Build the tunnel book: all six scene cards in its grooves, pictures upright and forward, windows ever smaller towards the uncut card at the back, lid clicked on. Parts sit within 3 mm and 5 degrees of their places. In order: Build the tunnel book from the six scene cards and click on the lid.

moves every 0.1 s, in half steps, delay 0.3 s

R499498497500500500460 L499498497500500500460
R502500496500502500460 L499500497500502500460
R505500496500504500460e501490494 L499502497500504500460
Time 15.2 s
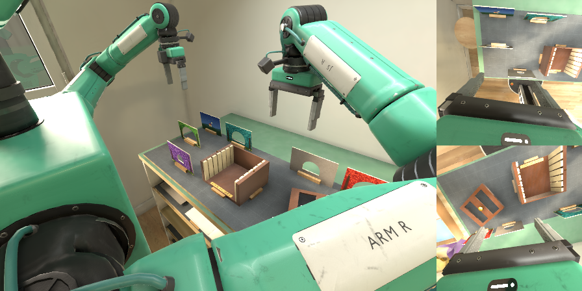C531 R545557372500600500441500581110e566541290 L459544438500600500559500420110e378530457

R510502494500508500460 L500504500500508500460e495494497
R514502489500514500469e505484482 L498508504500512500464
R523508487500520500500e507480474 L497512505500518500500
R532510485501524498500e507474465 L498520508500526500500
R541514485502528501500e506476467 L499524511500530500500
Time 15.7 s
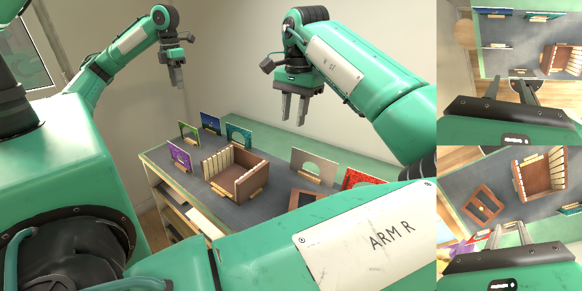C531 R547557372500600499444501583027e567539289 L459546439500600500556500417030e378530457

R543512486502532501500e504474466 L498522512500532500500
R545512483500536500500e502472470 L498522512502534501500
R544516480500536500500e501476471 L498522512503534499500
R546512481500534500500 L500522513501534498500
R546512481500534500500e504496479 L500522513500534500500
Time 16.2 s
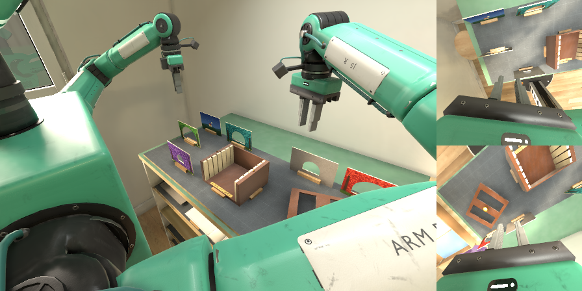C531 R556561369500600500467500594027e568533281 L459551442500600499534499406026e375532457

R545512483500534500500 L500522513500534500500
R544510484501536498500 L500524513500534500500
R542514484501536498500 L499524511500534500500
R541514481500534500500 L497522510500534500500
R542516479500534500500 L497522510502534501500
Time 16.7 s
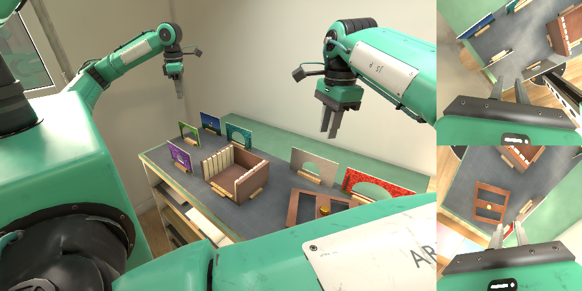C531 R569565365500600499499501600027e569529274 L459558446500600500503500400026e373535457

R541516478500534500500 L497522510502534501500
R541518481501534498500 L496522512501534498500
R542518484501534498500 L497524514501534498500
R542516484500536500500 L497526514500534500500
R542514484500536500500 L500526513500534500500
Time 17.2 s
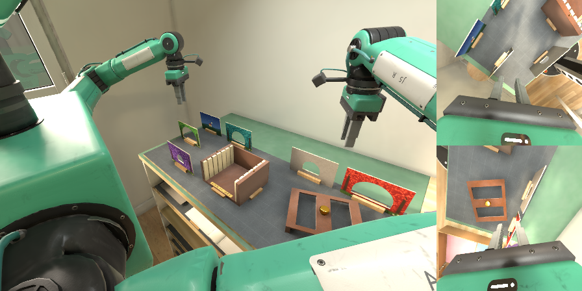C531 R581570360500600499533501594027e570532269 L459565450500600500468500405026e370539457

R545516483500534500500 L499530515500534500500
R548522482501534498500 L498534517500532500500
R548532482501532498500 L498542517500530500500e492506498
R547544484500528500500 L499548515501530498500
R539548486500520500500 L499548511503524499500
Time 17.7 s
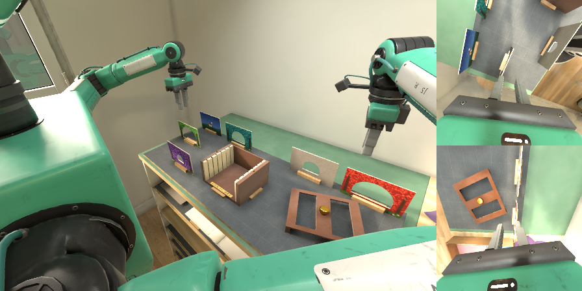C531 R592574356499600499559501581027e570534267 L459572455500600500443500418026e369541456

R525544490501510498500 L500544509502514501500
R513534493501504498500 L500532504500506500500
R507522495 L501520503
R503510495 L499510497
L499502497
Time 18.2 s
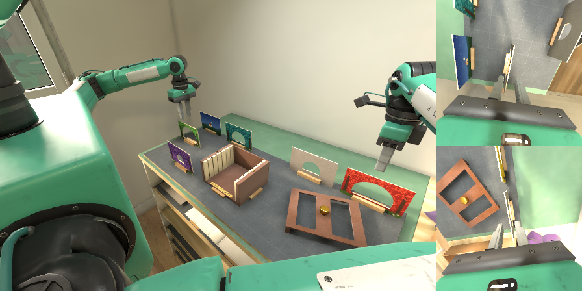C531 R601585353500600499573500569027e571539266 L459585458499600500428500431026e367543456

hold
R498498499
hold
hold
hold
R498498495 L498496495
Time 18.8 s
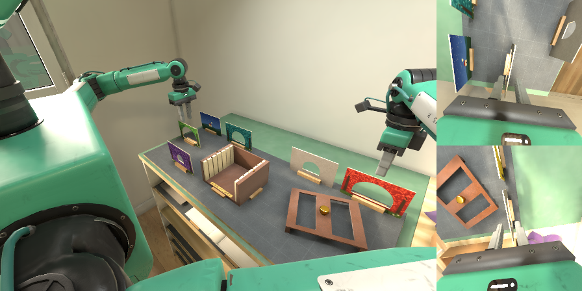C531 R602588353500600500573500568027e571541265 L459587459500600500427500431026e366544456

hold
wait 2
L500500500
L500504500
L500510500
L500514500
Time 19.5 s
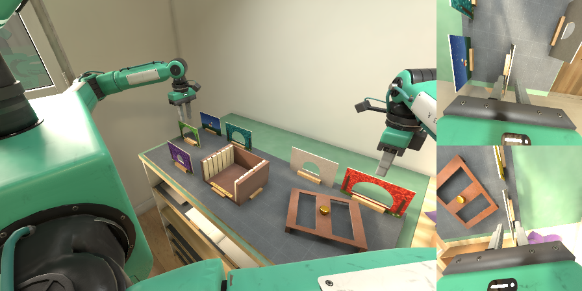C531 R602588353500600500573500568027e571541265 L459587458500600500427500431026e366544456

L499520502
L497524501
L499526502
L500524500
L500522500
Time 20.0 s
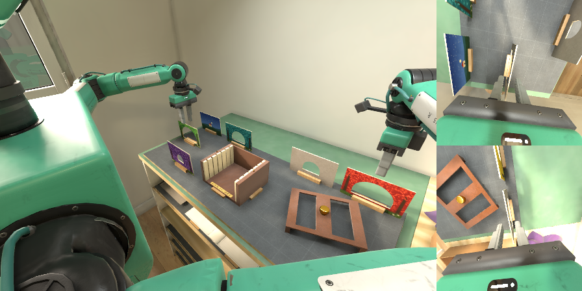C531 R602588353500600500573500568027e571541265 L459591459500600500427500431026e366545456

L499518497
L499510497
L499504497
L499502497
L499500497
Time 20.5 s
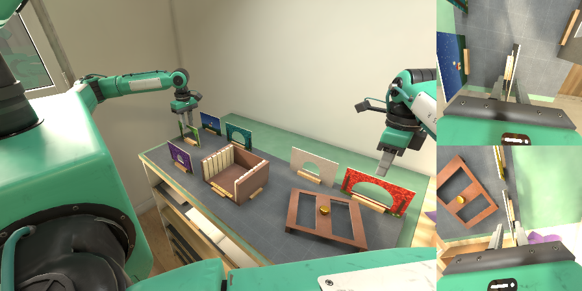C531 R602588353500600500573500568027e571541265 L459597460500600500427500431026e366547455

hold
hold
L499496497500500500474
hold
hold
hold
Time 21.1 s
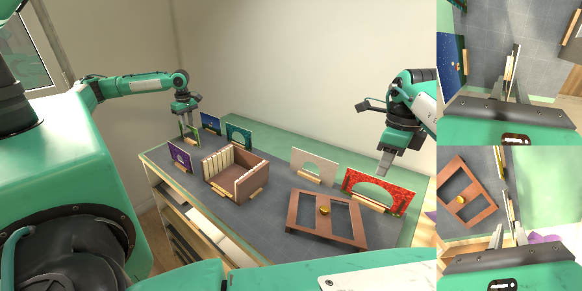C531 R602588353500600500573500568027e571541265 L459598460500600500427500431026e366547455

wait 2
L499494497
L499488497
L499476497
L497466496
L498454495
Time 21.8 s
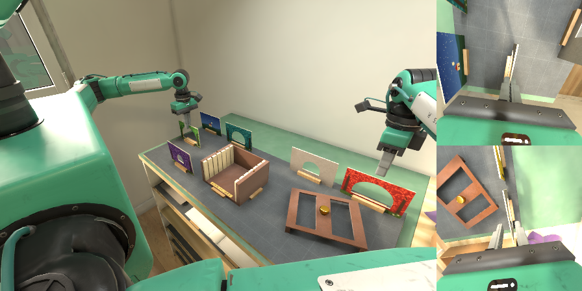C531 R602588353500600500573500568027e571541265 L459597460500600500427500431002e366547455

L499442497
L501428498e514478503
L502418496
L507418477
R499496497 L514430455
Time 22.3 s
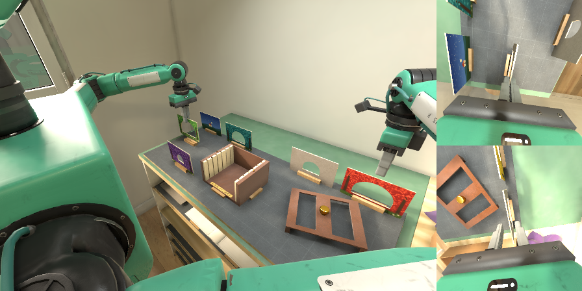C531 R602588353500600500573500568027e571541265 L459588459500600500427500431002e366545456

Re499494506 L524450436
L532468424500502500500e548484511
L538482418
L540488415
L539496412
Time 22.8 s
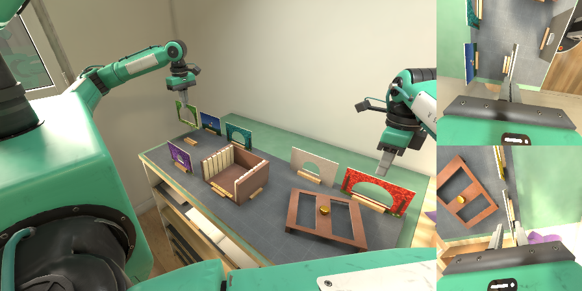C531 R602587353500600500573500568027e571540265 L462570452500600500427500431002e372540457

L539496412e566484507
L537498411
L537500411
L539504412
L542504414e586484495
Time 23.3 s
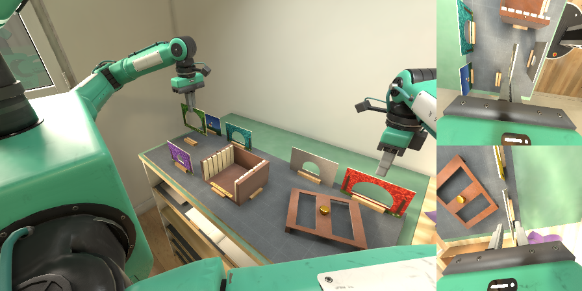C531 R602588353500600500573500568027e571539265 L472568430500600500427500432002e387536460

L543500412
L542496409
L539496412
L538498414e589482476
L535500419
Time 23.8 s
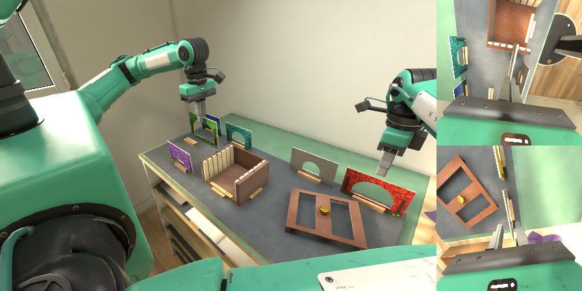C531 R602588353500600500573500568027e571539265 L483568407500600500427500432002e409531459

L534500425
L529502434
L524508445
L514516464
L505522482
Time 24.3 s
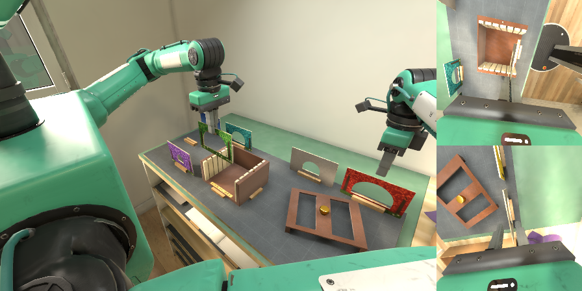C531 R602588353500600500573500568027e571539265 L493568385500600500427500432002e431527452

L498520495
L498514499
hold
hold
hold
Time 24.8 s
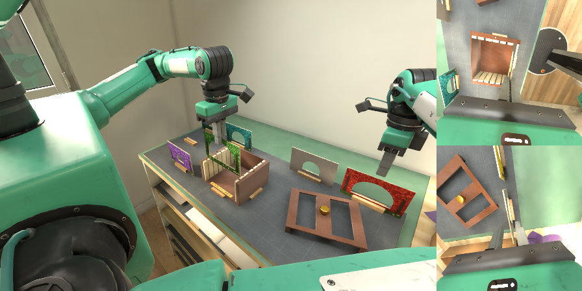C531 R602588353500600500573500568027e571539265 L497573377500600500427500432002e440528449

hold
L496498500
L495500502
hold
hold
hold
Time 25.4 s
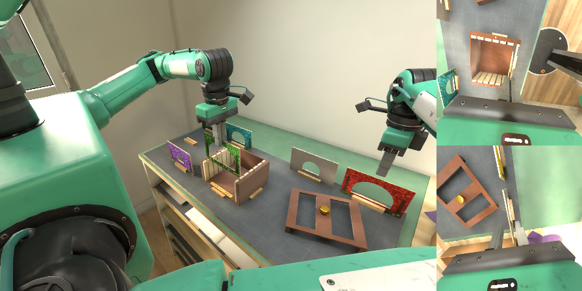C531 R602588352500600500573500568027e571539265 L497573377500600500427500432002e440529449

L496500498503500499500
L495502497
L495502497501498498500
L496502498
L496502500
L497502501
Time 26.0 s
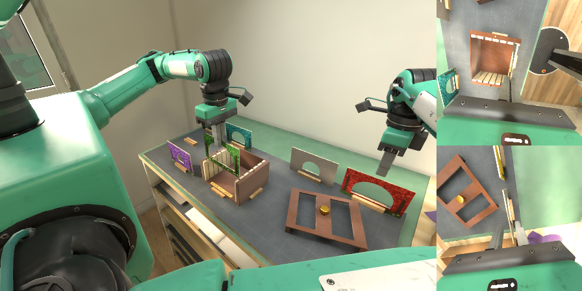C531 R602588353500600500573500568027e571539265 L497574377500600501427501432002e440529449

hold
hold
hold
hold
L498500499
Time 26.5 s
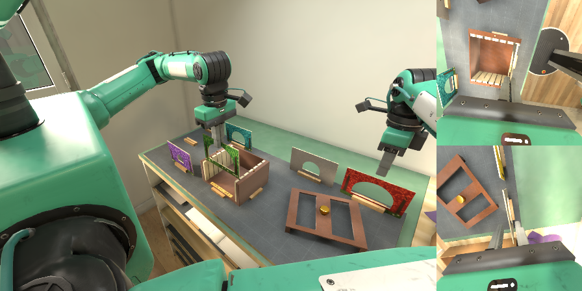C531 R602588353500600500573500568027e571539265 L497575377501600501428501431002e440529449

hold
L498500499
L498500499
hold
L496500498
L496502498e497498501
hold
L497502501
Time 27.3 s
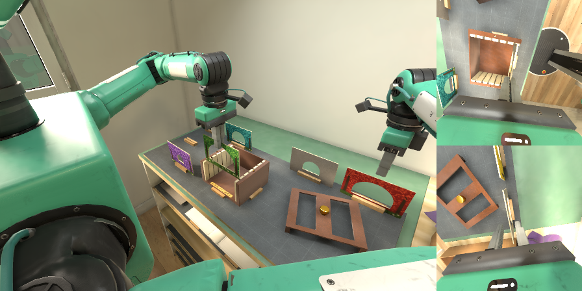C531 R602588353500600500573500568027e571539265 L497575377501600501428501431002e440529449

L497502501
L496504498
L496504498
L497506501
L497508501
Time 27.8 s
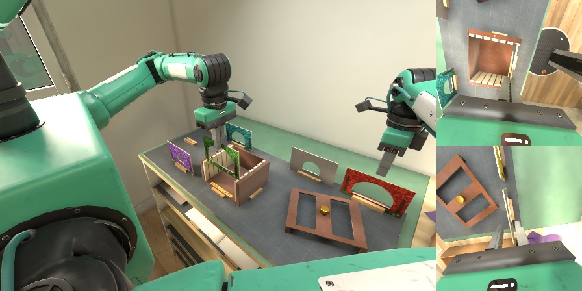C531 R602587353500600500573500568027e571539265 L496576377501600501428501431002e440529449

L497510501
L497510501
L496510500
L496510500
L498496499
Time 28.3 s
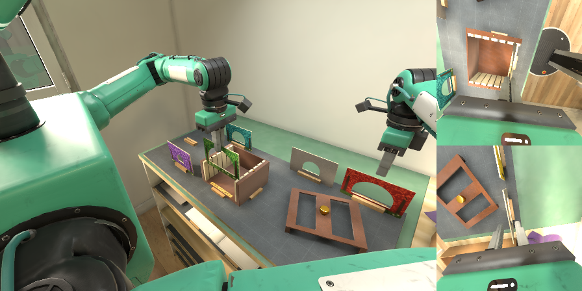C531 R602588352500600500573500568027e571539265 L496579377501600501428501431002e440530450

L498492499
hold
hold
hold
hold
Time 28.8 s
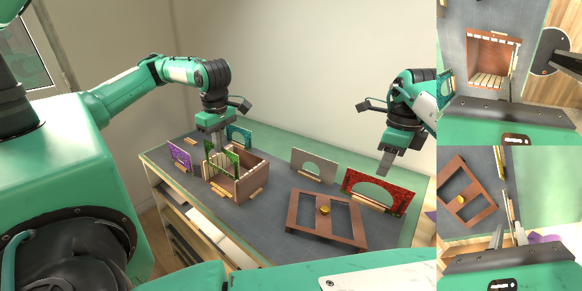C531 R602588353500600500573500568027e571539265 L496579377501600501428501431002e440531450

hold
L497500501
L497502501
L498502499
L498504499
L500506500
L500508500
L498508499501500498500
L497510501
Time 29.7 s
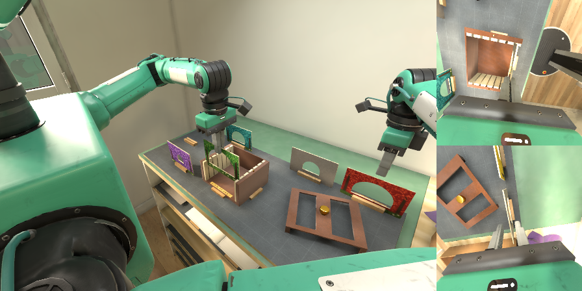C531 R602588353500600500573500568027e571539265 L496580377501600501428501431002e440531450

L497510501
L498510499
L498510499
L498510499
L498510499
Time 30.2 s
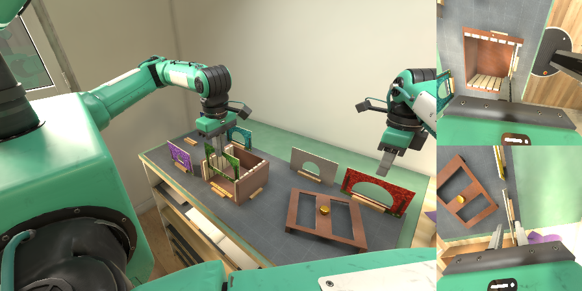C531 R602588352500600500573500568027e571539265 L497583377501600501427502431002e440533450

L498510499
L498512499
L498512499
L500512500
L500510500
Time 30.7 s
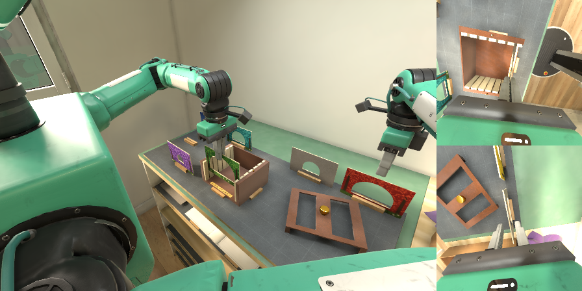C531 R602588353500600500573500568027e571540265 L497586377501600501427502431002e440535450

L500510500
L500512500
L499512502
L497510501
L497510501
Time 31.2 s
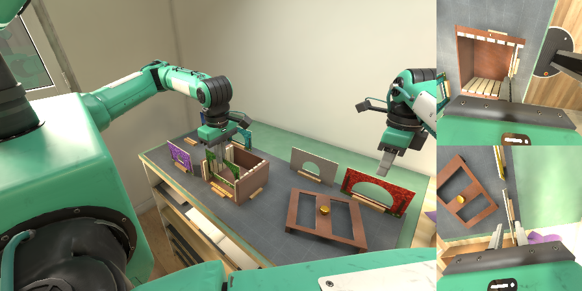C531 R602587352500600500573500568027e571539265 L497589377501600501427501431002e440537450

L498512499
L498512499
L496510498
L496506500
L496504500
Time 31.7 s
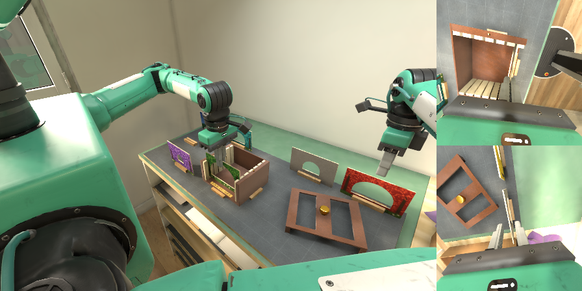C531 R602588353500600500573500568027e571540265 L497593377501600501427502431002e440539450

L497504501
hold
L498500499
L498500499
L499500497
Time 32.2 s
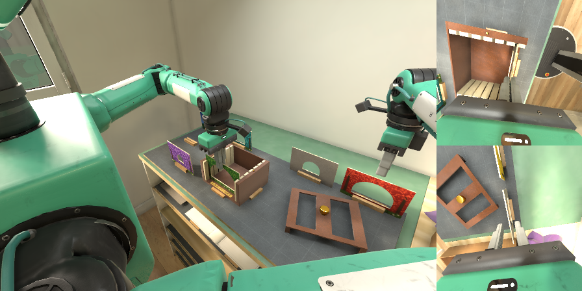C531 R602588353500600500573500568027e571539265 L497595377501600501427502431002e440540451

L499500497
L498502499
hold
L498502499
L498502499
hold
L497504501
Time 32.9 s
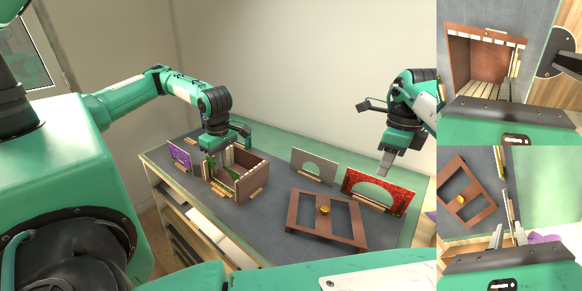C531 R602587353500600500573500568027e571539265 L497595377501600501428502431002e441540450

hold
L498498499
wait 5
L497500501500500500522
hold
hold
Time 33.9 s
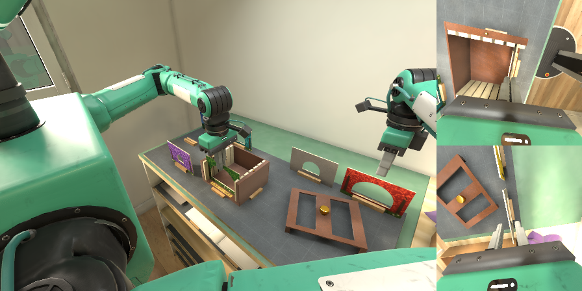C531 R602588353500600500573500568027e571540265 L497595377501600501428502431002e441540450

L498498499
hold
hold
hold
L498492499
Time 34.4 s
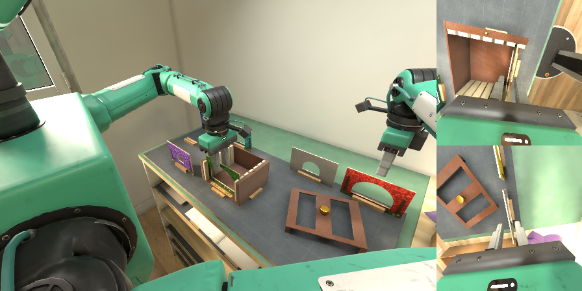C531 R602588353500600500573500568027e571539265 L497595377501600501428502431024e441541451

L496484498
L496472498
L494460499500502500500
L496444500
L500434504
L509442530
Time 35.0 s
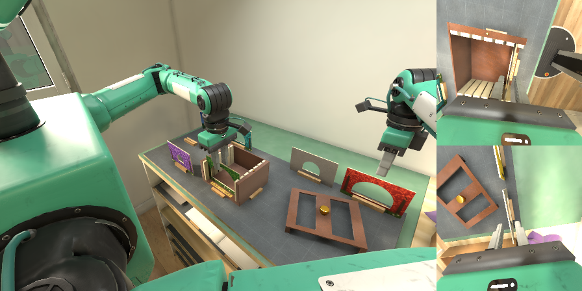C531 R602588353500600500573500568027e571539265 L497592377501600501428502431024e441539450

L519458559
L521478581
L520492584
L520502583500500500500e463508515
L521502581
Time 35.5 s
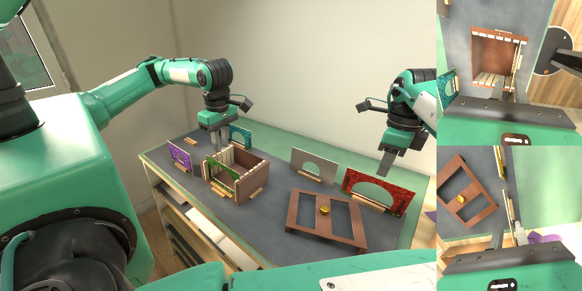C531 R602588352500600500573500568027e571540265 L499579383501600501427502432024e437533451

L521502581
L521500581
L523500582
L523500582500500500500
L520502583e492502503
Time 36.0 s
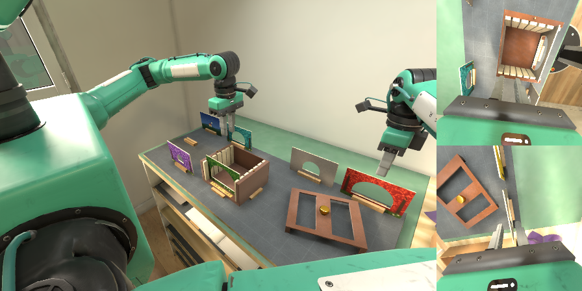C531 R602587353500600500573500568027e571540265 L505579407501600501427501432024e426536456

L520500584
L522498583
L524500580
L521508572
L514516559
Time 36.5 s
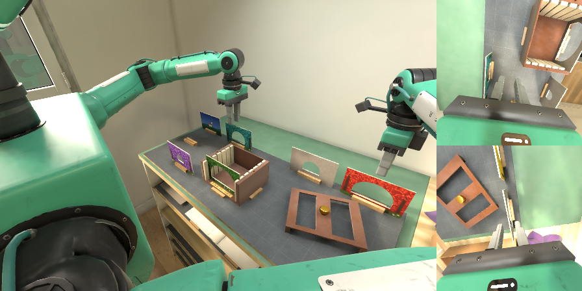C531 R602587353500600500573500568027e571539265 L512579430500600500427500432024e423537457

L509526539
L505530521
L501526507
L496516503
hold
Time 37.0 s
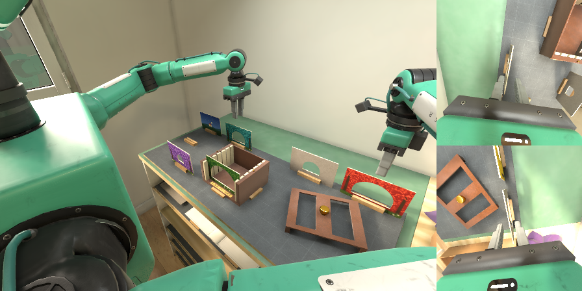C531 R602588353500600500573500568027e571540265 L516582445501600500427500432024e424539457

hold
L499498497
hold
hold
hold
hold
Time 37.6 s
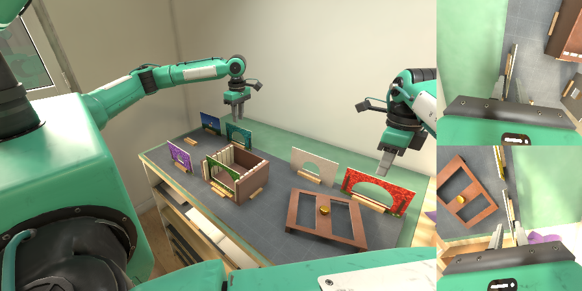C531 R602588353500600500573500568027e571539265 L516587446501600500427501432024e423541457

L499498497
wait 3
R498500499
R500504500
R499514502
R501520503
R501526503
R501530503
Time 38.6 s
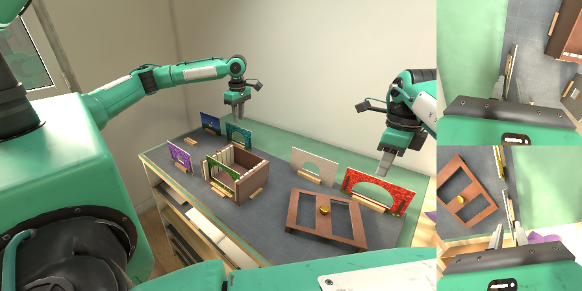C531 R602588353500600500573500568027e571540265 L516587446501600500427501432024e424541457

R498530499
R498526499
R498518499
R496510498
R496504498
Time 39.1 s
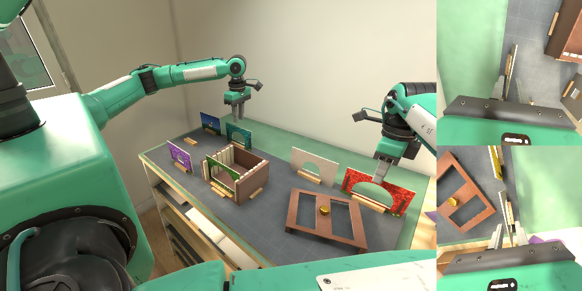C531 R603595354500600500573500568027e571543266 L516587446501600500427501432024e424541457

hold
hold
hold
R498498499500500500474
hold
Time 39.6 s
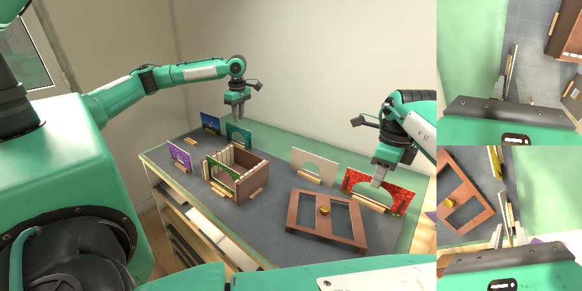C531 R603598354500600500573500568027e571545265 L516587446501600500427501432024e424541457

hold
hold
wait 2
R499492497
R499486497
R498476499
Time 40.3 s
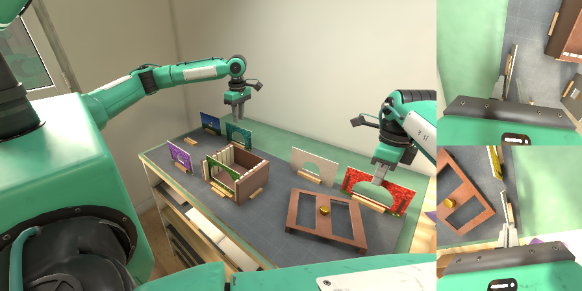C531 R603598354500600500573500568001e571545266 L516587446501600500427501432024e424541457

R498466499
R498454499
R496444498
R496432498
R495424497
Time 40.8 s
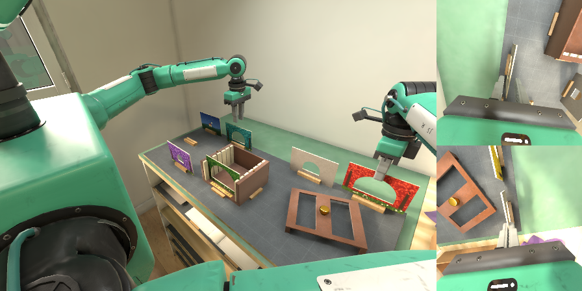C531 R603593354500600500573500568001e571543266 L516587446501600500427501432024e424541457

R481418502
R463420506
R442438513
R427462519
R415480521
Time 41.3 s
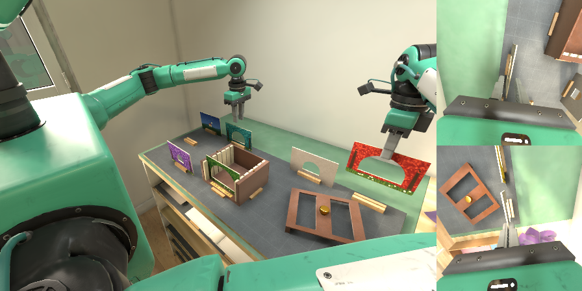C531 R600575354500600500573500568001e570535266 L516587446501600500427501432024e424541457

R409488519e497490510
R409496519 Le508494497
R413500520
R415500521
R412498522
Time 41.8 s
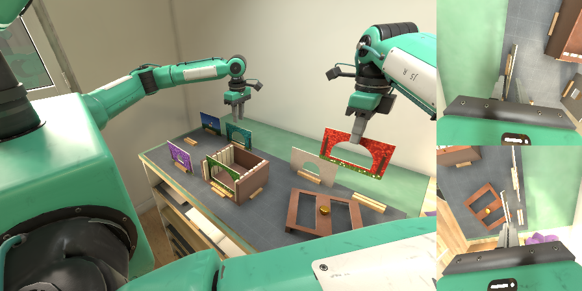C531 R577567360500600500573500568001e569530268 L516587446501600500427501432024e424541457

R408500522
R409500523
R409500523
R408500522e491488543
R407496519
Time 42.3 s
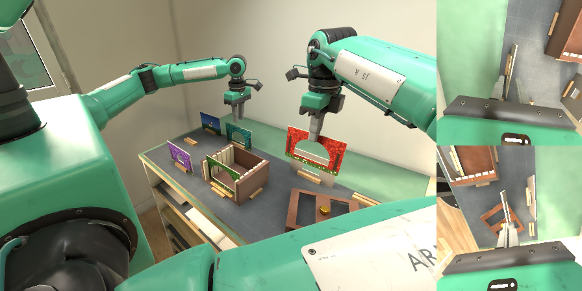C531 R557568365500600500573500568001e569529274 L516587446501600500427501432024e424540457

R408494518
R410494517
R410492521
R409492520
R409494520
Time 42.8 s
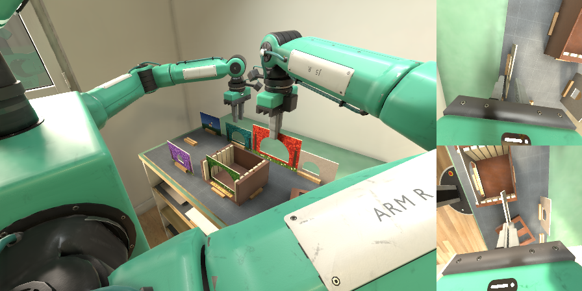C531 R533567371500600500573500568001e566526284 L516587446501600500427501432024e423539457

R413498520
R417502520
R431510516
R447518511
R471526503
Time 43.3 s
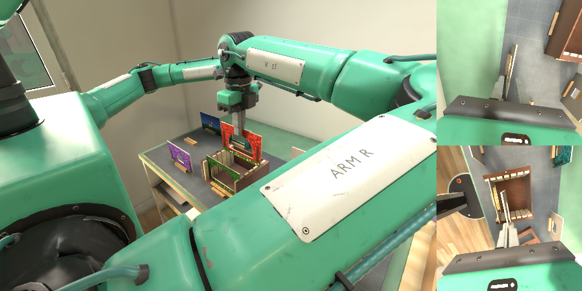C531 R510566377500600499573500568001e560523299 L516587446501600500427501432024e423539457

R489528499
R499524497
R501516498e501506498
L499498497
R499500497
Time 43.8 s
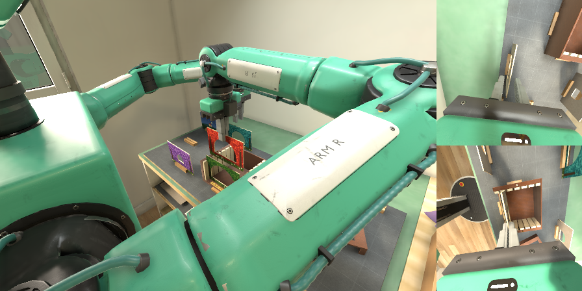C531 R500572380500600499573500568001e557525307 L516587446501600500427501432024e424539457

hold
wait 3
R501500498
R504502502
R505504503
R502504501
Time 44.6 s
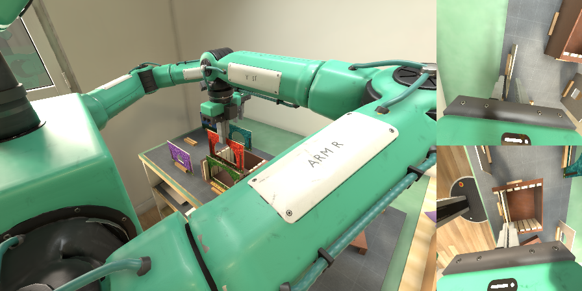C531 R500574380500600500573500568001e557525307 L516587446501600500427501432024e424540457

R501504498
R499504497
hold
R499502497
R499502497
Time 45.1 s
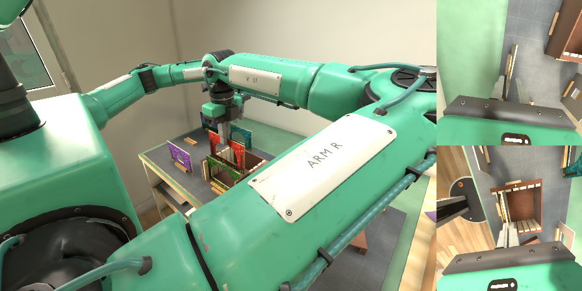C531 R501575381500600500573500568001e557526307 L516587446501600500427501432024e424540457

R501502498
R502502496
R500502496
R499504497
R499504497
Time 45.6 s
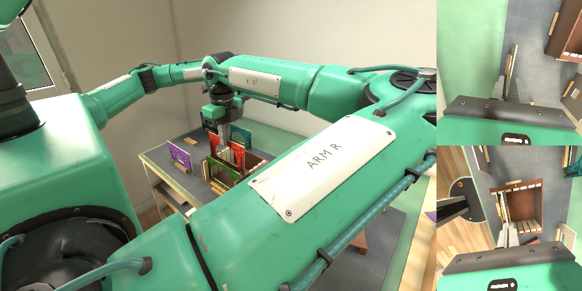C531 R501576381500600499573500568001e557526307 L516587446501600500427501432024e424540457

R499506497
R500506496
R500508496
R502510496
R501510498
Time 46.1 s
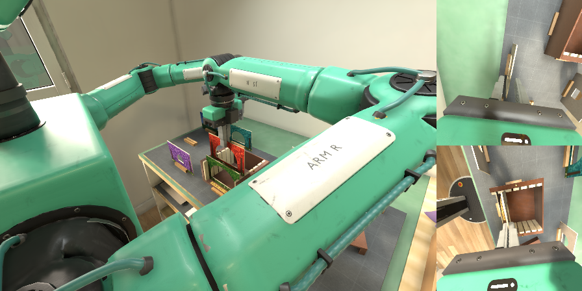C531 R501578381500600499573501568001e557527307 L516587446501600500427501432024e424540457

R499510497
R499510497
R501510498
R501508498
R501510498
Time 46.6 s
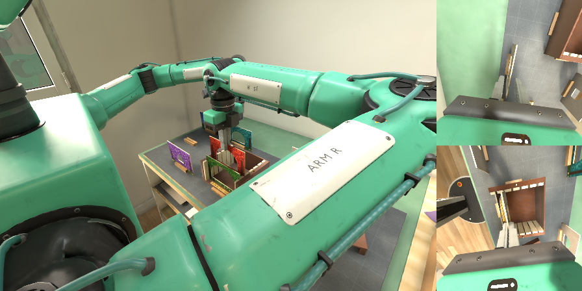C531 R501580380500600499573501568001e557529307 L516587446501600500427501432024e424540457

R501510498
R499510497
R499510497
R499512497
R499510497
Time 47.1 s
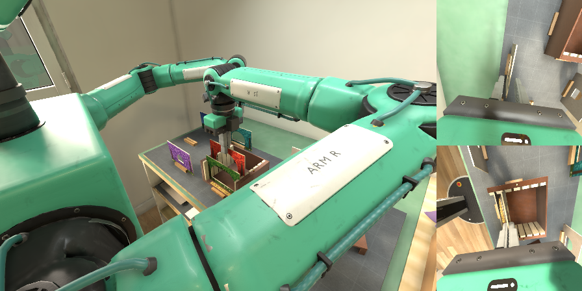C531 R501584381500600499573501568001e558531307 L516587446501600500427501432024e424540457

R499510497
R499510497
R499510497
R500510496
R500510496
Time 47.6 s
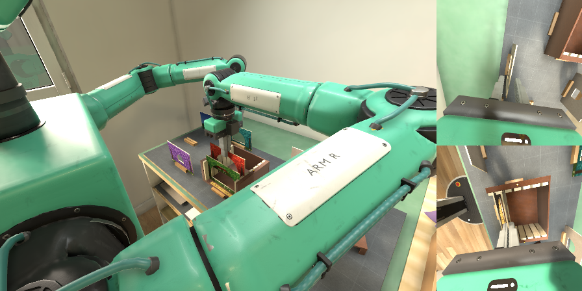C531 R501587380500600499573500568001e558532307 L516587446501600500427501432024e424540457

R499510497
R499510497
R499510497
R499510497
R499510497
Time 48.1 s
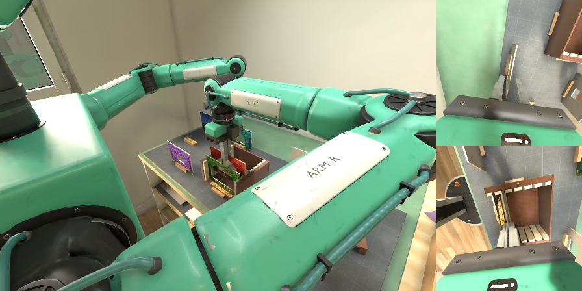C531 R501590380500600500573500568001e558534307 L516587446501600500427501432024e424540457

R499510497
R499510497
R499510497
R499508497
R499506497
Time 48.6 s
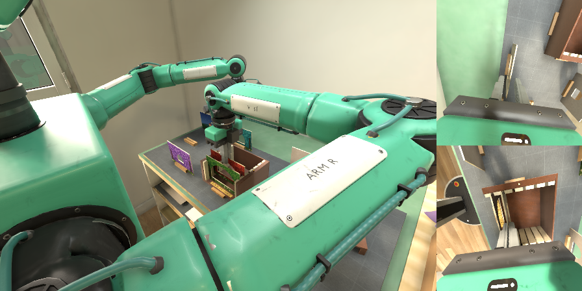C531 R501593380500600499573500568001e558535308 L516587446501600500427501432024e424540457

R499504497
R499504497
R501504498
hold
R501502498
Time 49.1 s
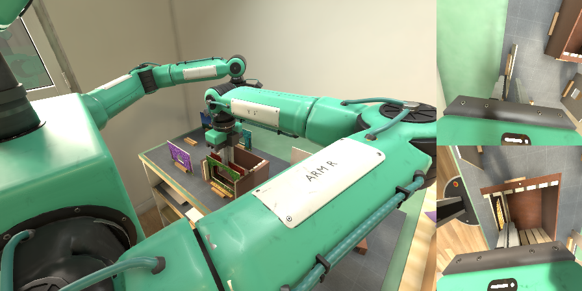C531 R501595380500600500573500568001e558537308 L516587446501600500427501432024e424540457

hold
R499498497
R501498498
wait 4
R501498498500500500514
R501498498500500500510
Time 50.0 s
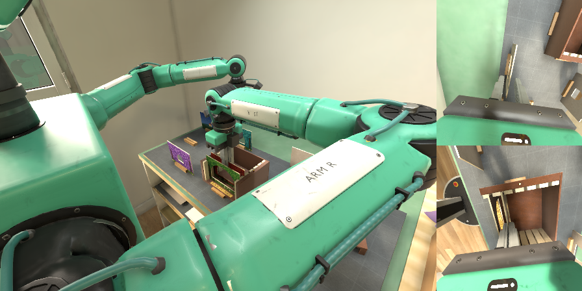C531 R501596381500600499573501568001e558537308 L516587446501600500427501432024e424540457

hold
hold
hold
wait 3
R500492496
R500484496
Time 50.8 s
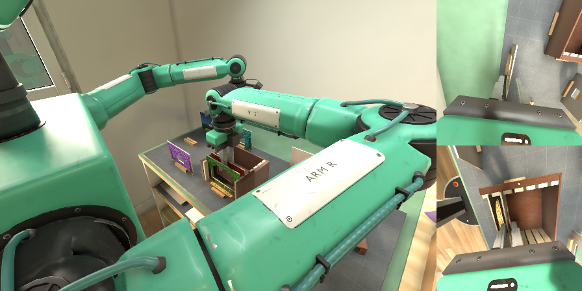C531 R501596381500600499573501568011e558537308 L516587446501600500427501432024e424540457

R499470497
R499458497
R500444500
R506436501
R532442503
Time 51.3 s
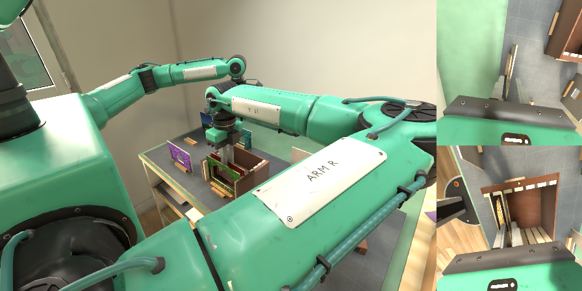C531 R501593380500600499573501568011e558536308 L516587446501600500427501432024e424540457

R560458502
R578476502502500501500
R583492500
R585500501
R586502504
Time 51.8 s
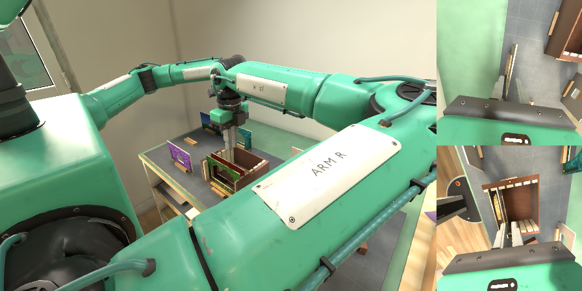C531 R508579382500600499573501568011e559529304 L516587446501600500427501432024e424540457

R588500505
R586500504
R586500504
R586502504
R588500505
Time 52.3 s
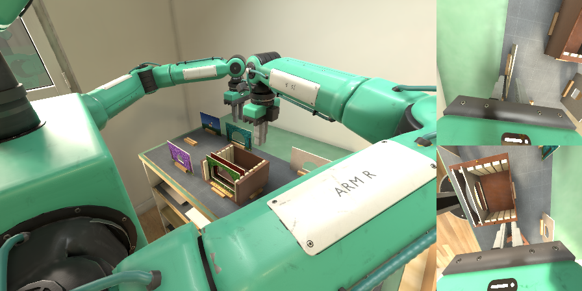C531 R530579383499600500573501568011e563531296 L516587446501600500427501432024e424540457

R586498504
R584500503
R581502504
R574510504
R565518504
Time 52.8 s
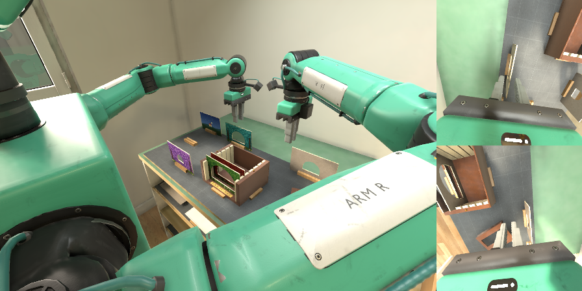C531 R554579385499600500573501568011e565533292 L516587446501600500427501432024e423540457

R544528502
R524534501
R507528499
R499516497
hold
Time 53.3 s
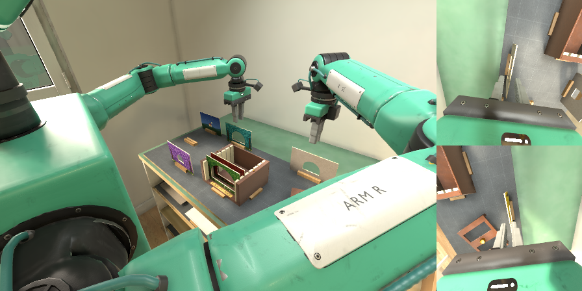C531 R572584386499600500573501568011e565537293 L516587446501600500427501432024e423540457

R499500497
hold
hold
L499500497
L499504497
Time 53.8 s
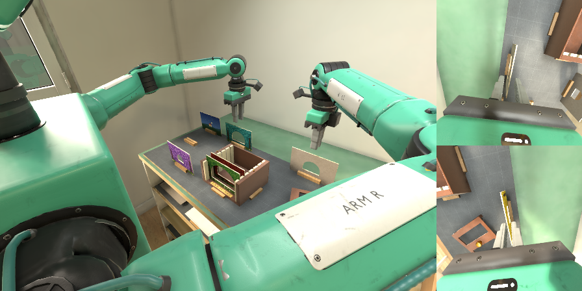C531 R573588386499600500573500568011e565538293 L516587446501600500427501432024e423540457

L499510497
L501514498
L501520498
L499524497
L497526496499498502500
L498524499
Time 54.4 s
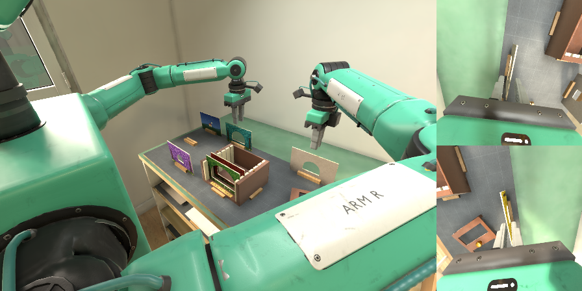C531 R573588386499600500573500568011e565538293 L516589446501600500427501432024e424541457

L499522497500500500500
L499520497
L499514497
L499506497
L499502497
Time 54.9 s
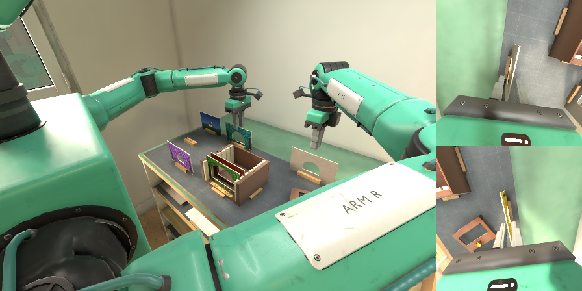C531 R573588386499600500573500568011e565538293 L516596446500600500427500431024e424544457

hold
hold
hold
L499496497500500500476
hold
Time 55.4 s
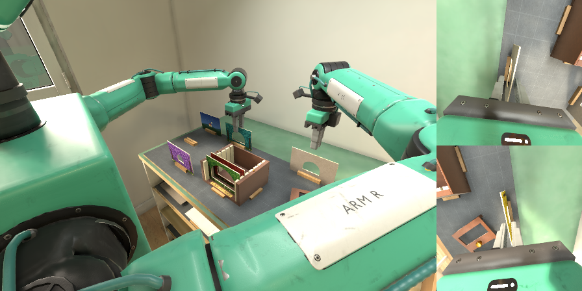C531 R573588386499600500573500568011e565538293 L516598446500600500427500431024e424546457

hold
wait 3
L499494497
L499488497
L498478499
L498468499
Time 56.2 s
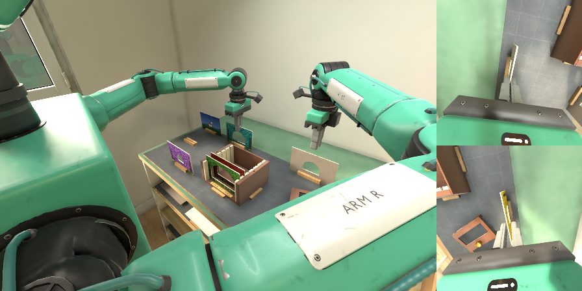C531 R573588386499600500573500568011e565538293 L516598446500600500427500431001e424545457

L498456499
L498446499e506472497
Re498496504 L498432499
L497422496
L495418484
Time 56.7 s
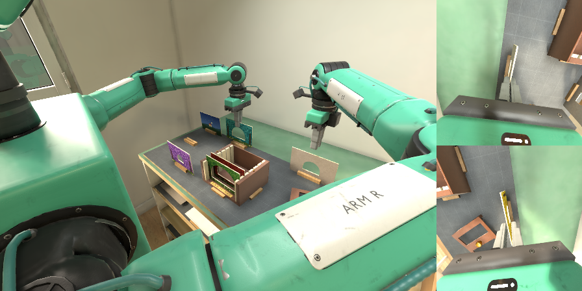C531 R573588386499600500573500568011e565538293 L516592446500600500427500431001e424543457

L494424468
L492442446
L487460428
L485480416
L483490410
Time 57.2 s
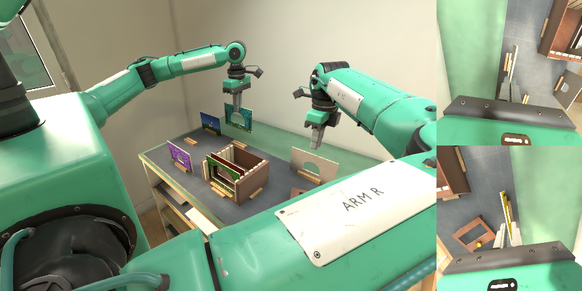C531 R573588386499600500573500568011e565537293 L516573443500600500427500431001e424534456

L483496410
L482494412e518490491
L483494410
L482494408
L484496409
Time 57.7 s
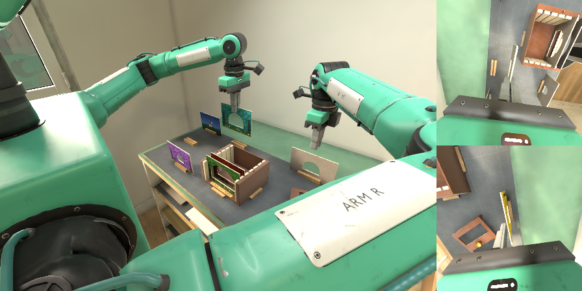C531 R573587386499600500573500568011e565537293 L512568422500600500427500431001e427531455

L483496410
L484496413
L485498420e536486483
L487508433
L490518450
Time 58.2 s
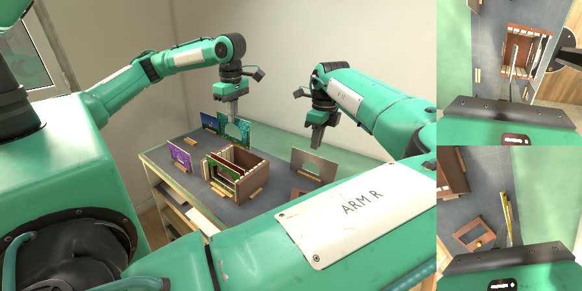C531 R573587386499600500573500568011e565538293 L508567399500600500427500431001e433529452

L494528472
L498530490
L498524499
L497512501
L498504499
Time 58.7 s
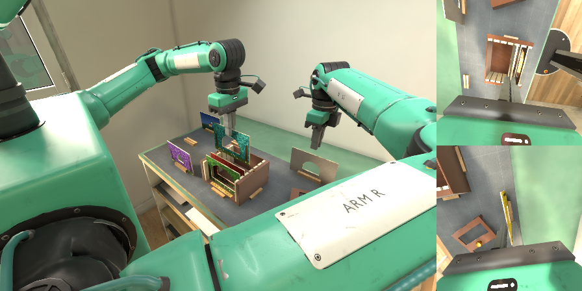C531 R573588386499600500573500568011e565537293 L505570384500600500427500431001e440528449

hold
hold
hold
L498500499
L496502498
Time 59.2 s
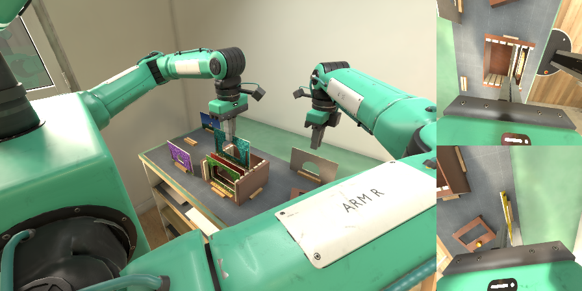C531 R573588386499600500573500568011e565537293 L505574384500600500427500431001e440530449

L497502496
L497502496
L497502496
L498502499
L498502499
L498502499
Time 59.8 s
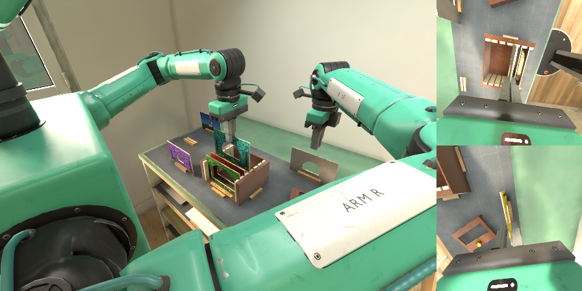C531 R573588386499600500573500568011e565537293 L505575384500600500427500431001e440530449

L499502497
L501502498
hold
L498500499
L498502499
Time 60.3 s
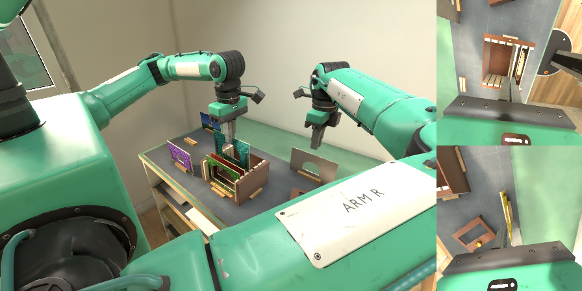C531 R573588386499600500573500568011e565537293 L505576384500600500427500431001e440531449

L498504499
L498504499
L496506498
L497508496
L497510496
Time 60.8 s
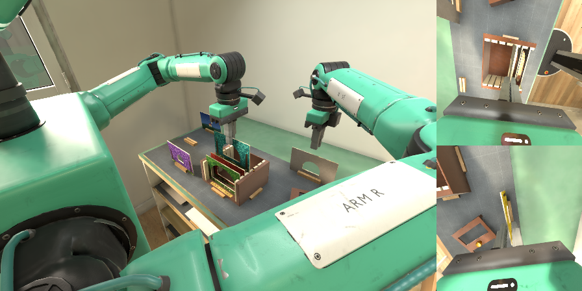C531 R573588386499600500573500568011e565537293 L505577384500600500427500431001e440531449

L497510496
L499510497
L499510497
L499510497
L496510498
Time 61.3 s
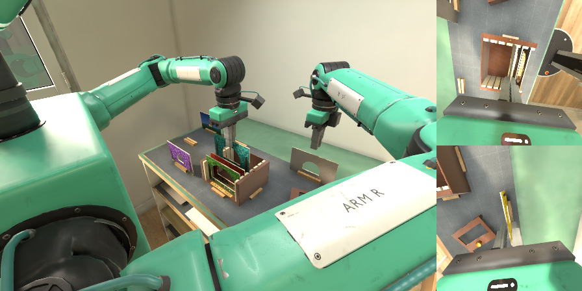C531 R573588386499600500573500568011e565537293 L505579384500600500427500431001e441533450

L499512497
L499512497
L499510497
L499510497
L499512497
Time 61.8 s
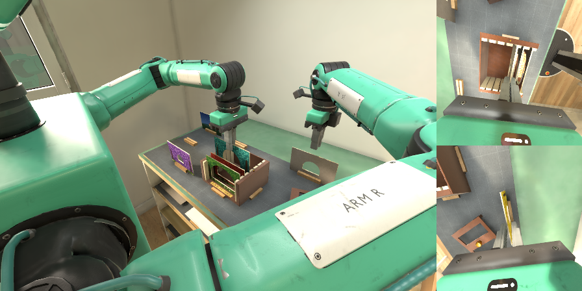C531 R573588386499600500573500568011e565537293 L505583384500600500427500431001e441535450

L499512497e500502500
L498496499e500502500
hold
hold
hold
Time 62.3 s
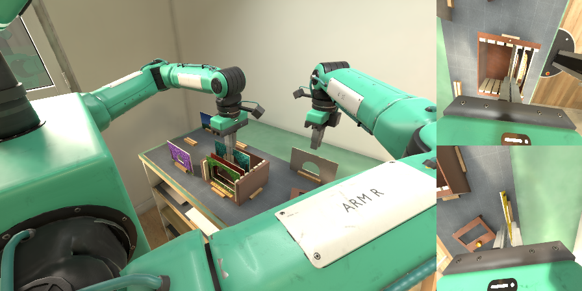C531 R573588386499600500573500568011e565538293 L505586384500600500427500431001e441536450

L499498497
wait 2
L496500498
hold
L496502498
L497504501
L497506501
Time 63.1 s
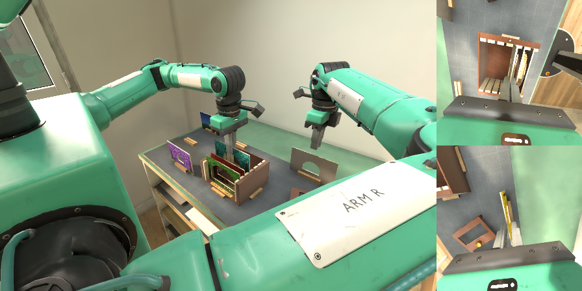C531 R573588386499600500573500568011e565537293 L505585384500600500427500431001e441536450

L498508499
L499508497
L498510499
L498510499
L498510499
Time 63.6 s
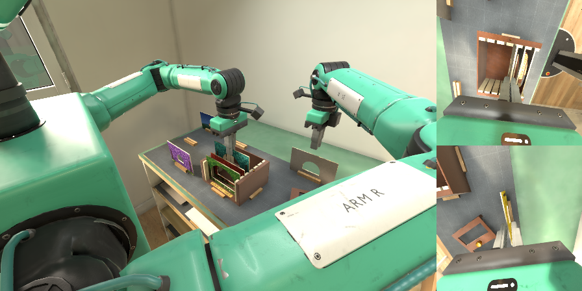C531 R573588386499600500573500568011e565537293 L505587384500600500427500431001e441537450

L498510499
L498510499
L498510499
L499510497
L499510497
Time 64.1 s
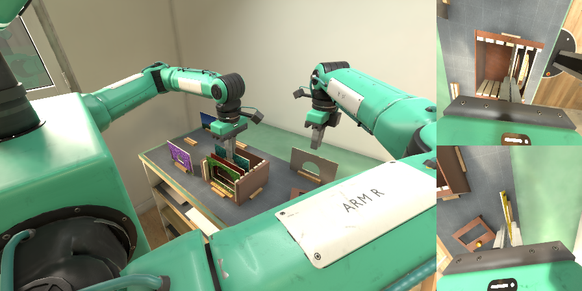C531 R573588386499600500573500568011e565537293 L505590384500600500427500431001e440539450

L499510497
L499508497
L498508499
L498506499
L498504499
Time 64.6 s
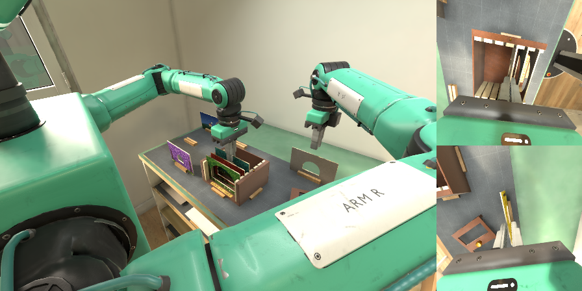C531 R573588386499600500573500568011e565537293 L505593384500600500427500431001e441540450

L499502497
L499502497
L499502497
L498502499
L498502499
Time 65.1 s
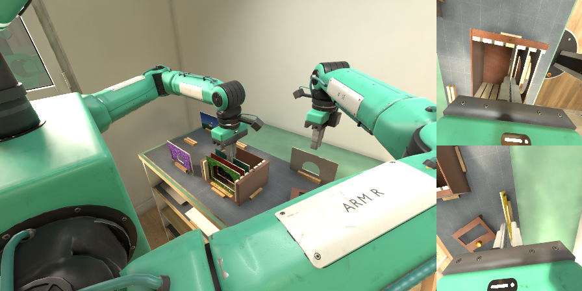C531 R573588386499600500573500568011e565537293 L505595384500600500427500431001e441541450

hold
L498500499
L498500499
L500502500
hold
L498502499
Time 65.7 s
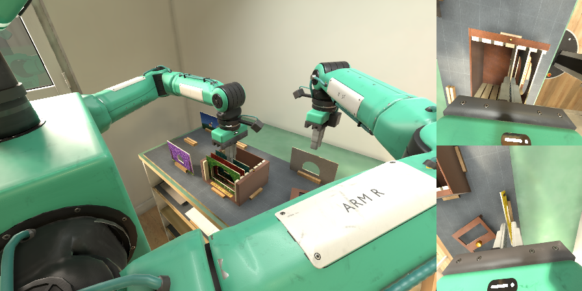C531 R573587386499600500573500568011e565537293 L505596384500600500427500431001e441542451

L498504499
hold
L498498499
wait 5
L498498499500500500514
L500498500500500500510
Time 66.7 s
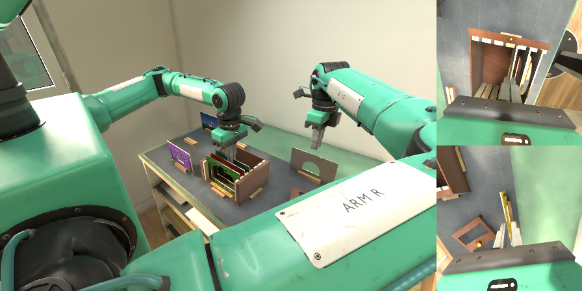C531 R573588386499600500573500568011e565537293 L505596384500600500427500431001e441542451

hold
hold
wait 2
L497494496
L497486496
L498472499
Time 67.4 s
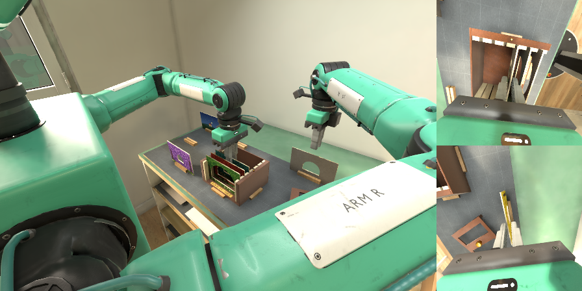C531 R573588386499600500573500568011e565537293 L505596384500600500427500431011e441542451

L498460499
L498446499
L493436501
L470442514
L443458527
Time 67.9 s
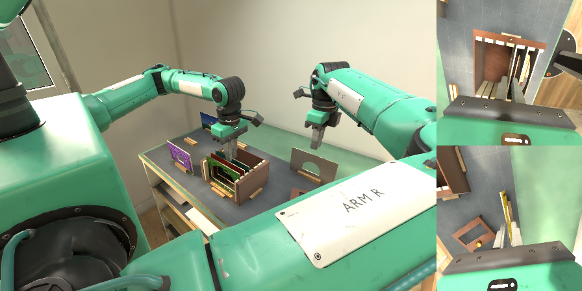C531 R573588386499600500573500568011e565537293 L505591384500600500427500431011e440540450

L425478540
L419492544e413500529
L419502544
L420504542
L420504542
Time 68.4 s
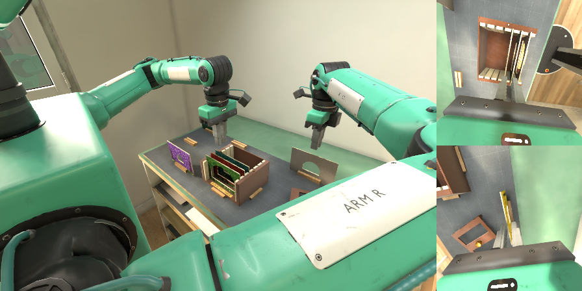C531 R573588386499600500573500568011e565537293 L495579389500600500427500431011e430535454

L422500543
L422498543
L423498541
L430504536
L444512530
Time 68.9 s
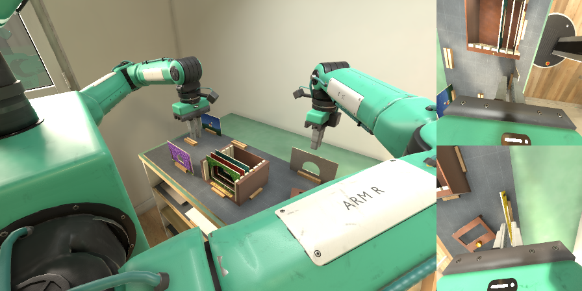C531 R573588386499600500573500568011e565537293 L474579401500600500427500431011e404537460

L463524519502500501500
L477534510
L489530503
L495518497
L497506496
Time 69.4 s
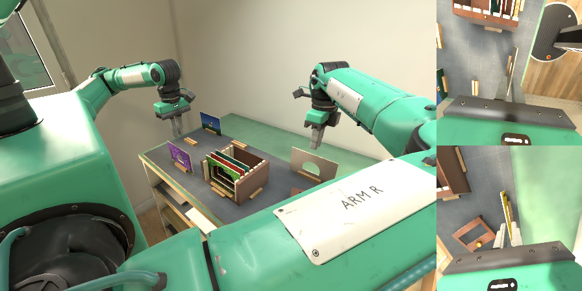C531 R573587386500600500573500568011e565537293 L458582411500600500427500431011e380541459

L499500497
hold
hold
hold
hold
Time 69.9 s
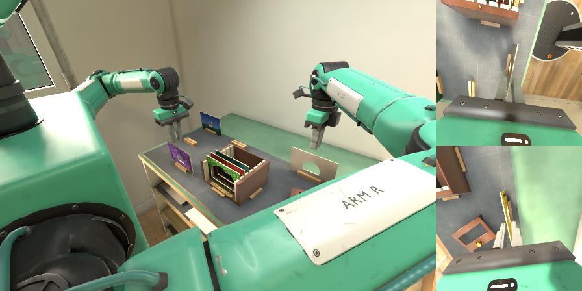C531 R573588386499600500573500568011e565537293 L457587411500600500427500431011e378543459

L502498496
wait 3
R500500496500500500513
R500504496
R498510495
R497514496
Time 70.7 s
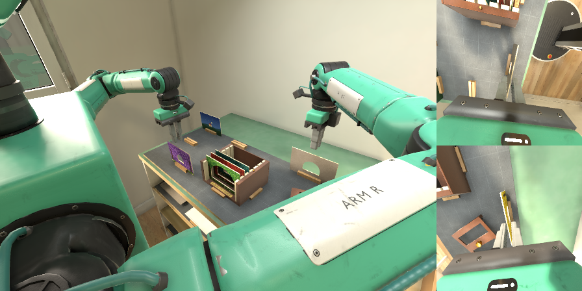C531 R573588386499600500573500568011e565537293 L457587411500600500427500431011e378543459

R498518495
R500520496
R498522495
R497524496501500498500
R497522496
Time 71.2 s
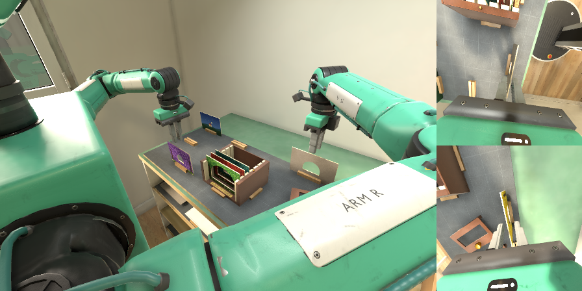C531 R573591386500600500573500568024e565539293 L457587411500600500427500431011e378543459

R499516497
R501510498
R501506498
hold
hold
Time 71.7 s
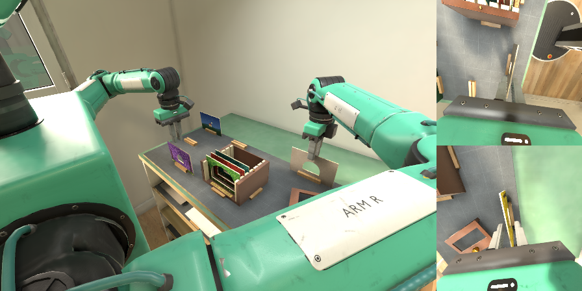C531 R572597386500600500573500568024e566542292 L457587411500600500427500431011e378543459

hold
R499498497500500500476
hold
hold
hold
hold
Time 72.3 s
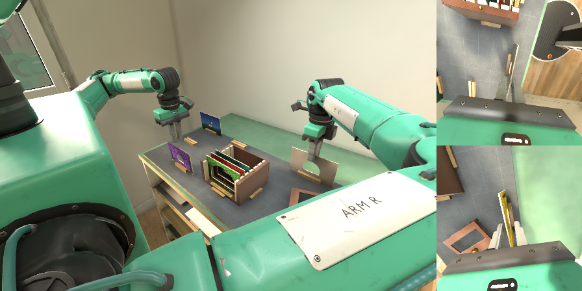C531 R573598386500600500573500568019e566542292 L457587411500600500427500431011e378543459

hold
R499492497
R499486497
R499472497
R499460497
R500444496
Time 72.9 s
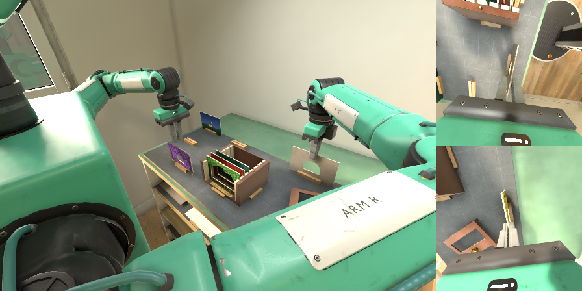C531 R573597386500600500573500568001e566542292 L457587411500600500427500431011e378543459

R498436495
R498420495
R496412495500504500500
R488418498500516500500
R477436497500528500500
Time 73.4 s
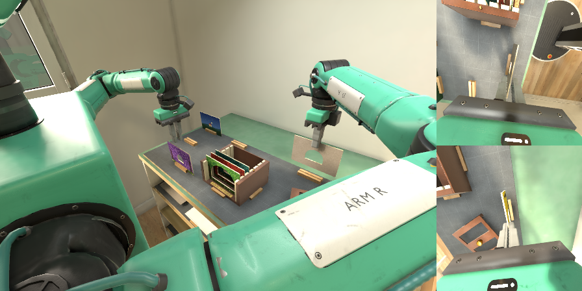C531 R572584385500600500573500568001e565537292 L457587411500600500427500431011e378543459

R471456499500536500500
R471470499500538500500
R471482499500540500500
R472490497502540501500
R472494497502538501500
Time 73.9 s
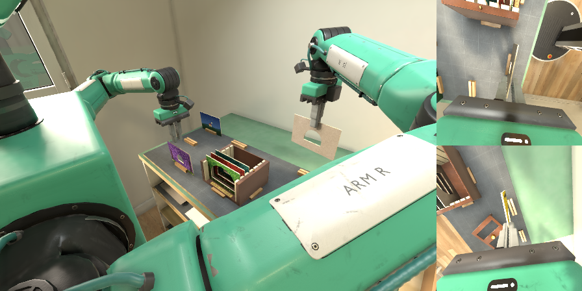C531 R568567386500600500586500551001e564527293 L457587411500600500427500431011e378543459

R473496495500538500500
R473498495500538500500
R472500497500540500500
R474502498500540500500
R474500498500538500500
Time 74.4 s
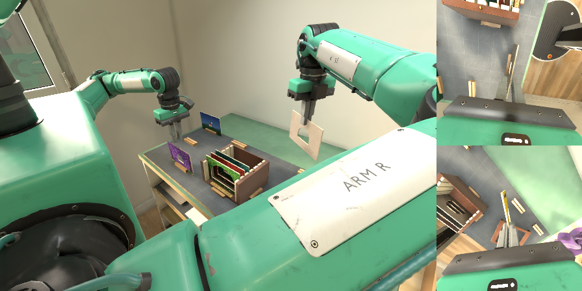C531 R561566386500600500598499518001e563525293 L457587411500600500427500431011e378543459

R474498498502538501500
R472498497502538501500
R472498497499538502500
R472500497499538502500
R471500499500540500500e493490505
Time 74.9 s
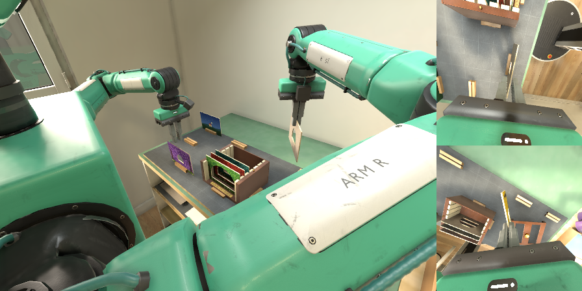C531 R554566386500600501598500482001e563524294 L457587411500600500427500431011e378543459

R473498500500540500500 Le503494499
R473496500500538500500
R474496498502538501500
R473498495500538500500
R473498495500540500500
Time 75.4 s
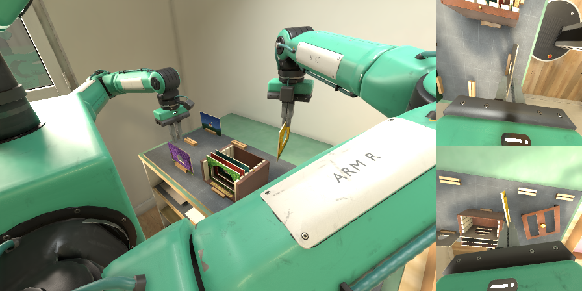C531 R546566386500600500586500448001e562522294 L457587411500600500427500431011e378543459

R472498497500540500500
R472498497500538500500
R472498497500538500500
R471498496500538500500
R471498496502538501500
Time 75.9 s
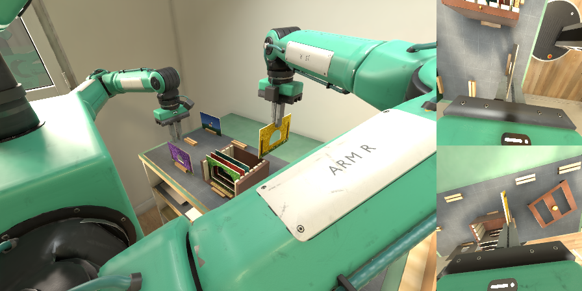C531 R539566386500600500559500419001e560519296 L457587411500600500427500431011e378542459

R471498496502540501500
R472498497500540500500
R471496499500538500500
R473498500500538500500
R474500498500538500500
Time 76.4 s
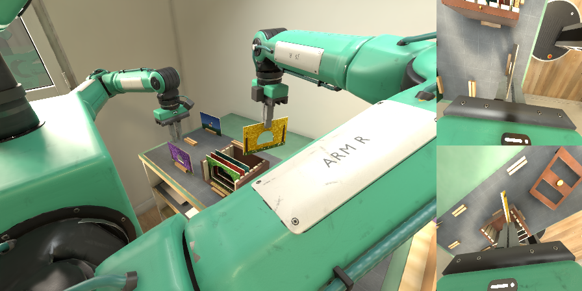C531 R531566386500600501527500404001e559517297 L457587411500600500427500431011e378542459

R474502498500538500500
R472500497500538500500
R471500496502540501500
R471500496502540501500
R472498497500538500500
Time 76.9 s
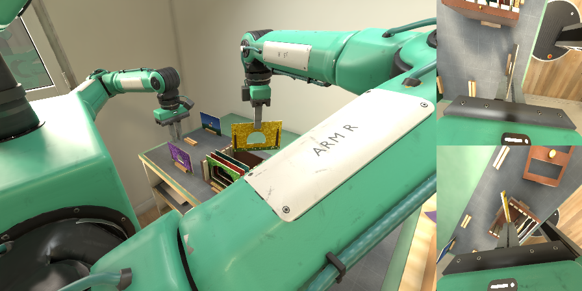C531 R525567386501600500495500400001e557515299 L457587411500600500427500431011e378542459

R471496496499538502500
R471498496499538502500
R472498497500538500500
R473500500500540500500
R473502500500538500500
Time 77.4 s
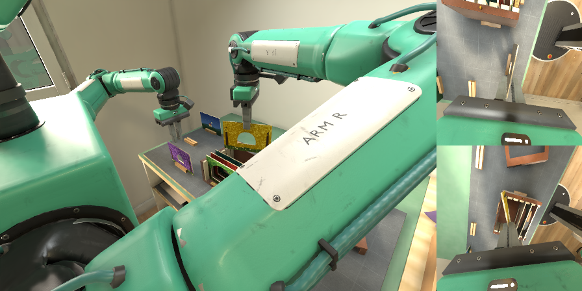C531 R517567386500600500460500408001e555511301 L457587411500600500427500431011e378542459

R476510499500534500500
R480516499502528501500
R487524500502520501500
R493528501500510500500
R498524499500504500500
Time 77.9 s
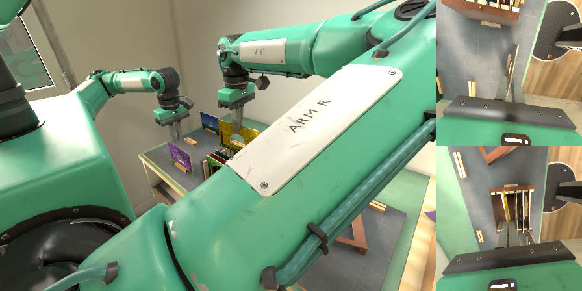C531 R511568387500600500432500426001e552508303 L457587411500600500427500431011e378542459

R502514496
R500504496
hold
hold
hold
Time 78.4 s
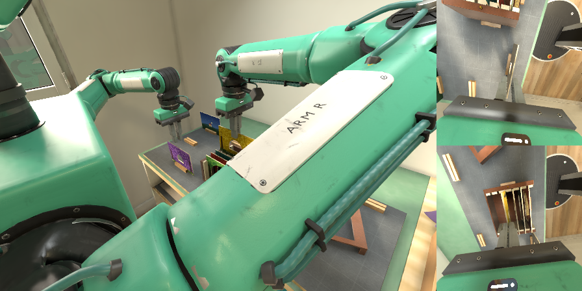C531 R510574387500600500427500432001e553510305 L457587411500600500427500431011e378542459

hold
R499500497
R500502496
R502502496
R502502496
R499502497
R497502496
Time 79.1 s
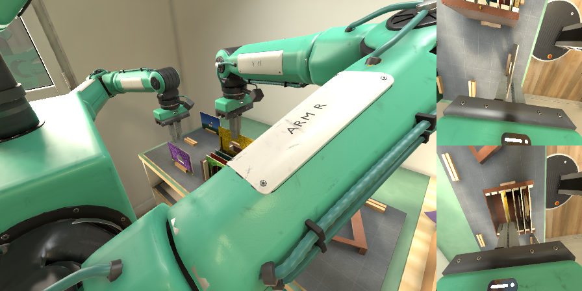C531 R509575387500600500427500432001e553510305 L457587411500600500427500431011e378542459

R499502497
R500502496
R500502496
R500502496
hold
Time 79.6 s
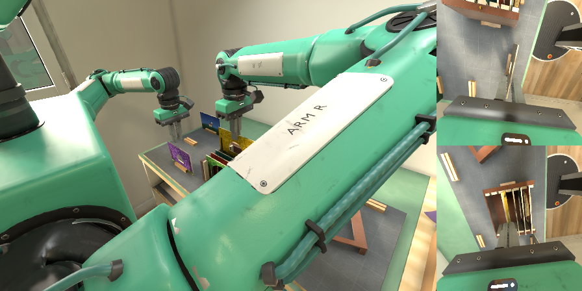C531 R510576387500600500427500432001e553511305 L457587411500600500427500431011e378542459

R497502496
R499504497
R499504497
R499504497
R499506497
R499508497
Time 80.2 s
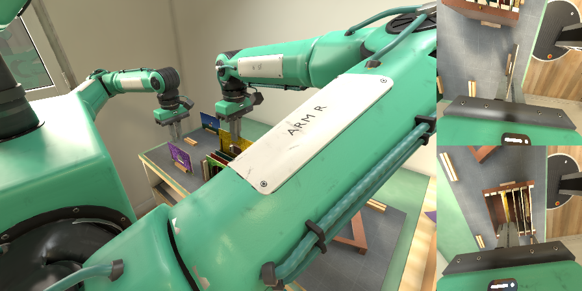C531 R509577387500600501427501432001e553511305 L457587411500600500427500431011e378542459

R499510497
R499510497
R500510496
R500510496
R499512497
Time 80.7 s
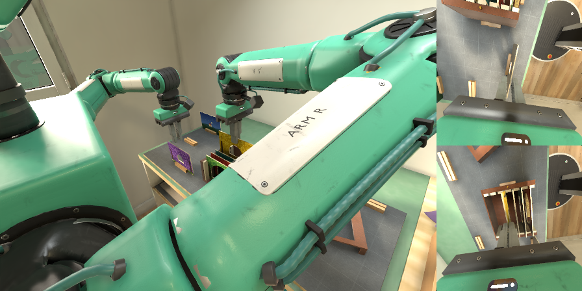C531 R509579387500600500427500432001e553512305 L457587411500600500427500431011e378542459

R499512497
R501510498
R501510498
R499510497
R499510497
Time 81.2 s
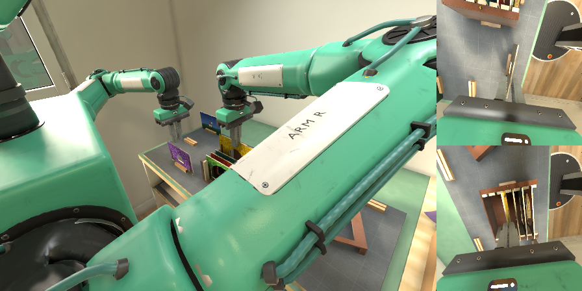C531 R509582387500600501427501432001e554514306 L457587411500600500427500431011e378542459

R499508497
R499508497
R499510497
R499510497
R499510497
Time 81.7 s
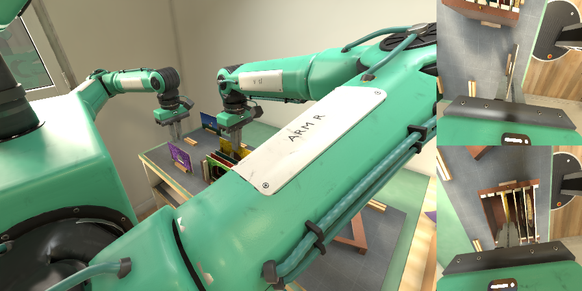C531 R510585387500600500427500432001e554515306 L457587411500600500427500431011e378542459

R499510497
R499510497
R500508496e498500504
R500508496
R499508497
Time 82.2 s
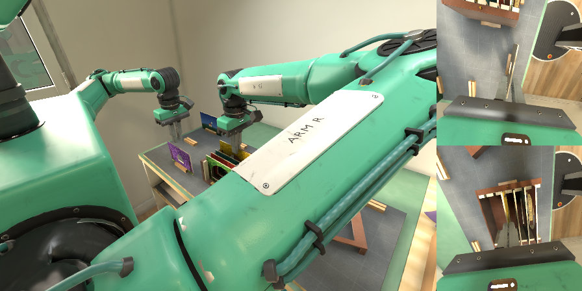C531 R510588387500600500427500432001e554517307 L457587411500600500427500431011e378542459

R499510497
R501510498
R500510496
R500510496
R499508497
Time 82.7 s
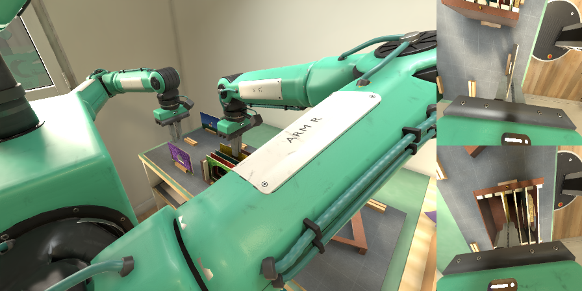C531 R510591387500600500427500432001e554517307 L457587411500600500427500431011e378542459

R501506498
R501504498
R501504498
R501504498
R499504497
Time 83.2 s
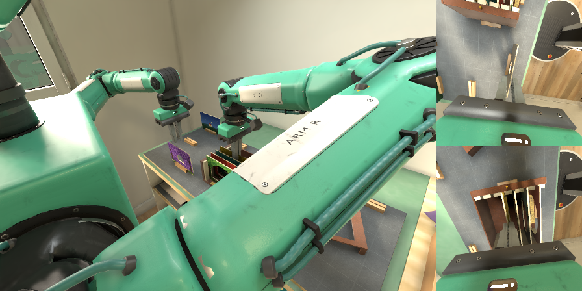C531 R510594387500600500427500432001e554519308 L457587411500600500427500431011e378542459

R499504497
hold
R499502497
hold
R499504497
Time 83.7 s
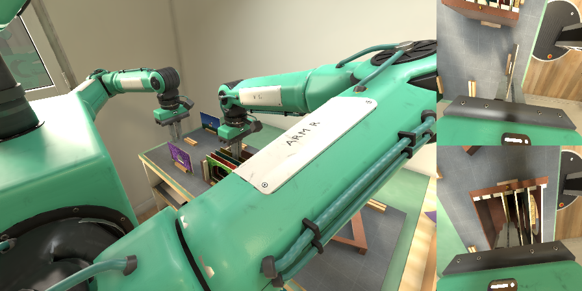C531 R510595387500600500427500432001e555519308 L457587411500600500427500431011e378542459

R500506496
R499498497
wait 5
R500498496500500500514
R500498496500500500510
hold
hold
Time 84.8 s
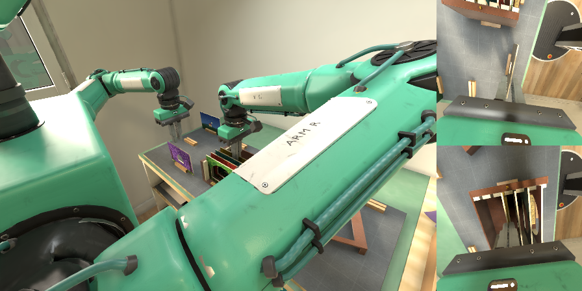C531 R510595387500600500427500432001e555519308 L457587411500600500427500431011e378542459

hold
hold
R499492497
R498484499
R500470500
R503456499
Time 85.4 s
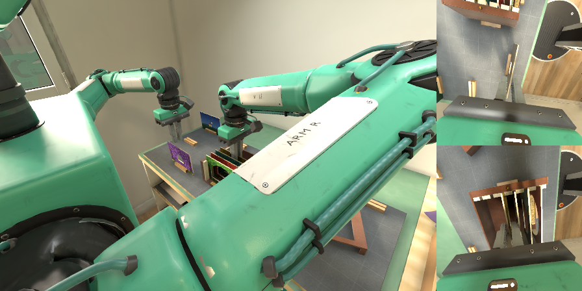C531 R510595387500600500427500432011e555519308 L457587411500600500427500431011e378542459

R502440496
R504432493500496500500
R513444484500482500500
R524468474500470500500
R533486467500464500500
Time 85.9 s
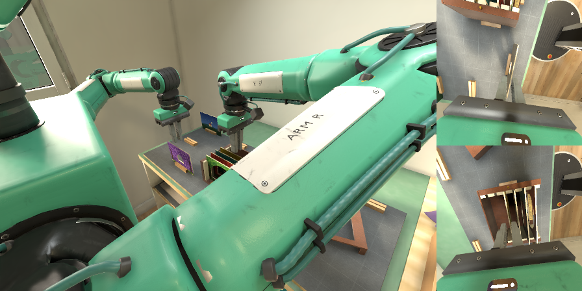C531 R510585387500600500427500431011e554515306 L457587411500600500427500431011e378542459

R534496466500464500500
R534500466500462500500
R535502466500462500500
R537502467500462500500
R537502467500464500500
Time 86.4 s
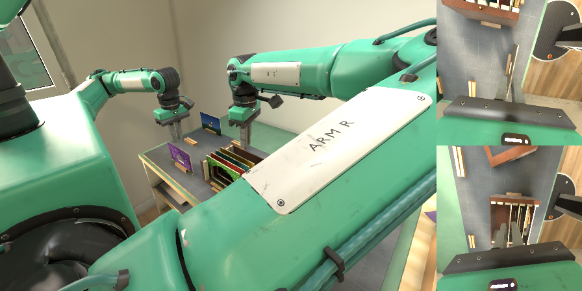C531 R517579381500600500449500414011e557514298 L457587411500600500427500431011e378542459

R537502467500464500500
R537502467501464498500
R536502469501464498500
R535502471498464499500
R535502471498462499500
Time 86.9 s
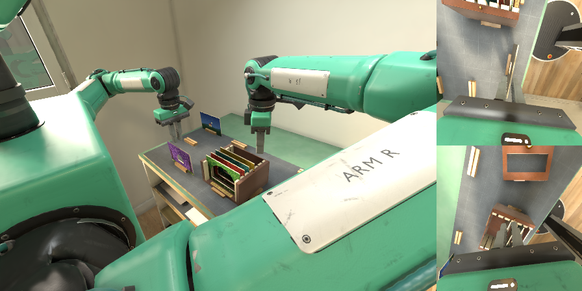C531 R527579373500600501481500402011e563518288 L457587411500600500427500431011e378542459

R536500469500462500500
R534500468500464500500
R534500468500464500500
R533502467500464500500
R534504466500464500500
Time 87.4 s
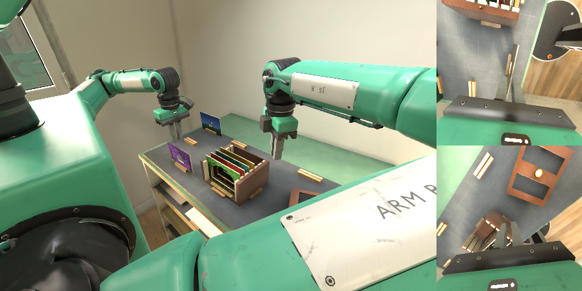C531 R537580365500600500515500401011e566521278 L457587411500600500427500431011e378542459

R534502466500462500500
R535500466500462500500
R535500466500464500500e502506465
R534502468500464500500
R533500470500464500500
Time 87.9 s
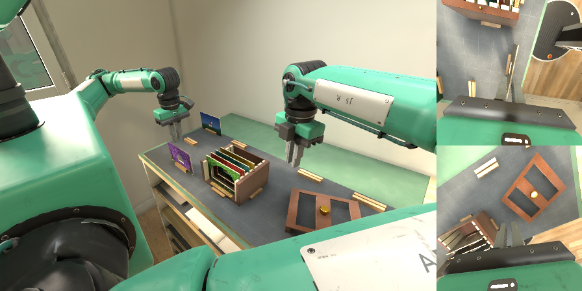C531 R546581357500600500548500412011e569525268 L457587411500600500427500431011e378542459

R533498470501464498500
R535502466501464498500
R538506466500462500500
R536514469498462499500
R532522474498464499500
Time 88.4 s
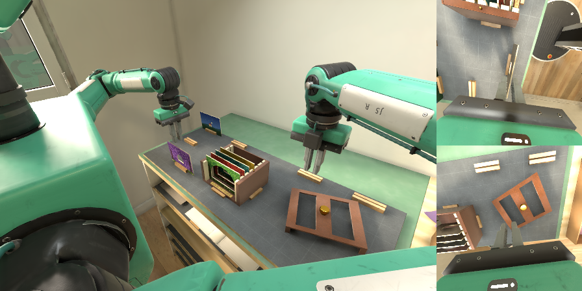C531 R555581349500600500574500433011e569527258 L457587411500600500427500431011e378543459

R525540477500472500500
R519554481500480500500
R508554488500488500500e503520495
R502544496
R499528502
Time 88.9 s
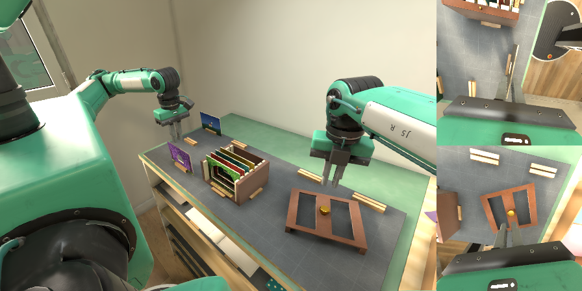C531 R564589342500600500591500458011e570532250 L457587411500600500427500431011e378543459

R498520499
R498508499
hold
hold
L498500499500500500513
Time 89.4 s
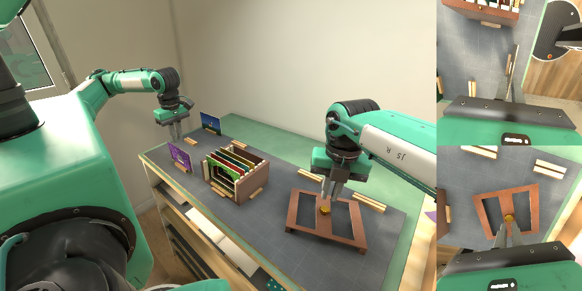C531 R565598342500600500592500461011e570536249 L457587411500600500427500431011e378542459

L498504499
L501506498
L500510496
L500514496
L497518496
L496522498
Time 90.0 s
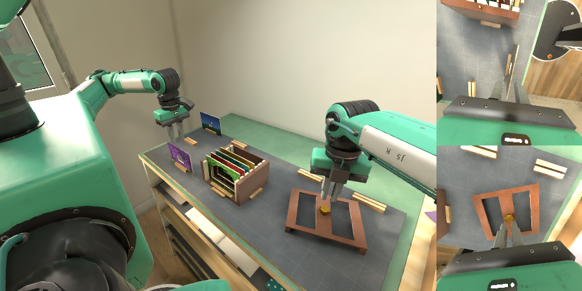C531 R565598342500600500592500461011e570537249 L457588411500600500427500431024e378543459

L496524498
L496522498
L499520497
L499518497
L501514498
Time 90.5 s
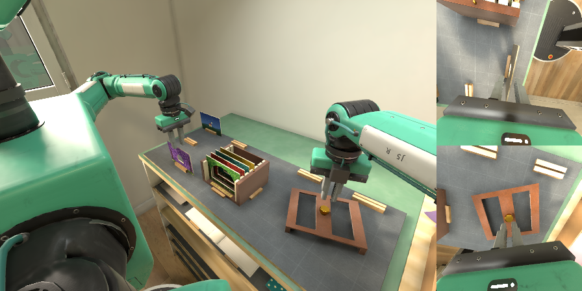C531 R565598342500600500592500461011e570537249 L457593411500600500427500431024e378545459

L498508499
hold
hold
hold
L498500499500500500476
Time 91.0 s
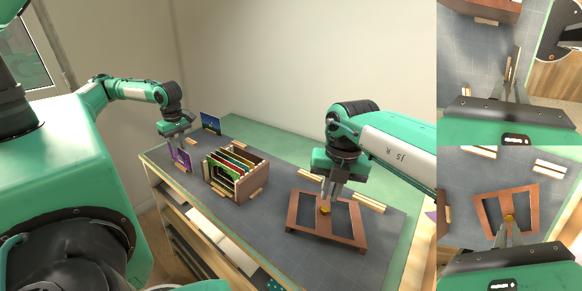C531 R565598342500600500592500461011e570537249 L457598411500600500427500431024e378547459

hold
hold
L499498497
hold
hold
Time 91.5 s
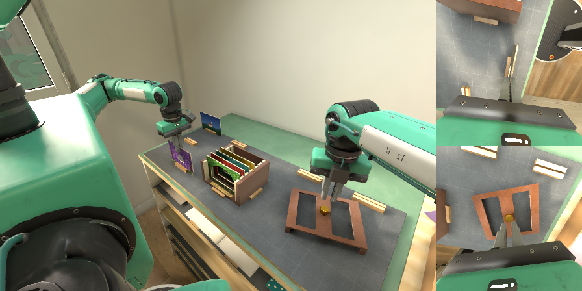C531 R565598342500600500592500461011e570537249 L457598411500600500427500431001e377547459

hold
L499492497
L499486497
L498476499
L498466499
L498454499
L501444498
L501432498
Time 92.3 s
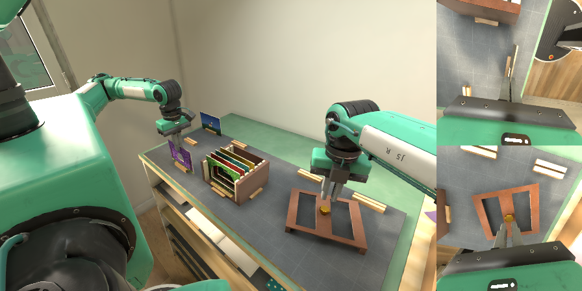C531 R565598342500600500592500461011e570537249 L457596411500600500427500431001e378546459

L504422497e512466502
L518416491
L537420485
L564440477500500500500
L581462470
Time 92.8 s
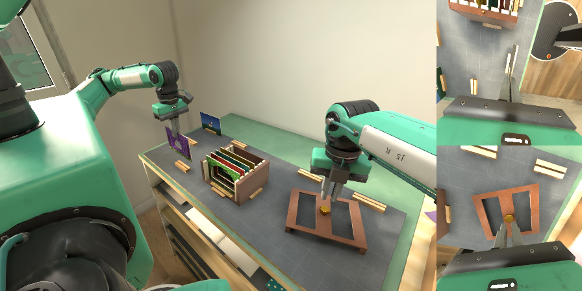C531 R565598342500600500592500461011e570537249 L457580411500600500427500431001e379540459

L587482466
L584492467e601480491
L582498468
L582498468
L586500468
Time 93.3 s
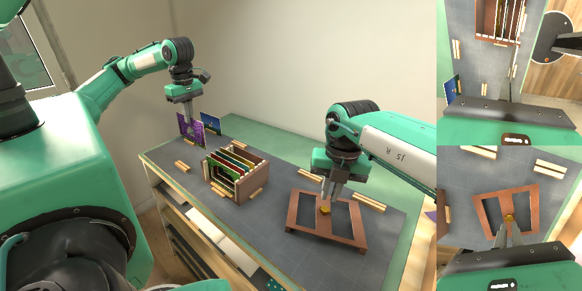C531 R565598342500600500592500461011e570537249 L474567405500600500427500431001e402532459

L590500470
L585498470
L576498470e574490471
L562506476
L548516482
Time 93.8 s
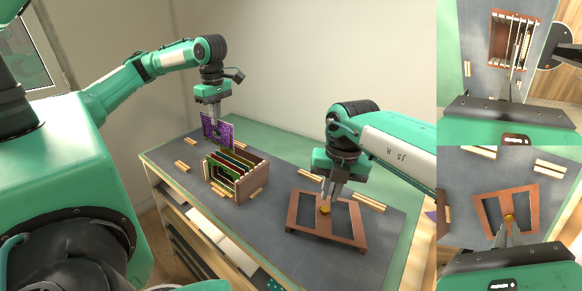C531 R565598342500600500592500461011e570537249 L500567396500600500427500431001e431529453

L530526491
L513530497
L499524502
L496518500
hold
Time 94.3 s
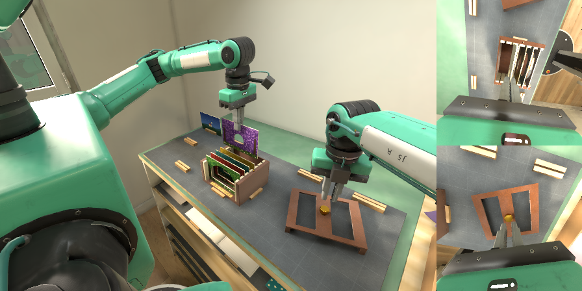C531 R565598341500600500592500461011e570537249 L513570391500600500427500431001e441529449

hold
hold
L497498501
hold
L496498503
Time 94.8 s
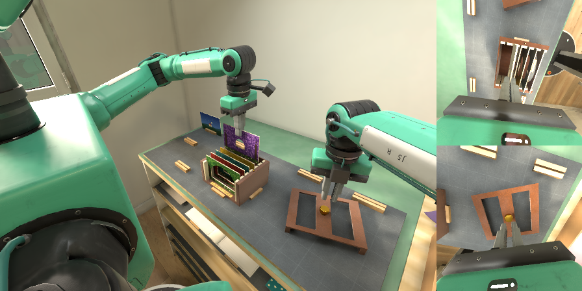C531 R565598342500600500592500461011e570537249 L513574391500600500427500431001e441531449

L495500502
hold
L497498501
hold
hold
hold
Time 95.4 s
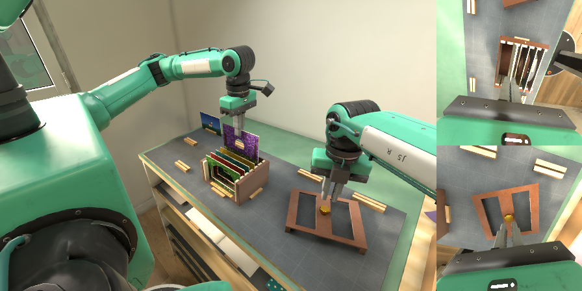C531 R565598342500600500592500461011e570537249 L513574392500600500427500431001e441532449

L499500497
hold
L496502498
L496502498
L498502499
L498502499
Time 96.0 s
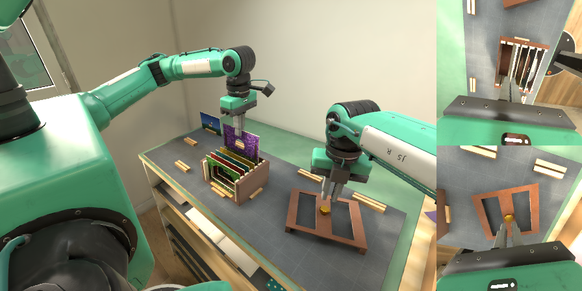C531 R565598342500600500592500461011e570537249 L513575392500600500427500431001e441532449

L498504499
hold
L498502499
hold
L500502500
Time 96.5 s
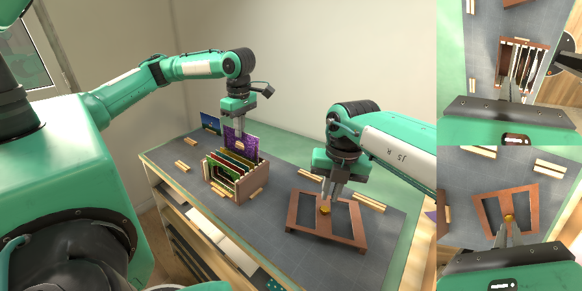C531 R565598342500600500592500461011e570537249 L513576392500600500427500431001e441532449

L500502500
L497504501
L496504500
L496504498
L498506499
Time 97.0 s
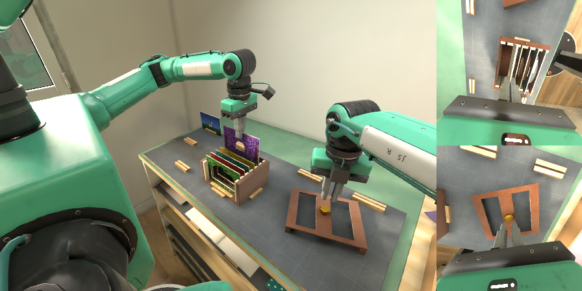C531 R565598342500600500592500461011e570537249 L513577392500600500427500431001e441533449

L498508499
L498510499
L498508499
L496508498
L496510498
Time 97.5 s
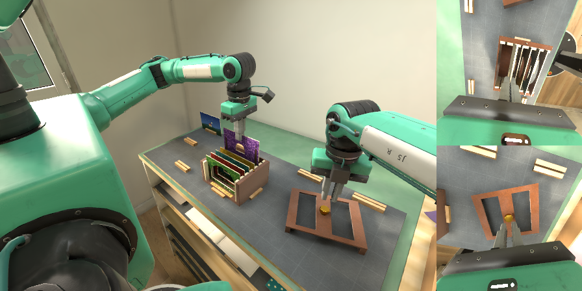C531 R565598342500600500592500461011e570537249 L513579392500600500427500431001e441534449

L498510499
L498510499
L498510499
L497510501
L497510501e500500500
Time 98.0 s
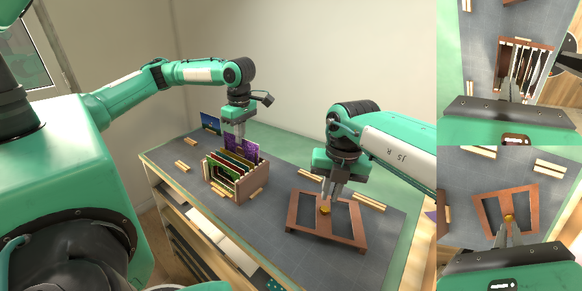C531 R565598342500600500592500461011e570537249 L513582392500600500427500431001e441535450

L497510501
L498508499
L498510499
L498510499
L497510501
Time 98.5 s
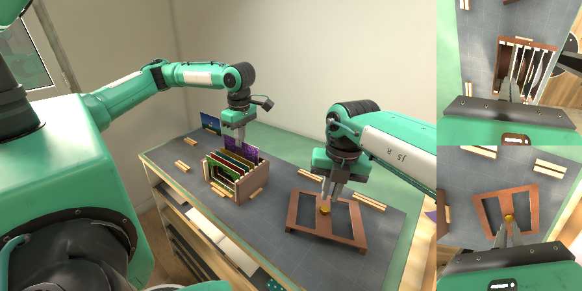C531 R565598342500600500592500461011e570537249 L513585392500600500427500431001e441536450

L497510501
L497510501
L498510499
L498510499
L497510501
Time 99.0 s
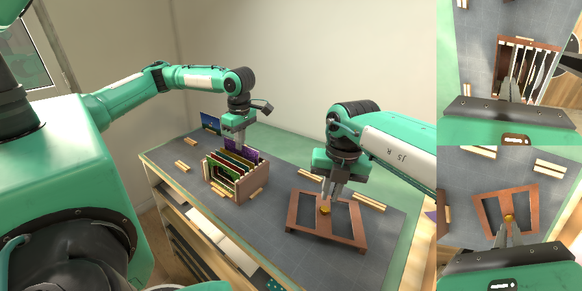C531 R565598342500600500592500461011e570537249 L513588392500600500427500431001e441538450

L496510500
L496510500
L498510499
L498510499
L498510499
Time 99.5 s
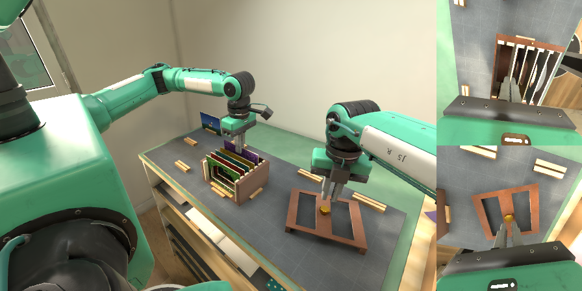C531 R565598342500600500592500461011e570537249 L513591392500600500427500431001e441539450

L497508501
L497506501
L498506499
L498506499
L498504499
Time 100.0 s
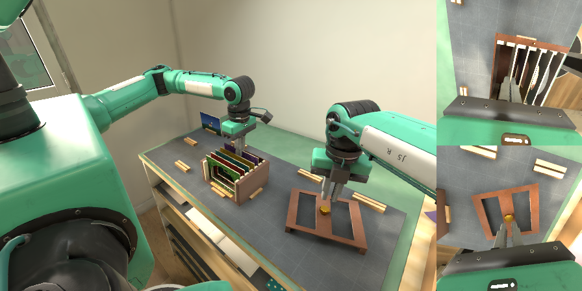C531 R565598342500600500592500461011e570537249 L513594392500600500427500431001e441541450

hold
L498500499
L498500499
L498502499
hold
L498502499
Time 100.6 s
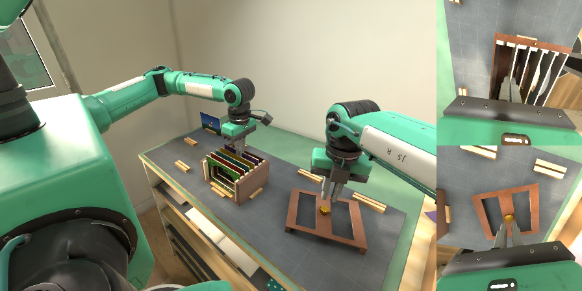C531 R565598342500600500592500461011e570537249 L513595392500600500427500431001e441542450

hold
L498502499
L498504499
hold
L498498499
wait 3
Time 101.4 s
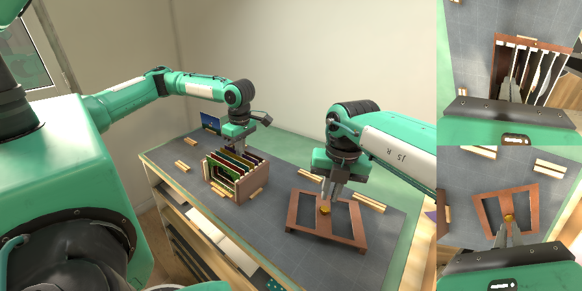C531 R565598342500600500592500461011e570537249 L513596392500600500427500431001e441542450

hold
hold
L498498499500500500515
L498498499500500500510
hold
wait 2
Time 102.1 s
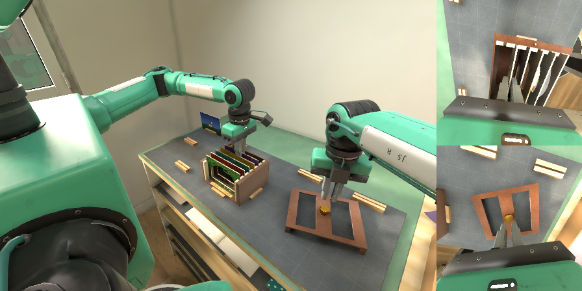C531 R565598342500600500592500461011e570537249 L513596392500600500427500431016e441542450

hold
L497494501
L497486501
L498472499
L496456498
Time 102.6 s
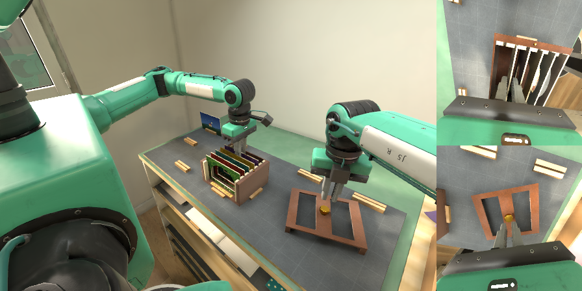C531 R565598342500600500592500461011e570537249 L513596392500600500427500431011e441542450

L496440498
L494430508
L486440536
L476462569
L469484587e434498527
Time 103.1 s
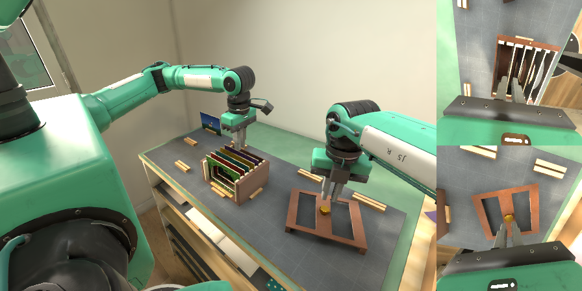C531 R565598342500600500592500461011e570537249 L513585392500600500427500431011e441538450

L468496589
L469500587
L469500587
L469498585
L469498587
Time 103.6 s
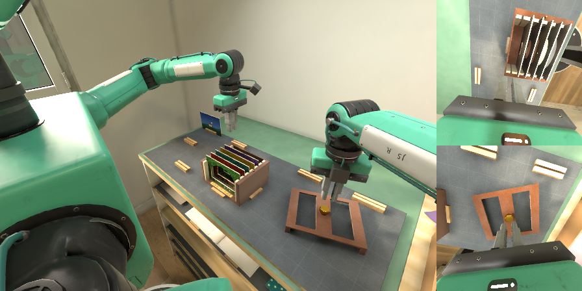C531 R565598342500600500592500461011e570536249 L507578411500600500427500431011e428535455

L469498585e448502509
L470498584
L469498581
L469500583
L471500586
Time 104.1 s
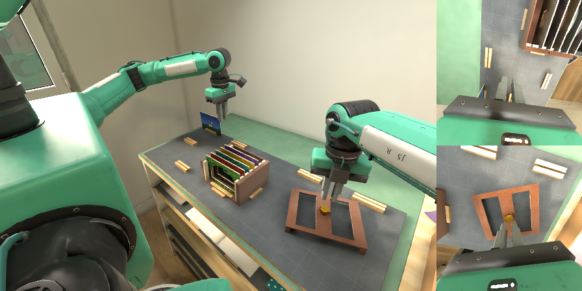C531 R565598342500600500592500461011e570536249 L499578434500600500427500431011e412538459

L475500588
L477500589e475500501
L475500588
L474498586
L470500584
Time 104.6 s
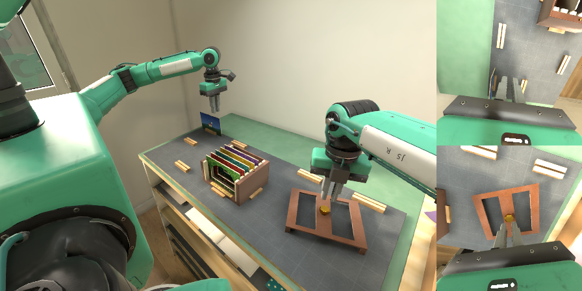C531 R565598342500600500592500461011e570536249 L492579457500600500427500431011e401540460

L471506577
L474514568
L482526547
L492534525
L499528506e500504500
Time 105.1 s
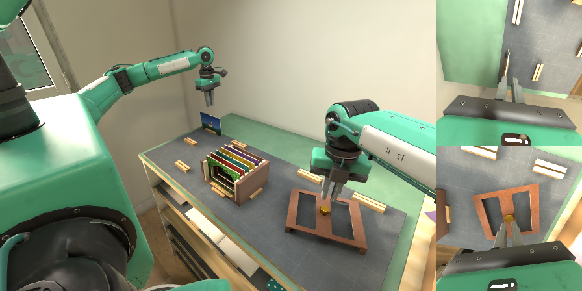C531 R565598342500600500592500461011e570537249 L485580479500600500427500431011e395541460

L501518498
hold
hold
hold
hold
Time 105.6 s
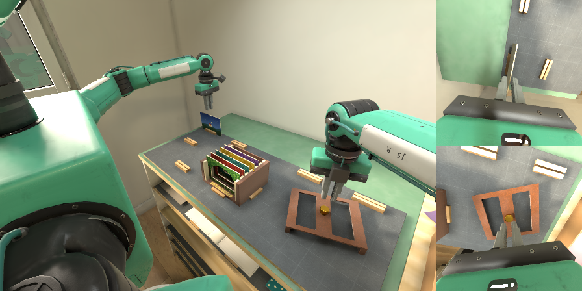C531 R564598342500600500592500461011e570536249 L484587484500600500427500431011e394542460

hold
L500498496
L501496494
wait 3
L499500497500500500513
L499502497
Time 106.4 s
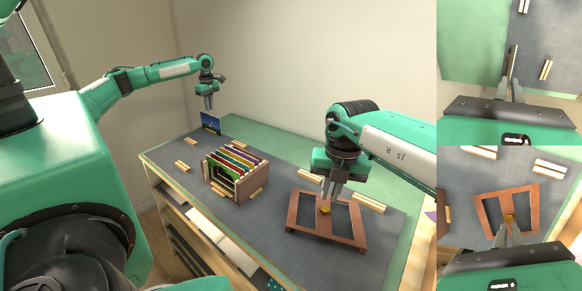C531 R565598342500600500592500461011e570536249 L484587484500600500427500431011e394542460

L498506499
L498508499
L496514498
L497518496
L499522497
L501524498
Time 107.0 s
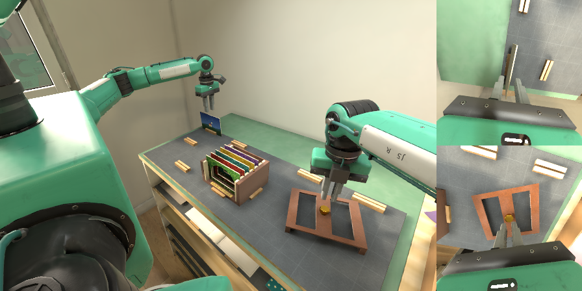C531 R565598342500600500592500461011e570536249 L484589484500600500427500431024e394543460

L501522498
L499520497
L500516496
L499512497
L499506497
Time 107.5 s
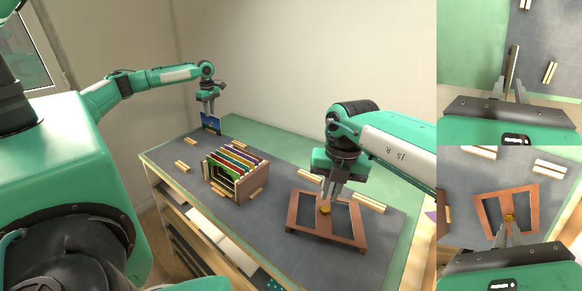C531 R565598342500600500592500461011e570536249 L484595484500600500427500431024e394545461

hold
hold
L499498497
hold
hold
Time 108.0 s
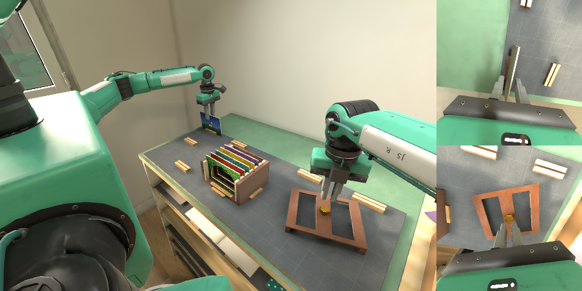C531 R565598342500600500592500461011e570536249 L484598484500600500427500431024e393546460

L499498497500500500476
hold
hold
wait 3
L497492496
L499486497
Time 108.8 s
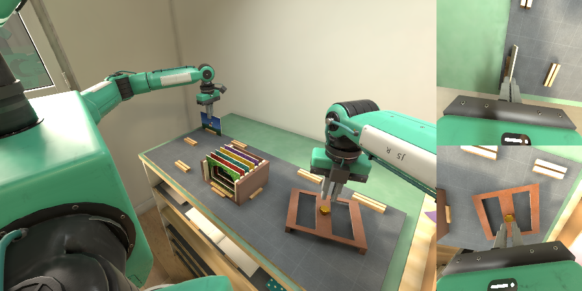C531 R565598342500600500592500461011e570536249 L484598484500600500427500431001e393547460

L498476499
L498468499
L499456497
L499444497
L498432499e512474499
L499422497
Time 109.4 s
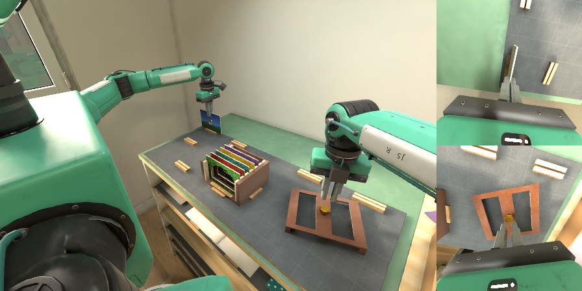C531 R565598342500600500592500461011e570536249 L484594484500600500427500431001e393545460

L506420485
L514424469
L523442447
L530462425e528482499
L531478413
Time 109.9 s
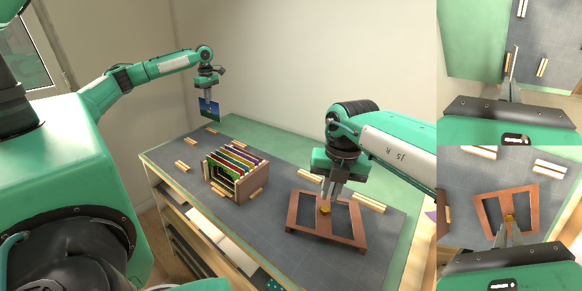C531 R565598342500600500592500461011e570536249 L484577483500600500427500431001e395539460

L530486407
L530494412
L531496413e538494497
L531498415
L530496412
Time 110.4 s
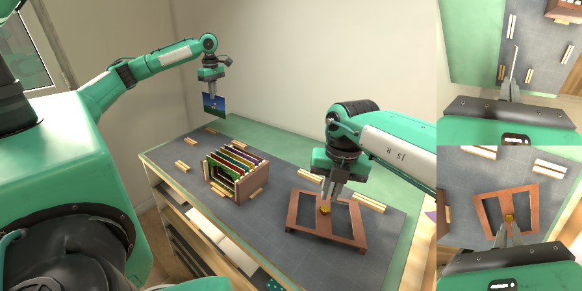C531 R565598342500600500592500461011e570536249 L492567465500600500427500431001e401535460

L531498413
L531500413e549492492
L530498412
L527496413
L529496414
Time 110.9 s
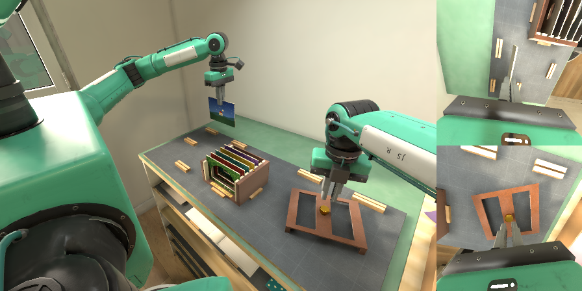C531 R565598342500600500592500461011e570536249 L500567442500600500427500431001e411534459

L531498415
L531500413e562490480
L531500415
L529498418
L525498421
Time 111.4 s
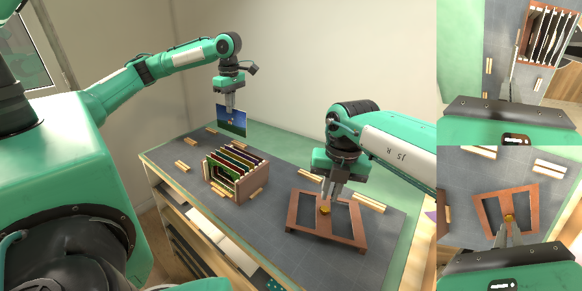C531 R565598342500600500592500461011e570536249 L508567419500600500427500431001e425532455

L520506434
L515516449e536502483
L508526471
L501528489
L499522497
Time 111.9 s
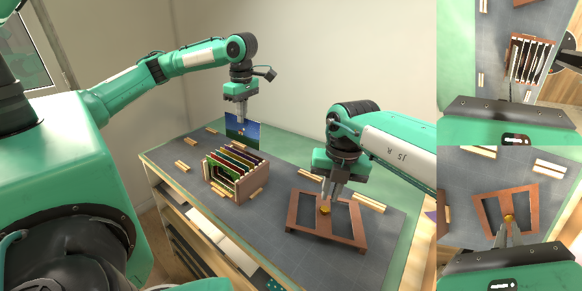C531 R565598342500600500592500461011e570536249 L516568399500600500427500431001e440530449

L497514501
L498506499
hold
hold
L497498501
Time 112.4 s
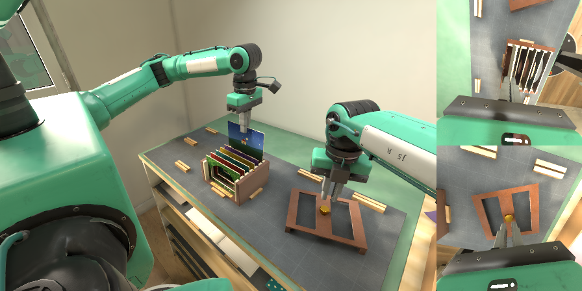C531 R565598342500600500592500461011e570536249 L518574395500600500427500431001e443532448

hold
hold
L497498501
L496498503
hold
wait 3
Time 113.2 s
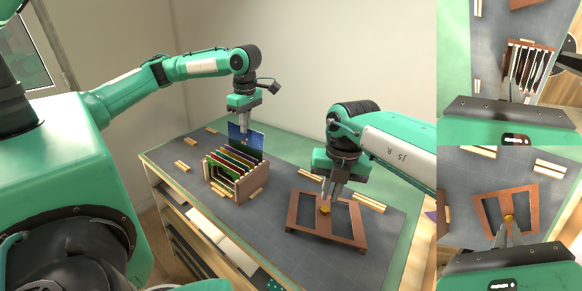C531 R565598342500600500592500461011e570536249 L518574395500600500427500431001e443533449

L497500496
hold
L497500496
L498500499
L498502499
L497502501
L498504499
L498504499
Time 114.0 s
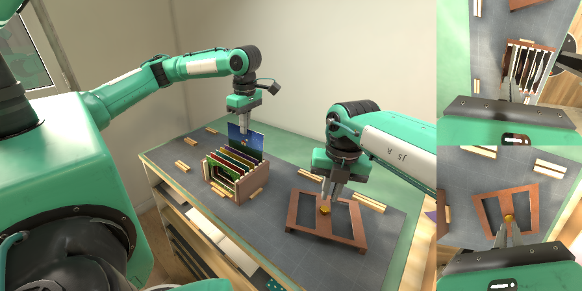C531 R565598342500600500592500461011e570536249 L517575395500600500427500431001e443533449

L498502499
hold
L497500501
L499502502
L500504500
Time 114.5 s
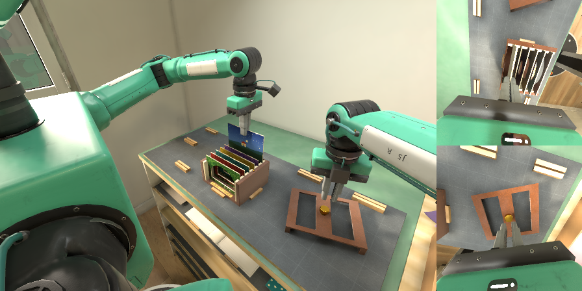C531 R565598342500600500592500461011e570536249 L518576395500600500427500431001e443533449

L498504499
L496506500
L496508500
L498508499
L498510499
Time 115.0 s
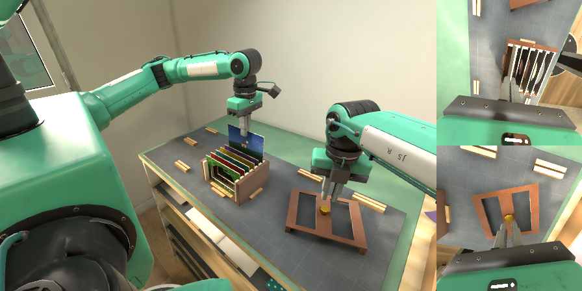C531 R565598342500600500592500461011e570536249 L518577395500600500427500431001e443534449

L498510499
L496510498
L496510498
L496510498
L498510499
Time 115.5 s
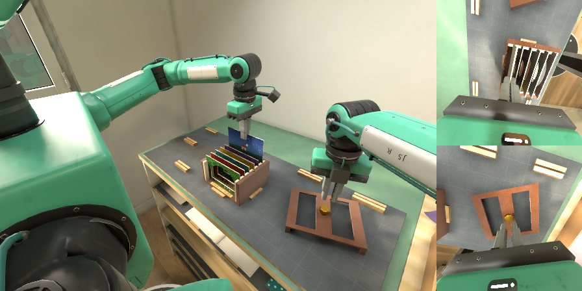C531 R565598342500600500592500461011e570536249 L518580395500600500427500431001e443536449

L498510499
L498510499
L497510501
L497510501
L497510501
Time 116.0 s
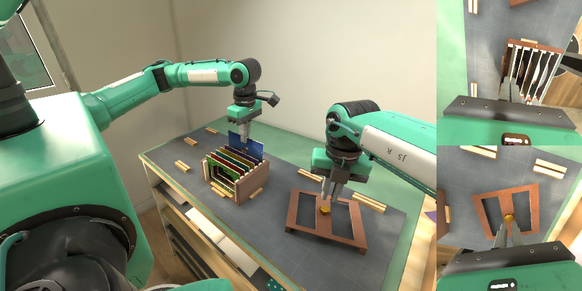C531 R565598342500600500592500461011e570536249 L518583395500600500427500431001e443537449

L498510499
L498510499
L496510500e500500500
L496510500
L497510501
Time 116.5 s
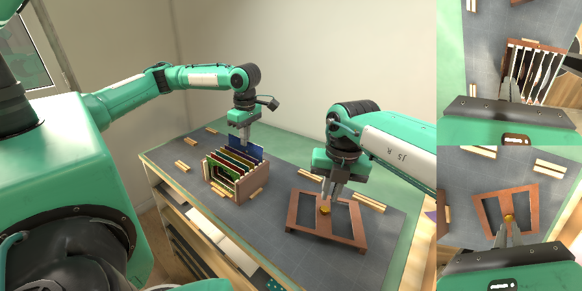C531 R565598342500600500592500461011e570536249 L518586395500600500427500431001e443539449

L500510500
L500510500
L498510499
L498508499
L498508499
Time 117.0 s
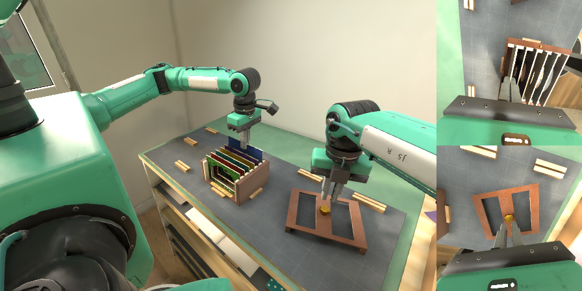C531 R565598342500600500592500461011e570536249 L518589395500600500427500431001e442540450

L498508499
L498510499
L498510499
L498508499
L498506499
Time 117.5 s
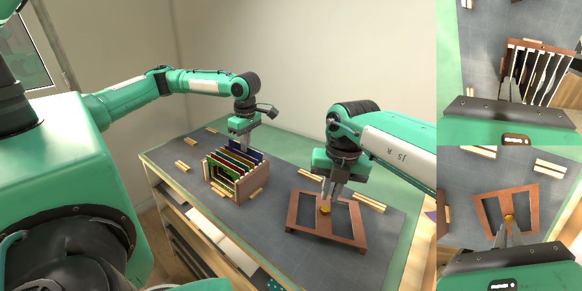C531 R565598342500600500592500461011e570536249 L518592395500600500427500431001e443541450

L496506498
L496504498
L496502498
hold
L497502501
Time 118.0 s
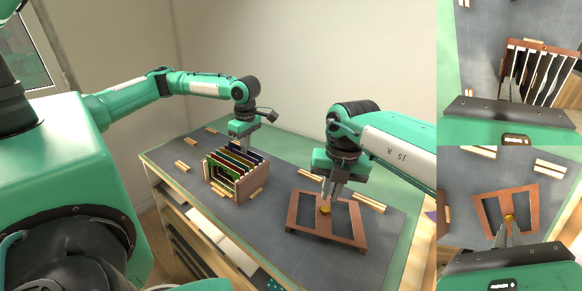C531 R565598342500600500592500461011e570536249 L518595395500600500427500431001e443543450

L497502501
L497502501
L498500499
L498502499
hold
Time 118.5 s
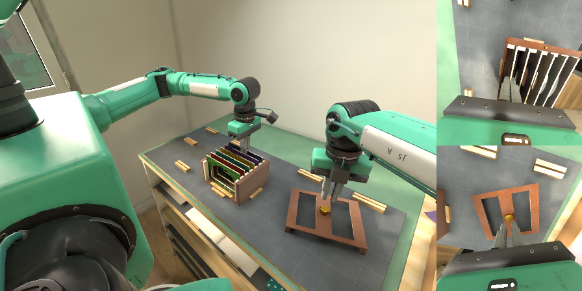C531 R565598342500600500592500461011e570536249 L518596395500600500427500431001e442543450

L500504500
L499506502
L498498499
hold
hold
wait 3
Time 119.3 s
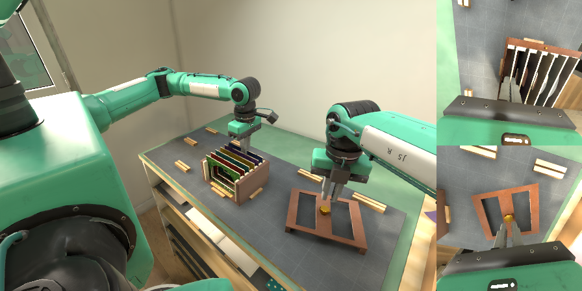C531 R565598342500600500592500461011e570536249 L518596395500600500427500431001e443543450

L497498501500500500514
L497498501500500500509
hold
hold
hold
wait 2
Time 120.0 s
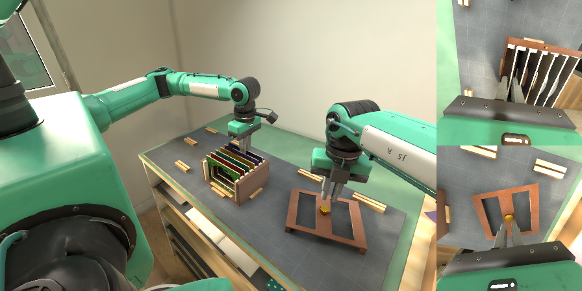C531 R565598342500600500592500461011e570536249 L518595395500600500427500431010e442543450

L498494499
L499486497
L499474497
L499464497
L501460498
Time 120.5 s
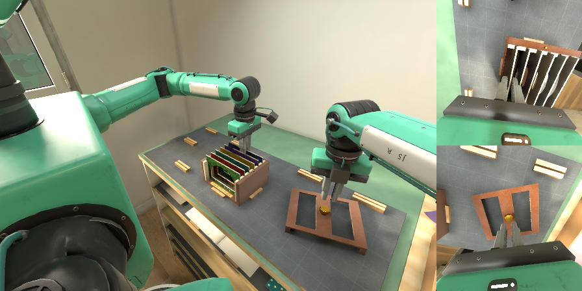C531 R565598342500600500592500461011e570536249 L518595395500600500427500431010e442543450

L501460498
L498470499
L496482500
hold
L497496501
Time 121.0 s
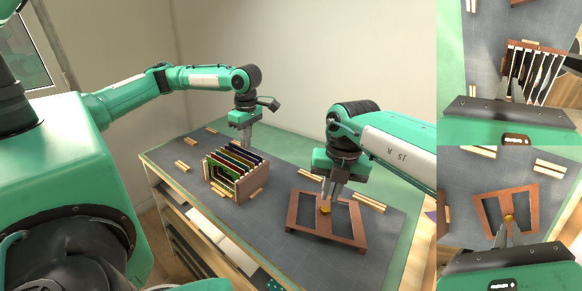C531 R565598342500600500592500461011e570536249 L518586395500600500427500431010e443539449

hold
hold
L493492501501498498540
L489486503501496498540
L481478506500492500540
L472470510500490500540
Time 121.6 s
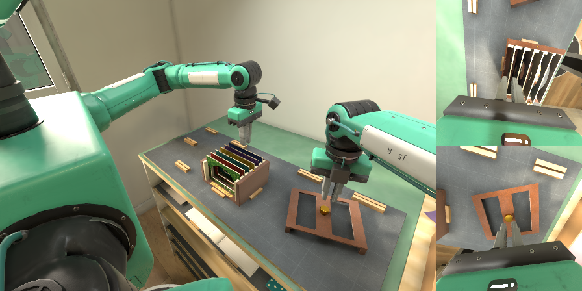C531 R565598342500600500592500461011e570536249 L518585395500600500427500431011e443538449

L458462516500484500540
L445458523500478500534e450478519
L440462530500472500500
L441468532500468500500
L443478531499466502500
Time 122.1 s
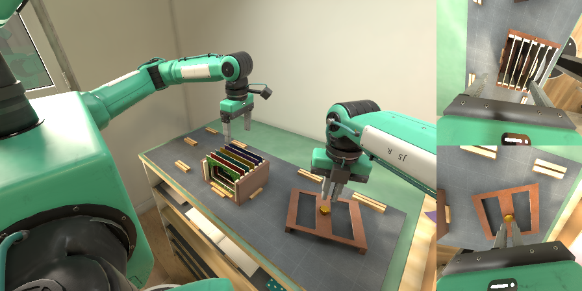C531 R565598342500600500592500461011e570536249 L511578398500600500435500424104e438536451

L447484529499466502500
L448488527500466500500
L447490524500466500500
L445490523500466500500
L446492526500466500500e443496506
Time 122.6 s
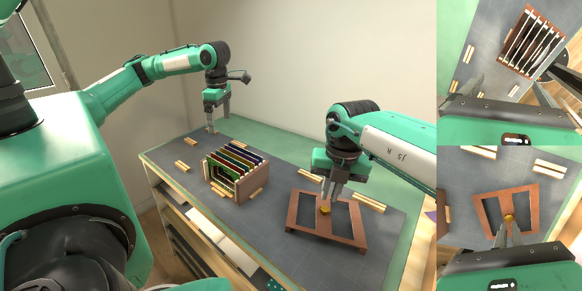C531 R565598342500600500592500461011e570536249 L496571406500600500460500408110e422532457

L448492527499466502500
L448494523499468502500
L448494523500468500500
L448494523500466500500
L449492525500466500500
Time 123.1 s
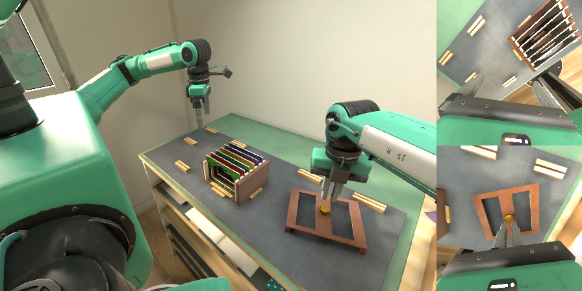C531 R565598342500600500592500461011e570536249 L482569413500600500490500400110e405532459

L449492525500466500500
L448492527500466500500
L446492526499468502500
L443492527499466502500
L443494527502466501500
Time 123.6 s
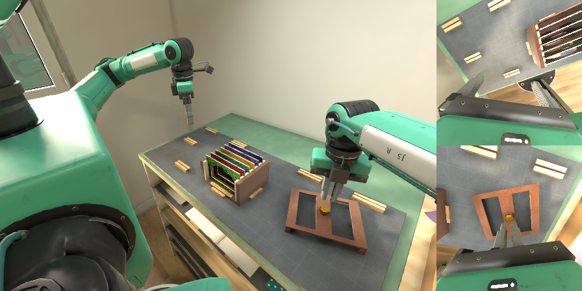C531 R565598342500600500592500461011e570536249 L468568421501600500524500403110e385534459

L448496523502470501500
L454496519500472500500
L462496517500476500500
L470496514500482500500
L480496508500488500500
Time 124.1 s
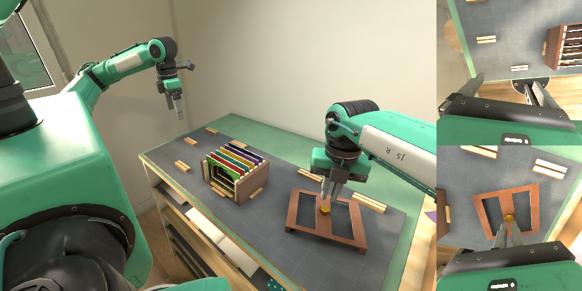C531 R564598342500600500592500461011e570536249 L455567427500600500549500413110e372536457

L488498505499492502500
hold
hold
L499498497
hold
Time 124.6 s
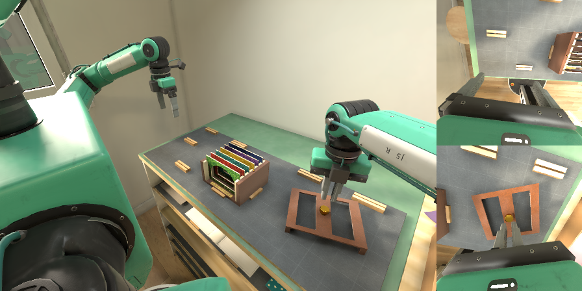C531 R565598342500600500592500461011e570536249 L449566430500600500560500420110e364538454

hold
hold
L500498496e502494501
L501498494
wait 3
R499500497500500500531
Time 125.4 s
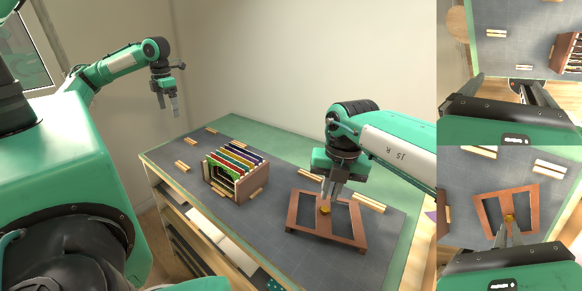C531 R565598342500600500592500461011e570536249 L449566430500600500560500420110e364537454

R499504497
R501510498
R501514498
R499520497
R499524497
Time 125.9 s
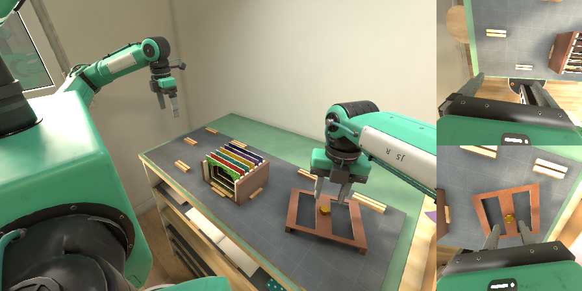C531 R565599342500600500592500461042e570536249 L450566430500600500560500420110e364537454

R499528497
R501530498
R500530500
R498526499
R498518499
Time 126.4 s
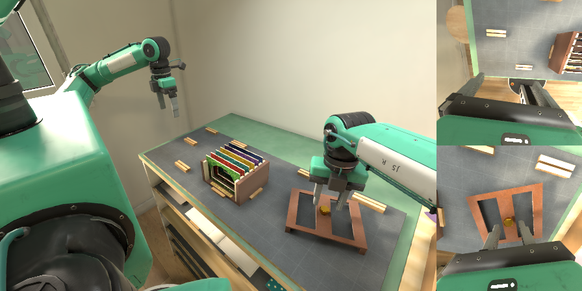C531 R565605342500600500592500461042e571539249 L450566430500600500560500420110e364537454

R500514500
R498510499502502501500
R498506499
hold
hold
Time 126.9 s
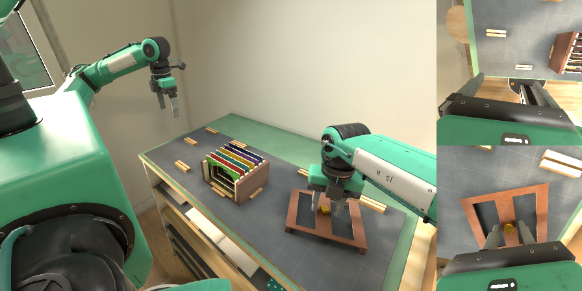C531 R565611342500600500592500461042e571542250 L450566430500600500560500420110e364537454

hold
R499498497501500498460
R499498497501500498460
R499498497500500500460
hold
hold
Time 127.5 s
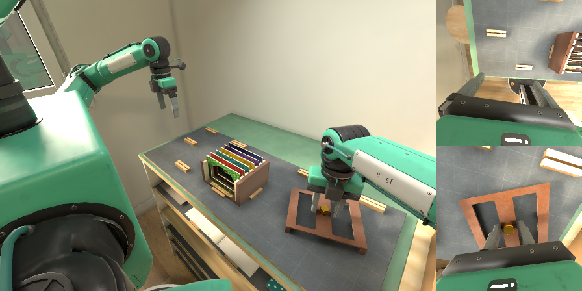C531 R565612342500600500592500460030e571543250 L450566430500600500560500420110e364537454

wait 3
R498494499
R498488499
R501478498
R499470497
R499462497
R498456499
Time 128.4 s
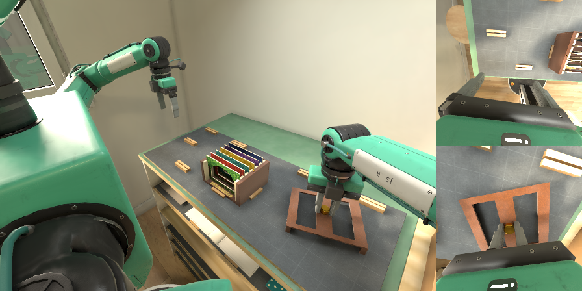C531 R565611342500600500592500460023e571542250 L450566430500600500560500420110e364537454

R500444500
R498436499e497470505
R496430498
R495428497
R487428504500502500500
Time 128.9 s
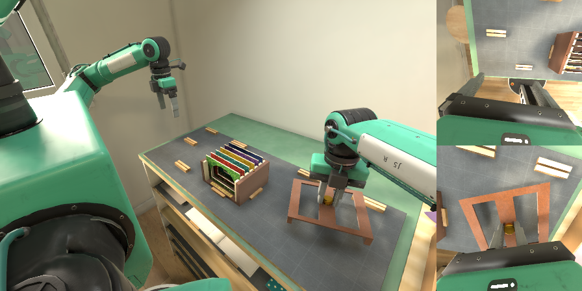C531 R565601342500600500592500461023e571538249 L450566430500600500560500420110e364537454

R477432515500504500500
R464446526500508500500
R452460536500510500500
R442480542500512500500e498478555
R441494544500512500500
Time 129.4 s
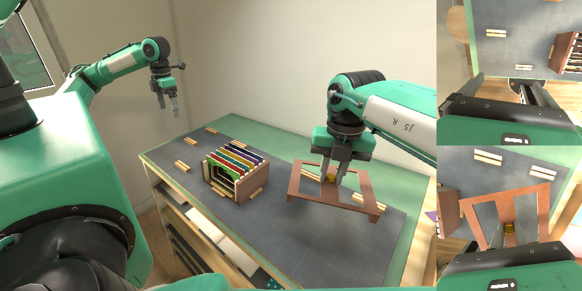C531 R562583344500600500591500459023e570530251 L450566430500600500560500420110e364537454

R438500542500512500500
R436500541500512500500 L499498497
R435496543500512500500
R436496546502512501500
R437494544502512501500e486486562
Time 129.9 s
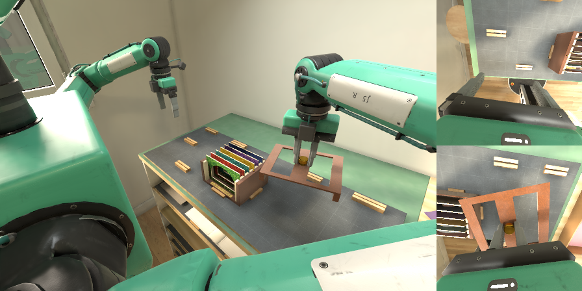C531 R548578355500600500586500450023e569525264 L450566430500600500560500420110e364537454

R437494544500514500500
R440496543500514500500
R438500542502512501500
R440500541502512501500
R441498544500512500500
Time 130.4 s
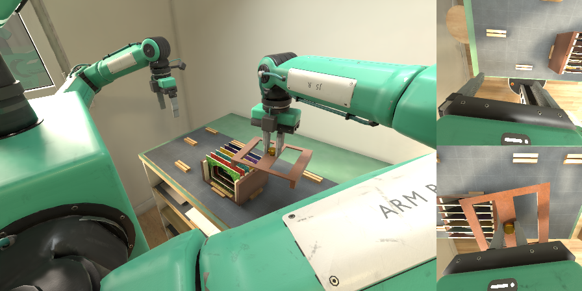C531 R531577367500600500580500440023e566522281 L450566430500600500560500420110e364537454

R444496543500512500500
R446498540500510500500
R455504531503510499500
R464512522503508499500
R479520514
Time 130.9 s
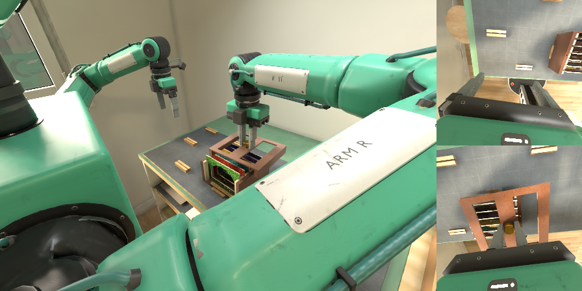C531 R516578379500600499572500431023e560520298 L450566430500600500560500420110e364537454

R490522506
R496518500
R499510497
R499502497500502500500
hold
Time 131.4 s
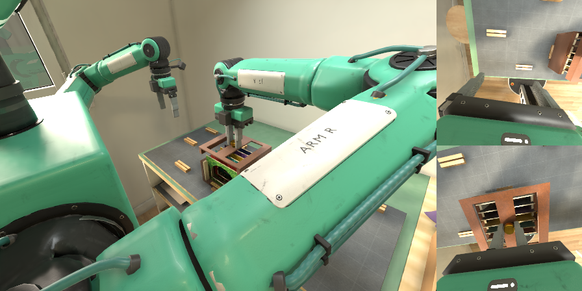C531 R508582386500600500569500427023e556521306 L450566430500600500560500420110e364537454

R499498497500500500500
hold
hold
hold
R497498496
R496498498
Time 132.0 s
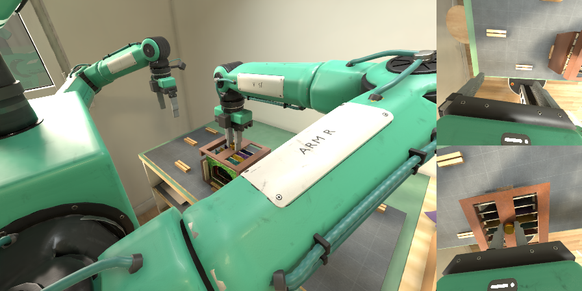C531 R508583386500600500568500427023e556522306 L450566430500600499560500420110e364537454

R496500498
hold
R500500496
R499500497
R499500497
R498500499
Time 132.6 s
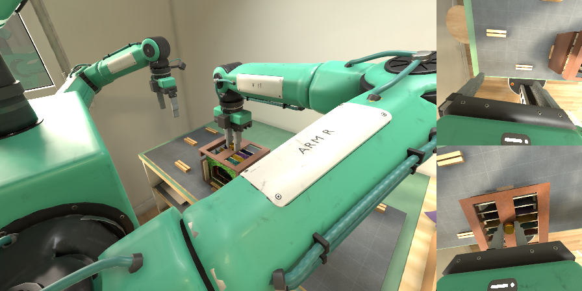C531 R507584386500600500568500427023e556522307 L450566430500600499560500420110e364537454

R497500496
R497500496
R499500497
R499502497
R499502497
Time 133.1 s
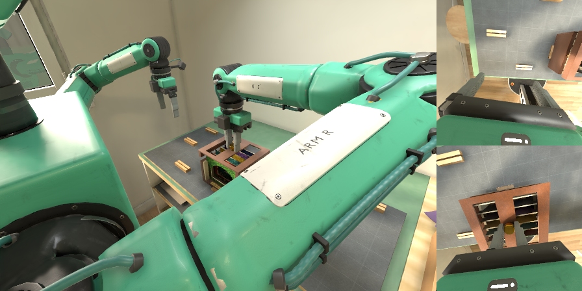C531 R507584386500600500568500427023e556522307 L450566430500600499560500420110e364537454

R499502497
R499504497
R499504497
R499504497
R501504498
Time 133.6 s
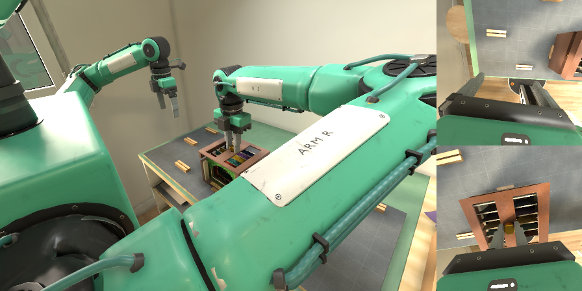C531 R507586386500600500568500427023e556523307 L450566430500600499560500420110e364537454

R500504496
hold
R500500496
R501500498
hold
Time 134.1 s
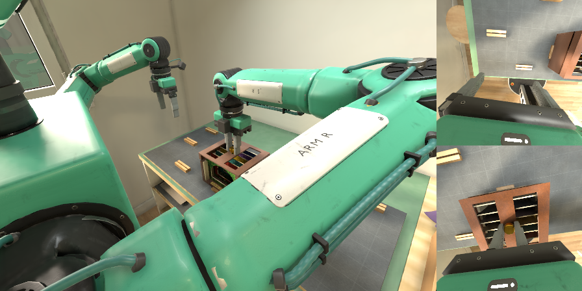C531 R507587386500600500568500427023e556524307 L450566430500600499560500420110e364537454

R499500497
hold
R499500497
hold
R500502496
hold
R500504496
hold
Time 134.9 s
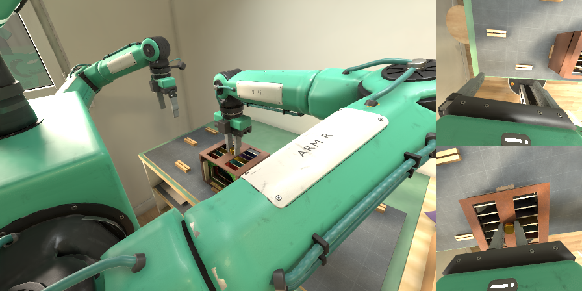C531 R507588386500600500568500427023e556524307 L450566430500600500560500420110e364537454

R499500497
R499500497
R497502496
hold
R499498497
hold
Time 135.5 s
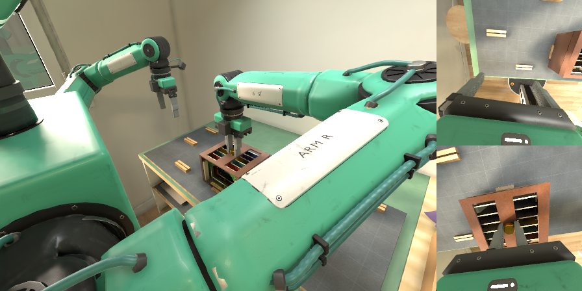C531 R507589386500600500568500427023e557525307 L450566430500600500560500420110e364537454

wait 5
R499502497
R499508497
R499512497
R499514497
R499516497
hold
hold
hold
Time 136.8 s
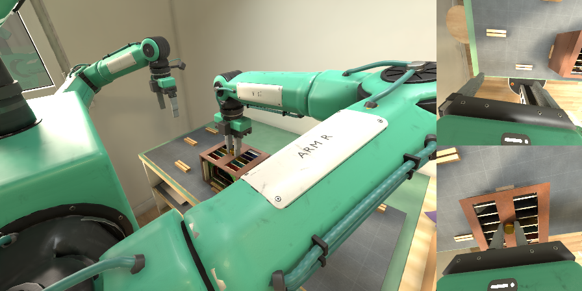C531 R507589386500600500568500427023e557525307 L449566430500600500560500420110e364537454

R497516496
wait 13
R499504497
R498510495
hold
R498508495
R498506495
hold
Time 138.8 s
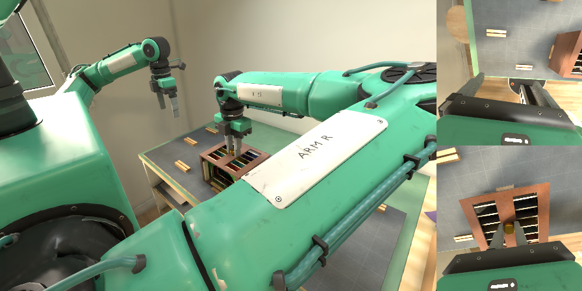C531 R507589386500600501568500427023e557525307 L449566430500600499560500420110e364537454

hold
hold
hold
hold
hold
hold
hold
R498504495
R497502496
R497500496
R497498496
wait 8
R497496496
hold
R497494496
R499494497
hold
hold
hold
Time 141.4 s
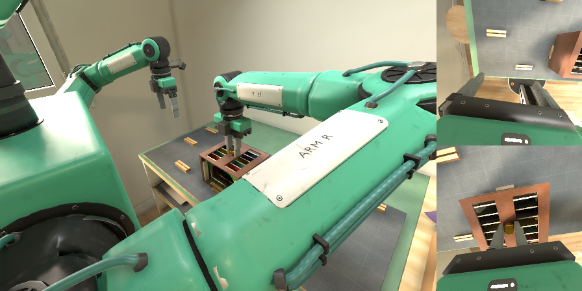C531 R507589386500600500568500427023e557525307 L450566430500600499560500420110e364537454

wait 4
R499496497
R500498496
hold
R500500496
hold
hold
R500500496500500500522
hold
hold
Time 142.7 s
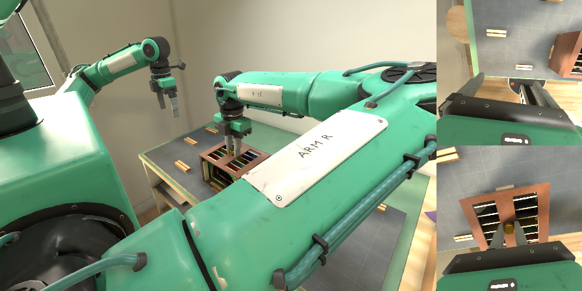C531 R507589386500600500568500427023e557525307 L449566430500600499560500420110e364537454

hold
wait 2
R499492497500500500540
R498484499500500500540
R499468497500500500540
R499454497500500500534
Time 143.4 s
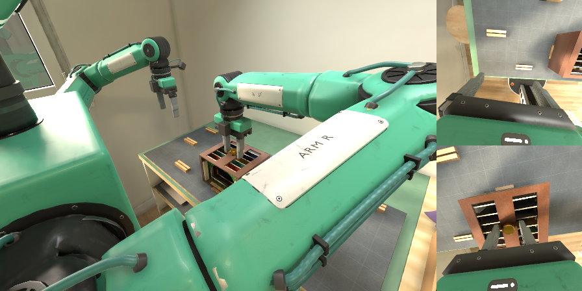C531 R507589386500600500568500427045e557525307 L450566430500600499560500420110e364537454

R501438498
R503430495
R509426478
R518432460
R528456442
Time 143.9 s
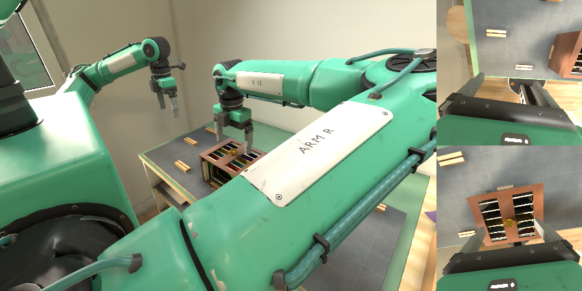C531 R507580386500600500568500427110e556521307 L450566430500600499560500420110e364537454

R537482429
R541496420
R541498420
R540498422
R538498423
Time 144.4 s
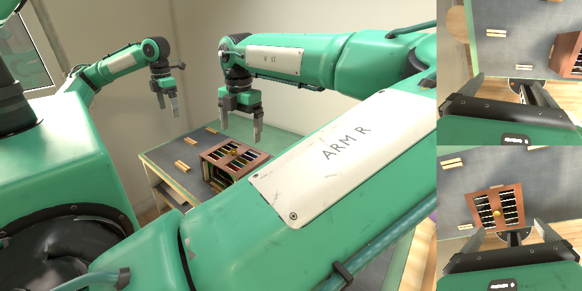C531 R513567375500600500568500427110e560515294 L449566430500600499560500420110e364537454

R538498423
R538498423e513506414
R539496421
R539494419
R543492421
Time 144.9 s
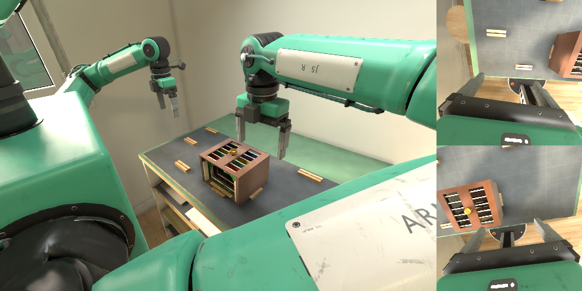C531 R524567355500600500568500427110e566517272 L449566430500600499560499420110e364537454

R547492423
R545492422
R543496421
R543496425e485516416
R539496433
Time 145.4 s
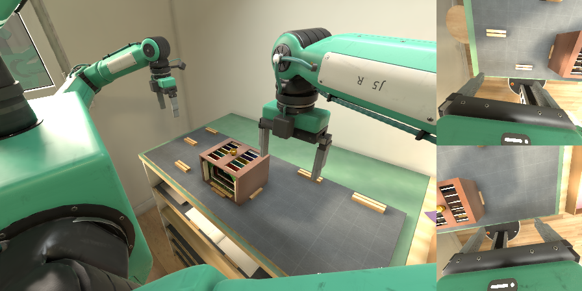C531 R535565335500600501568500427110e567521248 L450566430500600499560500420110e364537454

R530496446
R522498457
R514498469
R508496480
hold
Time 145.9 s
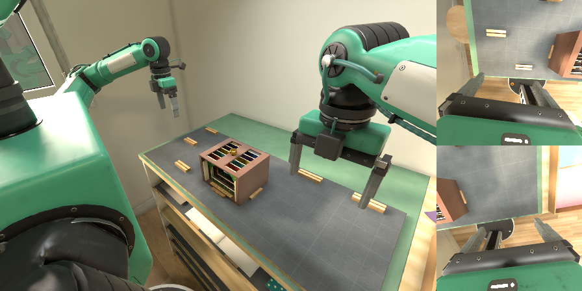C531 R545565317500600500568500427110e564525227 L450566430500600500560500420110e364537454

hold
hold
hold
R499500497
hold
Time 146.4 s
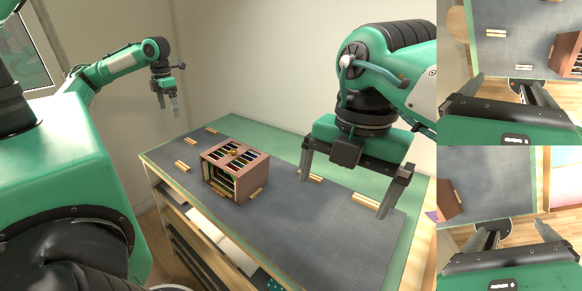C531 R548564312500600500568500427110e562527222 L450566430500600500560500420110e364537454

hold
hold
hold
hold
hold
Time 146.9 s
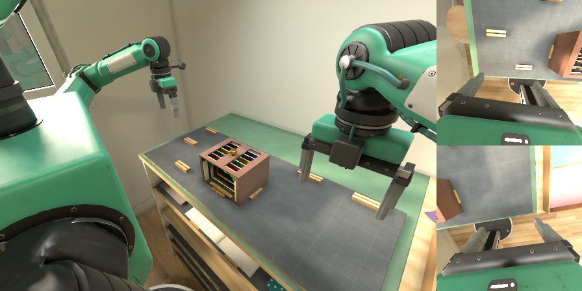C531 R548565312500600500568500427110e562527222 L450566430500600500560500420110e364537454

hold
hold
hold
hold
hold
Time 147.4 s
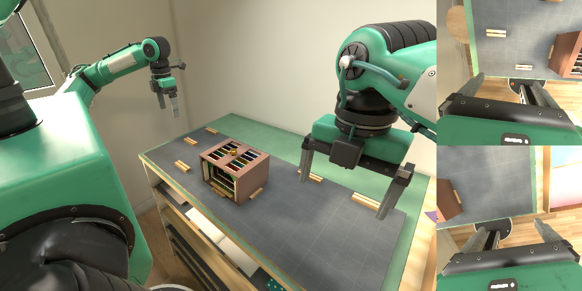C531 R548565312500600500568500427110e562527222 L450566430500600500560500420110e364537454

done
